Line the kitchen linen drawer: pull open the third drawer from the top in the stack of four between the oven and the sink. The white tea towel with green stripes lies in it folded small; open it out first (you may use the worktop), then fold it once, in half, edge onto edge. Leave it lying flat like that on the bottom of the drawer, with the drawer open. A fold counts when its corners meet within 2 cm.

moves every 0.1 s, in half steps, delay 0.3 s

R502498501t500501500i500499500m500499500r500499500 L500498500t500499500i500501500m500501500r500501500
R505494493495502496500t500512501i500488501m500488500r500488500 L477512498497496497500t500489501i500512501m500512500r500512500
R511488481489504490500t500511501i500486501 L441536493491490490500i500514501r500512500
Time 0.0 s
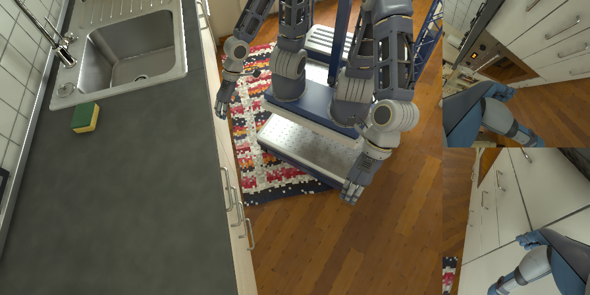C558 R465711419500600500439500421081t513490603i518589604m503590605r489590602e533622485 L552696329500600500561500579080t513510603i518411604m503411605r489410602e578620422

R513488475486504486500t500514500i500487500m500488500r500489500 L427546490490490488500t500486500i500513500m500512500r500512500
R513488477488504487500t500512500i500489500m500488500r500489500 L435538491491490490500t500488500i500511500m500512500r500512500
R511488481490504488500t500513500i500489500m500488500r500488500 L441534493491490490500t500487500i500512500m500512500r500512500
R511490481490506488500t500506500i500495500m500489500r500489500 L441536493492492493500t500486500i500512500m500512500r500512500
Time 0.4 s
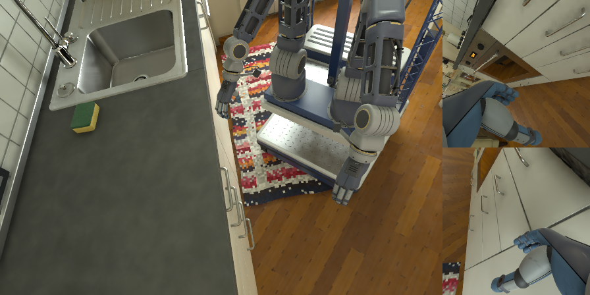C558 R467710415506600494437499422062t513502604i518575605m503578605r489578602e531623486 L542703327506600496556500583062t513499604i518425605m503422605r489422602e576620419

R513488477488506487500t500505500i500495500m500495500r500495500 L437546492491496495500t500488500i500510500m500512500r500511500
R516486474484506486500t500501500i500499500m500500499r500497500 L438556490t500492499i500504499m500502499r500506500
R517486472483506483500t501510499i500493499m500498499 L445570493500508506500t500498500i500503500m500505500r500505500
R517486472485506484500t500501500i500499500m500499500 L459576496503518514500t500496499i500504499m500503499r500502500
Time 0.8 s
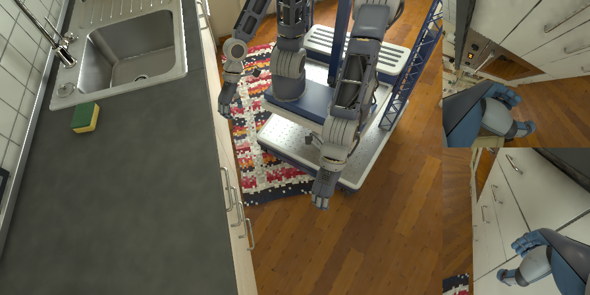C558 R470707410516598485434499425040t513512604i518566605m503565605r490565602e529623487 L528712325513599490552502585032t513483604i518439605m503437605r489437602e569621411

R513486475486504486500t500509499i500494499m500496500 L473574498505520517500t500502500i500500501m500501500
R513488477487504489500t499497500i500502500m500500501 L477566498505520517500t500495499i500503499m500501499
R515488478488506487500 L477568500506522517500t500501501i500499501m500501501
R516486474487506484500m500501500 L473578498508524520500t501493499i500504499m500502500e516544404
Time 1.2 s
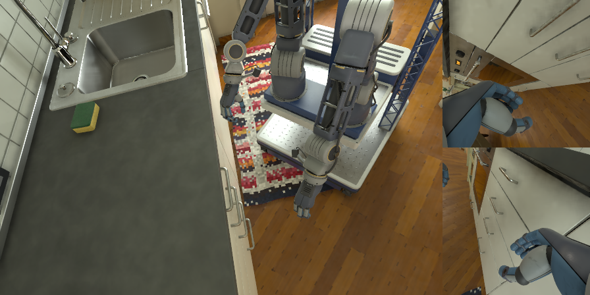C558 R474704403526593473431498428032t513517604i518562605m503563605r490564602e526623489 L518728323504599491560505580024t513479604i518443605m503441605r490441602e563626397

R517486472485506484500 L471586498509526522500t501486496i500508498m500504499e514558394
R517486470483506483500 L469590497509528522500t500502500i500499500m499500500
R517486470483506483500 L469590497509528522500m500499501
R517486472484506486500 L469590497509528522500m500498501
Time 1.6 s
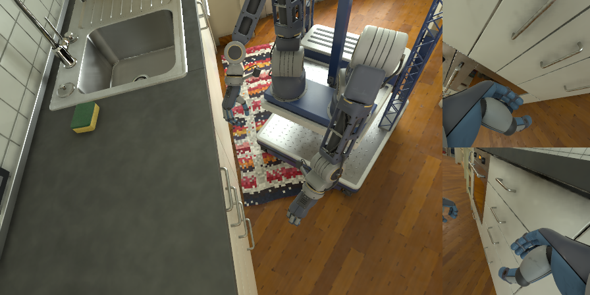C558 R477702397535586463428499431036t512515604i518563605m503564605r490564602e522623489 L511745323489599497573510568015t513473603i518446604m503443605r490441602e567635376

R515488478488506487500 L469590497509528522500
R510490485491504490500 L469590497509528522500
R507494492493502495500 L467590496509526522500
L468590495509526522500
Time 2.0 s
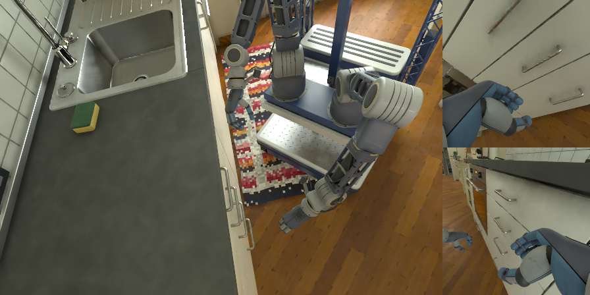C558 R481699390542577452425500434036t512515604i518563605m503564605r490564602e517623491 L504765322473596508583519552024t513479604i518442605m503442605r490441602e573656353

L468590495509528522500e490626452
L469592497507528522500
L467592498507528522500
L467592496509528522500
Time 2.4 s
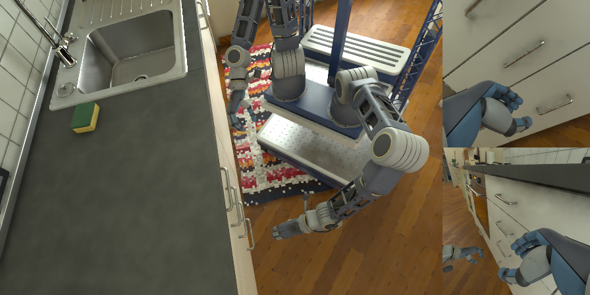C558 R482698389543574449424500435036t512515604i518563605m503564605r490564602e515624492 L496785321460589521588531536024t513479604i518442605m503442605r490441602e577684338

L467588496508528520500
L469584497506526519500
L474572497506522517500
R500498500 L486542497
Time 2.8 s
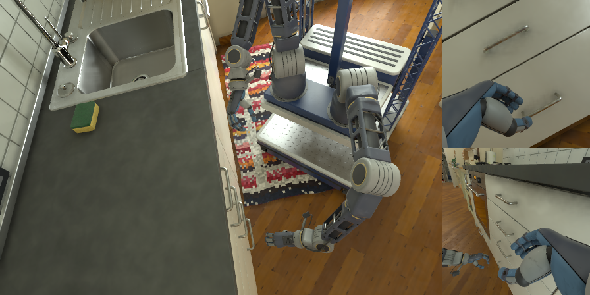C558 R482698389543574449424500435036t512515604i518563605m503564605r490564602e515624492 L489805321452580537588544519024t513479604i518442605m503442605r490441602e565712335

L494510498500502504500
hold
L500498500498500499500
L501496498
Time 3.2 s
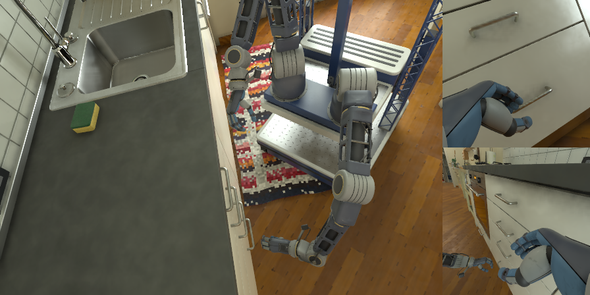C558 R482698389543574449424500435036t512515604i518563605m503564605r490564602e515624491 L485816321450575544586550512024t513479604i518442605m503442605r490441602e559730339

hold
R501496503
hold
hold
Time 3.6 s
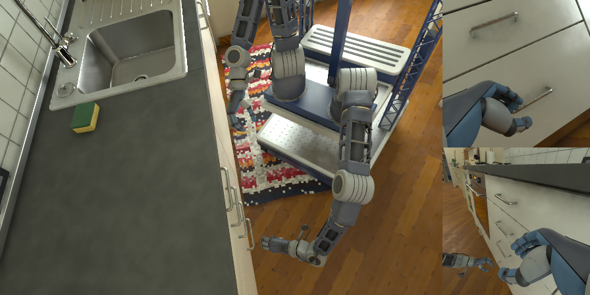C558 R482698389543574449424500435036t512515604i518563605m503564605r490564602e515624491 L485815321450575544586550511024t513479604i518442605m503442605r490441602e559729339

R502498501
R502496501 L499496502
R501488503e503490499 L499490502e506494500
R501480503e501480498 L500480500e506486500
R501472503e499470497 L501470498e502474501
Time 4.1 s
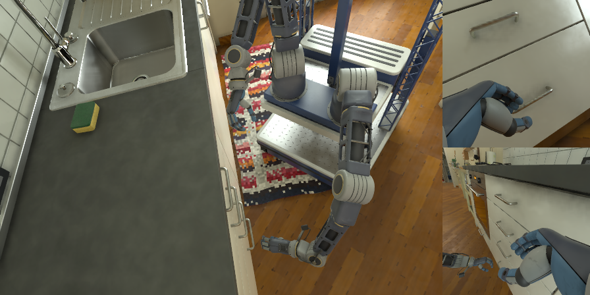C558 R482698389543574449424500435036t512515604i518563605m503564605r490564602e516624492 L485815321450575544586550512024t513479604i518442605m503442605r490441602e559729338

R502464501e499464497 L502462501e500466500
R502454501e503460499 L502454501e500458500
R499446502e508458501 L500448500e501450498
R499446502e508458501 L499448502e501450498
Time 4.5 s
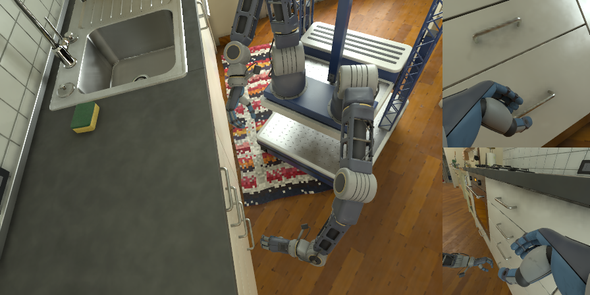C558 R482692389543574449424500435036t512515604i518563605m503564605r490564602e516618491 L485809321450575544586550512024t513479604i518442605m503442605r490441602e560723338

R502454501e503458499 L499454502e500456500
R502456501e501458498 L500454500e500458500
R501456503e501458498 L502454501e500458500
R501456503e500458500 L502454501e500458500
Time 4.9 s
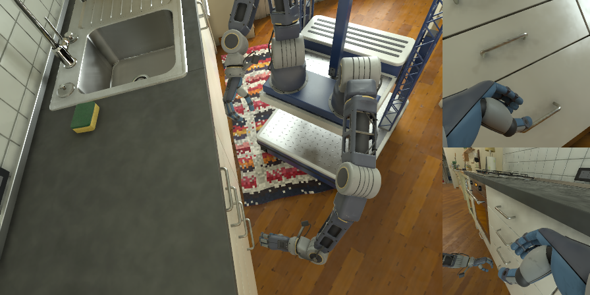C558 R482681389543574449424500435036t512515604i518563605m503564605r490564602e517609492 L485799321450575544586550512024t513479604i518442605m503442605r490441602e560713338

R501458503e496458499 L500460500e497462501
R501458503e496458499 L500458500e497462501
R502456501e498458499 L499456502e500458500
R502456501e498458499 L500456500e500460500
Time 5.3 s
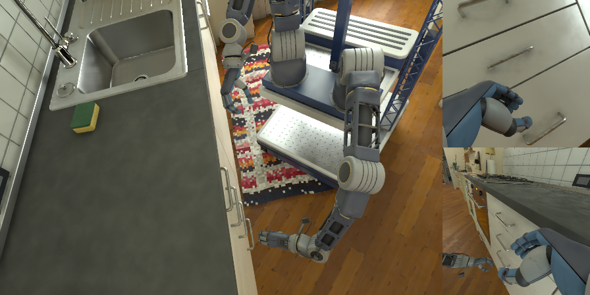C558 R482672389543574449424500435036t512515604i518563605m503564605r490564602e518599492 L485789321450575544586550512024t513479604i518442605m503442605r490441602e560703338

R499456502e499458497 L502456501e500460500
R499456502e501458498 L502454501e500458500
R501458503e499458497 L500458500e500460500
R501454503e501458498 L500454500e500458500
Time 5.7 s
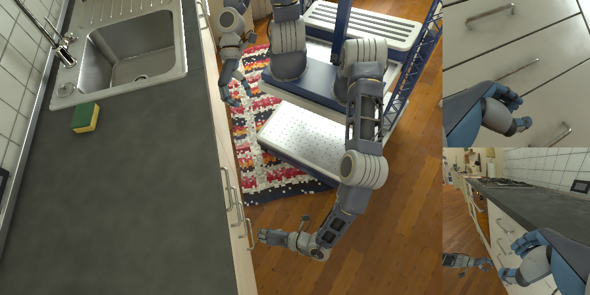C558 R482663389543574449424500435036t512515604i518563605m503564605r490564602e517590492 L485780321450575544586550512024t513479604i518442605m503442605r490441602e560694338

R502454501e500458500 L501454503e498456499
R502456501e500458500 L501456503e498458499
R501460503e498458499 L499458502e499462502
R501458503e498458499 L500458500e500462500
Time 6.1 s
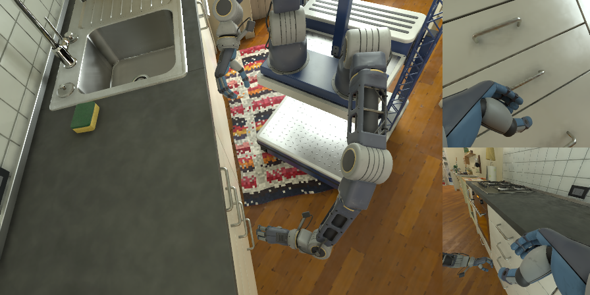C558 R482653389543574449424500435036t512515604i518563605m503564605r490564602e518581492 L485770321450575544586550512024t513479604i518442605m503442605r490441602e560684338

R502458501e498458499 L500458500e500462500
R502456501e501458498 L502456501e500460500
R501456503e501458498 L502456501e500458500
R501458503e498458499 L502458501e497460501
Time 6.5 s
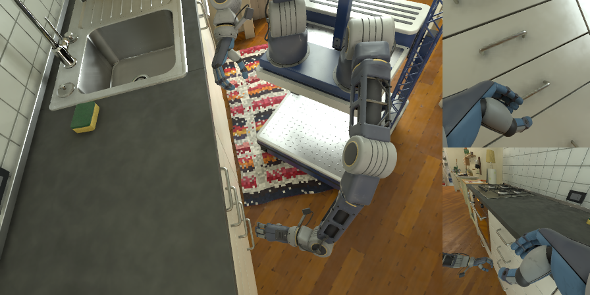C558 R482644389543574449424500435036t512515604i518563605m503564605r490564602e517571492 L485762321450575544586550512024t513479604i518442605m503442605r490441602e560676338

R501464503e492458499 L499464502e497466503
R501472503e488462498 L499470502e499476504
R499480502e492474497 L499480502e499484502
R499488502e498490499 L502490501e499492502
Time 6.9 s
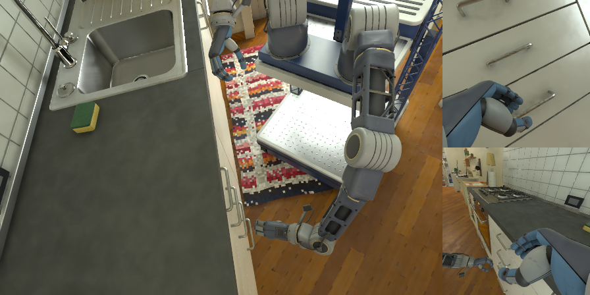C558 R482635389543574449424500435036t512515604i518563605m503564605r490564602e517562492 L485753321450575544586550512024t513479604i518442605m503442605r490441602e560667338

R502496501
hold
hold
L476514506r500501500
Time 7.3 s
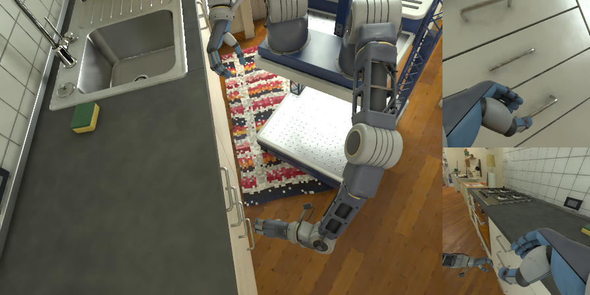C558 R482633389543574449424500435036t512515604i518563605m503564605r490564602e516559492 L485751321450575544586550512024t513479604i518442605m503442605r490441602e559665338

L454532509
L446538512
L451536512
L459532513
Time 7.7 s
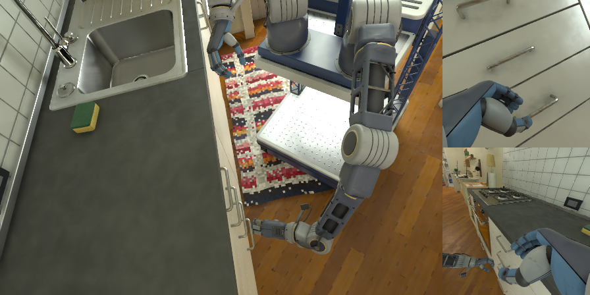C558 R482633389543574449424500435036t512515604i518563605m503564605r490564602e516559492 L480754322451575544586550511025t513479604i518442605m503442605r490442602e555670341

L470528512
L478524513
L482522515
L484520515
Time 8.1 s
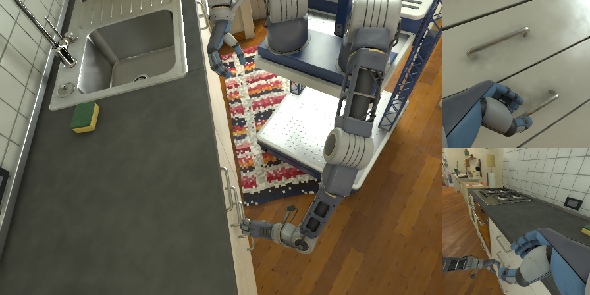C558 R482633389543574449424500435036t512515604i518563605m503564605r490564602e516559492 L471762324451575544586550511025t513479604i518442605m503442605r490442602e548681347

L486520514
L493512508
Lr500499500
Lm500499500
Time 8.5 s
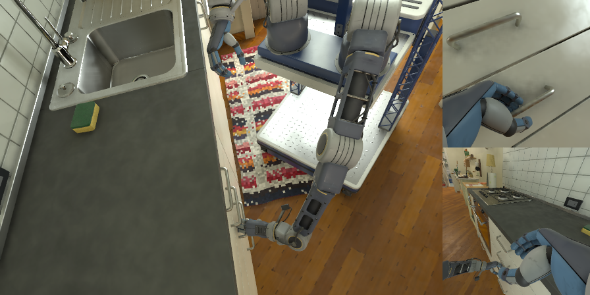C558 R482633389543574449424500435036t512515604i518563605m503564605r490564602e516559492 L467767327451575544586550511024t513479604i518442605m503443605r490443602e545687352

Lr500498500
Lt500496500i500505500m500504500r500504500
hold
Li500505500m500504500r500504500
Lt500497500i500505500m500505500r500505500
L501496503t500497500i500505500
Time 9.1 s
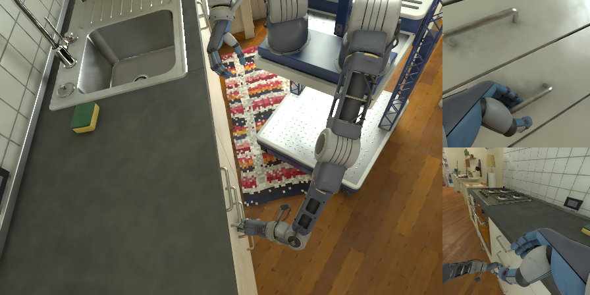C558 R482633389543574449424500435036t512515604i518563605m503564605r490564602e516559492 L467768327450575543586550512020t513478604i518445605m504445605r490445602e544688352

Li500505500m500505500r500504500
Lt500497500i500504500m500505500r500505500
Lt500497500i500500499m500505500
Lt500497500i500500499m500505500r500505500
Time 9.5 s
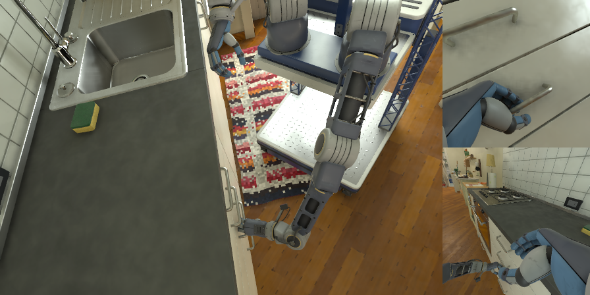C558 R482633389543574449424500435036t512515604i518563605m503564605r490564602e516559492 L467768328450575544586550512011t513474604i518450606m504451605r490450602e544688352

Lt500496500m500504500r500504500
hold
Lt500496500
Lt500496500i500501500
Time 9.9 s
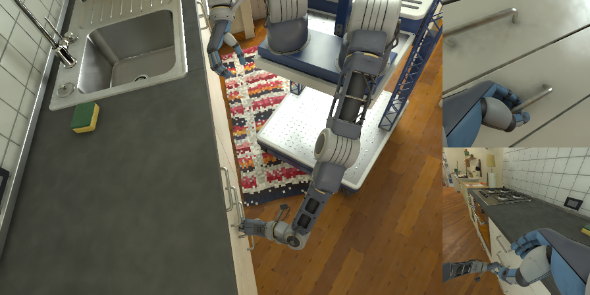C558 R482633389543574449424500435036t512515604i518563605m503564605r490564602e516559492 L467768328450575544586550512005t513471604i518450605m504456605r490456602e544688352

Li500501500
L502498501t499496500i500501500
L508498501t500495498i500504499m500502499r500502500
L518498502t501486494i499510497m500505498
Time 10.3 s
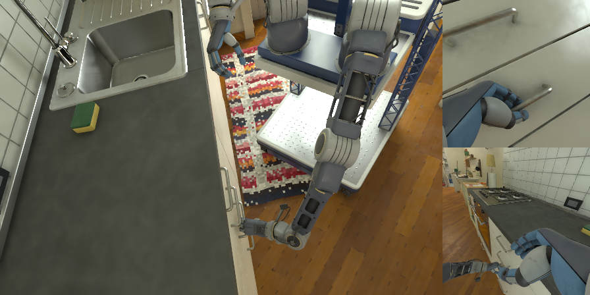C558 R482633389543574449424500435036t512515604i518563605m503564605r490564602e516559492 L467768328450575544586550512000t513466604i518450605m504458605r490458602e544688352

L532498505t502484492i499512495m500506497
L547498507t502483491i499515494m501507496r500503498
L567498508t503482490i500518493m501509495r501505498
L580496508t503480489i500519492m501509495
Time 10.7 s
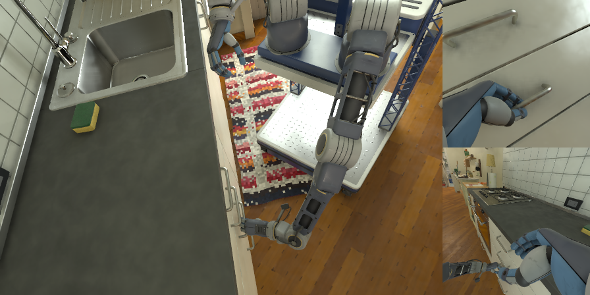C558 R482633389543574449424500435036t512515604i518563605m503564605r490564602e516559492 L469768328450575544586550512000t513461603i517447606m503457606r490458603e546686350

L586494510t503478487i499519492m500509495r501503499
L591494512
L598494513t503477486i498519492
L600494511
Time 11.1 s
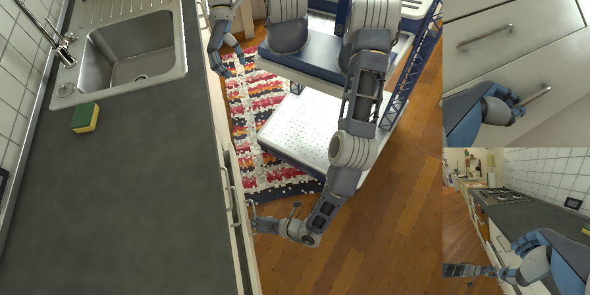C558 R482633389543574449424500435036t512515604i518563605m503564605r490564602e516559492 L483768330450575544586550512000t513460602i519449605m504460604r490461601e557679343

L601494510
L601494510
L603494510
L603494510
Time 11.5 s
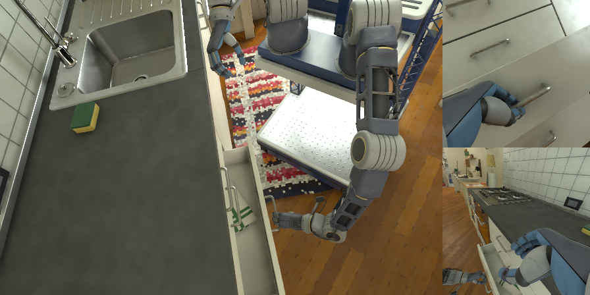C558 R482633389543574449424500435036t512515604i518563605m503564605r490564602e516559492 L503768333451575544586550511000t512460602i514451605m502461604r490461601e570674339

L598494511
L596494510
L593492509
L588492509
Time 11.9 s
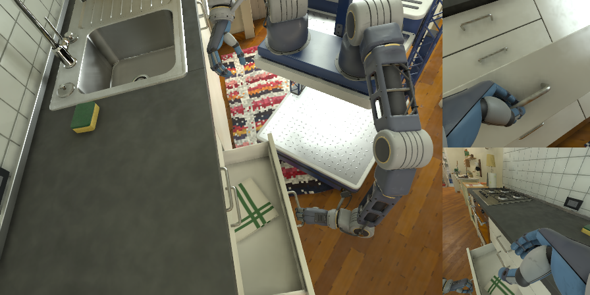C558 R482633389543574449424500435036t512515604i518563605m503564605r490564602e516559492 L524768336451575544586550511000t512459602i514451605m502461604r490461601e582671338

L582494509
L576494507
L566492505
L557494506
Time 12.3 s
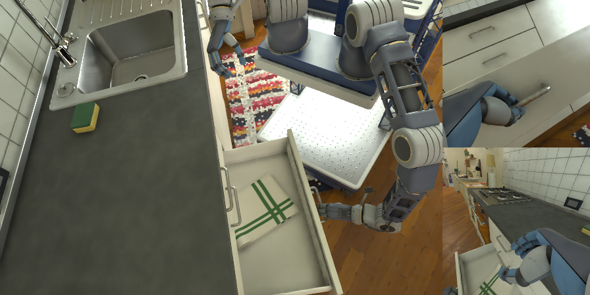C558 R482633389543574449424500435036t512515604i518563605m503564605r490564602e516559492 L543768338451575544586550511000t512459602i514451605m502461604r490461601e592670339

L547494505
L540492502
L529492502
L521494501
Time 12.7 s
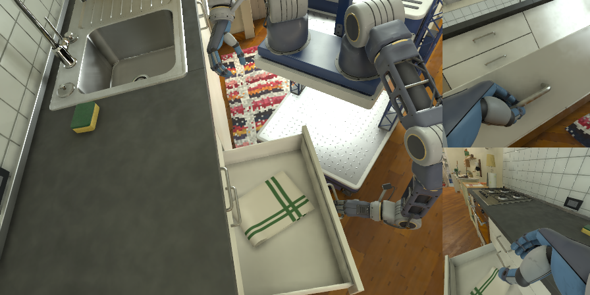C558 R482633389543574449424500435036t512515604i518563605m503564605r490564602e516559492 L556768340451575544586550512000t512459602i514451605m502461604r490462601e598670340

L513494499
hold
hold
hold
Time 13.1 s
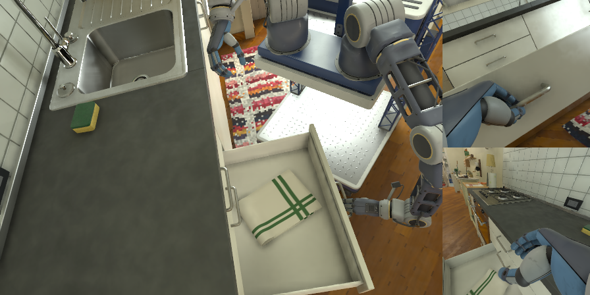C558 R482633389543574449424500435036t512515604i518563605m503564605r490564602e516559492 L561768341451575544586550511000t512459602i514451605m502461604r490462601e600670341

L500498500500500500500
hold
hold
hold
L500498500
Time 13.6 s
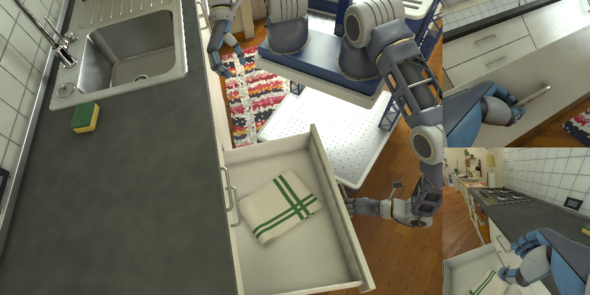C558 R482633389543574449424500435036t512515604i518563605m503564605r490564602e516559492 L561769341451575544586550511000t513459601i514452604m502462603r490462601e600670341

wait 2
Lt503480486i503515493
Lt502486491i503512495m501504498
Lt500498498i500502500m500501500
Lt499504500i498497501m500498500r500498500
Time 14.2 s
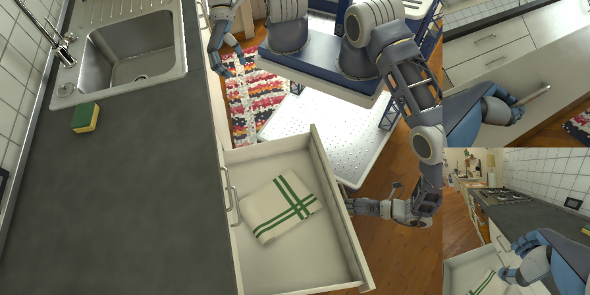C558 R482633389543574449424500435036t512515604i518563605m503564605r490564602e516559492 L561769341451575544586550511000t513458601i515452604m503462603r490463601e600671341

Lt499505500i498495501m499496500r500496500
Lt499507500i499493500m499493501r500492502
Lt499516502i500488500m498485501r499485502
L501498503t499516503i502493500m500484502r499484501
Li503498500m500490501r499487501
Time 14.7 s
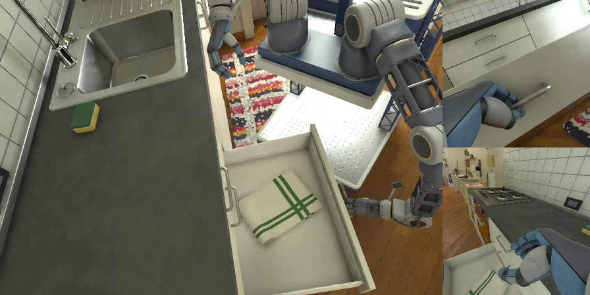C558 R482633389543574449424500435036t512515604i518563605m503564605r490564602e516559492 L561769340451575544586550511000t513462600i514448606m502461603r490460600e600670341

Lt500506502m502494501r500494500
Lr500497500
L503494497t501502501i501500500m501497501r500498500
L517472487r500497500
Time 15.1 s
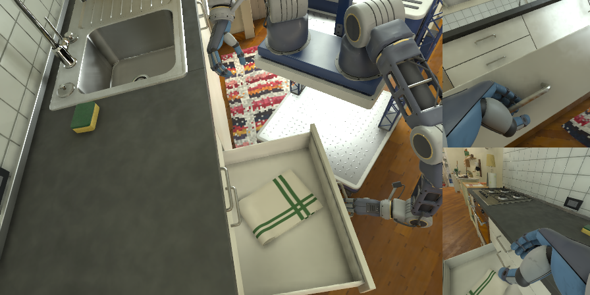C558 R482633389543574449424500435036t512515604i518563605m503564605r490564602e516559491 L561769341451575544586550511022t512478603i517441606m502445605r489443602e600670341

L530452477500498500500t500507500i500494500m500492500r500492500
L530446477499494497500t500518500i500482500m500485500r500482500
L521450482498490495500t501526500i500472499m500471500r500477501
L510452491495482490500t501522499i500477498r500480500
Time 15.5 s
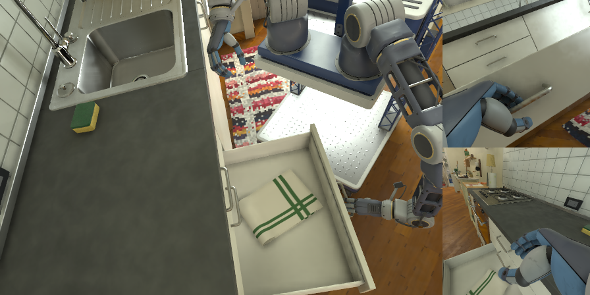C558 R482633389543574449424500435036t512515604i518563605m503564605r490564602e516559491 L564765339451575544586550512026t512480604i518441606m503442606r489441602e601666340

L501452498493476485500t500515498i500487498m500484499r500488499
L496450500492472482500r500492499
L493452502492472482500e521414508
L492452504492472482500
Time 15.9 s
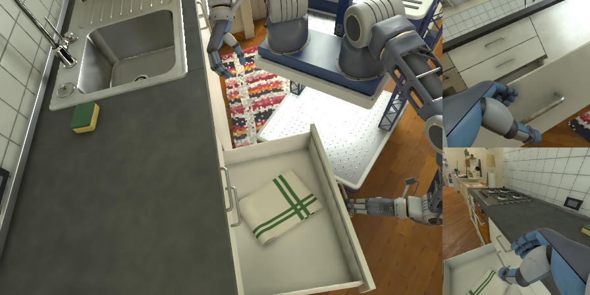C558 R482633389543574449424500435036t512515604i518563605m503564605r490564602e516559491 L567754335451579537587545520079t513506604i518413605m503414606r489416603e605650339

L490452503492470482500
L490454503492470482500
L486456503492472482500
L470466506494472483500
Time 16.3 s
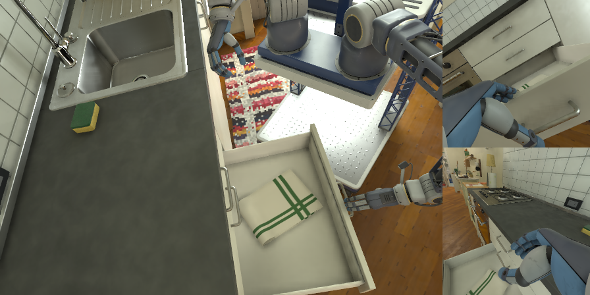C558 R482633389543574449424500435036t512515604i518563605m503564605r490564602e516559491 L566744335457588521587534536080t512511603i518411604m503411605r489410602e609631341

L453478511496470482500
L435490514498470482500
L425498519501470481500
L421500518501470481500
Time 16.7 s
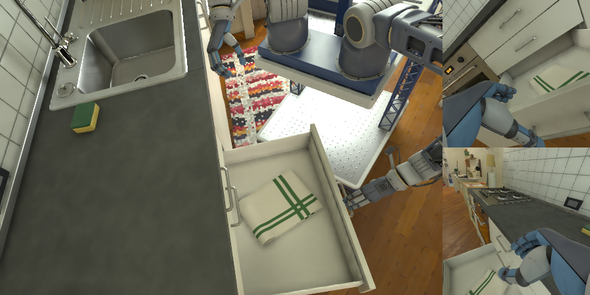C558 R482633389543574449424500435036t512515604i518563605m503564605r490564602e515559491 L561737335466594508581525554080t512511603i518411604m503411605r489410602e608619344

L422500516499468480500
L424502517499468480500
L425504519498468482500
L435508521499468485500
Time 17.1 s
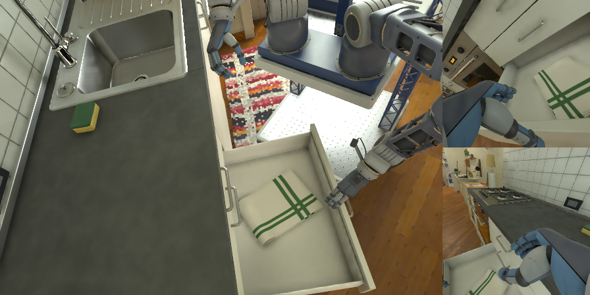C558 R482633389543574449424500435036t512515604i518563605m503564605r490564602e516559491 L544736338479598502569514571080t512511603i518411604m503411605r489410602e587617340

L447516523502466488500
L461524524503466491500
L471530528502464494500
L476532530501464496500
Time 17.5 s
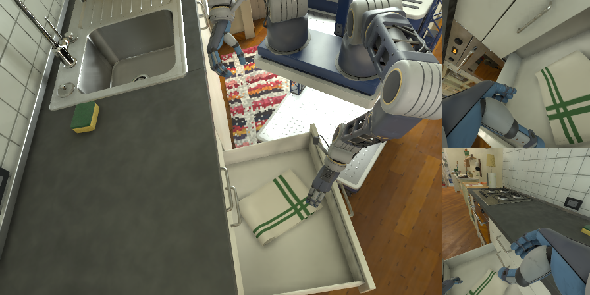C558 R482633389543574449424500435036t512515604i518563605m503564605r490564602e516559492 L529738343491600498552506585080t512511603i518411604m503411605r489410602e561619340

L478534530501464496500
L476534530501464496500
L477534528501466496500
L479536528501466496500
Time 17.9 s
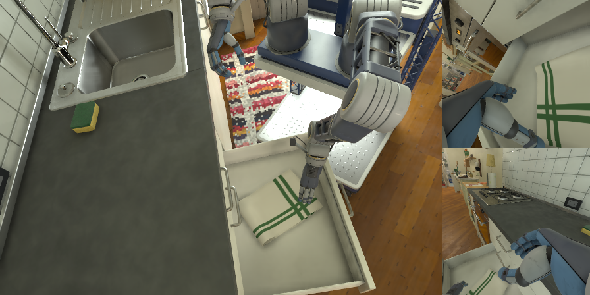C558 R482633389543574449424500435036t512515604i518563605m503564605r490564602e516559492 L523745349496600498528503596080t512511603i518411604m503411605r489410602e547628341

L481538529501468496500
L485544529501470496500
L488550527501474498500e479568509
L490554526500476500500
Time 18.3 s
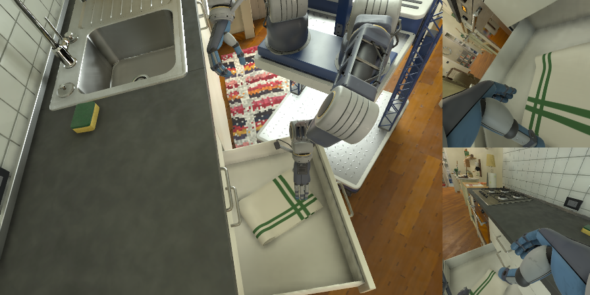C558 R482633389543574449424500435036t512515604i518563605m503564605r490564602e516559492 L518753355499600499502501600080t512511603i518411604m503411605r489410602e538639344

L493556525500476500500
L495558526500476500500
L495552524500480500500
L497528514499488502500
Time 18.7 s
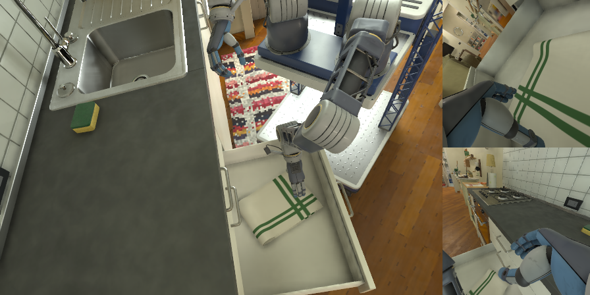C558 R482633389543574449424500435036t512515604i518563605m503564605r490564602e516559492 L515765361501600500481501598080t512511603i518411604m503411605r489410602e533654346

hold
L500500500500500500500
hold
hold
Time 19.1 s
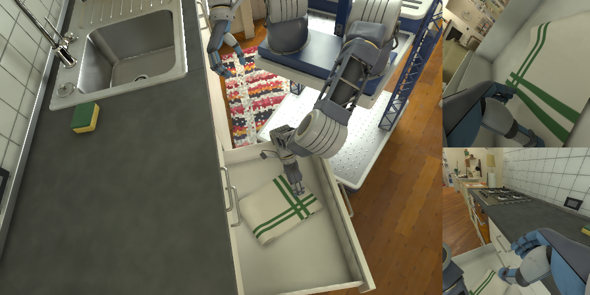C558 R482633389543574449424500435036t512515604i518563605m503564605r490564602e516559492 L514774364500600499469501595080t512511603i518411604m503411605r489410602e531662349

hold
hold
L500496500
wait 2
L501498503
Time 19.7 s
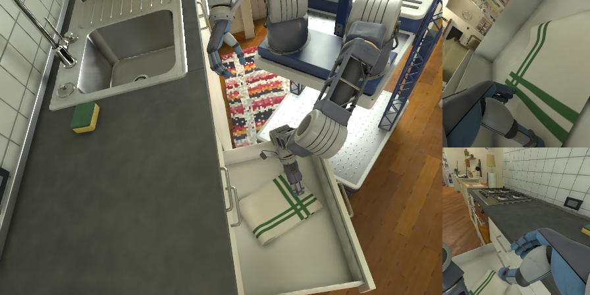C558 R482633389543574449424500435036t512515604i518563605m503564605r490564602e516559492 L514774364500600500470501595080t512511603i518411604m503411605r489410602e531662349

L501504503
L501512503
L501516503
L501516503
L499512502
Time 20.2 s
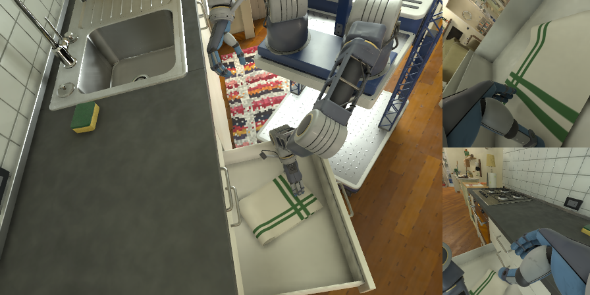C558 R482633389543574449424500435036t512515604i518563605m503564605r490564602e516559492 L514775364501600500470501595080t512511603i518411604m503411605r489410602e531663349

L500508500
Lm501500501
L502504501
L501502503t501499500
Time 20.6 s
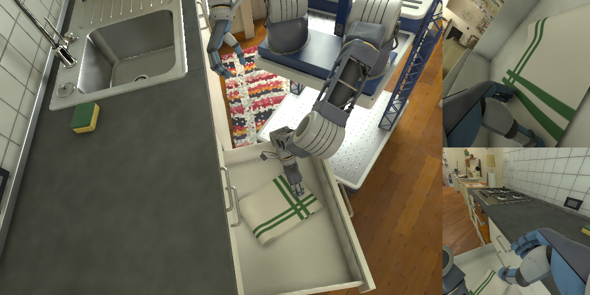C558 R482633389543574449424500435036t512515604i518563605m503564605r490564602e516559492 L514777365501600499470501595080t512511603i518411604m502410605r489410602e530665350

Lt501498501i500501501m501502501r500501500
Lt501493501i500505501m501506500r500505500
L500502500t500490501i500505501
Lt500491501i500507500r500504500
Lt500492501i500506500m500507501r500504500
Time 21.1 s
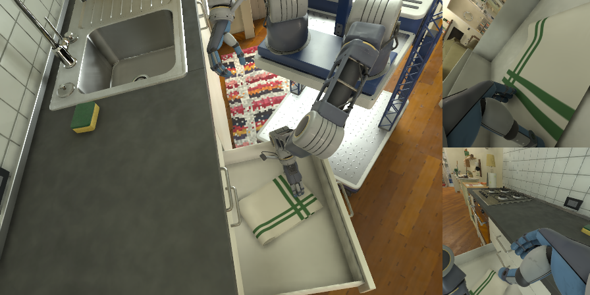C558 R482633389543574449424500435036t512515604i518563605m503564605r490564602e516559491 L514777365501600499470502595080t512511603i518412605m503410605r489411602e530665350

Lt500492501i500505500m500507501r500504500
L501500503i500506500r500504500
Lt500493500i500506500m500507501r500504500
L502502501i500506500r500504500
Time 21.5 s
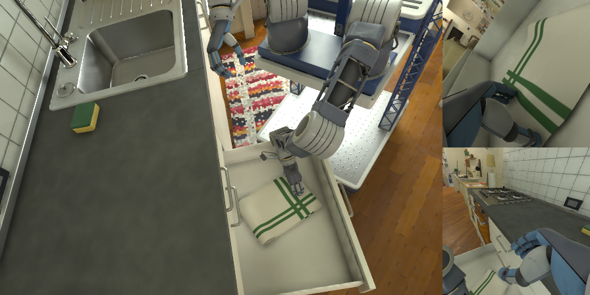C558 R482633389543574449424500435036t512515604i518563605m503564605r490564602e516559491 L514777365501600499470501595073t512503604i518420605m503413604r489417602e530665350

Lt500494500i500506500m500506500r500504500
Lt500494500i500506500m500501500r500504500
Lt500493500i500506500r500504500
Lm500500501r500504500
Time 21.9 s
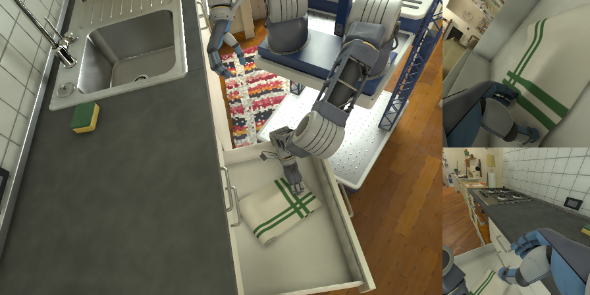C558 R482633389543574449424500435036t512515604i518563605m503564605r490564602e516559492 L514777365501600499470501595063t512497604i518427605m503417605r489423602e530664350

Lt501494500i500505500r500505500
Lt501494500i500505500r500505500
Lt501494500i500505500r500505500
Li500505500r500505500
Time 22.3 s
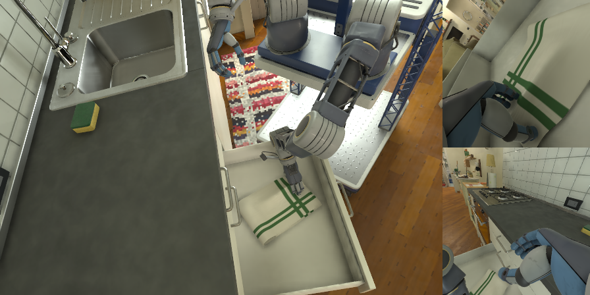C558 R482633389543574449424500435036t512515604i518563605m503564605r490564602e516559492 L514777365501600499470501595059t512494604i518429605m503417605r490428602e530664350

Lt500494500i500502500r500505500
Li500501500r500505500
Lt500498500m500501500r500499500
Lt501486499i500508499m500505500r500494500
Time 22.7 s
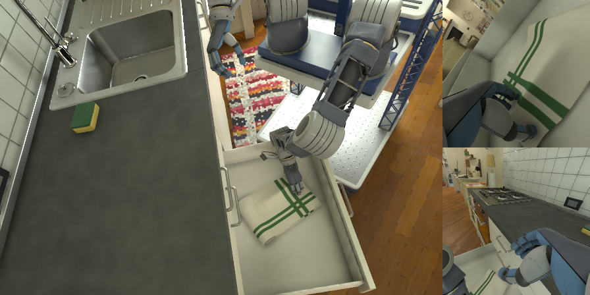C558 R482633389543574449424500435036t512515604i518563605m503564605r490564602e516559492 L514777365501600499470501595056t512492604i518429605m503417605r490434602e530664350

Lt502473495i500515498m500509500
Lt503466491i500520497m500512500
Lt502470491i500519497m500512500r500502500
L501500503t502480492i500518496m500511499r500507500
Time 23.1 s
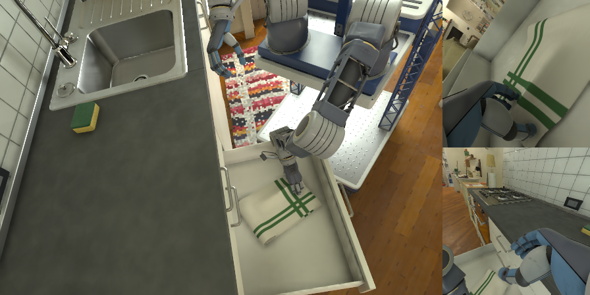C558 R482633389543574449424500435036t512515604i518563605m503564605r490564602e516559491 L514777365501600499470501595045t513484604i517433605m503421605r489431602e530664350

L501500503t501485494i499517495m500510499r500509500
Lt502484493i499518495m500509499r500508500
Lt502483493i499518495r500506500
Lt502482492i500519495m500504500r500505500
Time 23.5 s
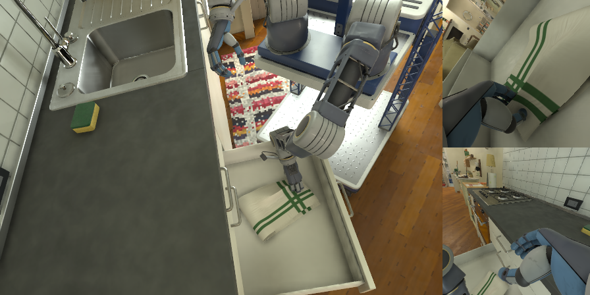C558 R482633389543574449424500435036t512515604i518563605m503564605r490564602e516559491 L514777365501600499470501595015t514466600i518442604m504434604r489436603e530664350

Li500520494m500503500r500504500
Lt502481491i500521494m500503500r500505499
Lt502480490i499522493m500503499
R501494503 L499498502r500505499
R501484503e503486497 L499488502t502478489m500503499e500488500
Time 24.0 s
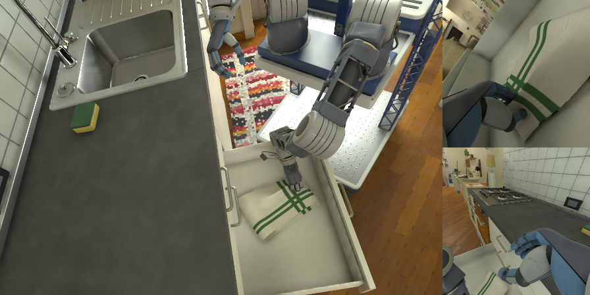C558 R482633389543574449424500435036t512515604i518563605m503564605r490564602e516559492 L514777365501600499470501595010t514465601i518443605m504441604r489441603e530664350

R502470501e499470497 L501472503i499522492r500505500e500474500
R502456501e501460498 L502458501i499523492m500503500e500460500
R501446503e508458501 L500448500e501452498
R501448503e506458500 L500448500t502477488m500503499r501505499e501452498
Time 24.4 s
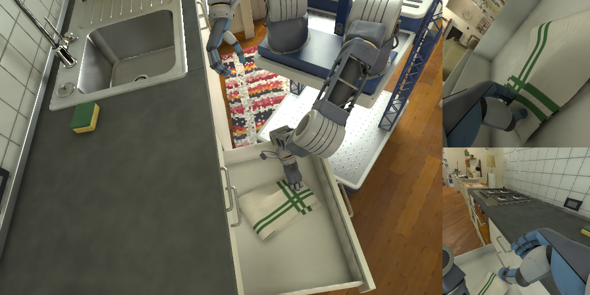C558 R482630389543574449424500435036t512515604i518563605m503564605r490564602e516556491 L514774365501600499470501595010t514465602i518443606m504442603r489443603e530661350

R502452501e503458499 L502452501i497523491m500504499e501454498
R502456501e501458498 L502456501t502476487e500458500
R501458503e499458497 L500458500r501508497e500460500
R501458503e498458499 L500458500t500475487e500460500
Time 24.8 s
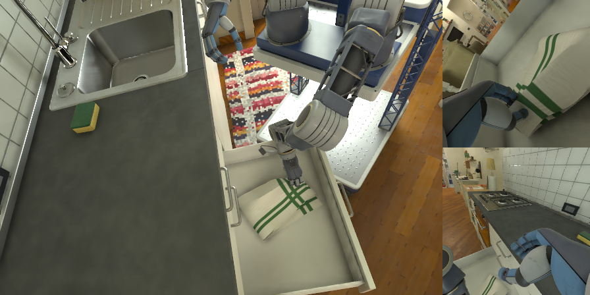C558 R482619389543574449424500435036t512515604i518563605m503564605r490564602e518546492 L514763365501600500470501595009t516466602i521445606m504444603r489444603e530651350

R503460503e498458499 L501460503t500474487e500460500
R502458501e498458499 L501458503r500506498e500460500
R502458501e498458499 L500458500t500473486e500460500
R501458503e498458499 L500458500i493522492m500503500e500460500
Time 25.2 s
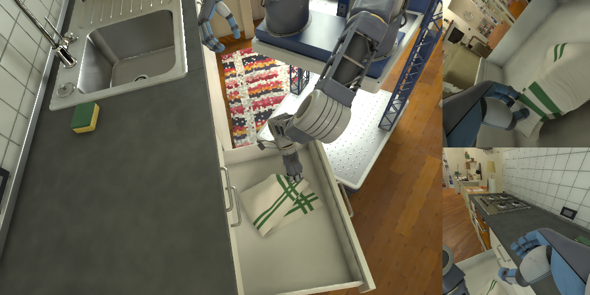C558 R482610389543574449424500435036t512515604i518563605m503564605r490564602e518537491 L514754365501600500470500595009t517467603i524446606m504445603r490446603e530642350

R501466503e492458499 L502466501m500503499e499466502
R502478501e488470498 L502480501t500472485e499478504
Re494488498 Lt501470485m500504499e499492502
R501498503 Lt501470484
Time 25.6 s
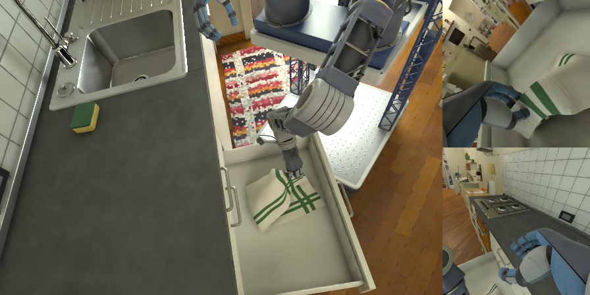C558 R482601389543574449424500435036t512515604i518563605m503564605r490564602e517528491 L514746365501600500470501595008t517468604i526449606m504446603r490446603e530633350

Lt501469484i490520492
hold
hold
Lt501468483i490521491m500504498
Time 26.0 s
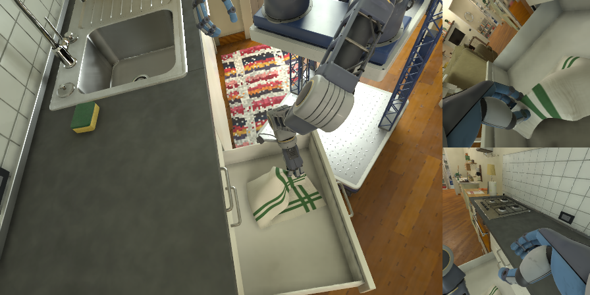C558 R482601389543574449424500435036t512515604i518563605m503564605r490564602e516526491 L514745365501600500470500595008t517469604i526449606m504446604r490446603e530632350

hold
hold
Li493523490
hold
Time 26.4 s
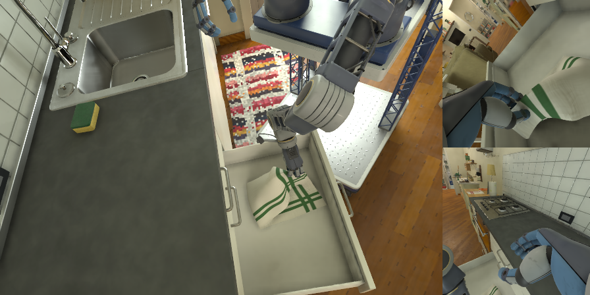C558 R482601389543574449424500435036t512515604i518563605m503564605r490564602e516526491 L514745365501600500470501595008t515468604i523448607m504446603r490446602e530632350

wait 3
L499456487500494500500
L498416471500488500500
L497402467499486502500e527412472
L499404468500486500500e532416476
L499402468500486500500e535414481
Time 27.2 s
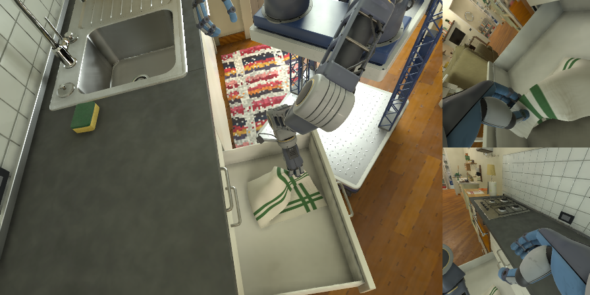C558 R482601389543574449424500435036t512515604i518563605m503564605r490564602e516526491 L514739362500600499467501594008t515468604i522448607m504446603r490447602e532624347

L499402468500486500500
R502500501502502501500 L499404468500486500500
R501504498504504501500 L499404468500484500500
R498512495509510503500 L502406465500484500500e543420499
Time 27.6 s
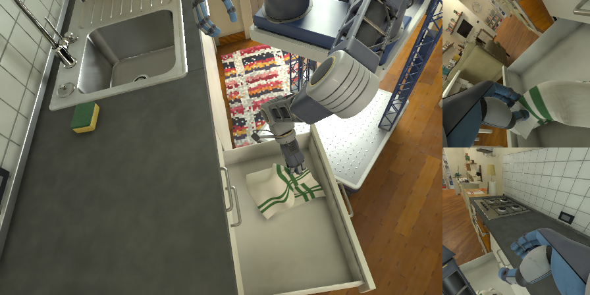C558 R482601389543574449424500435036t512515604i518563605m503564605r490564602e516526491 L513718355500600500457500590008t514468604i522448607m504446603r490446602e539605343

R495520490513516505500 L511408464500484500500
R493528485518520509500 L523412460500480500500
R494532483520522510500 L530420460500480500500
R494524487514520507500 L526440469500484500500i494523490
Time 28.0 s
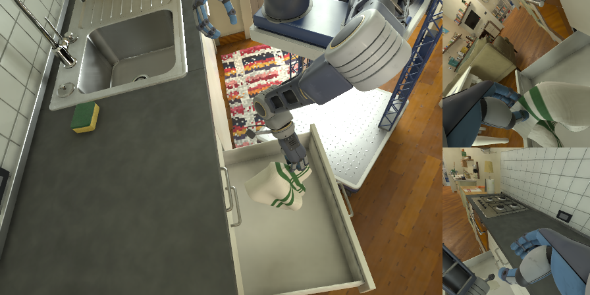C558 R481603388539578451420502439036t512515604i518563605m503564605r490564602e518525487 L514697347500600500447500584008t513468604i522448607m504446603r490446602e547587344

R495516490508514507500 L518458479499488502500m500505499e532470505
R496512492506510507500 L514468484500490500500e526480503
R498510493506510507500 L514470484500492500500t506469484
R498510493504510506500 L516470485500492500500i498525489
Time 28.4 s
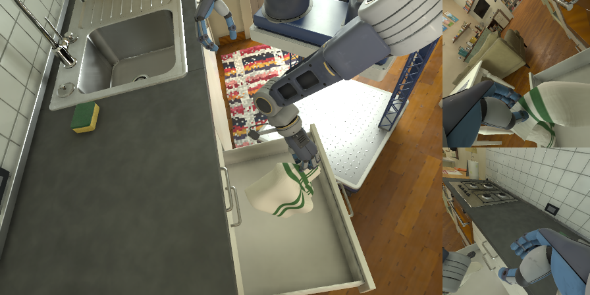C558 R479609385527585455412503452036t512515604i518563605m503564605r490564602e524523475 L519682340500600500436500577008t511468604i520448607m504446603r490446602e557574346

R500514489504510506500 L516468485500492500500
R502516488504510508500 L514466484500490500500t507468483
R500516487504510508500e509500463 L514466484500490500500
R500516487504510508500e504500467 L516466485498490499500
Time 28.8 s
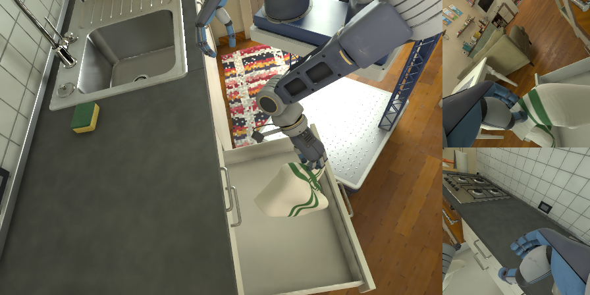C558 R478612383520588457409501459036t512515604i518563605m503564605r490564602e528523468 L522676336500600500431500572008t510468604i519448607m503447604r489446603e561569347

R499516487504510508500e488500474 L517466483498492499500
R503524480502512511500 L519458477500488500500
R508538467500516517500 L523436466500482500500e534468517
R515552452494518521500 L521420454500480500500m500505498
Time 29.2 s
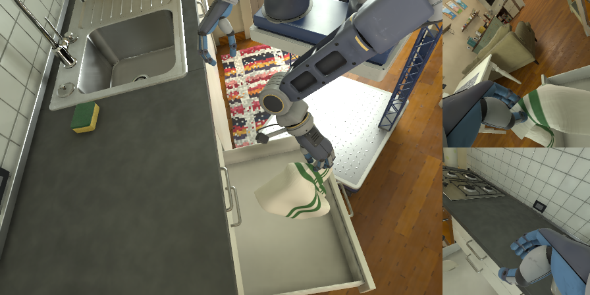C558 R477616379512590458406497466036t512515604i518563605m503564605r490564602e528523461 L525669332500600500426500567008t510468604i519448607m504447604r489446603e566564350

R523560444487516523500 L515416448500478500500
R532564442482510519500 L509414448500478500500t508468483
R540566442477506515500 L505414446500480500500
R545568448475502510500 L504418448500480500500e505490508
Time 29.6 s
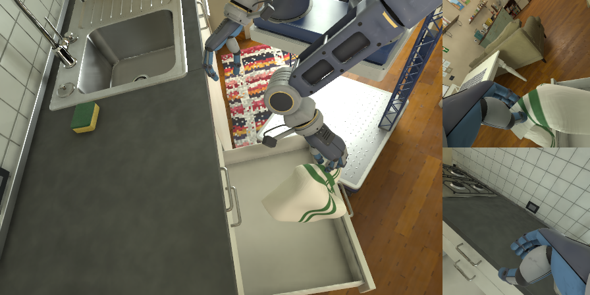C558 R479626371495590456404484478036t512515604i518563605m503564605r490564602e503527446 L530655323500600500418500557008t509468604i519449607m504447604r489445603e572557354

R550568452473498505500 L505426453498482499500e503496503
R554568458470494500500 L505442463498486499500
R557570466472492496500e482606398 L503462480500490500500
R560570471471492491500e491608409 L501480492
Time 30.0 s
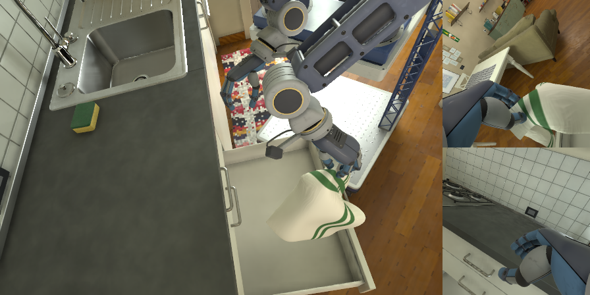C558 R488641358486580442405472485036t512515604i518563605m503564605r490564602e487546417 L531637312500600500410500544008t507468604i519449607m504446604r489445603e574553357

R560568475471492485500e501606422 L501492498
R562566482472492483500e509604431
R562564489473492481500
R560562494474492478500
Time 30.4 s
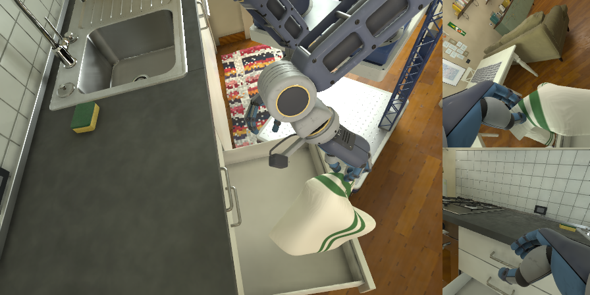C558 R501656349493566425405474486036t512515604i518563605m503564605r490564602e486569396 L531630307500600500408500538007t507468604i519449607m504446604r489444603e573553358

R556556499475492476500
R554552505477494475500
R553550507477494475500
R542540507480496480500
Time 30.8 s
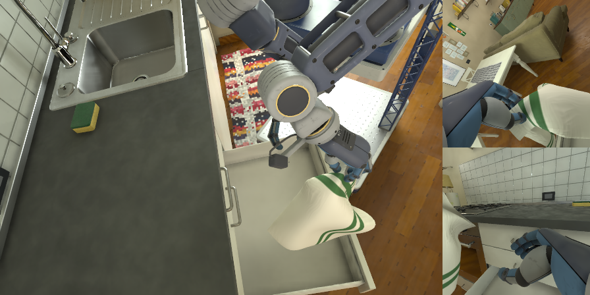C558 R515670346507550414402486484036t512515604i518563605m503564605r490564602e489591385 L531630307500600500408500539007t507468604i519449607m504446604r489444603e573553358

R521520506
R506504502499498497500
hold
R499498502500500500500
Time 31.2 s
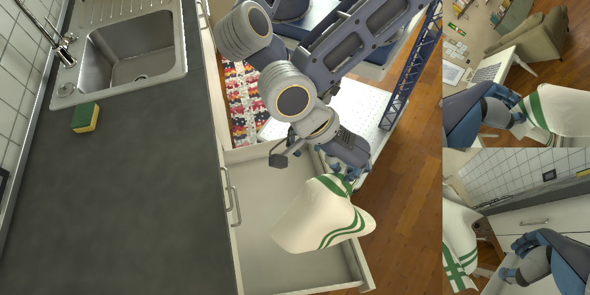C558 R525679347517534408402500482036t512515604i518563605m503564605r490564602e493605381 L531630307500600500408500539007t507468604i519449607m504446604r489444603e573553358

hold
hold
hold
L500498504
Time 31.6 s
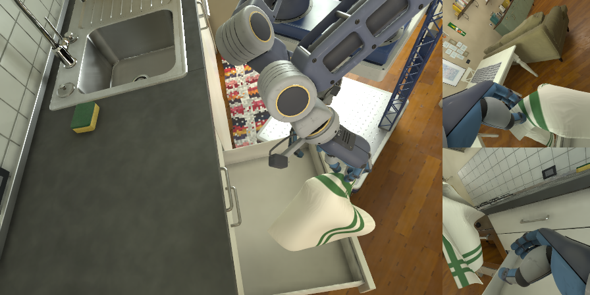C558 R525679347518534408402500481036t512515604i518563605m503564605r490564602e492605381 L531630307500600500408500539007t507468604i519449607m504446604r489444603e573553358

hold
hold
hold
hold
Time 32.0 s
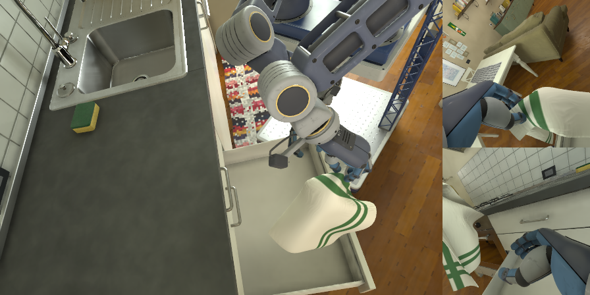C558 R525679347517534408402500481036t512515604i518563605m503564605r490564602e492605381 L531630307500600500408500539007t507468604i519449607m504446604r489444603e573553358

hold
hold
hold
hold
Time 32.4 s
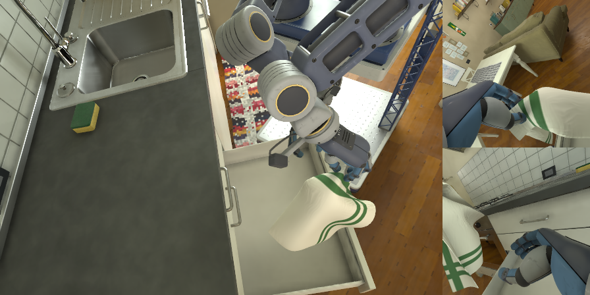C558 R525679347517534408402500481036t512515604i518563605m503564605r490564602e492605381 L531630307500600500408500539007t507468604i519449607m504446604r489444603e573553358

hold
hold
hold
hold
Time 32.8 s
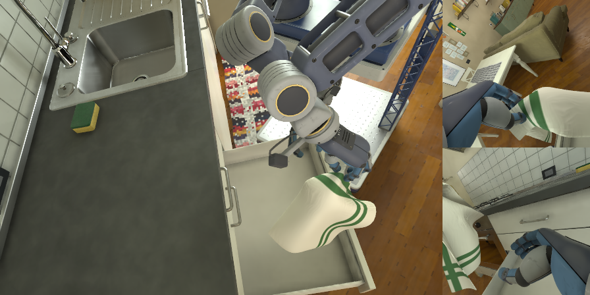C558 R525679347517534408402500481036t512515604i518563605m503564605r490564602e492605381 L531630307500600500408500539007t507468604i519449607m504446604r489444603e573553358

hold
hold
hold
hold
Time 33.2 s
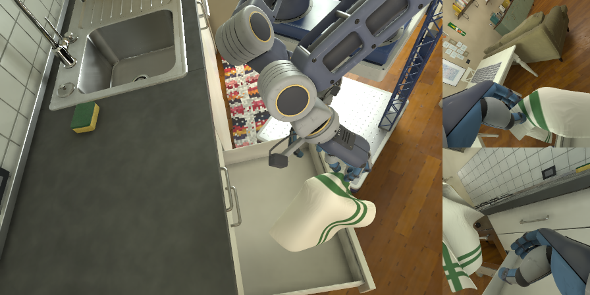C558 R525679347517534408402500481036t512515604i518563605m503564605r490564602e492605381 L531630307500600500408500539007t507468604i519449607m504446604r489444603e573553358

hold
hold
hold
hold
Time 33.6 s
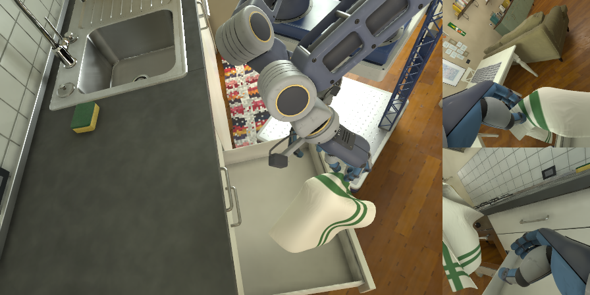C558 R525679347517534408402500481036t512515604i518563605m503564605r490564602e492605381 L531630307500600500408500539007t507468604i519449607m504446604r489444603e573553358

hold
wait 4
R525508473492500499500t501503500r500498500
R549520448484500496500t501510499i500496500m500498500r500496500
R554522441482500496500t501504500i500498500m500499500
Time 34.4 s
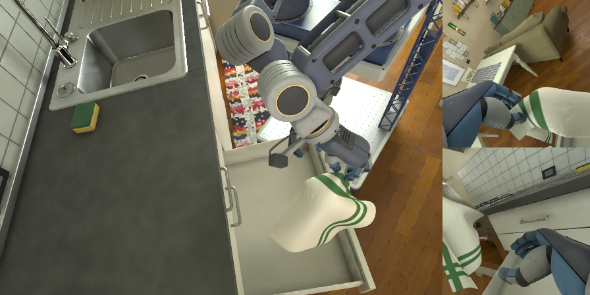C558 R525679347517534408402500481036t512515604i518563605m503564605r490564602e492605381 L531630307500600500408500539007t507468604i519449607m504446604r489444603e573553358

R546520445486500497500t501514497i500492499m500495499
R535516447492500499500t500501500i500499500m500499500
R522512451496500500500t501511497i500493499m500496499
R513510454t499493502i500502501m500499501
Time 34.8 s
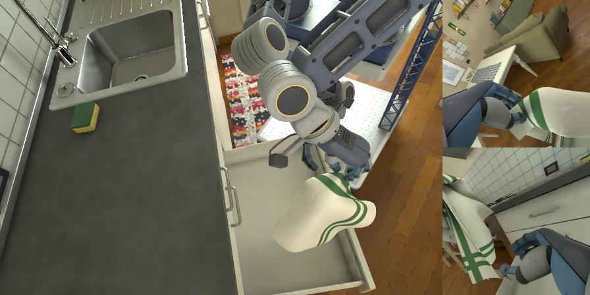C558 R535684335518523404402500482026t513522603i518560605m503562605r490561602e502614378 L531630307500600500408500539007t507468604i519449607m504446604r489444603e573553358

R509508459498500499500
R505504476
hold
hold
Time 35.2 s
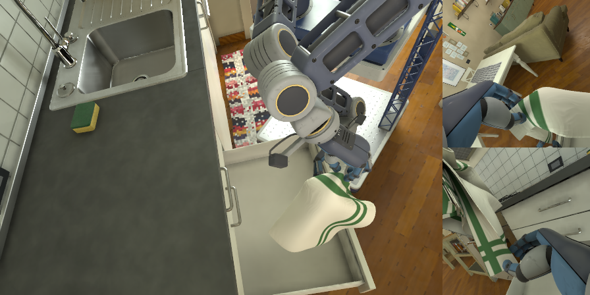C558 R539686324518521404402500482023t513523604i518558605m503559605r490560602e507616377 L531630307500600500408500539007t507468604i519449607m504446604r489444603e573553358

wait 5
Rt500506500i500495500m500494500r500495500 Lt509470486i497521491m500504499r500506498
Lt509472487i497520492
Rt500506500i500494500m500494500r500494500 Lt508473488i497519492m500503499
Rt500505500i500494500m500494500r500494500 Lt507473488i493517493r501506498
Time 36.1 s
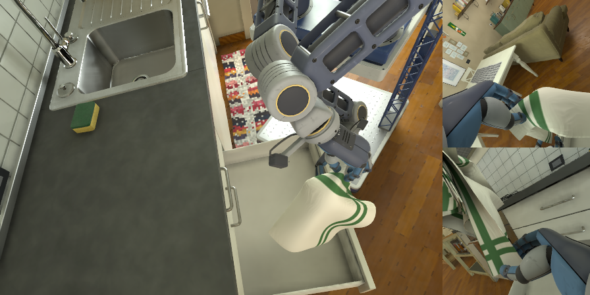C558 R539687323518521404402500482027t512519605i518559605m503559606r490560602e507617377 L531630307500600500408500538008t507468604i519449607m504446604r489444603e573553358

Rt500505500i500494500m500494500r500494500 Lt507473488i491514494
Rt500505500i500494500m500494500r500494500 Lt507473489r501505498
Rt500505500i500494500m500494500r500494500 Lt509474489i497517493
R499498502t500505500i500494500m500494500r500494500
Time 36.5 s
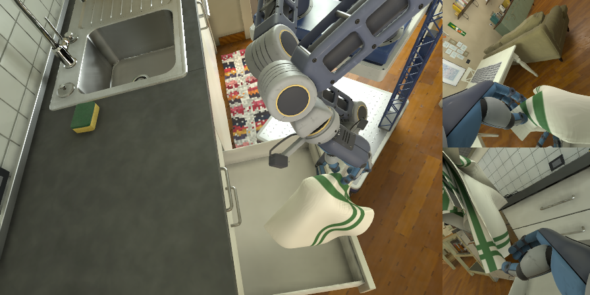C558 R539687323518521404402500482012t512527605i518552606m503551606r490553602e507617377 L531630307500600500408500538008t507469605i521451606m504446604r489444603e573553358

Rt500505499i500493499m500494499r500494500 Lr500504499
Rt500506500i500493499m500494500r500494500
R484482509507500505500t500505500i500494498m500495499r500494499 L502500494497502501500t508475490
R454452521517504511500t500506500 L509504482495508502500i496516494
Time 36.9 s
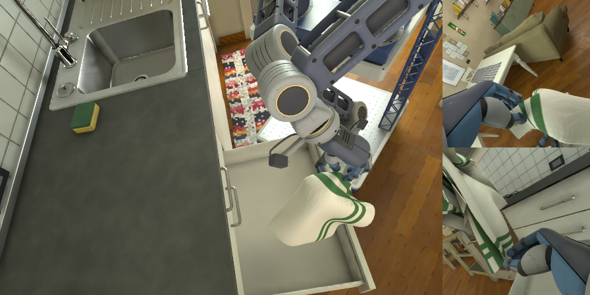C558 R539687323518521404402500482000t513532605i518545606m503544606r489545603e507617377 L531630307500600500408500538008t506469605i520451606m504446604r490443603e573553358

R432432528522506515500t501508498 L512508473492514504500
R427426531524506515500t502516494i499493497m501495498r500499500e438404528 L514508469492514504500
R429428531524506515500t503525490i498488494m501493496 L513508471492514504500i499517493
R431430532524508515500t501504499i500501500m500500499r500501500 L514510473492516505500
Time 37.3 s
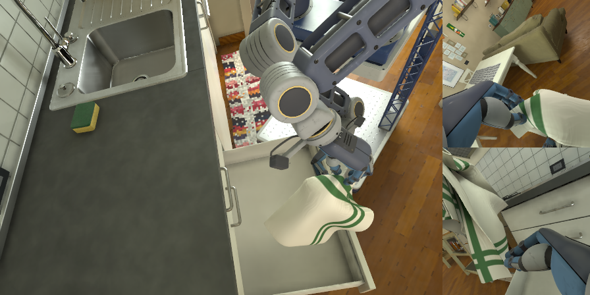C558 R532680326515530406401496483000t512533606i518540605m503540606r489539602e500604379 L532631304499600498409500542008t506469605i518451607m504446604r490443603e575553357

R441432534525510513500t501501499i500503501m499502499r500504500 L515510478489518507500t509478491i501515494m500502499r500504499
R450438537524514511500 L518512481488520510500t508492497i502504498m500498501r500500499
R460442539520516510500t501507497i499496499m500499499 L518512485484524513500t507508500i501492499m500494501r500496499
R466444539519518507500t501507498 L519512490482526515500t505513500i499489499m500493502r500495499
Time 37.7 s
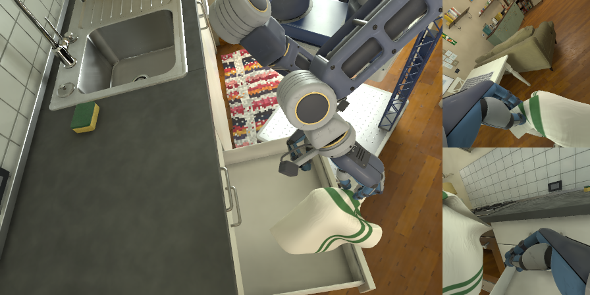C558 R516666333506548412402488487000t512536605i518542605m504540606r489539602e489583388 L535634297495600492415500553008t505469604i516451607m504446604r490443603e580553357

R469444538519518507500t501504499i499497499m500499500e492440540 L520512492484526515500t504514500i499488499m500494501
R472446535521518508500t501503499i499498499e494444538 L520512492484524515500t501509500i500493499r500498500
R474452531519520505500t501502500m501500500 L518514492483524517500t500503500i500498500e550500510
R478456524518520502500i500499500m501500500 L517514494484526520500e555506507
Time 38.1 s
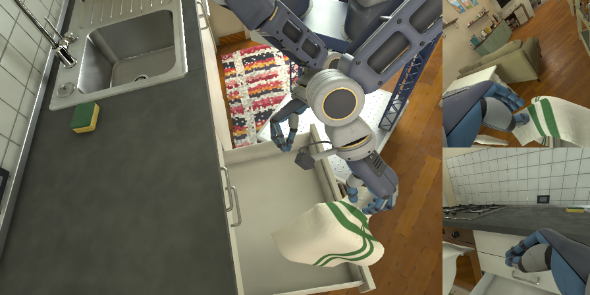C558 R507654341492561421402483497000t512536605i518542606m503541605r489542602e487568397 L539637294483597482426499568024t512478605i518442606m504440605r489439602e588550361

R486460516518520502500 L517514494486526520500e557512506
R489462513519520501500 L515512493487524523500
R491464512517520500500t501503499 L515512493487524523500
R492464510517520500500t501502499 L517512494487526523500
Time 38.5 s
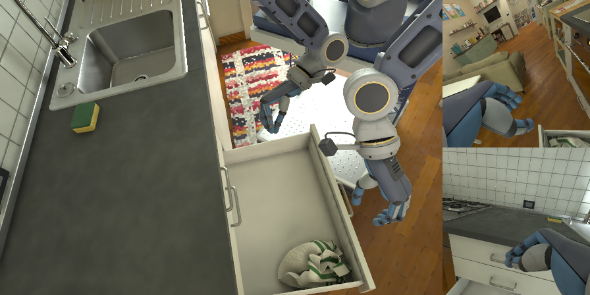C558 R501644347479572433403479508000t511535605i518541605m504542606r489542602e488558404 L542640291466591476441499581033t513483605i518438606m504438606r489438602e600551363

R493464508518520498500 L514514497487526523500t500496499i500503499m500501499r500503500
R494464504518522496500 L511518498487522523500t501489498i500506499m500503499
R498464499519524494500 L508522501489522524500t500495500i500503500m500501500
R502464494520526492500t501503499 L509528505494522523500t501491498i500505499m500503499
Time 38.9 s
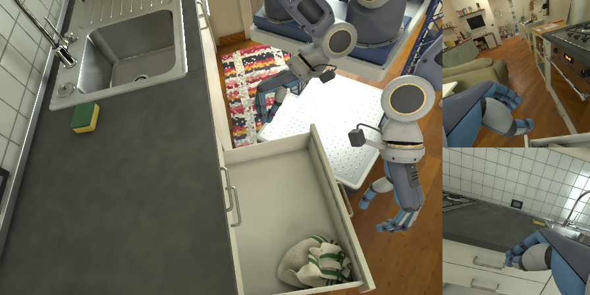C558 R499637350470580448405477520000t512535605i518542606m504542606r489542602e490552408 L544643290447581477457498590032t513483605i518438606m504438605r489438602e616560363

R503462492521526491500 L507530509494520523500t500503501i500499501m500499501
R503462491519528488500e520498492 L505530508494520523500t499504501m500501501
R503464491519528488500e529496490 L505532510494520523500t499506501
R503464491519528490500e533498487 L505532510496520522500i500499500m500501500
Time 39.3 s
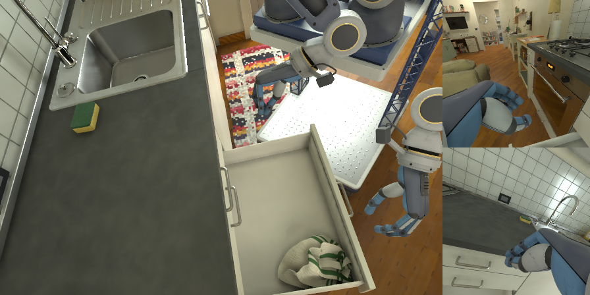C558 R498629350466588467409478534000t512535605i518542606m504542606r489542602e492551408 L546648290430569482473498596019t513474603i518444605m504441605r490441602e633579363

R502466488517528487500e529502485 L501538513496518522500
R499470485516526485500e524508481 L496546522497518520500
R496474482515524482500e518514479 L490554533498516516500
R493480478514524480500e515520476 L484562543498514512500
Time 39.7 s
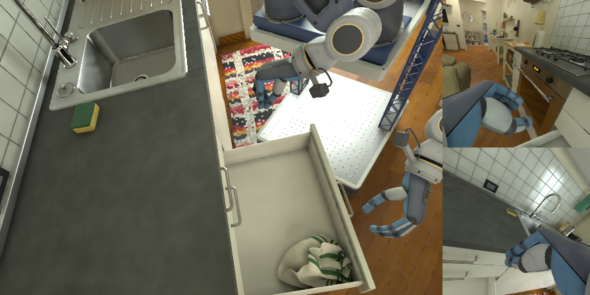C558 R499622348470594487416480550000t512535605i518542606m504542606r489542602e498551405 L546655292417556491488499599026t512480604i518442606m504441606r489441602e645602366

R492484476513524477500e512526473 L481566551498514510500
R492488476511522476500e510528472 L478568554500514511500
R492488482506520479500e508522477 L478562554501510509500
R493492489499516478500e505508491 L478554554501508509500
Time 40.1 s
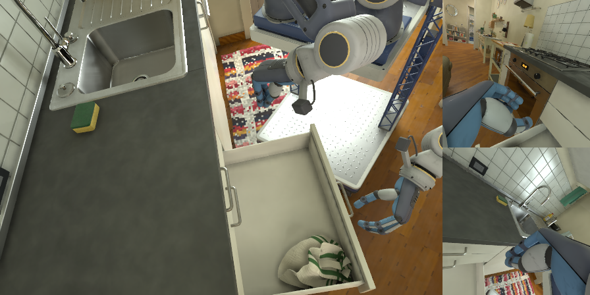C558 R499617343483599503424485563000t512535605i518542606m504542606r489542602e502555400 L543668300411545500500500600026t512480604i518441606m504441605r489441602e649624371

R498494495492512480500e497496503 L477546556501506509500
R497496501487508483500 L477540556500504506500
R496498505485506484500 L477536557500504506500
R498498506485506482500 L477536556500504506500
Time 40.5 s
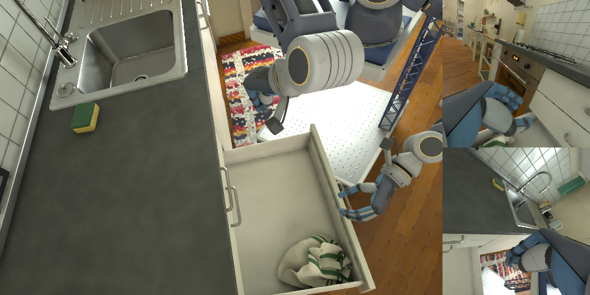C558 R498615339501600507432496573000t512535605i518542606m504542606r489542602e503557398 L538681312408539507508499600026t512480604i518441606m504441605r489441602e648643378

R499498504488506485500 L481528544500504504500
hold
L498500506
hold
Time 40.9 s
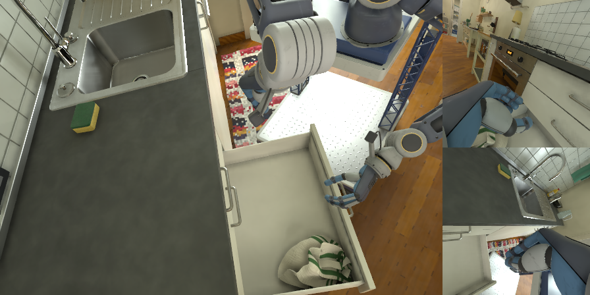C558 R498615339515599497436512576000t512535605i518542606m504542606r489542602e498554402 L533690324407534510510500599026t512480604i518441606m504441605r489441602e647654385

hold
hold
hold
hold
hold
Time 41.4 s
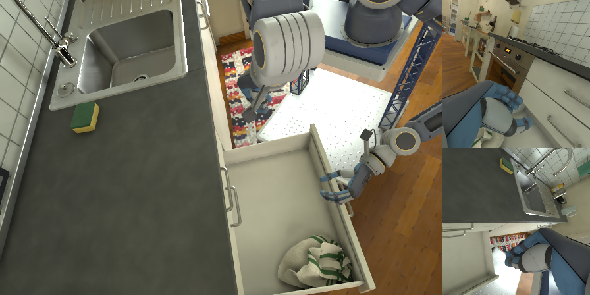C558 R498615339516599495437514576000t511535605i518542606m504542605r489542602e498554403 L532690325407534510511500599026t512480604i518441606m504441605r489441602e647655386

hold
hold
hold
hold
hold
hold
hold
hold
hold
hold
hold
Rt500503499
hold
hold
hold
hold
hold
hold
Rt501503499
hold
Rm500499499
hold
hold
Rt501504499
hold
hold
Rt501503499
hold
hold
hold
hold
hold
hold
hold
hold
hold
hold
hold
hold
hold
hold
hold
hold
hold
hold
hold
hold
hold
hold
Rt500503499
hold
hold
hold
hold
hold
hold
hold
hold
hold
hold
hold
hold
hold
Rt501504499
hold
hold
Rt501503499
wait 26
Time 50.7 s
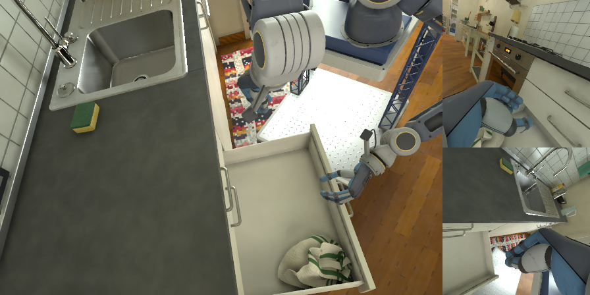C558 R498615339516599495437514576000t512536604i518543606m504542605r489542602e498554403 L532690325407534510511500599026t512480604i518441606m504441605r489441602e647655385

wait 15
Ri500499500
hold
Rt500503498
Rt500504498
Ri500498499
R500500504499498502500 L500502500499500497500t500505500i500495500m500495500r500495500
R500510513495492509500t500498500i500504500m499504500r500505501 L502518490497498486500
R497520520493486514500t500486501i501516502m499514501r500510501 L501536479493498474500
R494524523491484518500t500479501i501519501m500518502r500518500 L501544475488498468500
R494526523489482519500t500481500i500517499m500512499 L500548472489498466500
R493524525489482519500m500510499r500508499 L500546472489498466500
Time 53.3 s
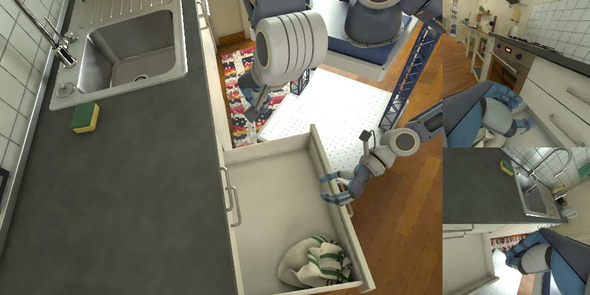C558 R497617341512599493433513573000t512535604i518545606m503544605r489545602e498551405 L532694323409541509510501599034t512484604i518437606m504437606r489437602e646651381

R493524525490484520500i499504499m500506499r500506500 L500546472489498466500e469474446
R495526524490484520500t501499500 L501546475489498466500e464474446
R495526524490482520500i499500500 L500544477492498465500e460474447
R495524524491482518500t501501500 L499544480492498465500e456476447
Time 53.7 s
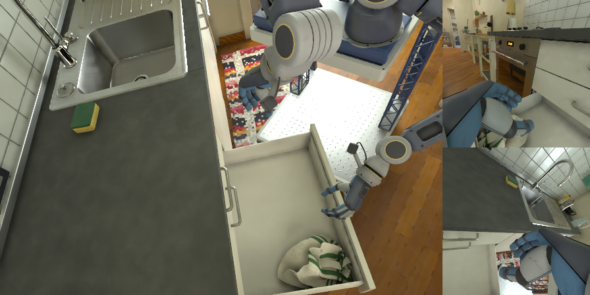C558 R495623345499599487423508563035t512515604i519563605m503561605r489560602e500545411 L533705316422563504510506599036t512485604i518436606m503436606r489436602e640645369

R495526524491482518500 L500544483491496467500
R495526524489484517500 L502540484491496467500
R495526526487484517500 L503538486492496465500
R495526526485482512500 L502540488492496465500
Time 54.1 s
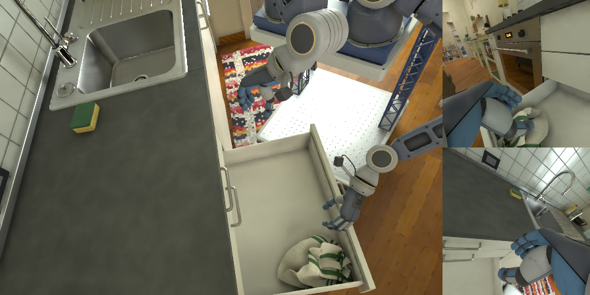C558 R494629350487597479414500552037t512515604i518564605m503564605r489564602e503542414 L533716311441581498511510599036t512485604i518436606m504436606r489436602e631641358

R497526525482482508500 L504540489492496465500
R499528525481482506500 L504540489492496465500
R499528525480482503500 L502540488493496467500e439508473
R499530525480482501500 L502542490493496467500e437516479
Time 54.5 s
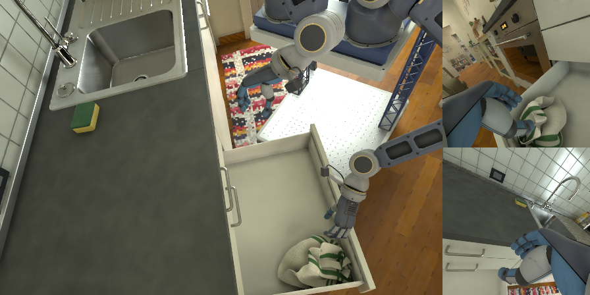C558 R492635354480592467409495540036t512515604i518564605m503564605r489564602e505539417 L535726307464593491511514598036t512485604i518436606m504436606r489436602e618637348

R499528525480482501500 L501546492493496467500e434520482
R499528525480482501500 L500550494492494469500e434530488
R499530525480482503500 L499556497491494473500e425530489
R497530525480482503500 L497560501492494476500e415528492
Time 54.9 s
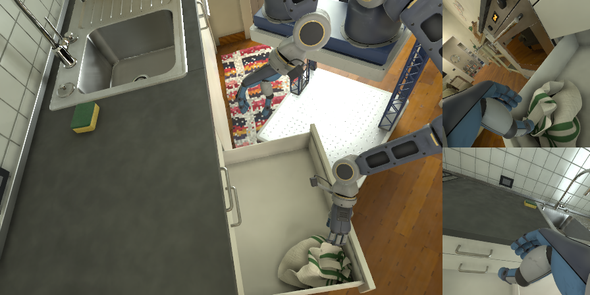C558 R492642359484585451404498527036t512515604i518564605m503564605r489564602e505538419 L536736304489598485512516598036t512485604i518436606m504436606r489436602e605640343

R498526523480482501500 L497556501493494478500e418528497
R501514515487488500500 L497534503494496487500e447518500
R502504507 L499510502
hold
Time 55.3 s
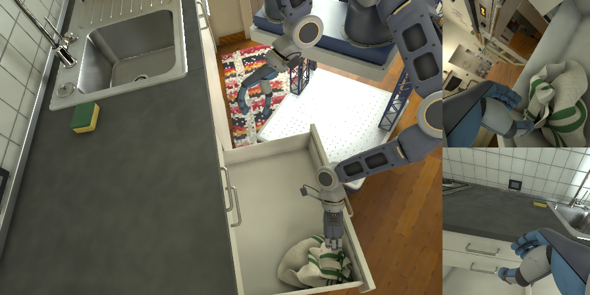C558 R492648363491577437401499514036t512515604i518564605m503564605r489564602e502541416 L536749304509597479511520597036t512485604i518436606m504436606r489436602e588646342

hold
hold
hold
L503514497t500497500i500503500m500501500r500502500e483504500
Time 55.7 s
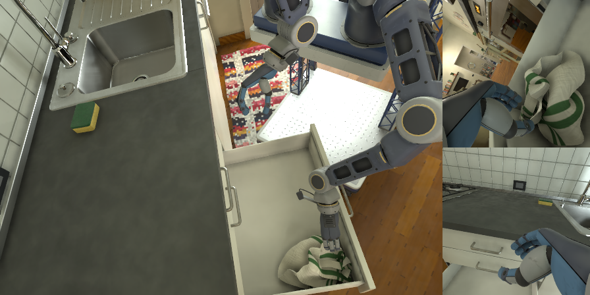C558 R492649364493574434401500511036t512515604i518564605m503564605r489564602e502541416 L536752303513597477511521597036t512485604i518436606m504436606r489436602e585647342

L507532494t501492499i500506499m500503499e470510502
L507538492t500497500i500503500m500502500e472518507
L508538490t500501500i500499500e471520509
L508536490503500499500e467520507
L505534491e478522509
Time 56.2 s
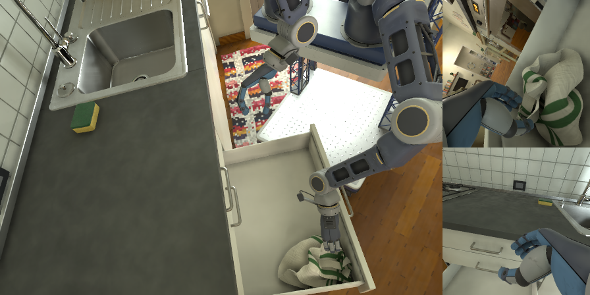C558 R492649364493574434401500511036t512515604i518564605m503564605r489564602e502541416 L537756303513597478511521597029t513481604i518440605m504438605r489437602e581649342

L504520495500500500500e489516507
hold
hold
Lt500496501i500506500m500505500r500504500
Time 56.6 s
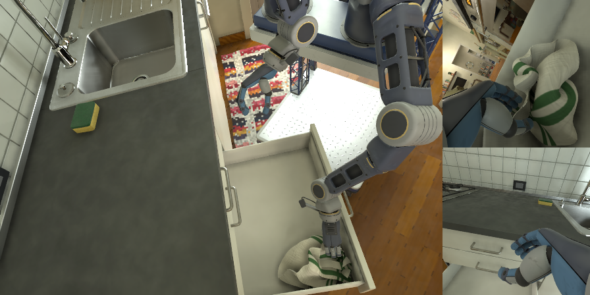C558 R492650364493574434401500511036t512515604i518564605m503564605r489564602e502541416 L539764300514597479511520597032t512483604i518438605m504438605r489438602e576653344

hold
Lt500495500i500506500m500506500r500504500
Lt500494500i500506500m500506500r500504500
Lt500494500i500506500m500506500r500504500
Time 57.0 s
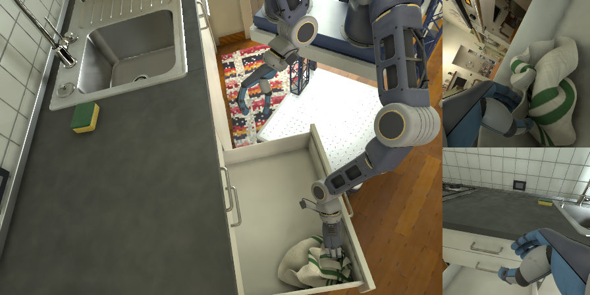C558 R492649364493574434401500511036t512515604i518564605m503564605r489564602e502541416 L539765300513597478511520597026t513481605i518442606m504442606r490440602e576653344

Lt500495500i500506500m500506500r500504500
Lt500495500i500506500m500506500r500504500
Lt500494500i500506500m500506500r500504500
Lt500494500i500507500m500506500r500504500
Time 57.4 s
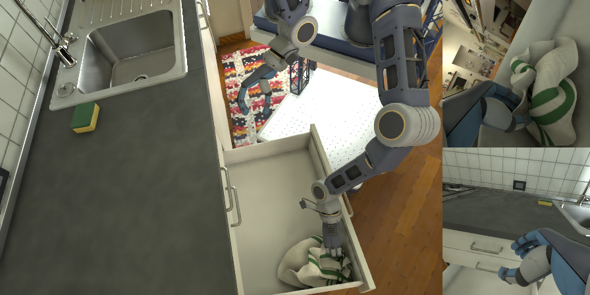C558 R492649364493574434401500511036t512515604i518564605m503564605r489564602e502541416 L539765300513597478511520597013t513474605i518449606m504449606r490445602e576653344

Lt500494499i500507499m500506499r500504500
Lt500494499i500507498m500506499r500504500
Lt500493500i500507498m500506500r500505500
Lt500498499i499505498m500505499r500506500
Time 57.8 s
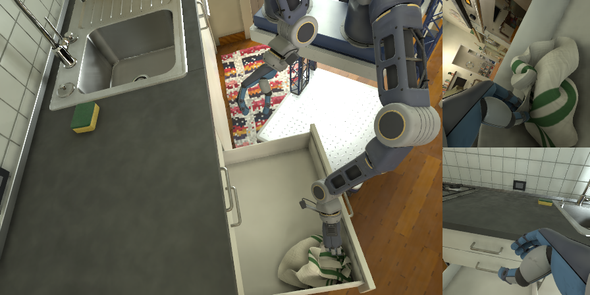C558 R492649364493574434401500511036t512515604i518564605m503564605r489564602e502541416 L539765300513597478511520597001t512469605i518455606m504455606r490450602e576653344

Lt502484494i498510496m500506497r500509500
Lt504470486i497517492m501510494
Lt506461480i497520489m501512493
hold
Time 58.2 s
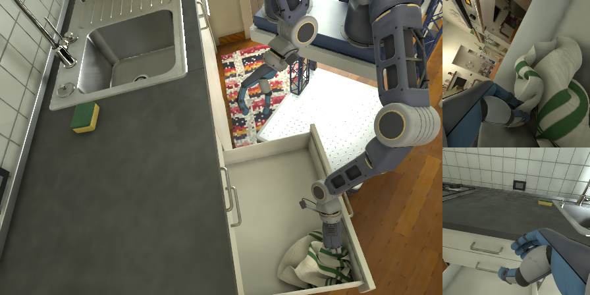C558 R492649364493574434401500511036t512515604i518564605m503564605r489564602e502541416 L539765300513597478511520597000t511471606i518459605m503459606r489457602e576653344

hold
hold
hold
hold
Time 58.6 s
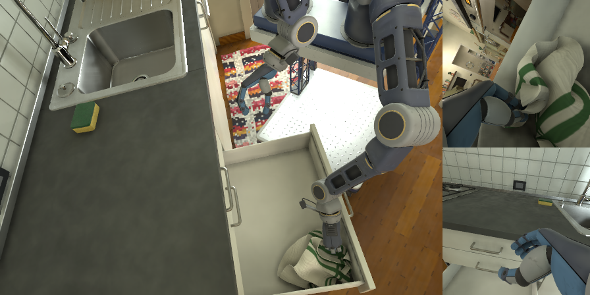C558 R492649364493574434401500511036t512515604i518564605m503564605r489564602e502541416 L539765300513597478511520597000t510468605i518459605m504459606r489461602e576653344

hold
L494462500501496503500
L489426500501494503500
L488410498501492503500e514430473
L487412500503492503500e521434478
L487412500503492503500
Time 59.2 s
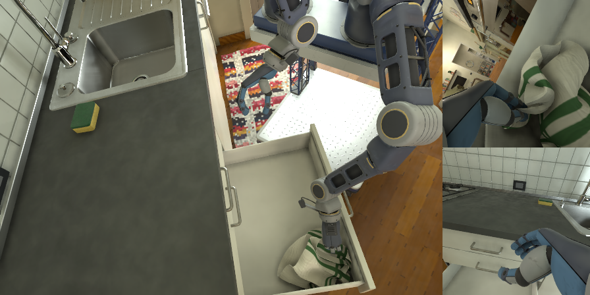C558 R492649364493574434401500511036t512515604i518564605m503564605r489564602e502541416 L537757300513597479508520598000t510468605i518459605m505459606r489461602e577647341

L487412501502492505500
L487410501502488505500
L487408501502482505500e508434490
R501500503 L487404501504476506500e511438493
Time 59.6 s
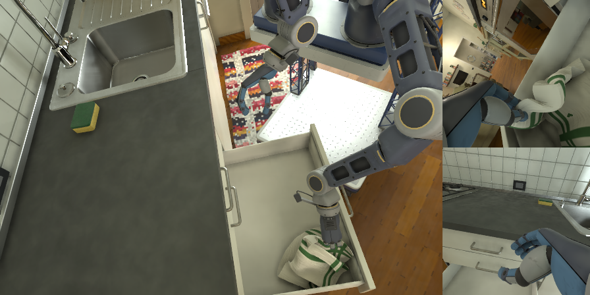C558 R492649364493574434401500511036t512515604i518564605m503564605r489564602e502541416 L534738300511598482502518598000t511468605i518459605m505459606r489461602e581631337

R502502501497500501500 L489402502504472506500e504436495
R507510498495498502500 L488400504504470506500e503438497
R512518496491494501500 L488400504504470508500e500442500
R517528494487492500500 L489402502504470508500e499444502
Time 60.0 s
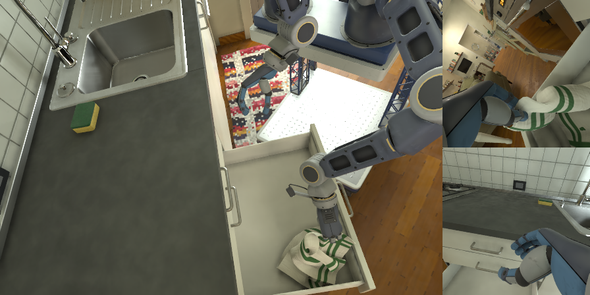C558 R492650364493574433401500511036t512515604i518564605m503564605r489564602e502542415 L532717300509599486484515598000t511467605i518459605m505459606r489461602e582617335

R520534492483490500500 L488400504504470506500e499444504
R523538489483490500500 L488400504504470506500e498444506
R523538489483490500500 L490400503504470506500e497446508
R523538489481490499500 L492400504504470506500e501450509
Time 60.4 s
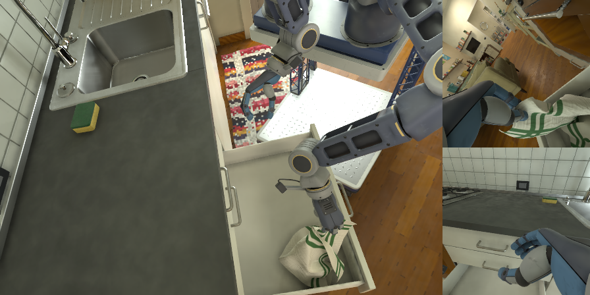C558 R496656362496568426400500505036t512515604i518564605m503564605r489564602e499550406 L529696301507599491462511592000t511467605i519458605m505459606r489461602e583604335

R523536489481490499500 L494400504504470506500e500448511
R525536490483490500500 L497400503504472506500e500448513
R528534489485490501500 L497398503502472505500e499448515
R526532486485490501500 L498400506502472505500e496450516
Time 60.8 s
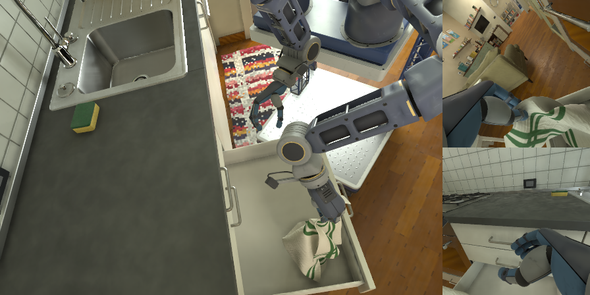C558 R501664359503557418400501497036t512515604i518564605m503564605r489564602e498564394 L527674302503600495441506581000t512467605i519458606m504459606r489461602e583592337

R527528484485492499500 L498400506505472504500e496454516
R529526485486492497500 L500400504505472504500
R529526485487492500500 L500400504504472506500e486438527
R529528485487492500500 L500398506504472506500e478424537
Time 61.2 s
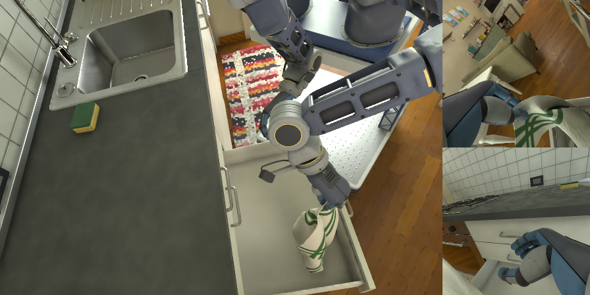C558 R507671356509547412400500490036t512515604i518564605m503564605r489564602e500578386 L526652302500600498426501567000t512466605i519458606m504459606r489461602e583581341

R529526485486494497500 L498398506505472504500e473426539
R526524486488494498500 L500400504505472504500e469428544
R521520489490494498500 L500406504504474506500e466432547
R513510494494496500500 L499440504501484503500e478460530
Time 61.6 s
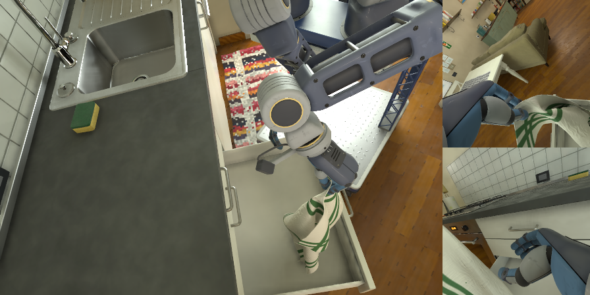C558 R514677352514538409401500485036t512515604i518564605m503564605r489564602e504589381 L526631303496600502413496549000t513466605i519457606m504459606r489461602e579566348

L499478504e490488509
L501498503500498500500
hold
hold
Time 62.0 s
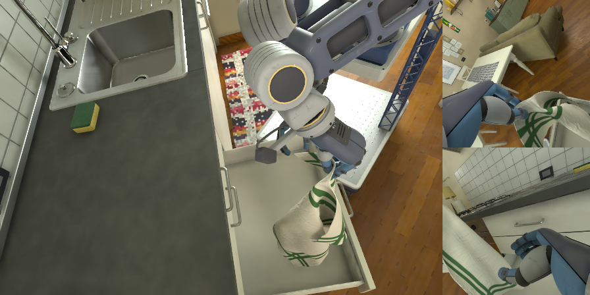C558 R517680350517534407402500482036t512515604i518564605m503564605r489564602e506594379 L525618304494600503408493538000t513466605i519457606m504459606r489461602e575556355

hold
hold
hold
hold
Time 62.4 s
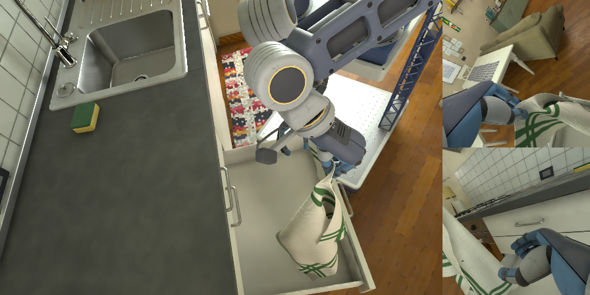C558 R517680350517534408402500482036t512515604i518564605m503564605r489564602e506594379 L525618304494600503407493537000t513466605i519457606m504459606r489461602e575556354

hold
hold
hold
hold
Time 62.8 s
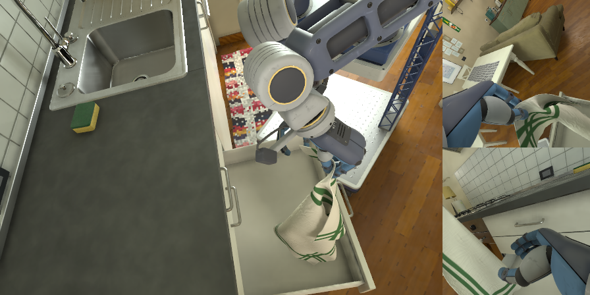C558 R517680350517534408402500482036t512515604i518564605m503564605r489564602e506594379 L525618304494600503407493537000t513466605i519457606m504459606r489461602e575556354

hold
hold
hold
hold
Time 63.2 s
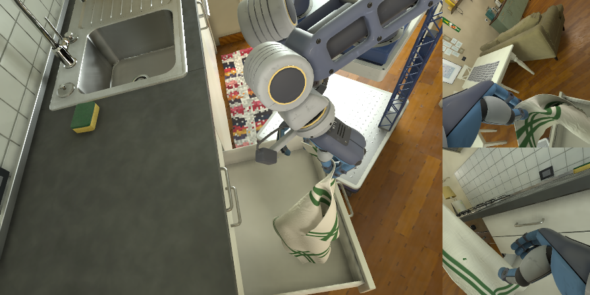C558 R517680350517534408402500482036t512515604i518564605m503564605r489564602e506594379 L525618304494600503408493537000t513466605i519457606m504459606r489461602e575556354

hold
hold
hold
hold
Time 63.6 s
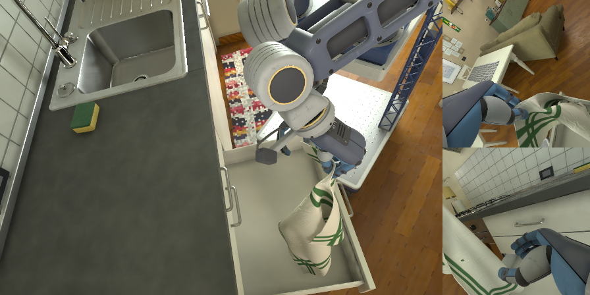C558 R517680350517534408402500482036t512515604i518564605m503564605r489564602e506594379 L525618304494600503408493537000t513466605i519457606m504459606r489461602e575556354

hold
hold
hold
hold
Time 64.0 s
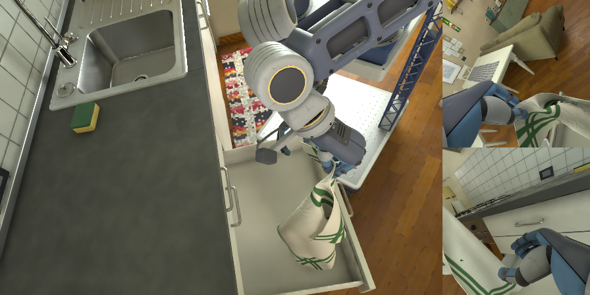C558 R517680350517534408402500482036t512515604i518564605m503564605r489564602e506594379 L525618304494600503408493537000t513466605i519457606m504459606r489461602e575556354

hold
hold
hold
hold
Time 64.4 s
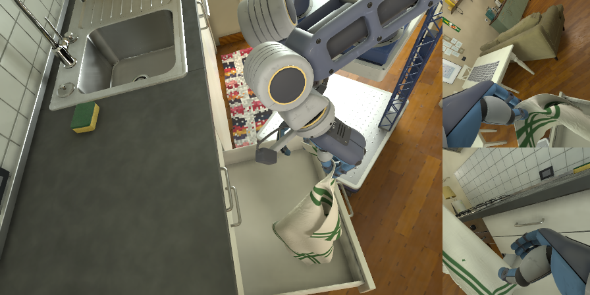C558 R517680350517534408402500482036t512515604i518564605m503564605r489564602e506594379 L525618304494600503408493537000t513466605i519457606m504459606r489461602e575556354

hold
hold
hold
hold
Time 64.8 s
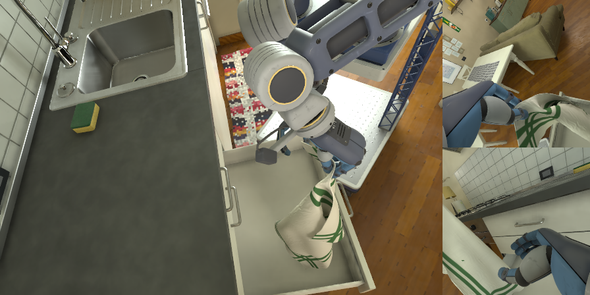C558 R517680350517534408402500482036t512515604i518564605m503564605r489564602e506594379 L525618304494600503408493537000t513466605i519457606m504459606r489461602e575556354

hold
hold
hold
hold
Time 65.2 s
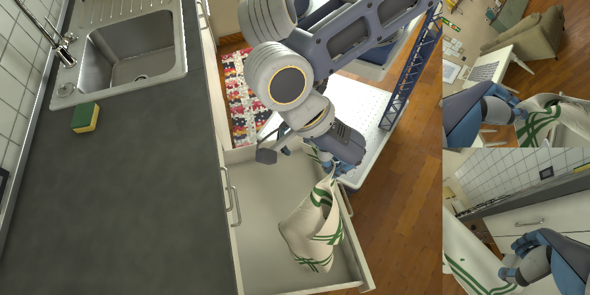C558 R517680350517534408402500482036t512515604i518564605m503564605r489564602e506594379 L525618304494600503408493537000t513466605i519457606m504459606r489461602e575556354

hold
hold
hold
hold
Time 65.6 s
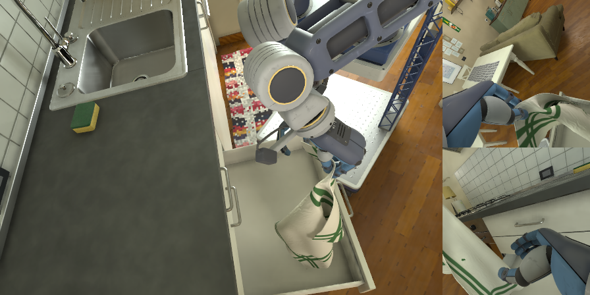C558 R517680350517534408402500482036t512515604i518564605m503564605r489564602e506594379 L525618304494600503408493537000t513466605i519457606m504459606r489461602e575556354

hold
hold
hold
hold
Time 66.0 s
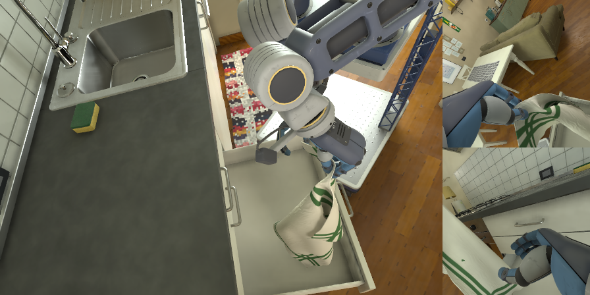C558 R517680350517534408402500482036t512515604i518564605m503564605r489564602e506594379 L525618304494600503408493537000t513466605i519457606m504459606r489461602e575556354

hold
hold
hold
hold
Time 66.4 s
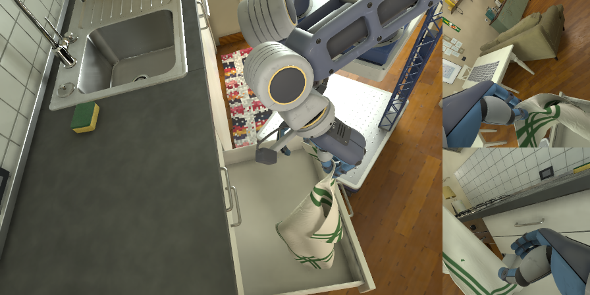C558 R517680350517534408402500482036t512515604i518564605m503564605r489564602e506594379 L525618304494600503408493537000t513466605i519457606m504459606r489461602e575556354

hold
hold
hold
hold
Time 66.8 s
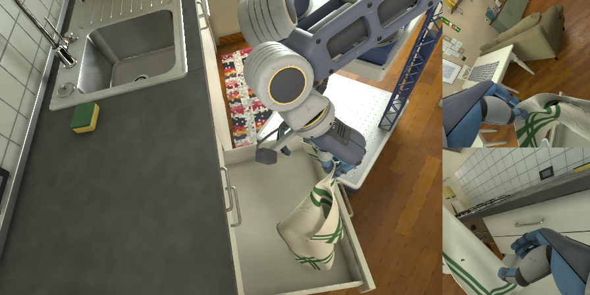C558 R517680350517534408402500482036t512515604i518564605m503564605r489564602e506594379 L525618304494600503408493537000t513466605i519457606m504459606r489461602e575556354

hold
hold
hold
hold
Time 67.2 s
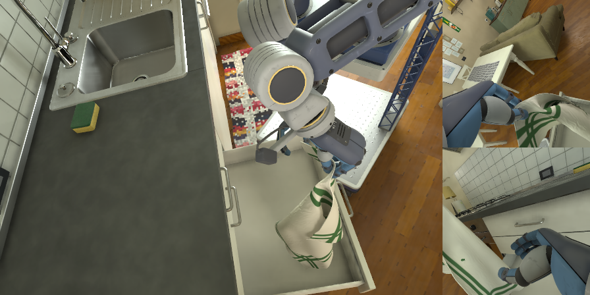C558 R517680350517534408402500482036t512515604i518564605m503564605r489564602e506594379 L525618304494600503408493537000t513466605i519457606m504459606r489461602e575556354

hold
hold
hold
hold
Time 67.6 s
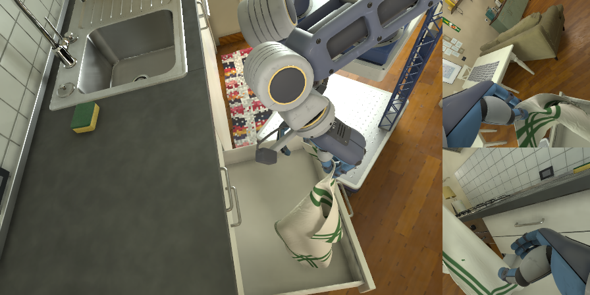C558 R517680350517534408402500482036t512515604i518564605m503564605r489564602e506594379 L525618304494600503408493537000t513466605i519457606m504459606r489461602e575556354

hold
hold
hold
hold
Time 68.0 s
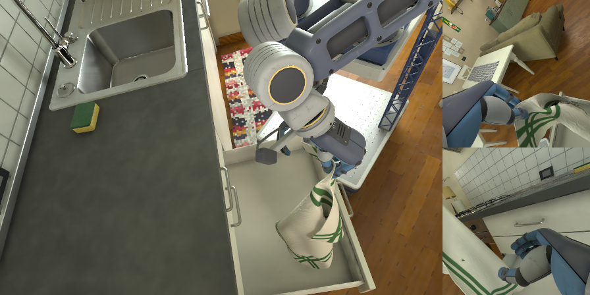C558 R517680350517534408402500482036t512515604i518564605m503564605r489564602e506594379 L525618304494600503408493537000t513466605i519457606m504459606r489461602e575556354

hold
hold
hold
hold
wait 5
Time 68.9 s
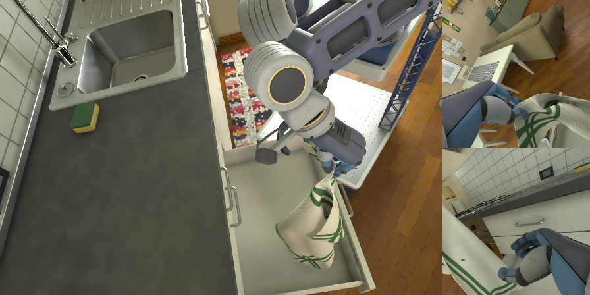C558 R517680350517534408402500482036t512515604i518564605m503564605r489564602e506594379 L525618304494600503408493537000t513466605i519457606m504459606r489461602e575556354

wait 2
R494464504510490502500i500499500r500497500
R489428507521480501500t500506500i500497500m500498500
R488414508525476503500t500503500i500497500m500497500
R488416508525476503500t501507499i500496499
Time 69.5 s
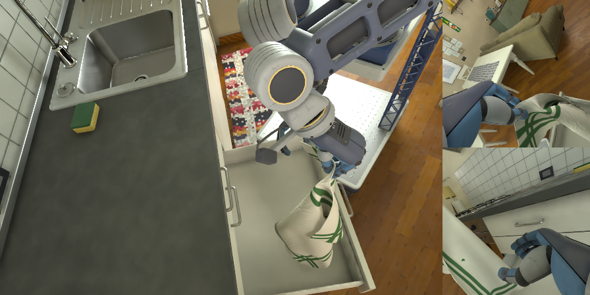C558 R517679350518535408402500481036t512515604i518564605m503564605r489564602e505589381 L525618304494600503408493537000t513466605i519457606m504459606r489461602e575556354

R487416506525476503500t500499500i500499500m501500500
R488414504525476503500t500505500i500497500m500498500r500499500
R492414493524476505500t500498501i500501501m500499500
R493414478523476506500t500505499i500497499m500497499
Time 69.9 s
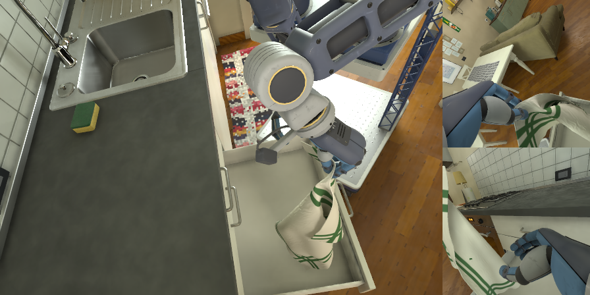C558 R514661352532551420407503464028t513520604i517560605m503561605r489561602e501558398 L525618304494600503407493537000t513466605i519457606m504459606r489461602e575556354

R494412464523476506500t500498500i500501500m500499500
R494412453523476508500i500501500
R495412449523474508500i500501501
R498414448523474508500
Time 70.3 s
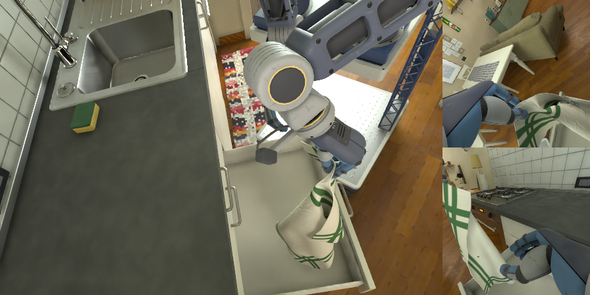C558 R512643349543565438414507449025t513522604i517558605m504559605r489560602e506536423 L525618304494600503407493537000t513466605i519457606m504459606r489461602e575556354

R500422447521478508500
R505434446518480509500
R509452446515482510500
R512468451514484509500
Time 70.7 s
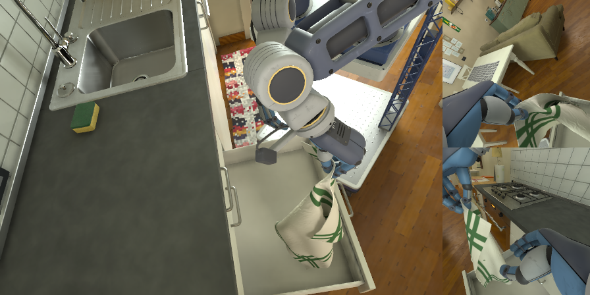C558 R512625338548577458425511435028t513519604i517560606m503559605r489560602e511530433 L525618304494600503408493537000t513466605i519457606m504459606r489461602e575556354

R509482471
hold
R502498501500500500500
hold
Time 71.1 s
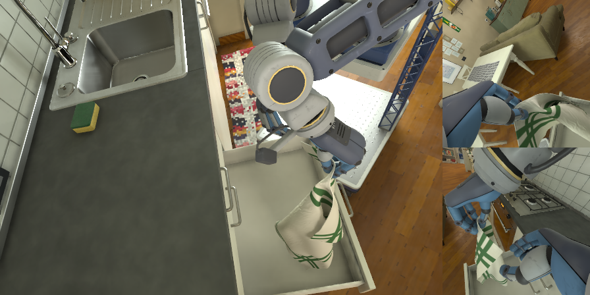C558 R513616327547584473433514428028t513519604i517559606m503559605r489560602e515531429 L525618304494600503408493537000t513466605i519457606m504459606r489461602e575556354

hold
R506512483504500500500i500499499r500499500
R513526464509498499500i500498499r500498500
R518532468507498498500t500505499i500496499m500499499
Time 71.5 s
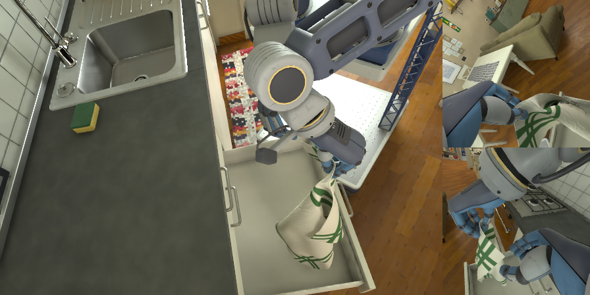C558 R513615326547584474433515427028t513519604i517559606m503559605r489560602e515531428 L525618304494600503407493537000t513466605i519457606m504459606r489461602e575556354

R520532482503498499500t500502500i500499500m500498500
R519534488t500507499i500498500m500498500
R520532492500500500500t501513497i500494499m500496499
R514520497t500502500i500499500m500499500
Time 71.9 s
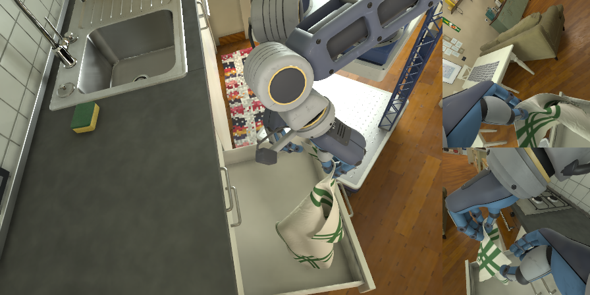C558 R516621320548585478434519428024t513521604i517557605m503559605r489558602e516536420 L525618304494600503408493537000t513466605i519457606m504459606r489461602e575556354

Rt500495502i500503501m500501501
Rm500502501
Rt500501501i500497500m500496500r500495500
Rt500505500i500495500m500495500
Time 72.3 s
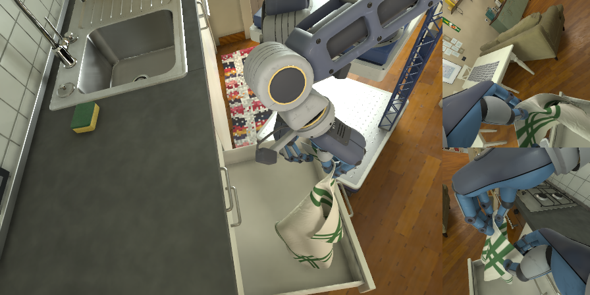C558 R519627318548585478434519427014t513528603i517554604m503556605r489558602e518538416 L525618304494600503408493537000t513466605i519457606m504459606r489461602e575556354

Rt500506500i500495500m500495500r500494500
Rt500505500i500495500m500495500r500494500
Rt500505500i500495500m500495500r500494500
Rt500505500i500495500m500495500r500494500
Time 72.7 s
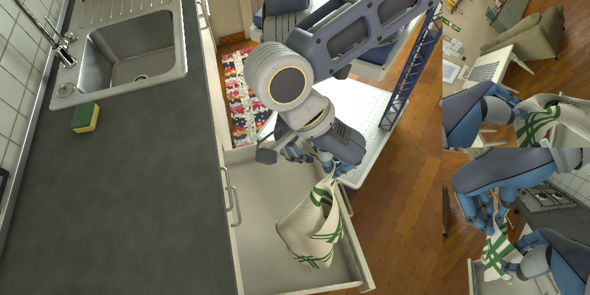C558 R519627318548585478434519427014t513527605i517553605m503553605r489554602e518538416 L525618304494600503407493537000t513466605i519457606m504459606r489461602e575556354

Rt500505500i500495500m500495500r500494500
Rt500505500i500494500m500495500r500494500
Rt499506500i500494500m500495500r500494500
Rt500508499i500492498m500494499r500494499
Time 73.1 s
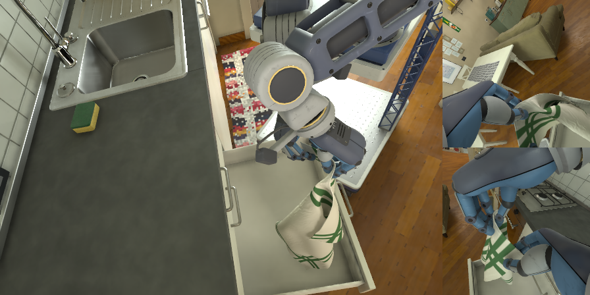C558 R519627318548585478434519427003t513532605i517547606m503548605r489547603e518538416 L525618304494600503407493537000t513466605i519457606m504459606r489461602e575556354

Rt500506498m500494499
Rt500514496i499491497m500495498
Rt501528490i498485494m501492496
Rt503539482i497480490m501489494
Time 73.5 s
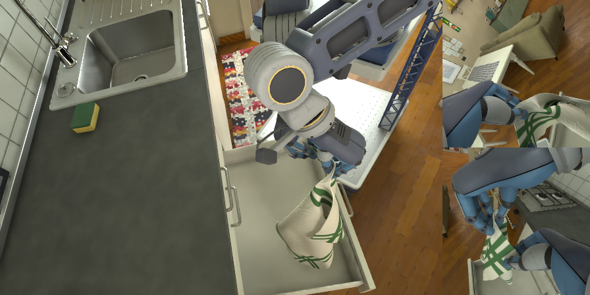C558 R519627318548585478434519427000t513531607i518544606m503544606r489540602e518538416 L525618304494600503408493537000t513466605i519457606m504459606r489461602e575556354

Rt504541479i497478488m501488493
hold
Ri496477488
hold
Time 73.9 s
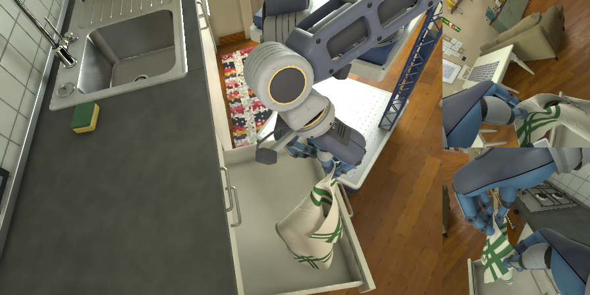C558 R519627318548585478434519427000t514533606i519543606m505543607r489538602e518538416 L525618304494600503408493537000t513466605i519457606m504459606r489461602e575556354

hold
hold
hold
hold
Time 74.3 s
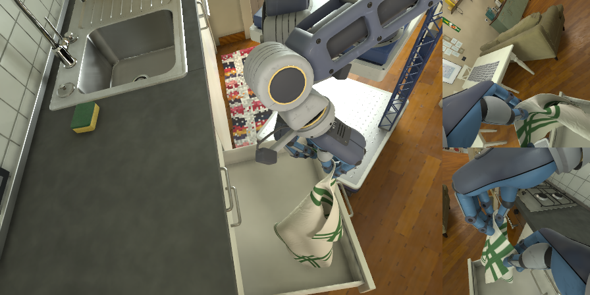C558 R519627318548585478434519427000t514533606i518544606m504543606r489538602e518538416 L525618304494600503408493537000t513466605i519457606m504459606r489461602e575556354

hold
hold
hold
hold
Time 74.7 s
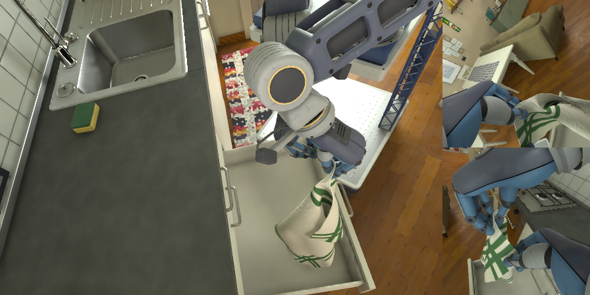C558 R519627318548585478434519427000t514533606i518544606m504543606r489538602e518538416 L525618304494600503408493537000t513466605i519457606m504459606r489461602e575556354

hold
hold
hold
hold
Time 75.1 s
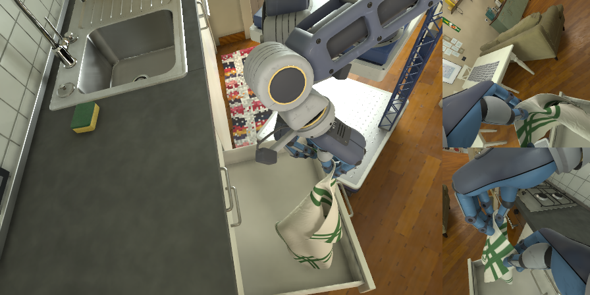C558 R519627318548585478434519427000t514533606i518544606m504543606r489538602e518538416 L525618304494600503408493537000t513466605i519457606m504459606r489461602e575556354

hold
hold
hold
R496498505488504498500 L506500507
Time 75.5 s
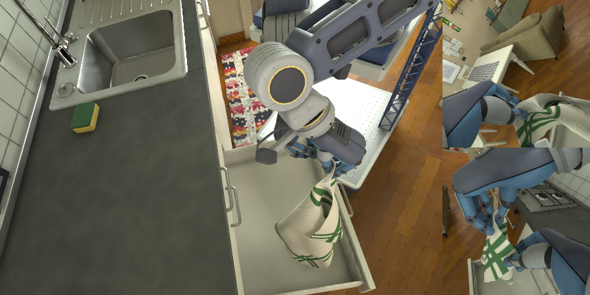C558 R519627318548585478434519427000t514533606i518544606m504543606r489538602e518538416 L525618304494600503408493537000t513466605i519457606m504459606r489461602e575556354

R491500507474508497500 L510502512500498500500
R490500509469510497500 L510502514499496502500
R490500509469510497500 L510502512
R490500509468510499500 L511500510498498499500t503477489i498513494m499503497r499495501
R492502510470510500500 L512496509496500499500t501499497i499496499m499487501r499488501
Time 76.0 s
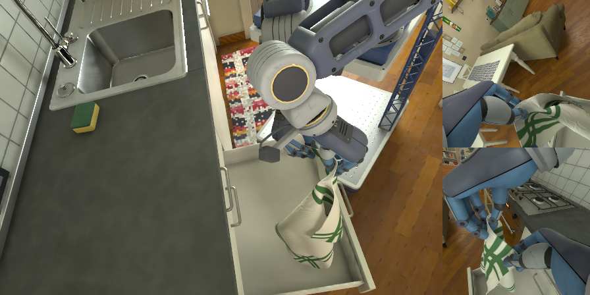C558 R518627319548580464431509428000t514533606i518544606m504543606r489538602e515537418 L527619305493600502407493536000t513466605i519457606m504460606r489461602e576555355

R492504510472510500500e502506490 L513494505494502500500t499516500i499484500m499483500r499481501
R489504513473512503500e507508486 L515492501494504500500t499518499i496482499m500481499r500482500
R489506519476516506500 L518492498493506502500t499519500i498485500m500489499r501489499
R486510527480518508500 L524490494492510504500t500508500i498493500m500494500r501494499
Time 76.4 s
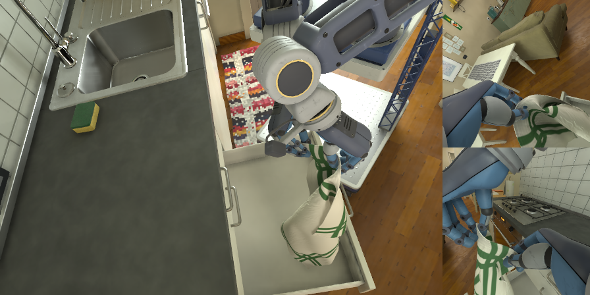C558 R516627320545569443425494434000t513533606i518544606m504543606r489538602e512537418 L529619307494600500407494536005t513469604i520452606m503450606r488451603e578554357

R484514532482520508500 L526488493490512503500t500502500i499498500m500498500
R481514535484522509500 L527488491490512503500t500498500
R481514534488524510500 L528490489490514505500i500501500
R482512532490524511500 L528494487488516504500
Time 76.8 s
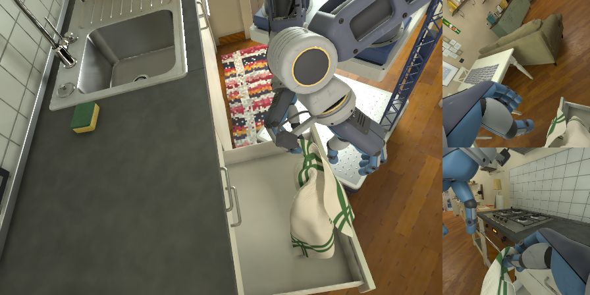C558 R512630324533561428418481446000t513533606i518544606m504542606r489538602e515539415 L534617305492600494410495543034t512485604i517438606m503439605r489439602e584550360

R484506532497526508500 L526506488486518508500
R484502531505528504500 L524516487484522509500
R488498527509530503500 L524524487483524511500e551502512
R488498526512532502500 L521530489483526513500e556508510
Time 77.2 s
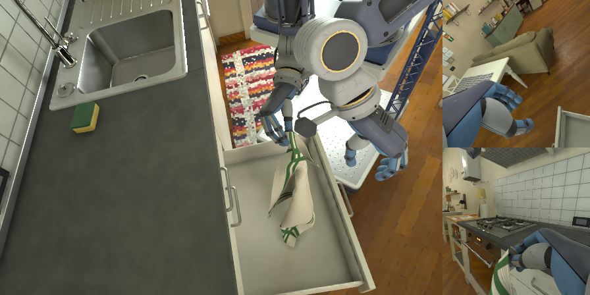C558 R507633331515558420412472463000t513533606i518544606m504542606r489538602e519541411 L539617302487598487416496554032t512483604i517439605m503439605r489438602e591547365

R490496526515534501500 L521532489482528515500
R490496526515534499500 L519532490482528515500
R488498526515532499500 L519534490482526515500
R488496526515532499500 L518538492484526515500i500501500r500503500
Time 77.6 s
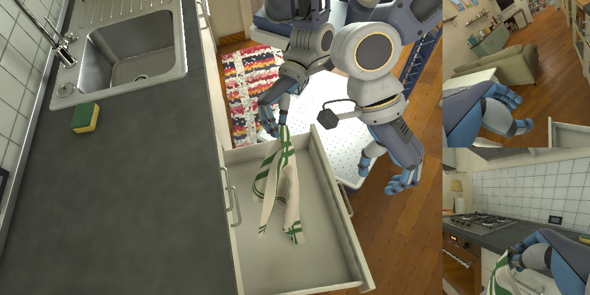C558 R504633337495565424406472483000t514533606i518544606m504542606r489538602e524539414 L544623298474594478428497570031t512483604i517439605m503439605r489438602e603548368

R488496526515534499500 L515544495485526518500t501493499i500505499m500502500e564544494
R489496524515534499500 L511550500488526521500t500497500i500503500m500503500e573560488
R490494520516532497500 L505554504489526524500t501491499i500505499e574574485
R493488514517530495500m500489494 L502556505489526524500t500502500i500499500m500500501e576588485
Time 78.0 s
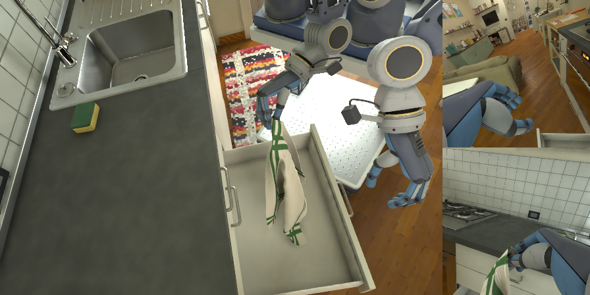C558 R501633342478573435404474503000t514533606i518544606m504542606r489538602e527538415 L547632296459587473444499583029t513482604i517440605m503439605r489440602e615554368

R494484504518528492500 L502558505490526522500t500502500m500501500e577604488
R497480497519526488500 L502558507492526523500
R498476493520526486500 L502558507491526524500t500501501m500501500
R498474493519526484500 L502560505489526524500
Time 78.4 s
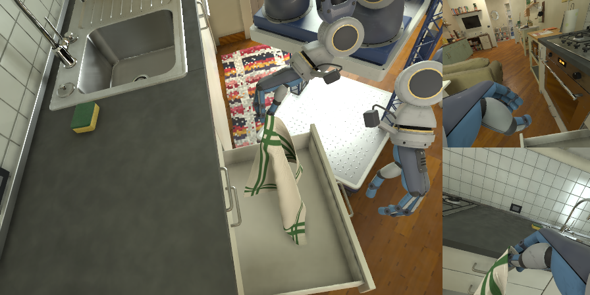C558 R499631345468582452406475522000t514533606i518544606m503542606r489538602e527539415 L547644297439576477462497592025t513479604i517442605m503441606r489441602e631573365

R499476491519526484500 L500562511491526524500
R497476490519526484500 L496564518494526523500
R499476491519526484500 L488572527495526524500
R499476491520526486500 L479576539495524524500
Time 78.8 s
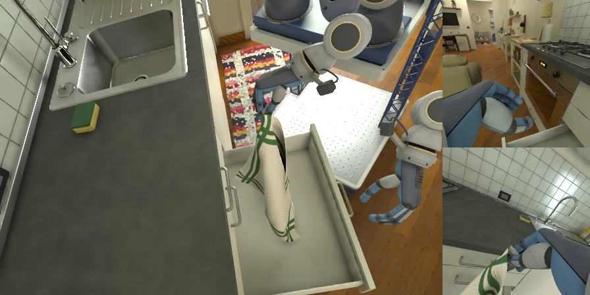C558 R498626344470591471409482537000t514533606i518544606m503542606r489538602e525540413 L546658298423562487482499598026t513480605i517441605m503442606r489441602e645599367

R499476491520526486500 L476578549497522525500
R496476492519526484500 L474574552499520521500
R496476492519526484500 L474564554500516517500
R497476490518524485500 L473552556501512513500
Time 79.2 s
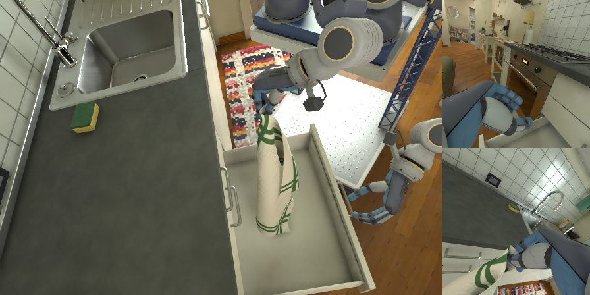C558 R498622342478597491416486552000t515533606i518544606m503542605r489538602e522545407 L542674306412547500500500600026t513480605i517441605m503442606r489441602e650629373

R496478492514524484500 L474542554500508511500
R498482495511522483500 L477536551501504509500
R496488499501518479500 L480526542500502504500
R495492502491516478500 L486518531501502503500
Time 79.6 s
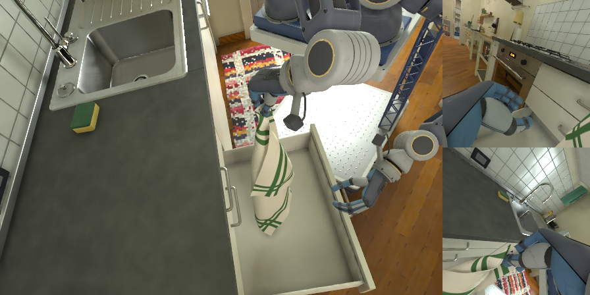C558 R498617340490599507425488565000t515533606i518544606m503542605r489538602e519552399 L536686318408537509510500600026t513480605i517441605m503442606r489441602e648648382

R497494503483516477500 L494510517
R499496504482514479500 L498502506
R498498506488508487500
hold
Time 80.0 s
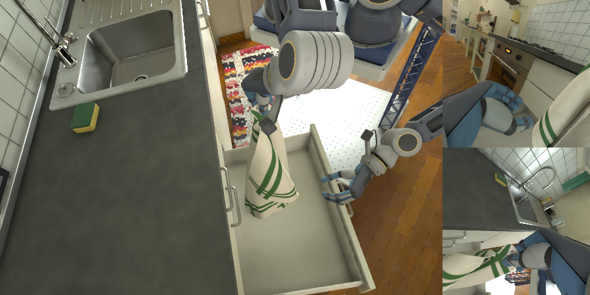C558 R498615339507600503434503575000t515533606i518544606m503542605r489538602e513553400 L533691325407534510511500599026t513480605i517441605m503442606r489441602e647655386

R501498503 L501498503
hold
L501498503499500502500
hold
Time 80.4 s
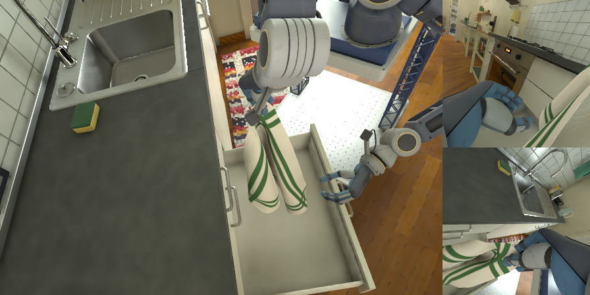C558 R498615339513599497437511577000t515533606i518544606m503542605r489538602e511551402 L533691325407534510511500599026t513480605i517441605m503442606r489441602e647655386

L500498500
hold
hold
hold
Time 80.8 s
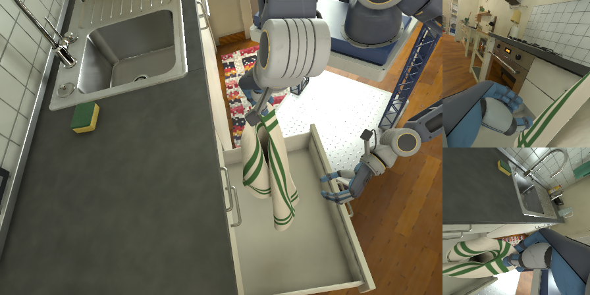C558 R498615339513599497437510577000t515533606i518544606m503542605r489538602e511551402 L533691325406534510511500599026t513480605i517441605m503442606r489441602e647656387

hold
hold
hold
hold
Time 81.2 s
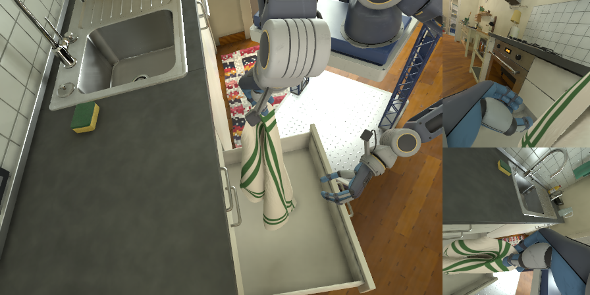C558 R498616339513599497437510577000t515533606i518544606m503542605r489538602e511551402 L532691325406534510511500599026t513480605i517441605m503442606r489441602e647656386

hold
hold
hold
hold
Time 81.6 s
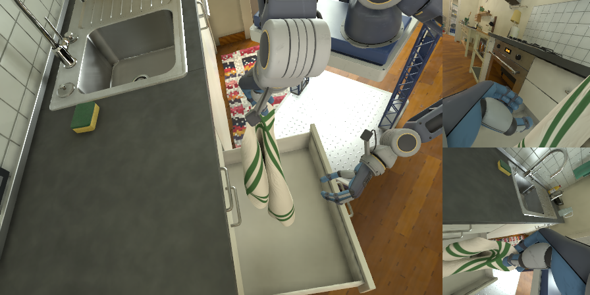C558 R498616339513599497437510577000t515533606i518544606m503542605r489538602e511551402 L532691325406534510511500599026t513480605i517441605m503442606r489441602e647656386

hold
hold
hold
hold
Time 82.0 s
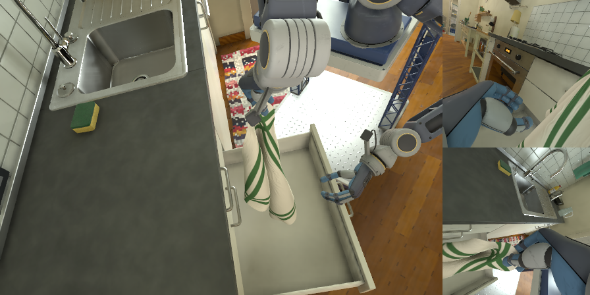C558 R498616339513599497437510577000t515533606i518544606m503542605r489538602e511551402 L532691325406534510511500599026t513480605i517441605m503442606r489441602e647656386

hold
hold
hold
hold
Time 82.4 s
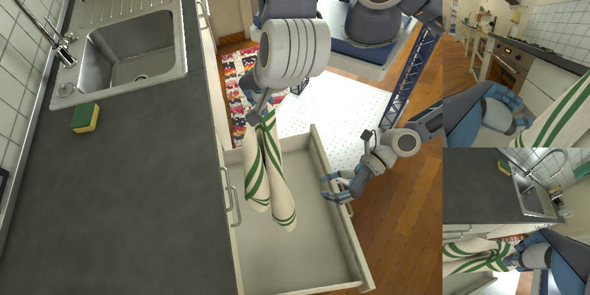C558 R498616339513599497437510577000t515533606i518544606m503542605r489538602e511551402 L532691325406534510511500599026t513480605i517441605m503442606r489441602e647656386

hold
hold
hold
hold
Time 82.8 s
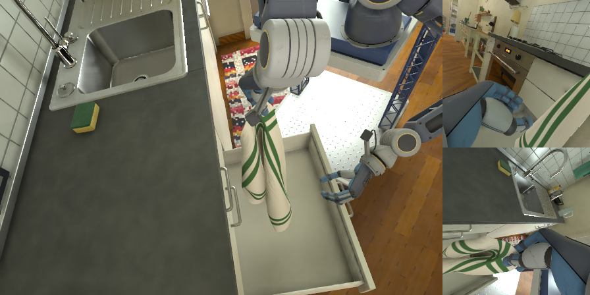C558 R498616339513599497437510577000t515533606i518544606m503542605r489538602e511551402 L532691325406534510511500599026t513480605i517441605m503442606r489441602e647656386

hold
hold
hold
hold
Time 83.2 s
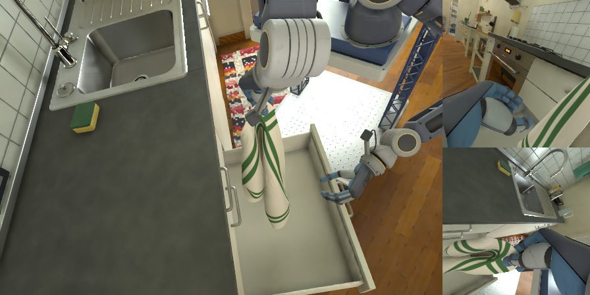C558 R498616339513599497437510577000t515533606i518544606m503542605r489538602e511551402 L532691325406534510511500599026t513480605i517441605m503442606r489441602e647656386

hold
hold
hold
hold
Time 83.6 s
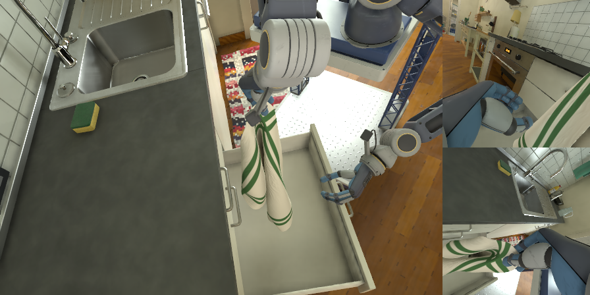C558 R498616339513599497437510577000t515533606i518544606m503542605r489538602e511551402 L532691325406534510511500599026t513480605i517441605m503442606r489441602e647656386

hold
hold
hold
hold
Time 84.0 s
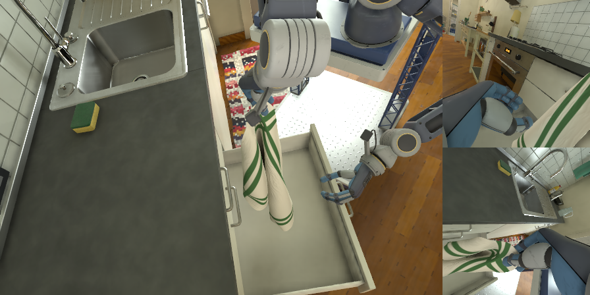C558 R498616339513599497437510577000t515533606i518544606m503542605r489538602e511551402 L532691325406534510511500599026t513480605i517441605m503442606r489441602e647656386

hold
hold
hold
hold
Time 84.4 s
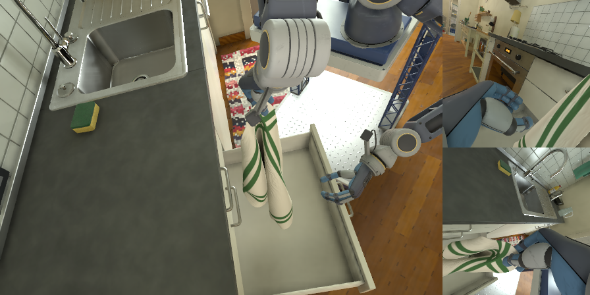C558 R498616339513599497437510577000t515533606i518544606m503542605r489538602e511551402 L532691325406534510511500599026t513480605i517441605m503442606r489441602e647656386

hold
hold
hold
hold
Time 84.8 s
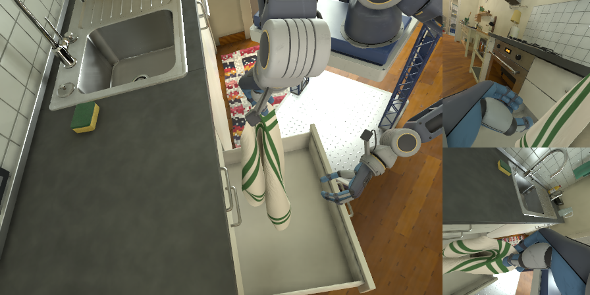C558 R498616339513599497437510577000t515533606i518544606m503542605r489538602e511551402 L532691325406534510511500599026t513480605i517441605m503442606r489441602e647656386

hold
hold
hold
hold
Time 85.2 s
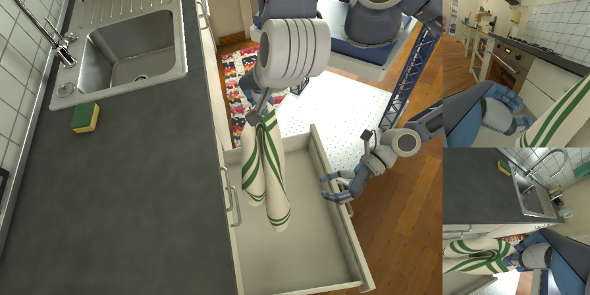C558 R498616339513599497437510577000t515533606i518544606m503542605r489538602e511551402 L532691325406534510511500599026t513480605i517441605m503442606r489441602e647656386

hold
hold
hold
hold
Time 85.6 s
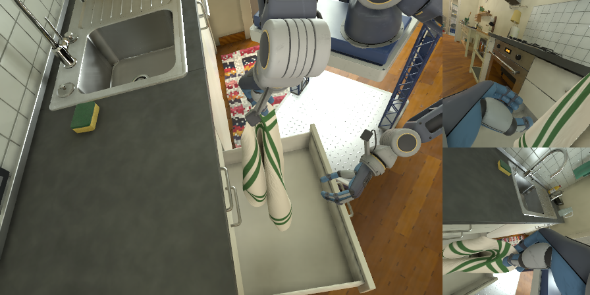C558 R498616339513599497437510577000t515533606i518544606m503542605r489538602e511551402 L532691325406534510511500599026t513480605i517441605m503442606r489441602e647656386

hold
hold
hold
hold
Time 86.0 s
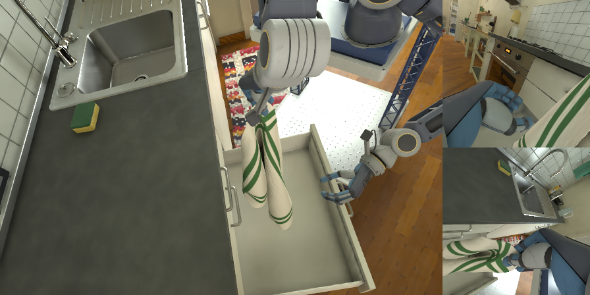C558 R498616339513599497437510577000t515533606i518544606m503542605r489538602e511551402 L532691325406534510511500599026t513480605i517441605m503442606r489441602e647656386

hold
hold
hold
hold
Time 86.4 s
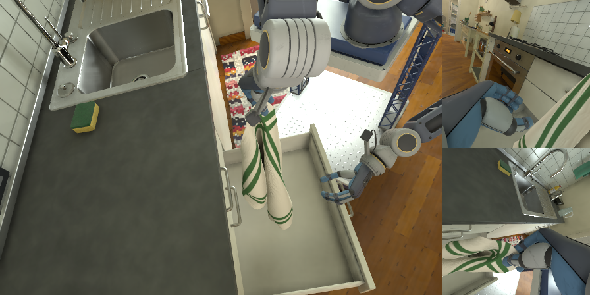C558 R498616339513599497437510577000t515533606i518544606m503542605r489538602e511551402 L532691325406534510511500599026t513480605i517441605m503442606r489441602e647656386

hold
hold
hold
hold
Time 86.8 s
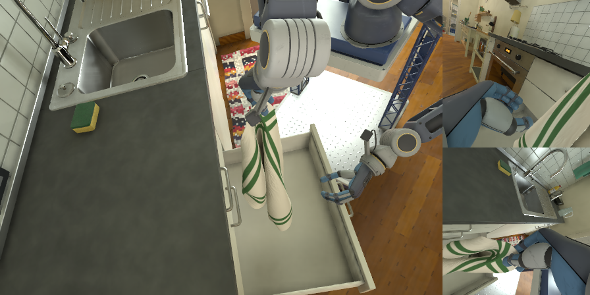C558 R498616339513599497437510577000t515533606i518544606m503542605r489538602e511551402 L532691325406534510511500599026t513480605i517441605m503442606r489441602e647656386

hold
hold
hold
hold
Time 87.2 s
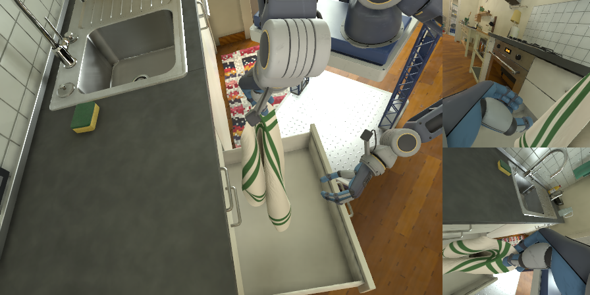C558 R498616339513599497437510577000t515533606i518544606m503542605r489538602e511551402 L532691325406534510511500599026t513480605i517441605m503442606r489441602e647656386

hold
R499498502508486501500
R500498500516474502500
R501498498518468502500
R500498500518468502500
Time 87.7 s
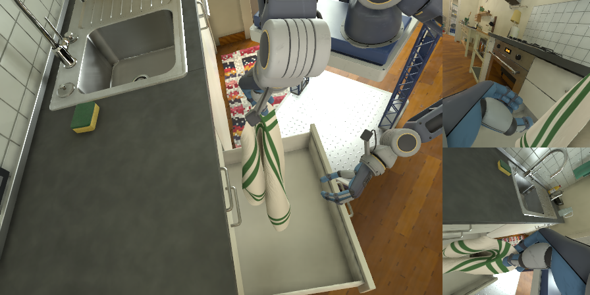C558 R498615339513599500434508574000t515533606i518544606m503542605r489538602e511551401 L532691325406534510511500599026t513480605i517441605m503442606r489441602e647656386

R502498501518468502500
R503498499520468503500
R503498499520468503500
R502498501518470502500
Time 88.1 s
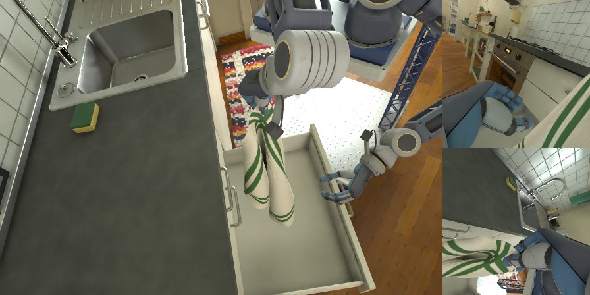C558 R498616339509598517418498557000t515533606i518544606m503542605r489538602e513554398 L532691325406534510511500599026t513480605i517441605m503442606r489441602e647656386

R502498501518468502500
R502498501518468502500
R502500501518468502500
R502500501518468502500
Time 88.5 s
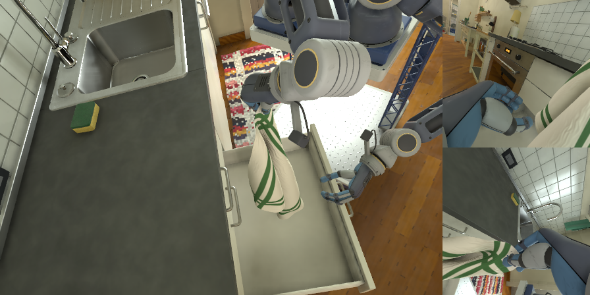C558 R498615339501594533407489534000t515533606i518544606m503542605r489538602e516556396 L532691325406534510511500599026t513480605i517441605m503442606r489441602e647656386

R502500501518468502500
R504498501518470502500e517496500
R504498501518470504500
R504498501517468506500
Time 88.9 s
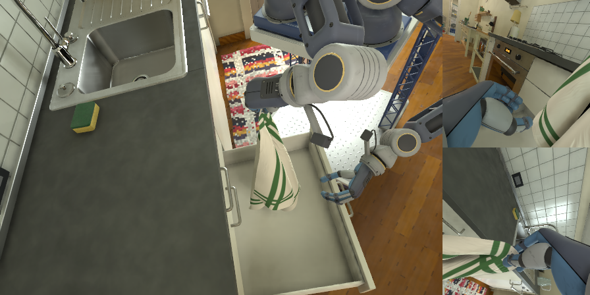C558 R498616339490589545402484509000t514533606i518544606m503542605r489538602e517556396 L533691325406534510511500599026t513480605i517441605m503442606r489441602e647656386

R504500501516468508500
R504500501515468510500
R503500503513468511500
R503498503513468511500
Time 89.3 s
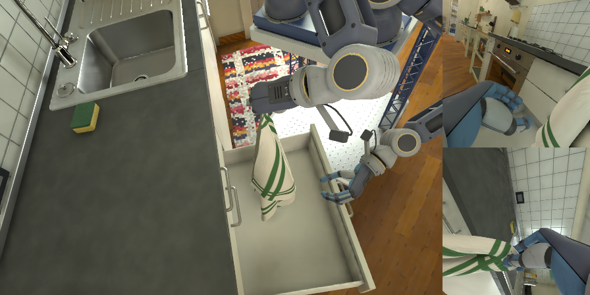C558 R498616339474581553403480483000t514533606i518544606m503542605r489538602e521555397 L532691325406534510511500599026t513480605i517441605m503442606r489441602e647656387

R503498503513468511500
R503500503513466511500
R505500504513466511500
R505498504512468513500
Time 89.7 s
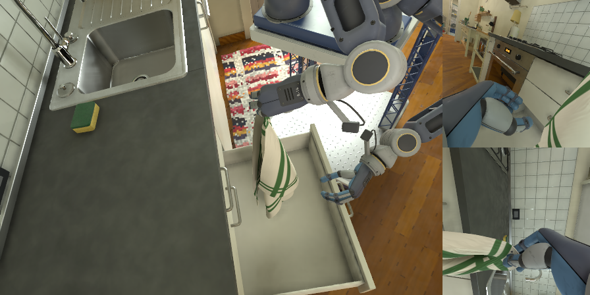C558 R498616339455572552413476458000t514533606i518544606m503542605r489538602e523552399 L532691325406534510511500599026t513480605i517441605m503442606r489441602e647656387

R503500503512468513500
R503500503515468512500
R502500505513468511500
R502500505513468511500
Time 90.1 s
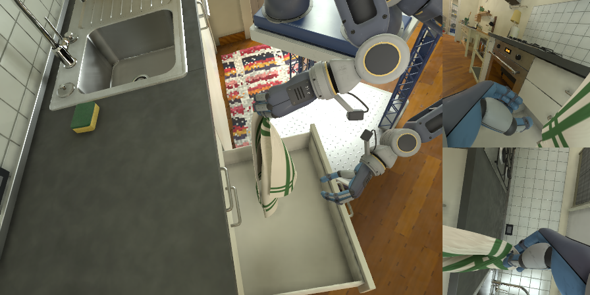C558 R498616339436562545429474435000t514533606i518544606m503542605r489538602e525549402 L533691325406534510511500599026t513480605i517441605m503442606r489441602e647656387

R502500505513468511500
R502500505513470511500
R502498505508482507500
hold
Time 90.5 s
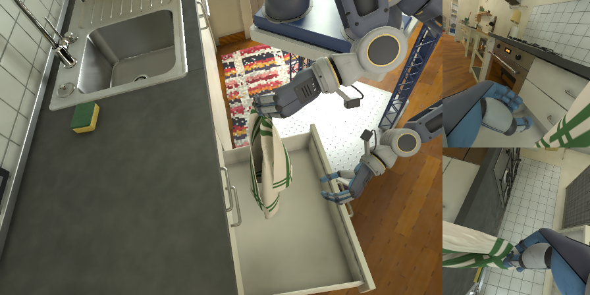C558 R498616339421552533449476417000t514532606i518544606m503542605r489538602e525545406 L532691325406534510511500599026t513480605i517441605m503442606r489441602e647656387

hold
hold
hold
hold
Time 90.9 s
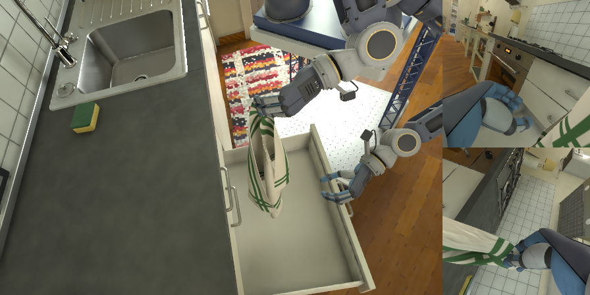C558 R499616339417548529457478413000t513532606i518544606m503542605r489538602e525544408 L532691325406534510511500599026t513480605i517441605m503442606r489441602e647656387

hold
hold
hold
hold
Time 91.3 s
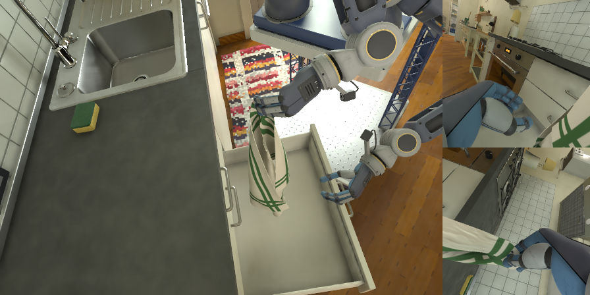C558 R499616339417548529457478413000t513532606i518544606m503542605r489538602e525544408 L532691325406534510511500599026t513480605i517441605m503442606r489441602e647656387

hold
hold
hold
hold
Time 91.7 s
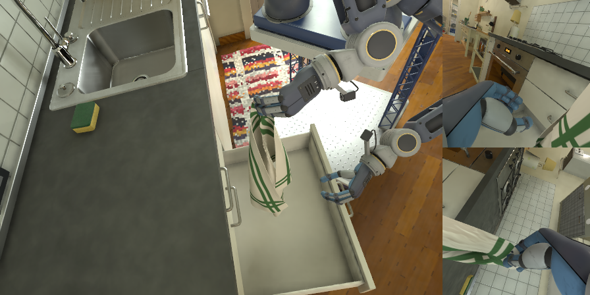C558 R499616339417548529457478413000t513532606i518544606m503542605r489538602e525544408 L532691325406534510511500599026t513480605i517441605m503442606r489441602e647656387

hold
hold
hold
hold
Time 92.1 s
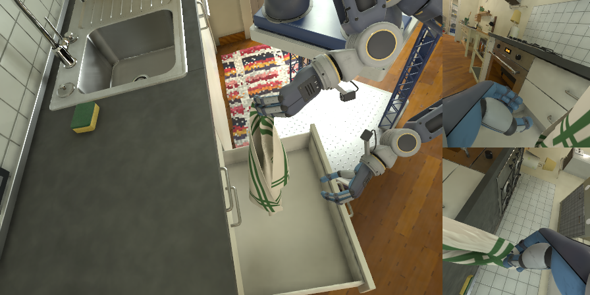C558 R499616339417548529457478413000t513532606i518544606m503542605r489538602e525544408 L532691325406534510511500599026t513480605i517441605m503442606r489441602e647656387

hold
hold
hold
hold
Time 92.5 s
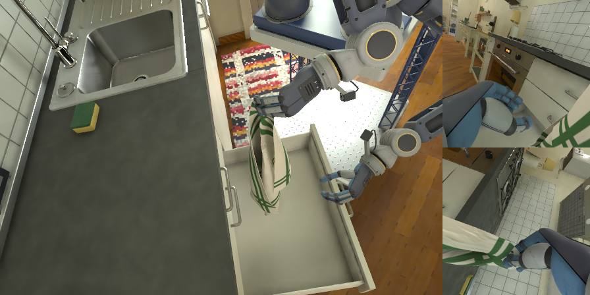C558 R499616339417548529457478413000t513532606i518544606m503542605r489538602e525544408 L532691325406534510511500599026t513480605i517441605m503442606r489441602e647656387

hold
hold
hold
hold
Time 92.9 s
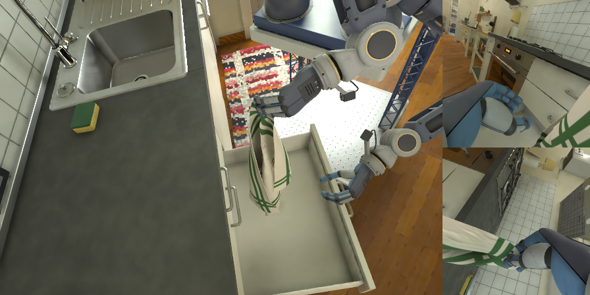C558 R499616339417548529457478413000t513532606i518544606m503542605r489538602e525544408 L532691325406534510511500599026t513480605i517441605m503442606r489441602e647656387

hold
hold
hold
hold
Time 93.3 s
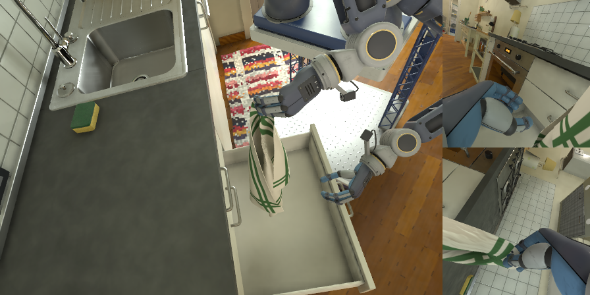C558 R499616339417548529457478413000t513532606i518544606m503542605r489538602e525544408 L532691325406534510511500599026t513480605i517441605m503442606r489441602e647656387

hold
hold
hold
hold
hold
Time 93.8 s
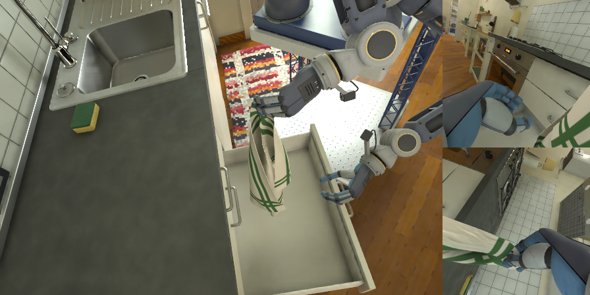C558 R499616339417548529457478413000t513532606i518544606m503542605r489538602e525544408 L532691325406534510511500599026t513480605i517441605m503442606r489441602e647656387

hold
hold
hold
hold
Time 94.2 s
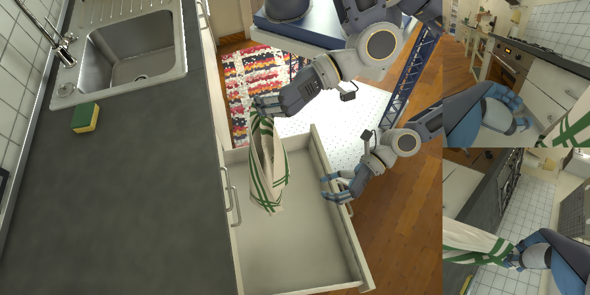C558 R499616339417548529457478413000t513532606i518544606m503542605r489538602e525544408 L532691325406534510511500599026t513480605i517441605m503442606r489441602e647656387

hold
hold
hold
hold
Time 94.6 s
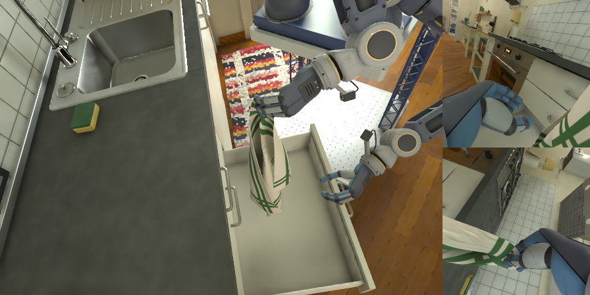C558 R499616339417548529457478413000t513532606i518544606m503542605r489538602e525544408 L532691325406534510511500599026t513480605i517441605m503442606r489441602e647656387

R499496504489490496500 L499500491500516500500t500499500i500501501r500501500
R498496506475482493500 L497502480500530500500
R498496506471478491500 L497504473500536500500i500501500
R498496506471478491500 L497504473501536503500
R497496508471480491500 L496502475499536502500e464458431
R497496508473480492500 L494502475500536500500
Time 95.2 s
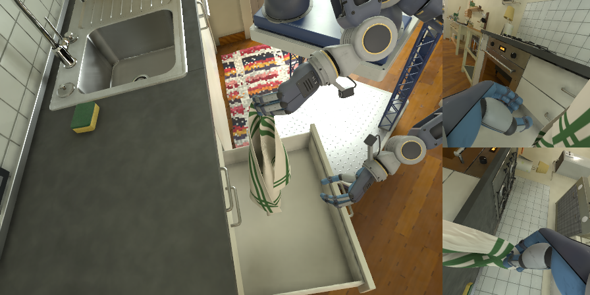C558 R498616339417554516463469412000t514532606i518544606m503542605r489538602e524540412 L532691322409534524525500597025t513479605i517442606m503442606r489442602e645648376

R497496508474478490500 L494502475500536500500
R497498508476476489500 L496502475501536503500
R495496507481474487500 L496502475501536503500
R496496505487474484500 L494502476500534500500
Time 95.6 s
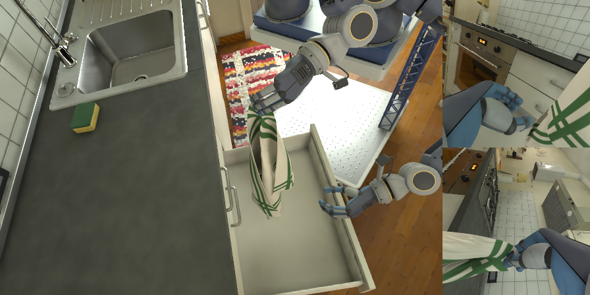C558 R498616339420560490475453415000t514532606i518544606m503542605r489538602e522536418 L532693317419533548551500586024t513479605i517442605m503442606r489442602e635640362

R494496504492472482500 L494502481500530500500
R496496505494470481500 L495502485500526500500
R495498507494470481500 L497500490500518500500
R495498507492470480500 L500498496500508500500
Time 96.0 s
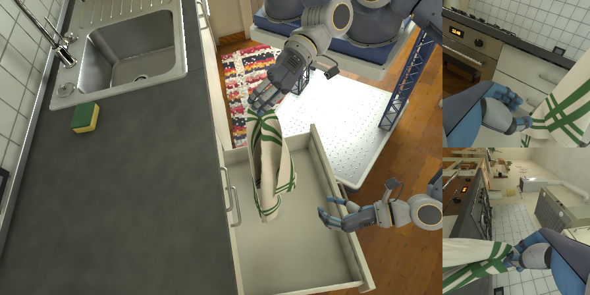C558 R497616339432565468485445418000t514532606i518544606m503542605r489538602e518532425 L531693312434532568572500570024t513479605i517442605m503442606r489442602e622639351

R494496504492470480500 L500498500
R494496504494470483500
R494496504494470483500
R494498504494472483500
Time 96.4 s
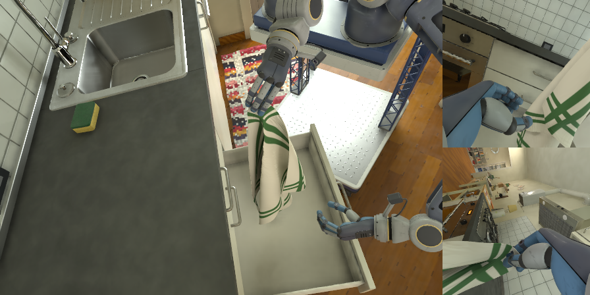C558 R497616339451572451495442419000t513532606i518544606m503542605r489538602e514530432 L531694310442532575579500561024t513479605i517442605m503442606r489442602e616639348

R499498504496482488500
R501498503
hold
hold
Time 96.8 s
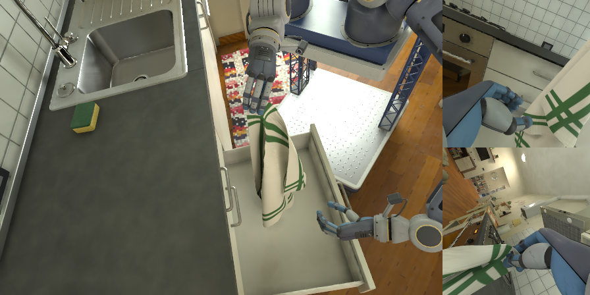C558 R496616340472575440504439421000t513532606i518543606m503542605r489538602e508529435 L531694310442532575579500561024t513479605i517442605m503442606r489442602e616639348

L499498502
hold
L499498502499502502500
hold
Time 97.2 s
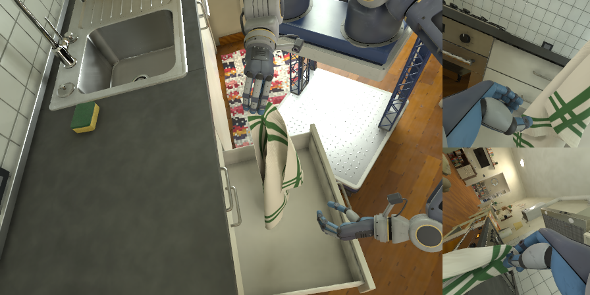C558 R496616339473575440505439421000t513532606i518543606m503542605r489538602e508529435 L531694310442532575579500562024t513479605i517442605m503442606r489442602e616639348

L501498503500500500500
hold
hold
hold
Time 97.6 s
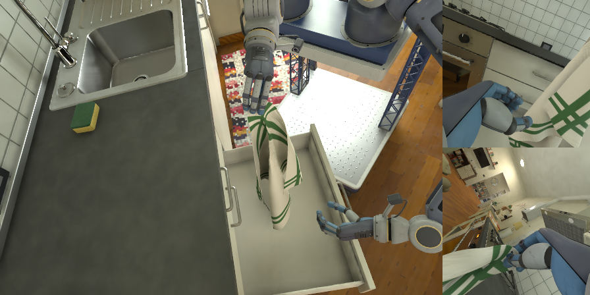C558 R496616339473575440505439421000t513532606i518543606m503542605r489538602e508529435 L531694310442531575579501561024t513479605i517442605m503442606r489442602e616639348

hold
hold
hold
hold
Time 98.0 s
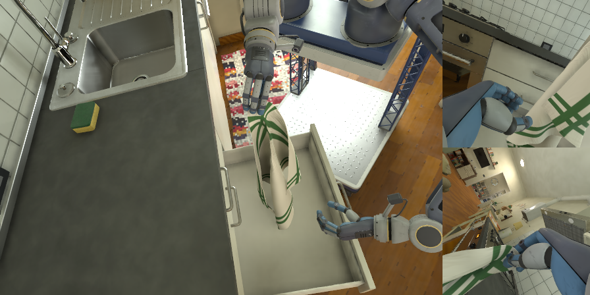C558 R496616339473575440505439421000t513532606i518543606m503542605r489538602e508529435 L531694310442531575579500561024t513479605i517442605m503442606r489442602e616639348

hold
hold
hold
hold
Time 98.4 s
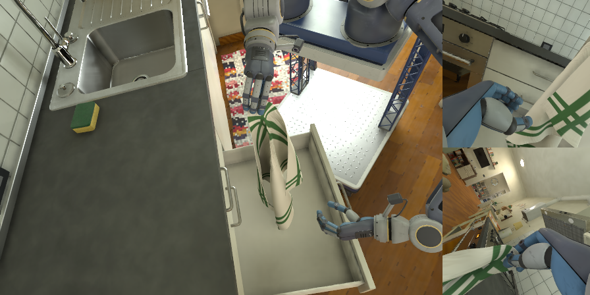C558 R496616339473575440505439421000t513532606i518543606m503542605r489538602e508529435 L531694310442531575579500561024t513479605i517442605m503442606r489442602e616639348

hold
hold
hold
hold
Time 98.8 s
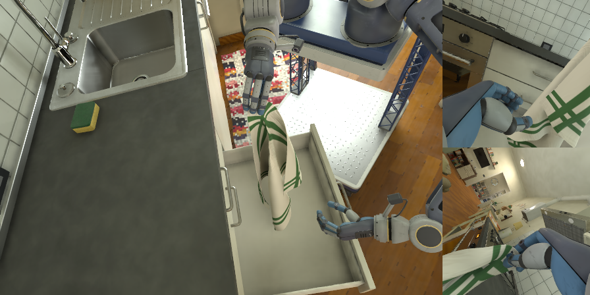C558 R496616339473575440505439421000t513532606i518543606m503542605r489538602e508529435 L531694310442531575579500561024t513479605i517442605m503442606r489442602e616639348

hold
hold
hold
hold
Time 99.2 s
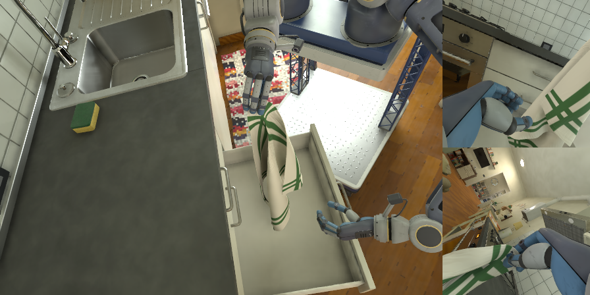C558 R496616339473575440505439421000t513532606i518543606m503542605r489538602e508529435 L531694310442531575579500561024t513479605i517442605m503442606r489442602e616639348

hold
hold
hold
hold
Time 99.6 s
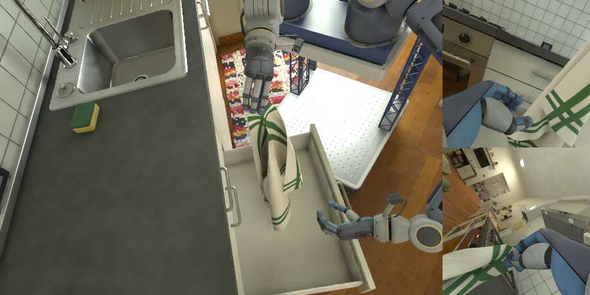C558 R496616339473575440505439421000t513532606i518543606m503542605r489538602e508529435 L531694310442531575579500561024t513479605i517442605m503442606r489442602e616639348

hold
hold
hold
hold
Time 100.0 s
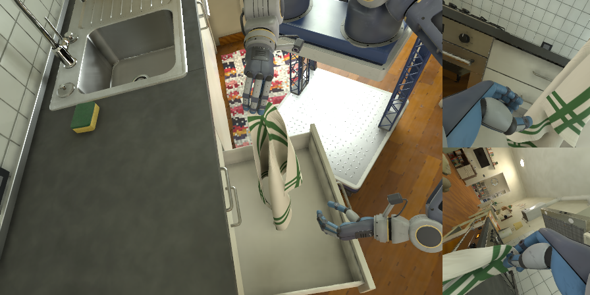C558 R496616339473575440505439421000t513532606i518543606m503542605r489538602e508529435 L531694310442531575579500561024t513479605i517442605m503442606r489442602e616639348

hold
hold
hold
hold
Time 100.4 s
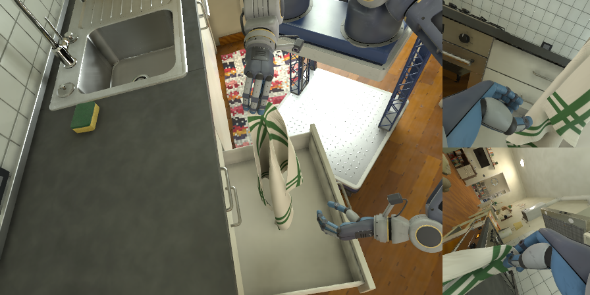C558 R496616339473575440505439421000t513532606i518543606m503542605r489538602e508529435 L531694310442531575579500561024t513479605i517442605m503442606r489442602e616639348

hold
hold
hold
hold
hold
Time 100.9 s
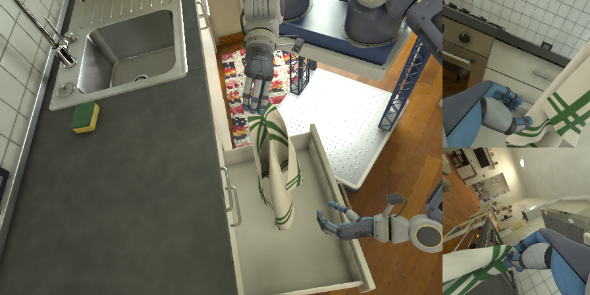C558 R496616339473575440505439421000t513532606i518543606m503542605r489538602e508529435 L531694310442531575579500561024t513479605i517442605m503442606r489442602e616639348

hold
hold
hold
hold
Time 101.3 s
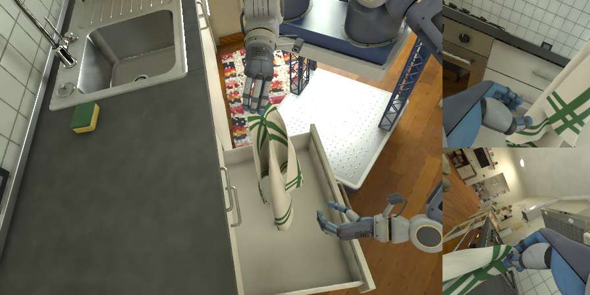C558 R496616339473575440505439421000t513532606i518543606m503542605r489538602e508529435 L531694310442531575579500561024t513479605i517442605m503442606r489442602e616639348

hold
hold
hold
hold
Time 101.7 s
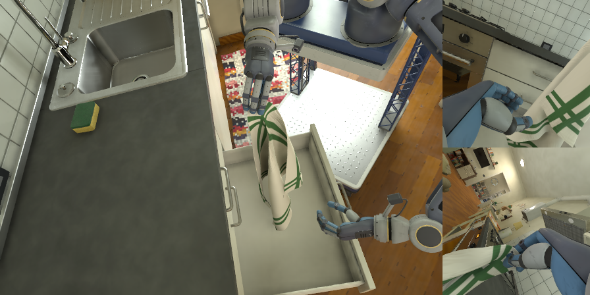C558 R496616339473575440505439421000t513532606i518543606m503542605r489538602e508529435 L531694310442531575579500561024t513479605i517442605m503442606r489442602e616639348

hold
hold
hold
hold
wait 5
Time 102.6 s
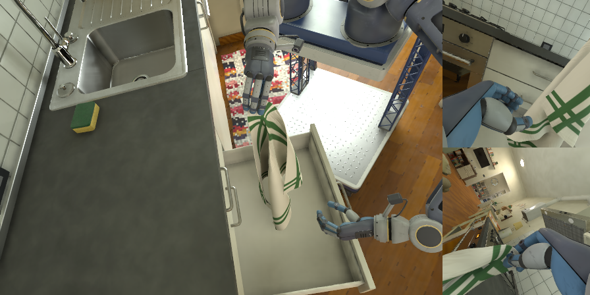C558 R496616339473575440505439421000t513532606i518543606m503542605r489538602e508529435 L531694310442531575579500561024t513479605i517442605m503442606r489442602e616639348

hold
hold
hold
hold
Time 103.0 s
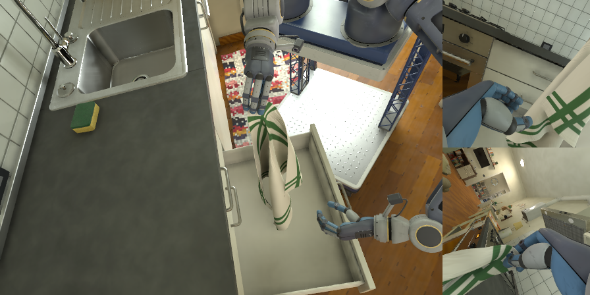C558 R496616339473575440505439421000t513532606i518543606m503542605r489538602e508529435 L531694310442531575579500561024t513479605i517442605m503442606r489442602e616639348

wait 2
L472502507502514501500t500506500i500495500m500495500r500494500
L444508513504530501500t500508500i500492500m500493500r500492500
L432510517505536504500
L436508517505534504500
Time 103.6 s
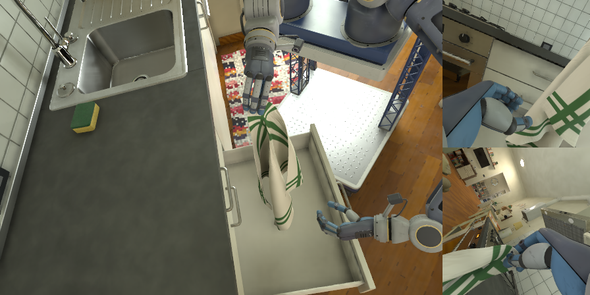C558 R496616339473575440505439421000t513532606i518543606m503542605r489538602e508529435 L530694310443531576580500560024t513479605i517442605m503442606r489442602e613640346

L439506520504534501500
L445504522502532501500
L455504524502526501500
R501498503 L466502528502520501500
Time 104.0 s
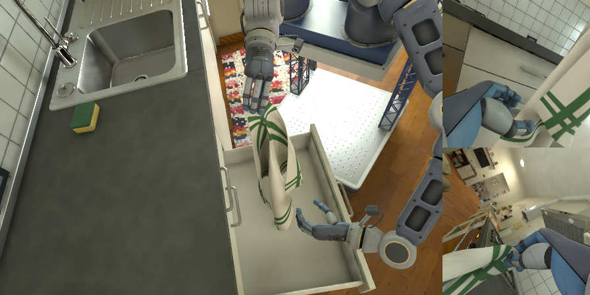C558 R496616339473575440505439421000t513532606i518543606m503542605r489538602e508529435 L517696314464527589593500538039t513486605i517434605m503435606r489434602e588645341

L480500531500512500500
L492498533500506500500
L498496533
L500498534500502500500
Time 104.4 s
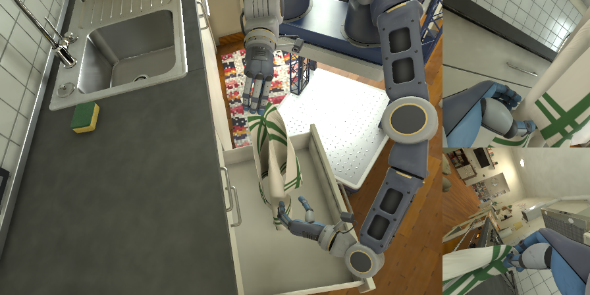C558 R496616339473575440505439421000t513532606i518543606m503542605r489538602e508529435 L508697319481525595598500520039t513487605i517434605m503435606r489434602e575647341

L503498531
L507498528500502500500e530498500
L504498518500502500500e516502502
hold
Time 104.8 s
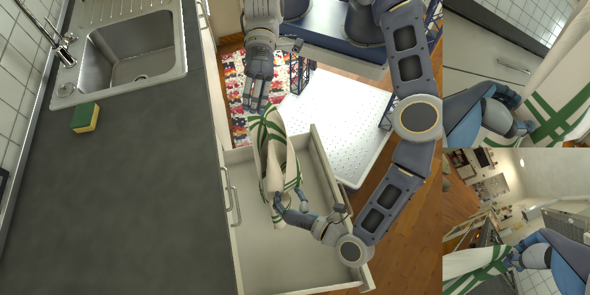C558 R496616340473575440505439421000t513532606i518543606m503542605r489538602e508529435 L508697326483525595598500517039t513487605i517434605m503435606r489434602e582644340

hold
L502498501
hold
hold
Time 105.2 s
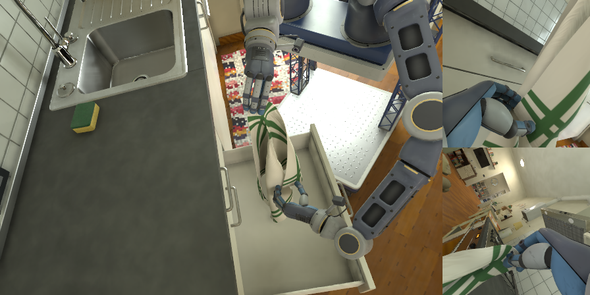C558 R496616339473575440505439421000t513532606i518543606m503542605r489538602e508529435 L508697329484525595599500516039t513487605i517434605m503435606r489434602e585644341

hold
hold
hold
hold
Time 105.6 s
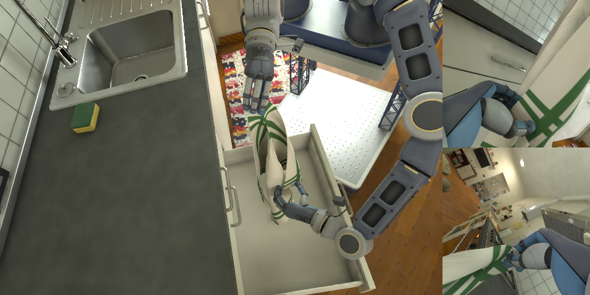C558 R496616339473575440505439421000t513532606i518543606m503542605r489538602e508529435 L508697329484525595599500516039t513487605i517434605m503435606r489434602e585644341

hold
hold
hold
hold
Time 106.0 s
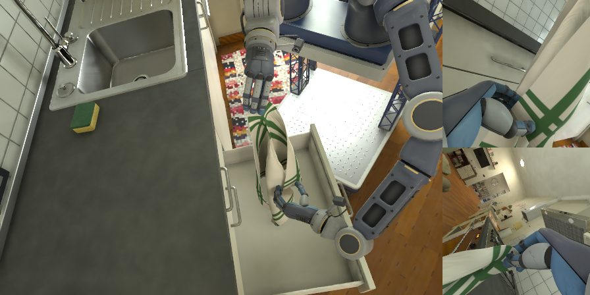C558 R496616339473575440505439421000t513532606i518543606m503542605r489538602e508529435 L508697329484525595599500517039t513487605i517434605m503435606r489434602e585644341

hold
hold
hold
hold
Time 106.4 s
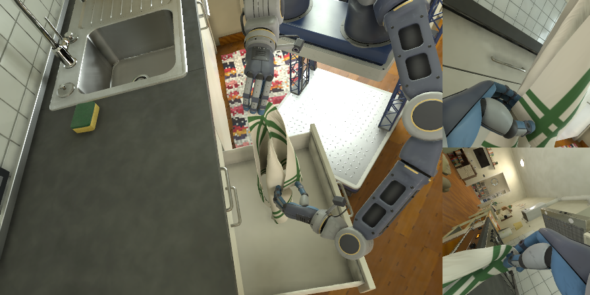C558 R496616339473575440505439421000t513532606i518543606m503542605r489538602e508529435 L508697329484525595599500517039t513487605i517434605m503435606r489434602e585644341

hold
hold
hold
hold
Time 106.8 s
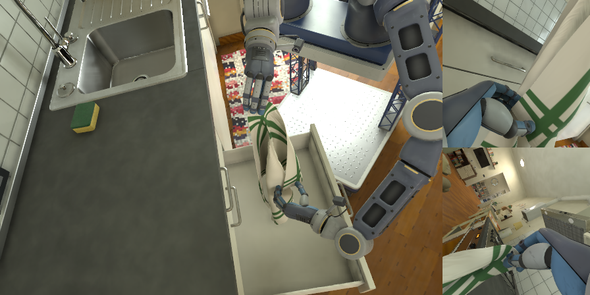C558 R496616339473575440505439421000t513532606i518543606m503542605r489538602e508529435 L508697329484525595599500517039t513487605i517434605m503435606r489434602e585644341

hold
hold
hold
hold
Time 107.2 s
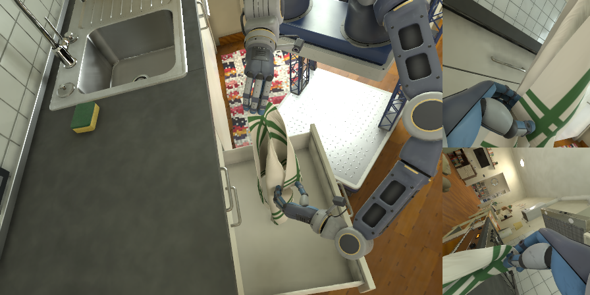C558 R496616339473575440505439421000t513532606i518543606m503542605r489538602e508529435 L508697329484525595599500517039t513487605i517434605m503435606r489434602e585644341

hold
hold
L500498504500512500500t500502500i500498500m500498500r500498500
L499498508500522500500
L498498510503526499500t500502500
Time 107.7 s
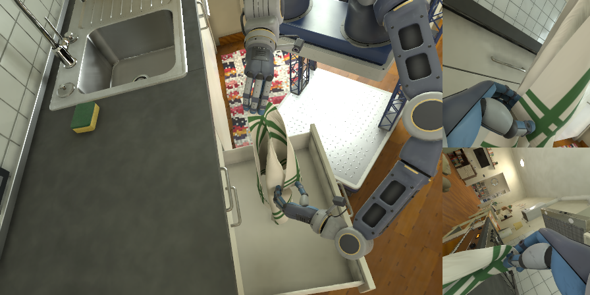C558 R496616339473575440505439421000t513532606i518543606m503542605r489538602e508529435 L508697329484525595599500517039t513487605i517434605m503435606r489434602e585644341

L503496510503526499500
L505496510502526501500
L507498511502524501500
L505498508503514499500
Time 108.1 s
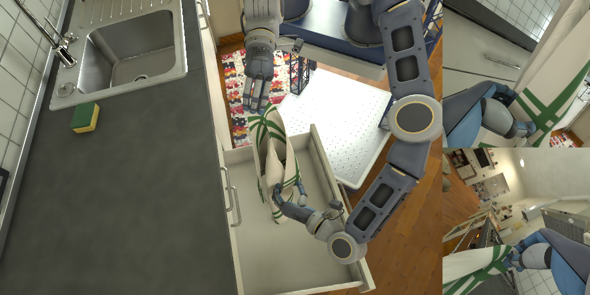C558 R496616339473575440505439421000t513532606i518543606m503542605r489538602e508529435 L509697330499524597600500501043t513488605i517433605m503433606r489432602e573646341

hold
hold
hold
hold
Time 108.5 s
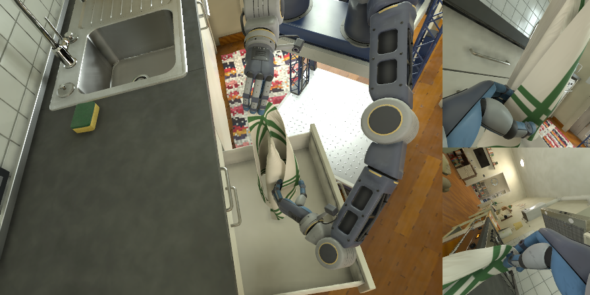C558 R496616339473575440505439421000t513532606i518543606m503542605r489538602e508529435 L510697332512523597599500488043t513489605i517433605m503433606r489432602e566648342

L499498502
hold
hold
hold
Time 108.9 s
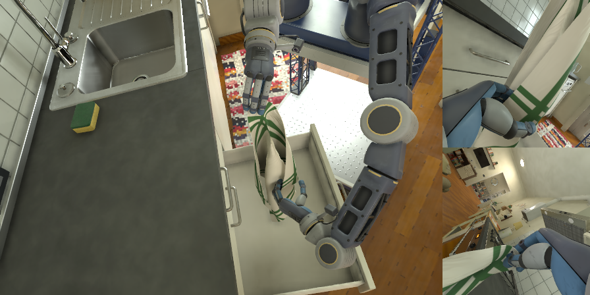C558 R496616339473575440505439421000t513532606i518543606m503542605r489538602e508529435 L510697332512523597599500488043t513489605i517433605m503433606r489432602e566648342

hold
hold
hold
hold
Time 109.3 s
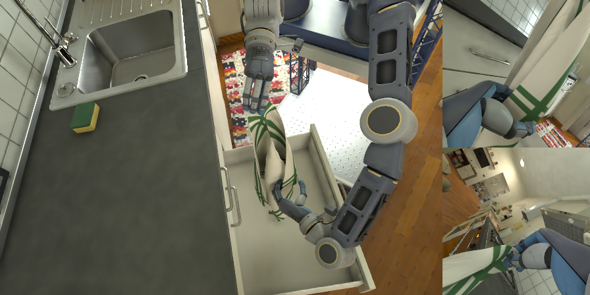C558 R496616339473575440505439421000t513532606i518543606m503542605r489538602e508529435 L510697332512523597599500488043t513489605i517433605m503433606r489432602e565648342

hold
hold
hold
hold
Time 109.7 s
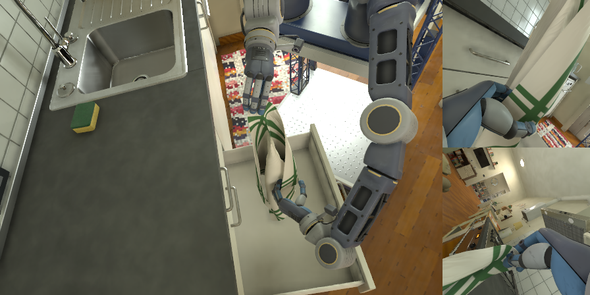C558 R496616339473575440505439421000t513532606i518543606m503542605r489538602e508529435 L510697332512523597599500488043t513489605i517433605m503433606r489432602e565648342

hold
hold
hold
hold
L501498503
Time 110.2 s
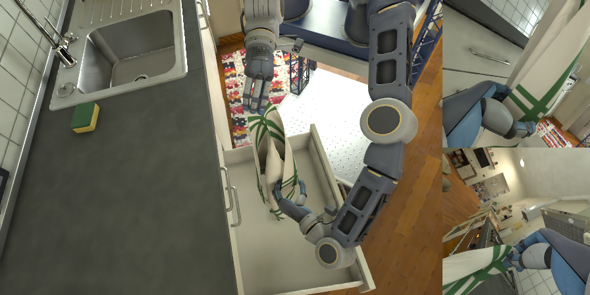C558 R496616339473575440505439421000t513532606i518543606m503542605r489538602e508529435 L510697332512523597599500488043t513489605i517433605m503433606r489432602e565648342

hold
hold
hold
hold
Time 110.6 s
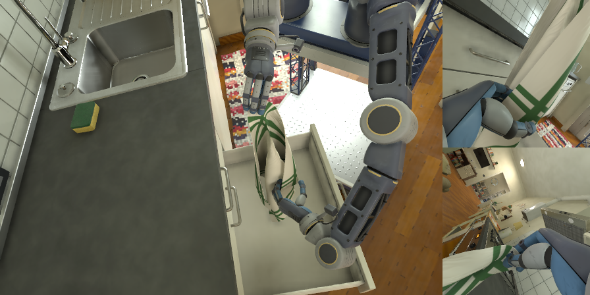C558 R496616339473575440505439421000t513532606i518543606m503542605r489538602e508529435 L510697332512523597599500488043t513489605i517433605m503433606r489432602e566648342

hold
hold
hold
hold
hold
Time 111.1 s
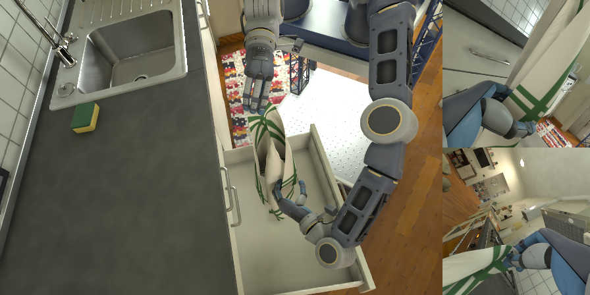C558 R496616339473575440505439421000t513532606i518543606m503542605r489538602e508529435 L510697332512523597599500488043t513489605i517433605m503433606r489432602e566648342

hold
hold
L500500500t500498500i500501500m500502500r500501500
L499506491t500496500i500502500r500506500
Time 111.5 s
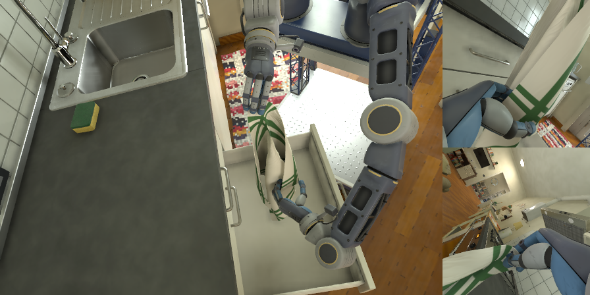C558 R496616339473575440505439421000t513532606i518543606m503542605r489538602e508529435 L510697332512523597599500488043t513489605i517433605m503433606r489432602e566648342

L498510489t500489498i500506499m500503499
L500506496t500496500i500502500r500506500
Lt500502500m500501500r500498500
hold
Lt500496500i500505500m500504500r500505500
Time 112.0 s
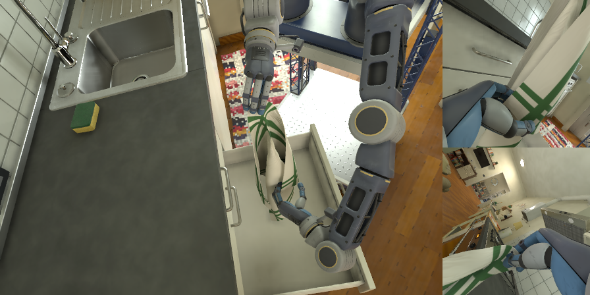C558 R496616339473575440505439421000t513532606i518543606m503542605r489538602e508529435 L510699330512523597599500488034t513482604i517436605m503435605r489437602e557652346

L501500503t500495500i500505500m500505500r500505500
Li500505500m500505500r500505500
Lt500496500i500505500m500505500r500505500
L501496503t500496500i500505500m500505500r500505500
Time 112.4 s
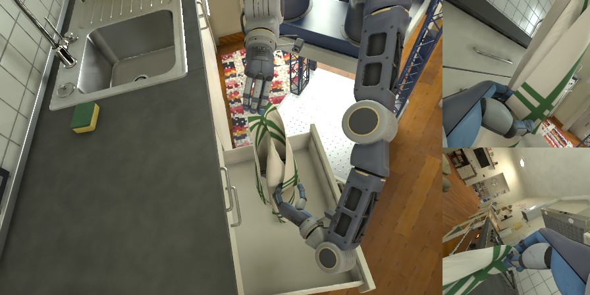C558 R496616339473575440505439421000t513532606i518543606m503542605r489538602e508529435 L510699330512523597599500488032t513483605i517438605m503438605r489439602e557652346

Lt500496500i500505500m500505500r500505500
Lt500496500i500505500m500505500r500505500
Lt500496500i500505500m500505500r500505500
Lt500495500i500505500m500505500r500505500
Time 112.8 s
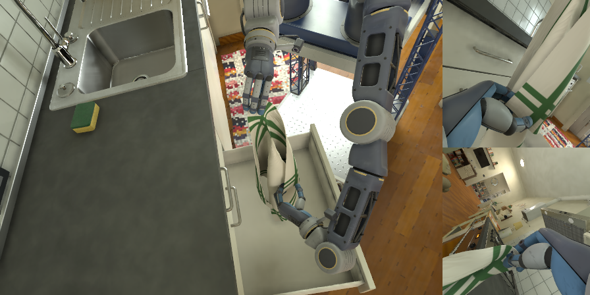C558 R496616339473575440505439421000t513532606i518543606m503542605r489538602e508529435 L510699330512523597599500488021t513478605i517444605m503444605r489445602e557652346

Lt500495500i500505500m500505500r500505500
Lt500495500i500505500m500505500r500505500
Lt500495500i500505500m500505500r500505500
Lt500495500i500506500m500505500r500506500
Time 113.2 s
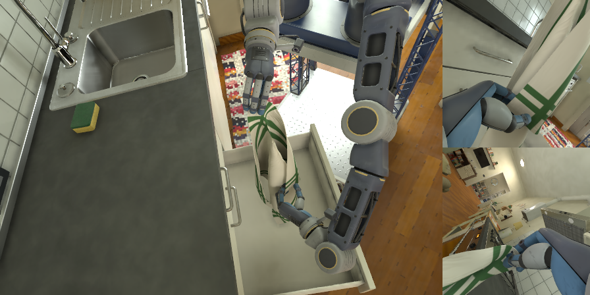C558 R496616339473575440505439421000t513532606i518543606m503542605r489538602e508529435 L510699330512523597599500488010t513473605i517450605m503450605r489451602e557652346

Lt499495500i500506500m500505500r500506500
Lt499494500i500507499m500506500r500505500
Lt500492499i500506498m500506499
Lt500489497i499507498m501505498
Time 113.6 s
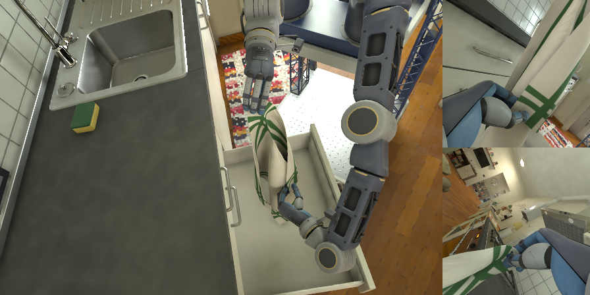C558 R496616339473575440505439421000t513532606i518543606m503542605r489538602e508529435 L510699330512523597599500488001t513469605i517455606m503456606r489458603e557652346

Lt502475490i498514494m501509495
Lt504464482i498519490m501512493
Lt504463480i497521489
Lt503463480m501513493
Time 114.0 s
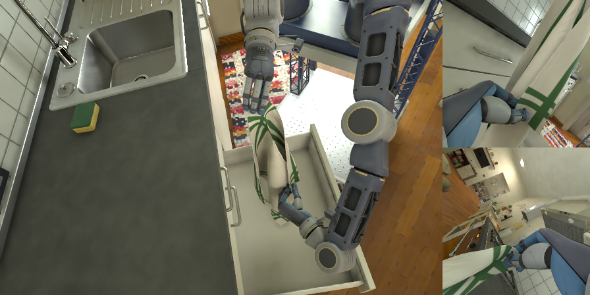C558 R496616339473575440505439421000t513532606i518543606m503542605r489538602e508529435 L510699330512523597599500488000t513469606i518458606m503458607r489461602e557652346

hold
hold
hold
hold
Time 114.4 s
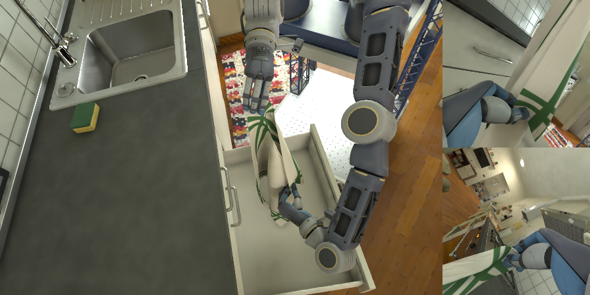C558 R496616339473575440505439421000t513532606i518543606m503542605r489538602e508529435 L510699330512523597599500488000t514467606i518460605m505457607r489461602e557652346

hold
hold
hold
hold
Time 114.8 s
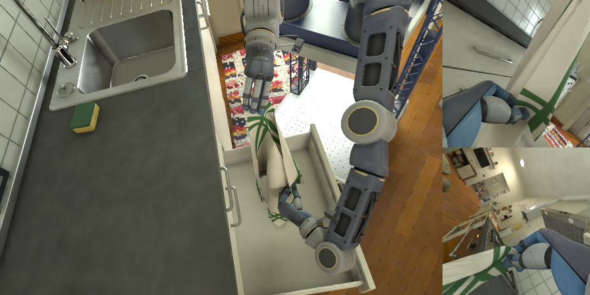C558 R496616339473575440505439421000t513532606i518543606m503542605r489538602e508529435 L510699330512523597599500488000t514467606i518460605m504458607r489461602e557652346

hold
hold
hold
hold
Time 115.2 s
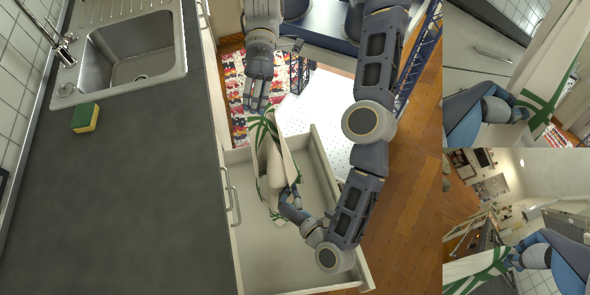C558 R496616339473575440505439421000t513532606i518543606m503542605r489538602e508529435 L510699330512523597599500488000t514467606i518460605m504458607r489461602e557652346

hold
hold
hold
hold
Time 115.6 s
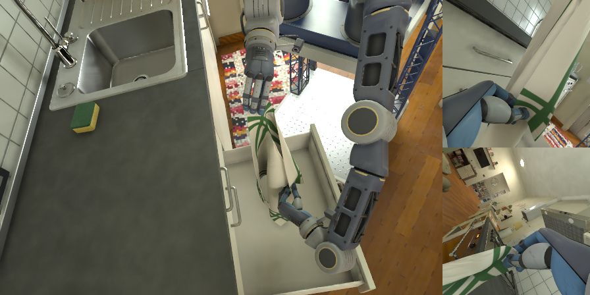C558 R496616339473575440505439421000t513532606i518543606m503542605r489538602e508529435 L510699330512523597599500488000t514467606i518460605m504458607r489461602e557652346

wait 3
R497496514503512497500 L503480486490496503500
R493494525508524496500 L505462470479492505500
R493494531510530495500 L508452460475488506500
R492494533511534493500 L506452460473486505500
R490492533510536495500 L505448457471486504500
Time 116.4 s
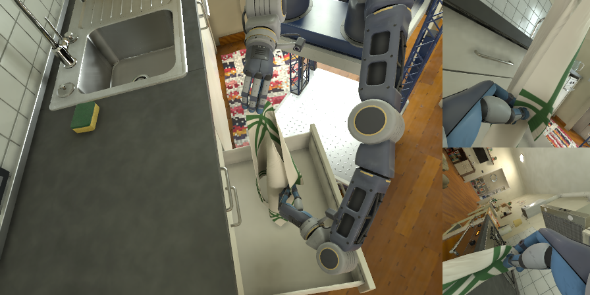C558 R495615342469577444497441419000t513532606i518543606m503542605r489538602e511528437 L510695326509530595600501490000t514467606i518460605m504458607r489461602e564646342

R489494534510536495500 L505446457470486506500
R488494534509536493500 L502440460470486506500
R488492534510534491500 L497432463469486503500e552434492
R485492535510534489500 L492424463467486503500
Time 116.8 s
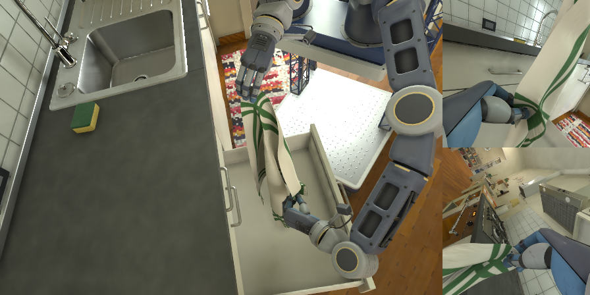C558 R492615349460583460473448419000t514533606i518543606m503542605r489538602e517526441 L511685317498550587600504500000t515467606i518460605m504459607r489461602e577631336

R482490536509536486500 L487416465467486503500
R483490534509536486500 L485410467465486502500
R483490534509534488500 L485410467466488500500
R483490534507534488500 L484410468466488500500
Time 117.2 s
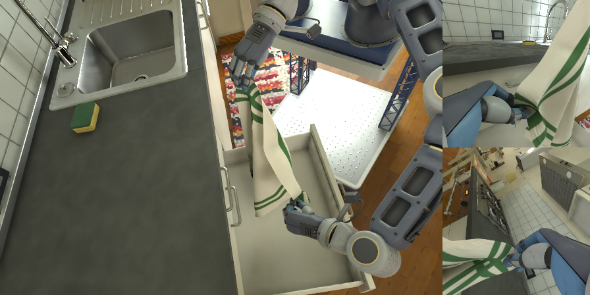C558 R489613357459588477449457426000t514533606i518544606m503542606r489538602e520525446 L509670308489569571599507509000t515467606i518460605m504459606r489461602e587615335

R481490535507534488500 L481410470463488501500
R476488531507534488500 L476412474463488501500
R471488526507532488500 L465412479464488499500
R470486523505530487500 L457410484465488498500
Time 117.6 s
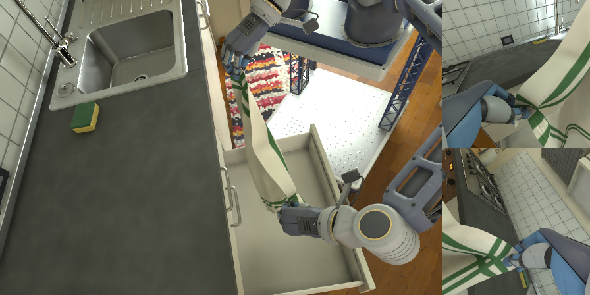C558 R485612364464593492428467439000t515533606i518544606m503542606r489538602e520524448 L505651299483586549598511516000t515467606i518460605m504460606r489461602e591597337

R466484522503530486500 L451410488465490498500
R465482519502528488500 L449410488465490498500e472434524
R465484519502528488500 L448412489465490498500e467436526
R465484519502528488500 L449412488464490499500
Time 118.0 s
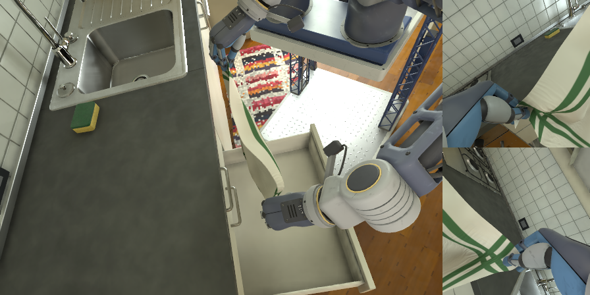C558 R479609370473596504412477457000t515534606i519545606m503542606r489538602e519524449 L496633294481596522597514520000t515467606i518460605m504460606r489461602e588579342

R463484518502528488500 L449412488465490498500
R462486516503524491500 L448424489469490497500
R459490513503520492500 L450440492475492499500
R457492506502514494500 L452462493483496500500
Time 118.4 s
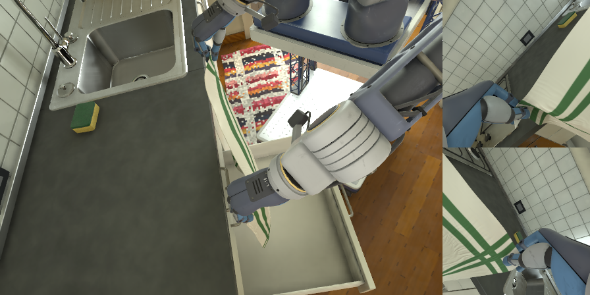C558 R471606373484598510404486477000t515534606i519545606m503542606r489538602e517525448 L485614290483598495596518523000t516467606i518460605m504461606r489461602e579565348

R453496500 L452480493
R452498497 L451494495
R452498497 L453498495
R465498498 L467498498
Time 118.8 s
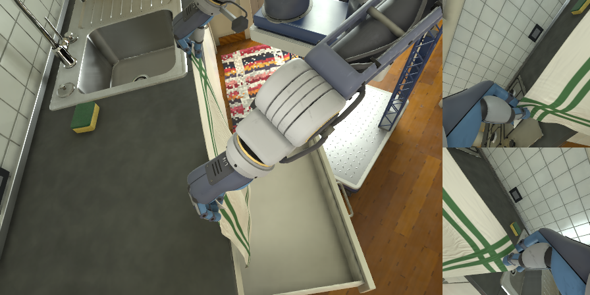C558 R462605374489599513401491487000t516534606i519545606m503542606r489538602e514526444 L473605287484597482595520524000t516467606i518460605m504461606r489461602e569561352

L485500501
L499498502
hold
R501498503
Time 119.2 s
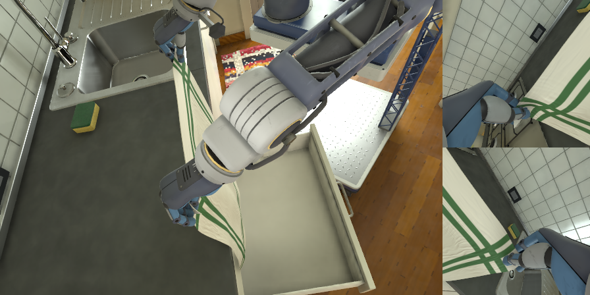C558 R454605373489599513401491486000t516534606i519545606m503542606r489538602e512526442 L466605286484597482595520524000t516467606i518460605m504461606r489461602e561564351

hold
hold
L502496501
hold
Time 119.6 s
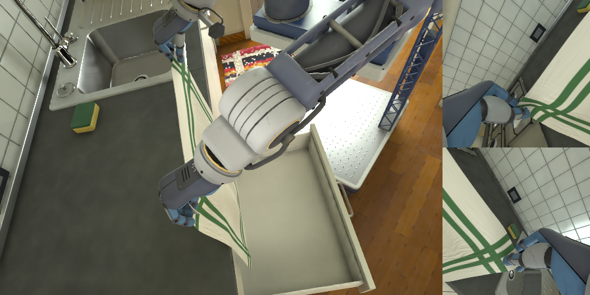C558 R454605373489599513401491486000t516534606i519545606m503542606r489538602e512526442 L466605286484597482595520524000t516467606i518460605m504461606r489461602e561564351

hold
hold
hold
hold
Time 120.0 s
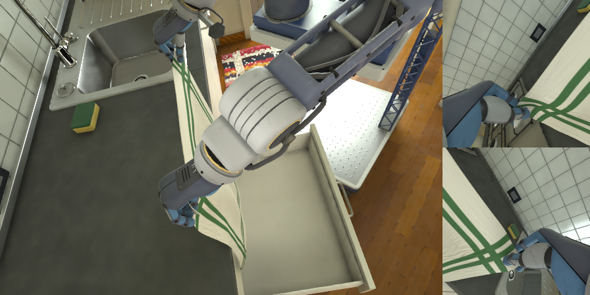C558 R454605373489599513401491486000t516534606i519545606m503542606r489538602e512526442 L466605286484597482595520524000t516467606i518460605m504461606r489461602e561564351

hold
hold
R501500503 L501500503
R501510503e497512501 L501508503e500512500
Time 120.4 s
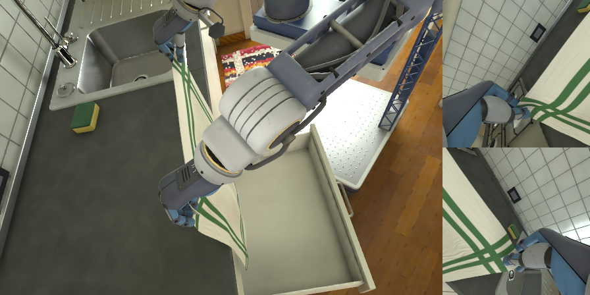C558 R454605373489599513401491486000t516534606i519545606m503542606r489538602e512526442 L466605286484597482595520524000t516467606i518460605m504461606r489461602e561564351

R501524503e497526501 L502522501e500528500
R499536502e498538499 L502536501e500540500
R499544502e499542497 L501544503e501544498
R501548503e500544496 L501548503e501544498
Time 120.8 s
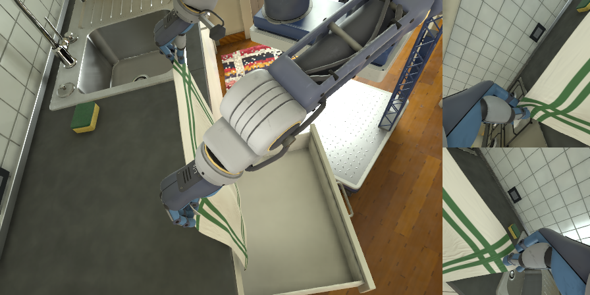C558 R454608373489599513401491486000t516534606i519545606m503542606r489538602e511529442 L466608286484597482595520524000t516467606i518460605m504461606r489461602e561567351

R501546503e499542497 L501546503e501544498
R501542503e498542499 L501540503e501542498
R501538503e500540500 L502536501e500542500
R501536503e500540500 L502534501e498542499
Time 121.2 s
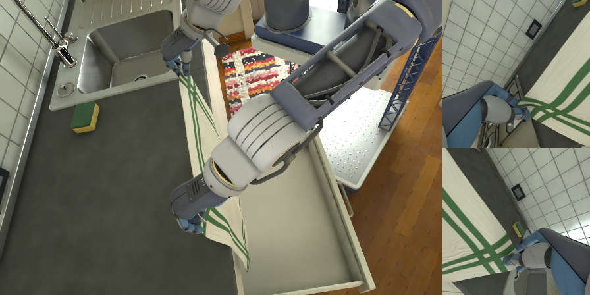C558 R454618373489599513401491486000t516534606i519545606m503542606r489538602e511538442 L466619286484597482595520524000t516467606i518460605m504461606r489461602e562576350

R502536501e500540500 L501536503e498542499
R501538503e500542500 L499538502e498542499
R501540503e500542500 L499538502e498542499
R501536503e500542500 L501536503e500542500
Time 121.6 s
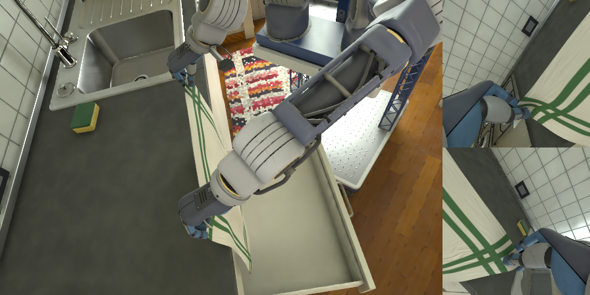C558 R454627373489599513401491486000t516534606i519545606m503542606r489538602e511547442 L466627286484597482595520524000t516467606i518460605m504461606r489461602e562585350

R501528503e501540503 L501528503e500540500
R501514503e500528504 L502514501e497528501
Le497512501
R499498502
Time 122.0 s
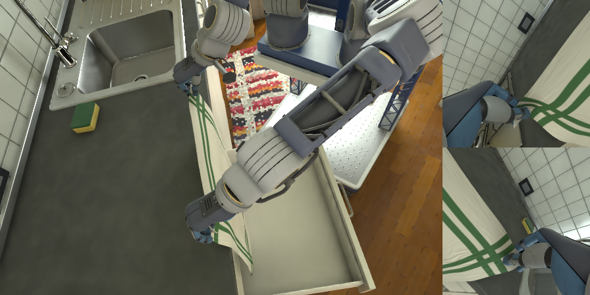C558 R454635373489599513401491486000t516534606i519545606m503542606r489538602e511556442 L466636286484597482595520524000t516467606i518460605m504461606r489461602e561594351

hold
hold
R501500503
hold
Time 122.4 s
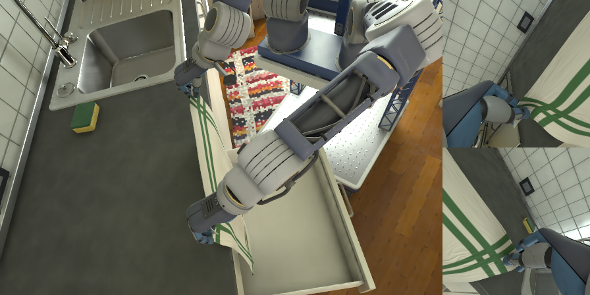C558 R454636373489599513401491486000t516534606i519545606m503542606r489538602e511558443 L466636286484597482595520524000t516467606i518460605m504461606r489461602e561595351

hold
hold
hold
L501498503
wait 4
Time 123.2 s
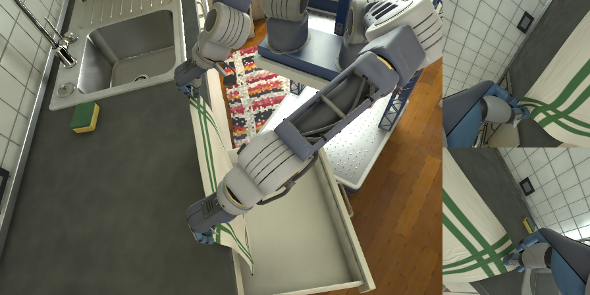C558 R454636373489599513401491486000t516534606i519545606m503542606r489538602e511558443 L466636286484597482595520524000t516467606i518460605m504461606r489461602e561595351

R511514504 L509514503
R519530505498500499500 L518530504
R524536505 L524534505497498501500
R524536505 L523534506
R524534505 L524532505
R526530505 L524530505
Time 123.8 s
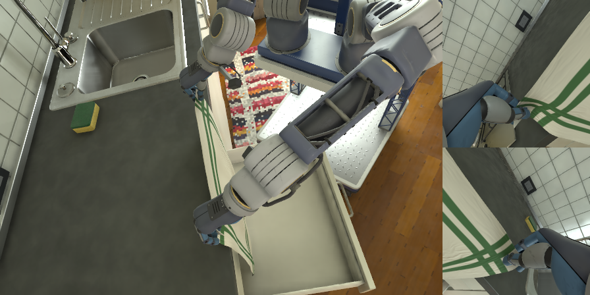C558 R457641374489599512401491486000t516534606i519545606m503542606r489538602e512558442 L469641287484597481595521524000t516467606i518460605m504461606r489461602e565594351

R530520505 L530520507
R536512507 L536512507
R538506506 L538506506
R538506508 L538506506
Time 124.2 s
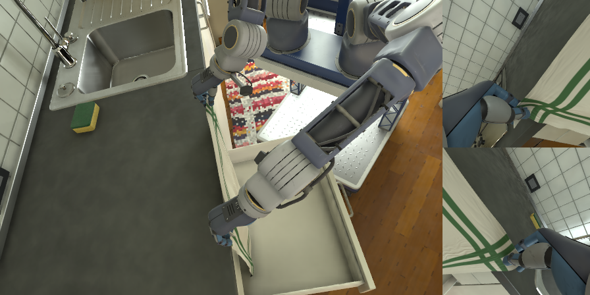C558 R463648375489599512401491486000t516534606i519545606m503542606r489538602e512558440 L475648288484597481595521525000t516467606i518460605m504461606r489461602e571594350

R540510506 L540510506
R542516507 L542516507
R544524508 L544522508
R546532508501502498500 L544528508
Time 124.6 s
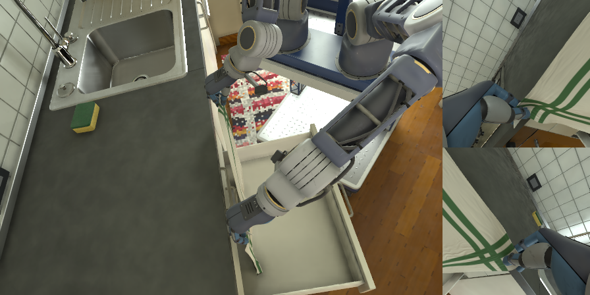C558 R471650376489599512401491486000t516534606i519545606m503542606r489538602e514558441 L483650289484597481595521525000t516467606i518460605m504461606r489461602e578593351

R548542507500502496500 L548540509
R552552509500500494500 L552552509501498498500
R554560509502500490500 L557560508
R556564510502500488500 L559564509501498498500
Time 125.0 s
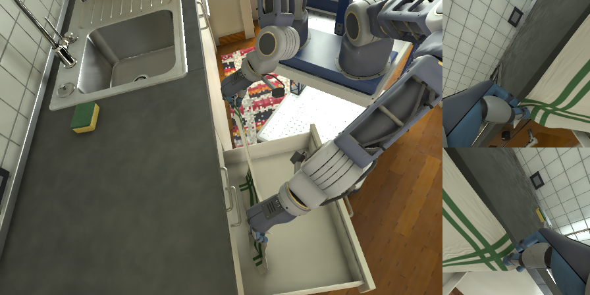C558 R482657377491599512401492487000t516534606i519545606m503542606r489538602e516559438 L493657290484597481595521525000t516467606i518460605m504461606r489461602e587593351

R559568509502500488500 L559566509
R557568508500500487500 L559566509501498498500
R556568510500500487500 L559566509
R556566510502500490500 L558566511501498498500
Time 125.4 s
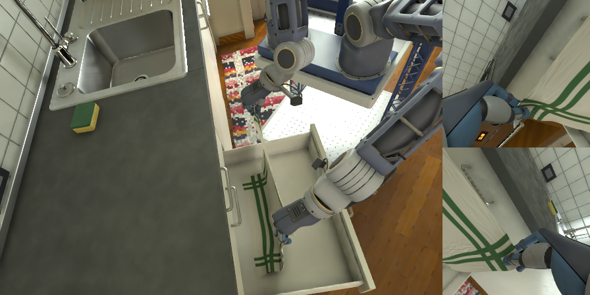C558 R494672379498599514401500487000t516535606i519546607m503542606r489538602e516562429 L506672292485597481595520526000t516467606i518460605m504461606r489461602e596597350

R557566508502500490500 L558566511501498496500
R557568508500500487500 L557566508
R556568510500500487500 L559566509501500498500
R556566510502500488500e522540446 L558566511501498498500
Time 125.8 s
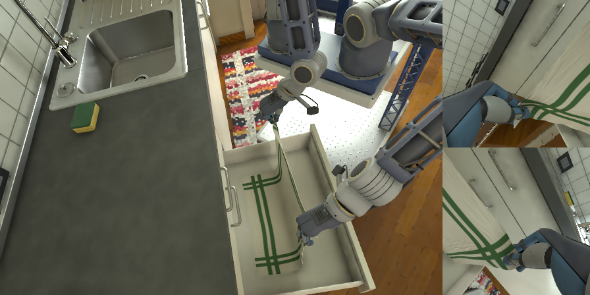C558 R507687380506599515401508487000t516535606i519546607m503543606r489538602e517568418 L518687294487597481594518528000t516467606i518460605m504461606r489461602e604603349

R557566508502500488500e525542445 L559566509
R553562507500500489500e521544450 L552560509501498498500
R532538505500500494500 L532536505
R511512504 L511510504
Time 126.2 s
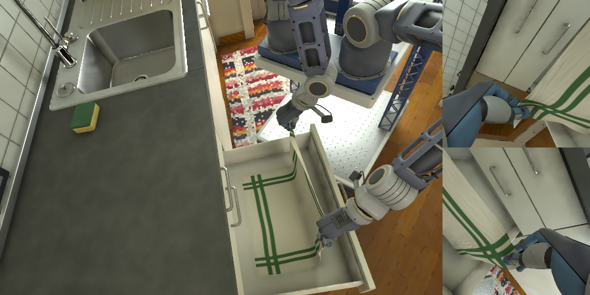C558 R519702382515597516402517487000t516535606i519546607m503543606r489538602e521576406 L531702295489598481594516529000t516467606i518460605m504461606r489461602e614612349

hold
hold
hold
hold
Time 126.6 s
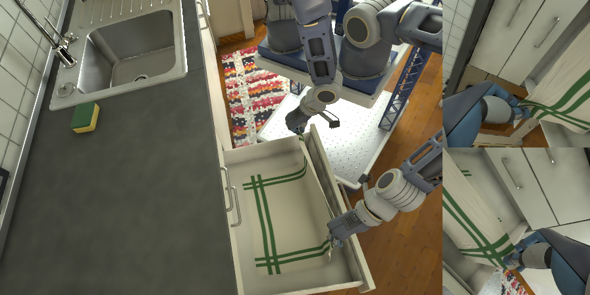C558 R524707383518597517403520487000t516535606i519546607m503543606r489538602e523580402 L536707296490598482594515529000t516467606i518460605m504461606r489461602e616615349

hold
hold
hold
hold
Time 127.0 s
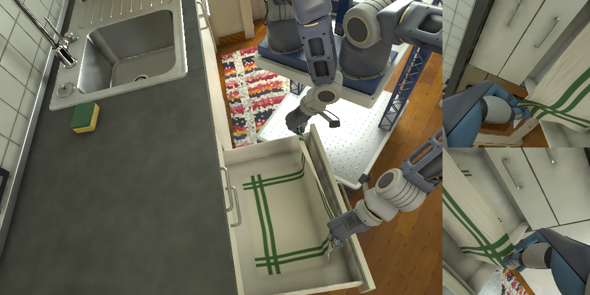C558 R524707383518597517403520487000t516535606i519546607m503543606r489538602e522580402 L536707296490598482594515529000t516467606i518460605m504461606r489461602e616615349

R499498502
hold
hold
hold
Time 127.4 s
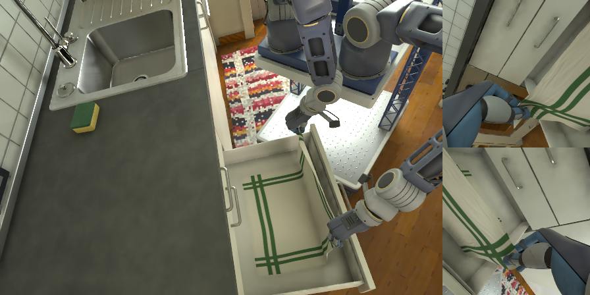C558 R524707383518597517403520487000t516535606i519546607m503543606r489538602e522580402 L535707296490598482594515529000t516467606i518460605m504461606r489461602e616615349

hold
hold
hold
hold
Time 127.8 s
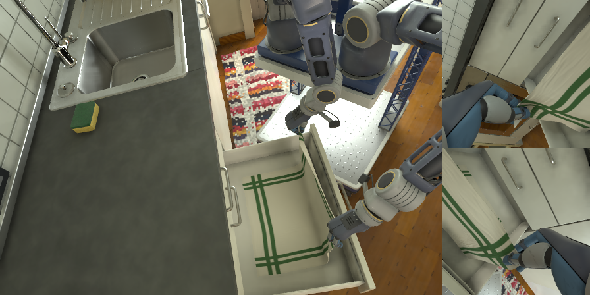C558 R524707383518597517403520487000t516535606i519546607m503543606r489538602e522580402 L535707296490598482594515529000t516467606i518460605m504461606r489461602e616615349

hold
hold
hold
hold
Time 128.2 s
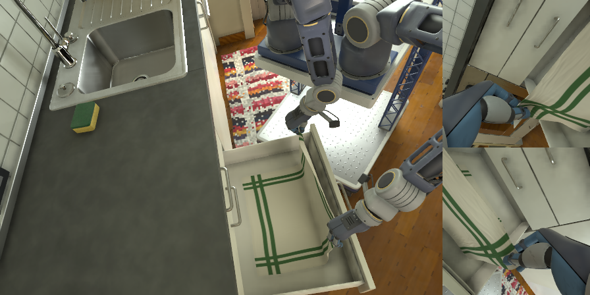C558 R524707383518597517403520487000t516535606i519546607m503543606r489538602e522580402 L535707296490598482594515529000t516467606i518460605m504461606r489461602e616615349

hold
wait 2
R509522499501500492500 L508520496
R515546495501500485500 L516544491501500498500
R511554493501500485500 L512554490
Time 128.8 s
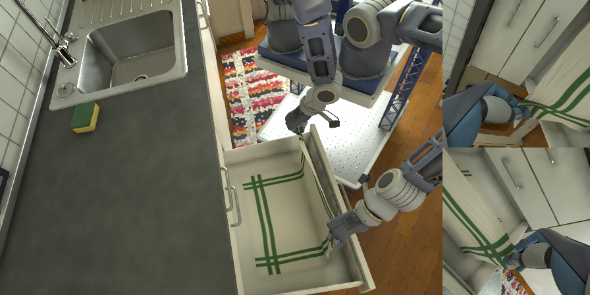C558 R524707383518597517403520487000t516535606i519546607m503543606r489538602e522580402 L535707296490598482594515529000t516467606i518460605m504461606r489461602e616615349

R502552494500500487500 L503552492501498498500
R482552496 L482550496
R463550495 L463550495
R453550495 L451550495
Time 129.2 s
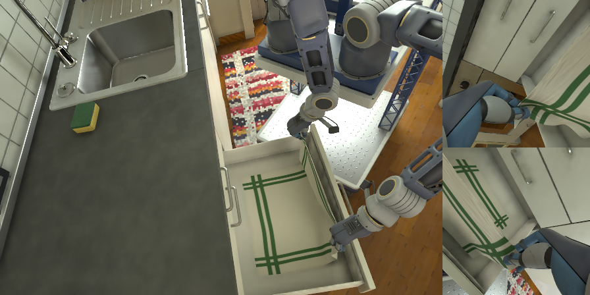C558 R526717381527595518405529487000t516535606i519546607m503543606r489538602e520588395 L538716294491598483594514530000t516467606i518460605m504461606r489461602e616624346

R444552494499500502500 L444552494
R440554495 L440552495501500498500
R440552495499498504500 L438552494
R440552495498496506500 L438552494
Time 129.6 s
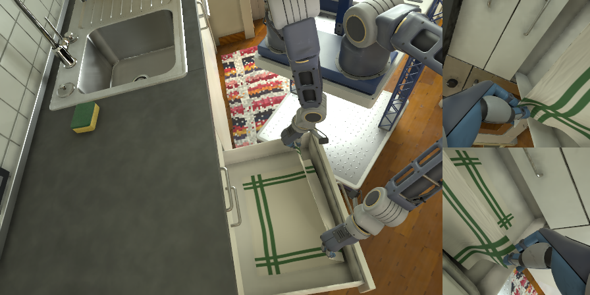C558 R518728380528594518406531487000t516535606i519546607m503543606r489538602e517598389 L529728292491598483594514530000t516467606i518459605m504461606r489461602e606632340

R442554496499494508500 L440552495502500501500
R444554494499494508500 L443552494503502499500
R445552493497494509500 L443552494
R444552494497494509500 L444554494501500498500
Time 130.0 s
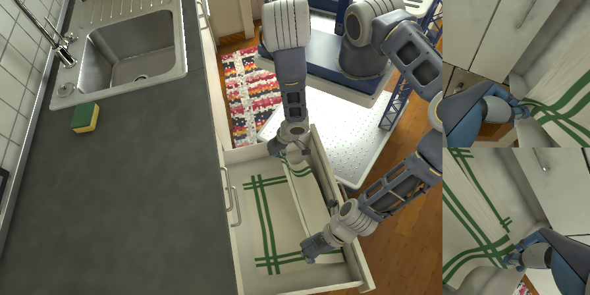C558 R505741378525595518405527485000t516535606i519546607m503543606r489538602e514610383 L516740291492598483594513530000t516467606i518459605m504461606r489461602e592642336

R446554495498494510500 L444554494501500496500
R446552495498494510500 L444552494
R448548496497494509500 L447548493503500499500
R453544495497494509500 L451544495
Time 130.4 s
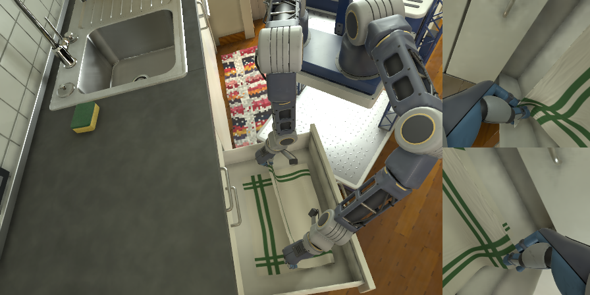C558 R492753377517597518404521480000t516535606i519546607m503543606r489538602e509623379 L503753289493599485595511530000t516466606i518459605m504461606r489461602e578655335

R457540495497494508500 L455540496501500498500
R459538496497496508500 L457538495501500498500
R460538498497496508500 L459536496
R467534498497496508500 L465532498501500498500
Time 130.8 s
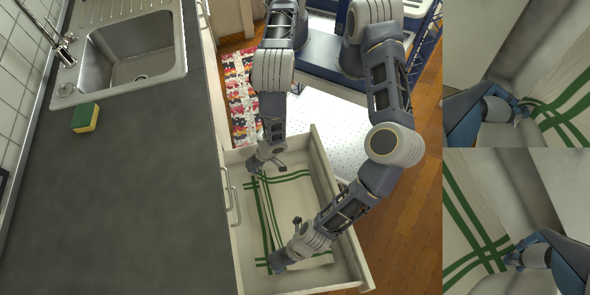C558 R481764375510598517404514475000t516535606i519546607m503543606r489538602e505634378 L492764288495599487595509530000t516466606i518459605m504461606r489461602e567668338

R471528498498496506500 L469526497
R477522498498496506500 L475522497
R481518499 L482518498502500501500
R489510500499498502500 L490510498
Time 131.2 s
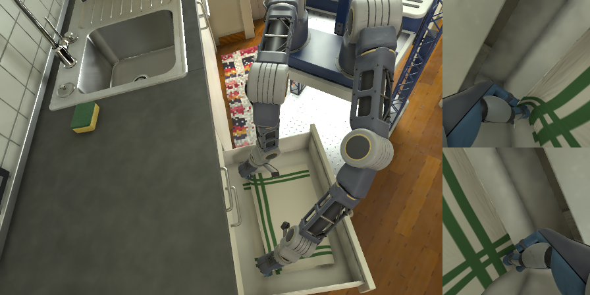C558 R473772374504599515404508472000t516535606i519546607m503543606r489538602e501643378 L483772287496599488595507529000t516466606i518459605m504461606r489461602e555680345

L497502501
hold
hold
hold
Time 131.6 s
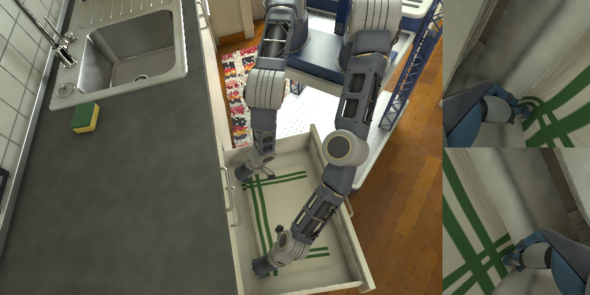C558 R469775374502599515405506470000t516535606i519546607m503543606r489538602e500647379 L480776286496599489595507529000t516466606i518459605m504461606r489461602e549686350

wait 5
R501500498 L500498500
R501502496t502537481i496475488 L501500498t501465481m500510494
R501502498t500526488i498483493m501495496r500505501 L503500499t500475488i499510495m500503496r500496500
Rt498504497i499500499m500507499r500509501 Lt497497497i500496500m499490501r500489500
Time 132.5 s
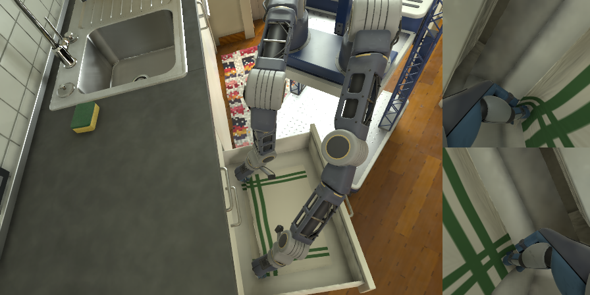C558 R469775373502599515405506470000t516535606i519546607m503543606r489538602e501647379 L480775286496599489595507529000t516466606i518459605m504461606r489461602e549686350

Rt498490498i500509499m500514499r499515501 L500498500t496511499i500489500m499484500r500483500
Rt498485498i502508498m500514499r500516501 Lt495514499i499486500m499487500r500488500
Rt497483499i502512499r501510500 Lt497514499i498486499m500489499r501493500
Rt499491500i501506500m500504500r501506499 Lt499507500i499492500m500495500r500495500
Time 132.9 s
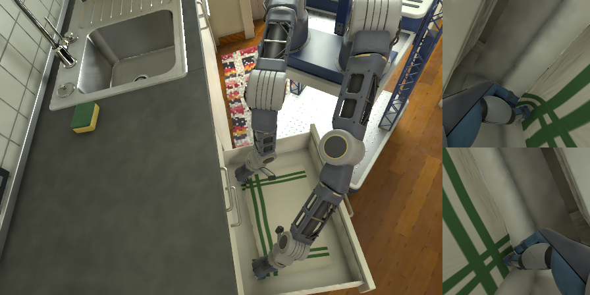C558 R469776373502599515405506470002t515534605i516549606m503549605r489547603e501647378 L480776285496599489595507529002t515467605i519454606m504452606r489452602e547687351

Rt500498500 Lt500502500i499498500
Rm500499500
Lt500499500
Lt500499500
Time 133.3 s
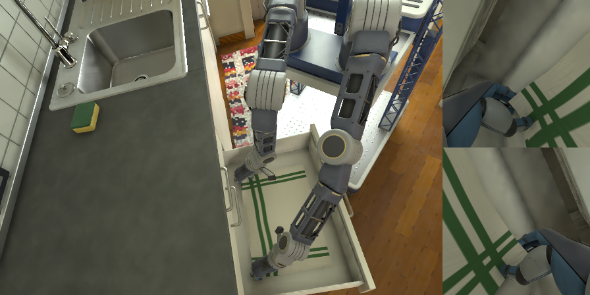C558 R469776373502599515405506470026t512520604i518558605m503558605r490558602e501647378 L480776285496599489595507529026t512480604i518441605m503442605r489443602e547688352

L501496503
R500494500 L499492502
R498480499 L496478500
R497466501 L493464502
R497456503 L491452501
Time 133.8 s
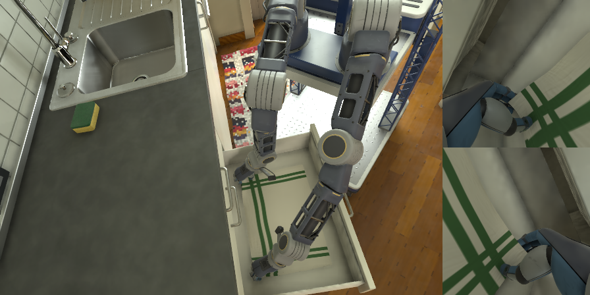C558 R469776373502599515405506470024t513521604i518558605m503557605r490558602e501647378 L480776285496599489595507529024t512479604i517442605m503442605r489442602e547687351

R497448501 L494446500
R503436503 L509432499502498501500
R512428507501502498500 L527420502504496501500
R521422508 L540410502506496502500
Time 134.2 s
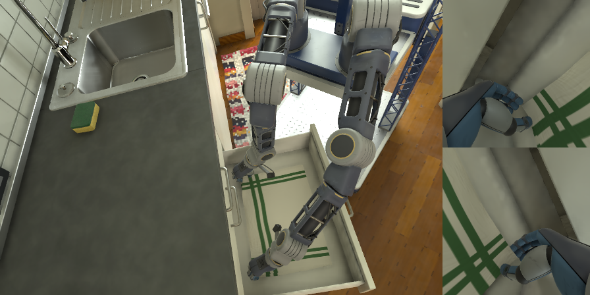C558 R468767373502599515405506470024t513521604i518558605m503557605r490558602e501638379 L478767285496599489595507529024t512479604i517442605m503442605r489442602e552677344

R524420509501502496500 L545408504506498502500
R524420511 L550406504506498502500
R524418511501502496500 L547406505507496505500
R526418512 L547406505507496505500
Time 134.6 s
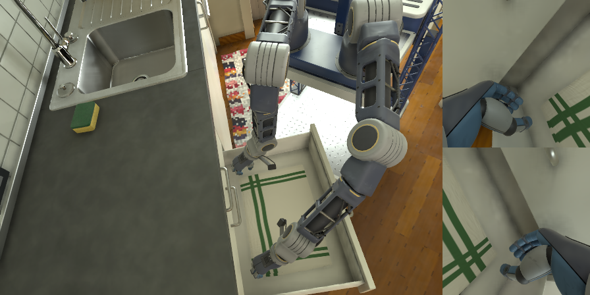C558 R472750374504599515405508471024t513521604i518558605m503557605r490558602e504621381 L486748285495600492594507532024t512479604i517442605m503442605r489442602e564655336

R526418510501500496500 L548406503508496503500
R524420511503502497500e532424535 L548406503508496503500
R524420511503502497500e532426540 L548404503506496502500
R524418511501502496500e535426545 L548406503506498502500e561442514
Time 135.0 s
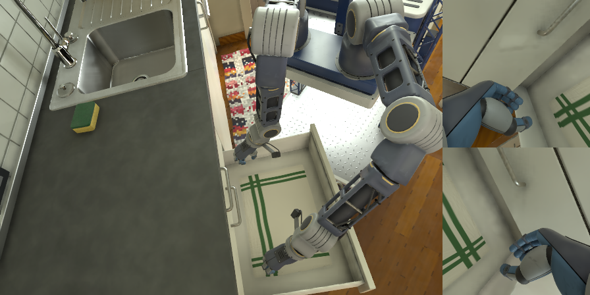C558 R478733376506599516405510472024t513521604i518558605m503557605r490558602e511603386 L496728286493600496593508536024t512479604i517442605m503442605r489442602e577636335

R522424510 L544412501505498504500
R515454506501500498500 L527446502
L508480503502500501500
hold
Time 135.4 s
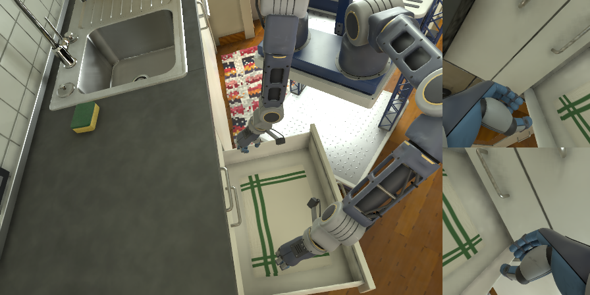C558 R483715378508598517404513474024t513521604i518558605m503557605r490558602e518587396 L507708286490600500592509538024t512479604i517442605m503442605r489442602e590622338

hold
R501498503
hold
hold
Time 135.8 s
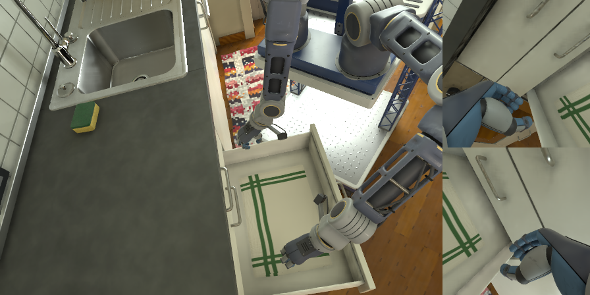C558 R484714378509598517405513473024t513521604i518558605m503557605r490558602e518586397 L508706287490600501592509538024t512479604i517442605m503442605r489442602e591621339

hold
L499498502
hold
hold
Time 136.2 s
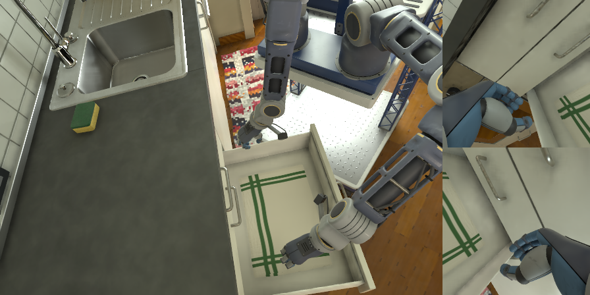C558 R484713379509598517405513473024t513521604i518558605m503557605r490558602e518586397 L508706287490600501592509538024t512479604i517442605m503442605r489442602e591621339

hold
L499498502
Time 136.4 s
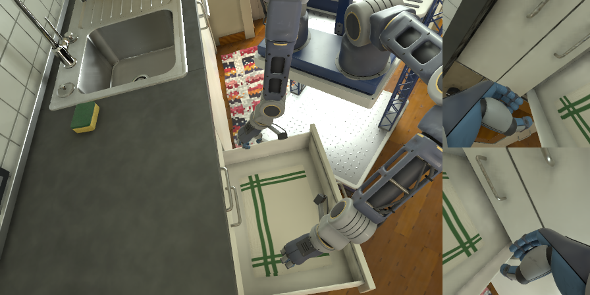C558 R484713379509598517405513473024t513521604i518558605m503557605r490558602e518586397 L508706287490600501592509538024t512479604i517442605m503442605r489442602e591621339

hold
hold
R499498502
done
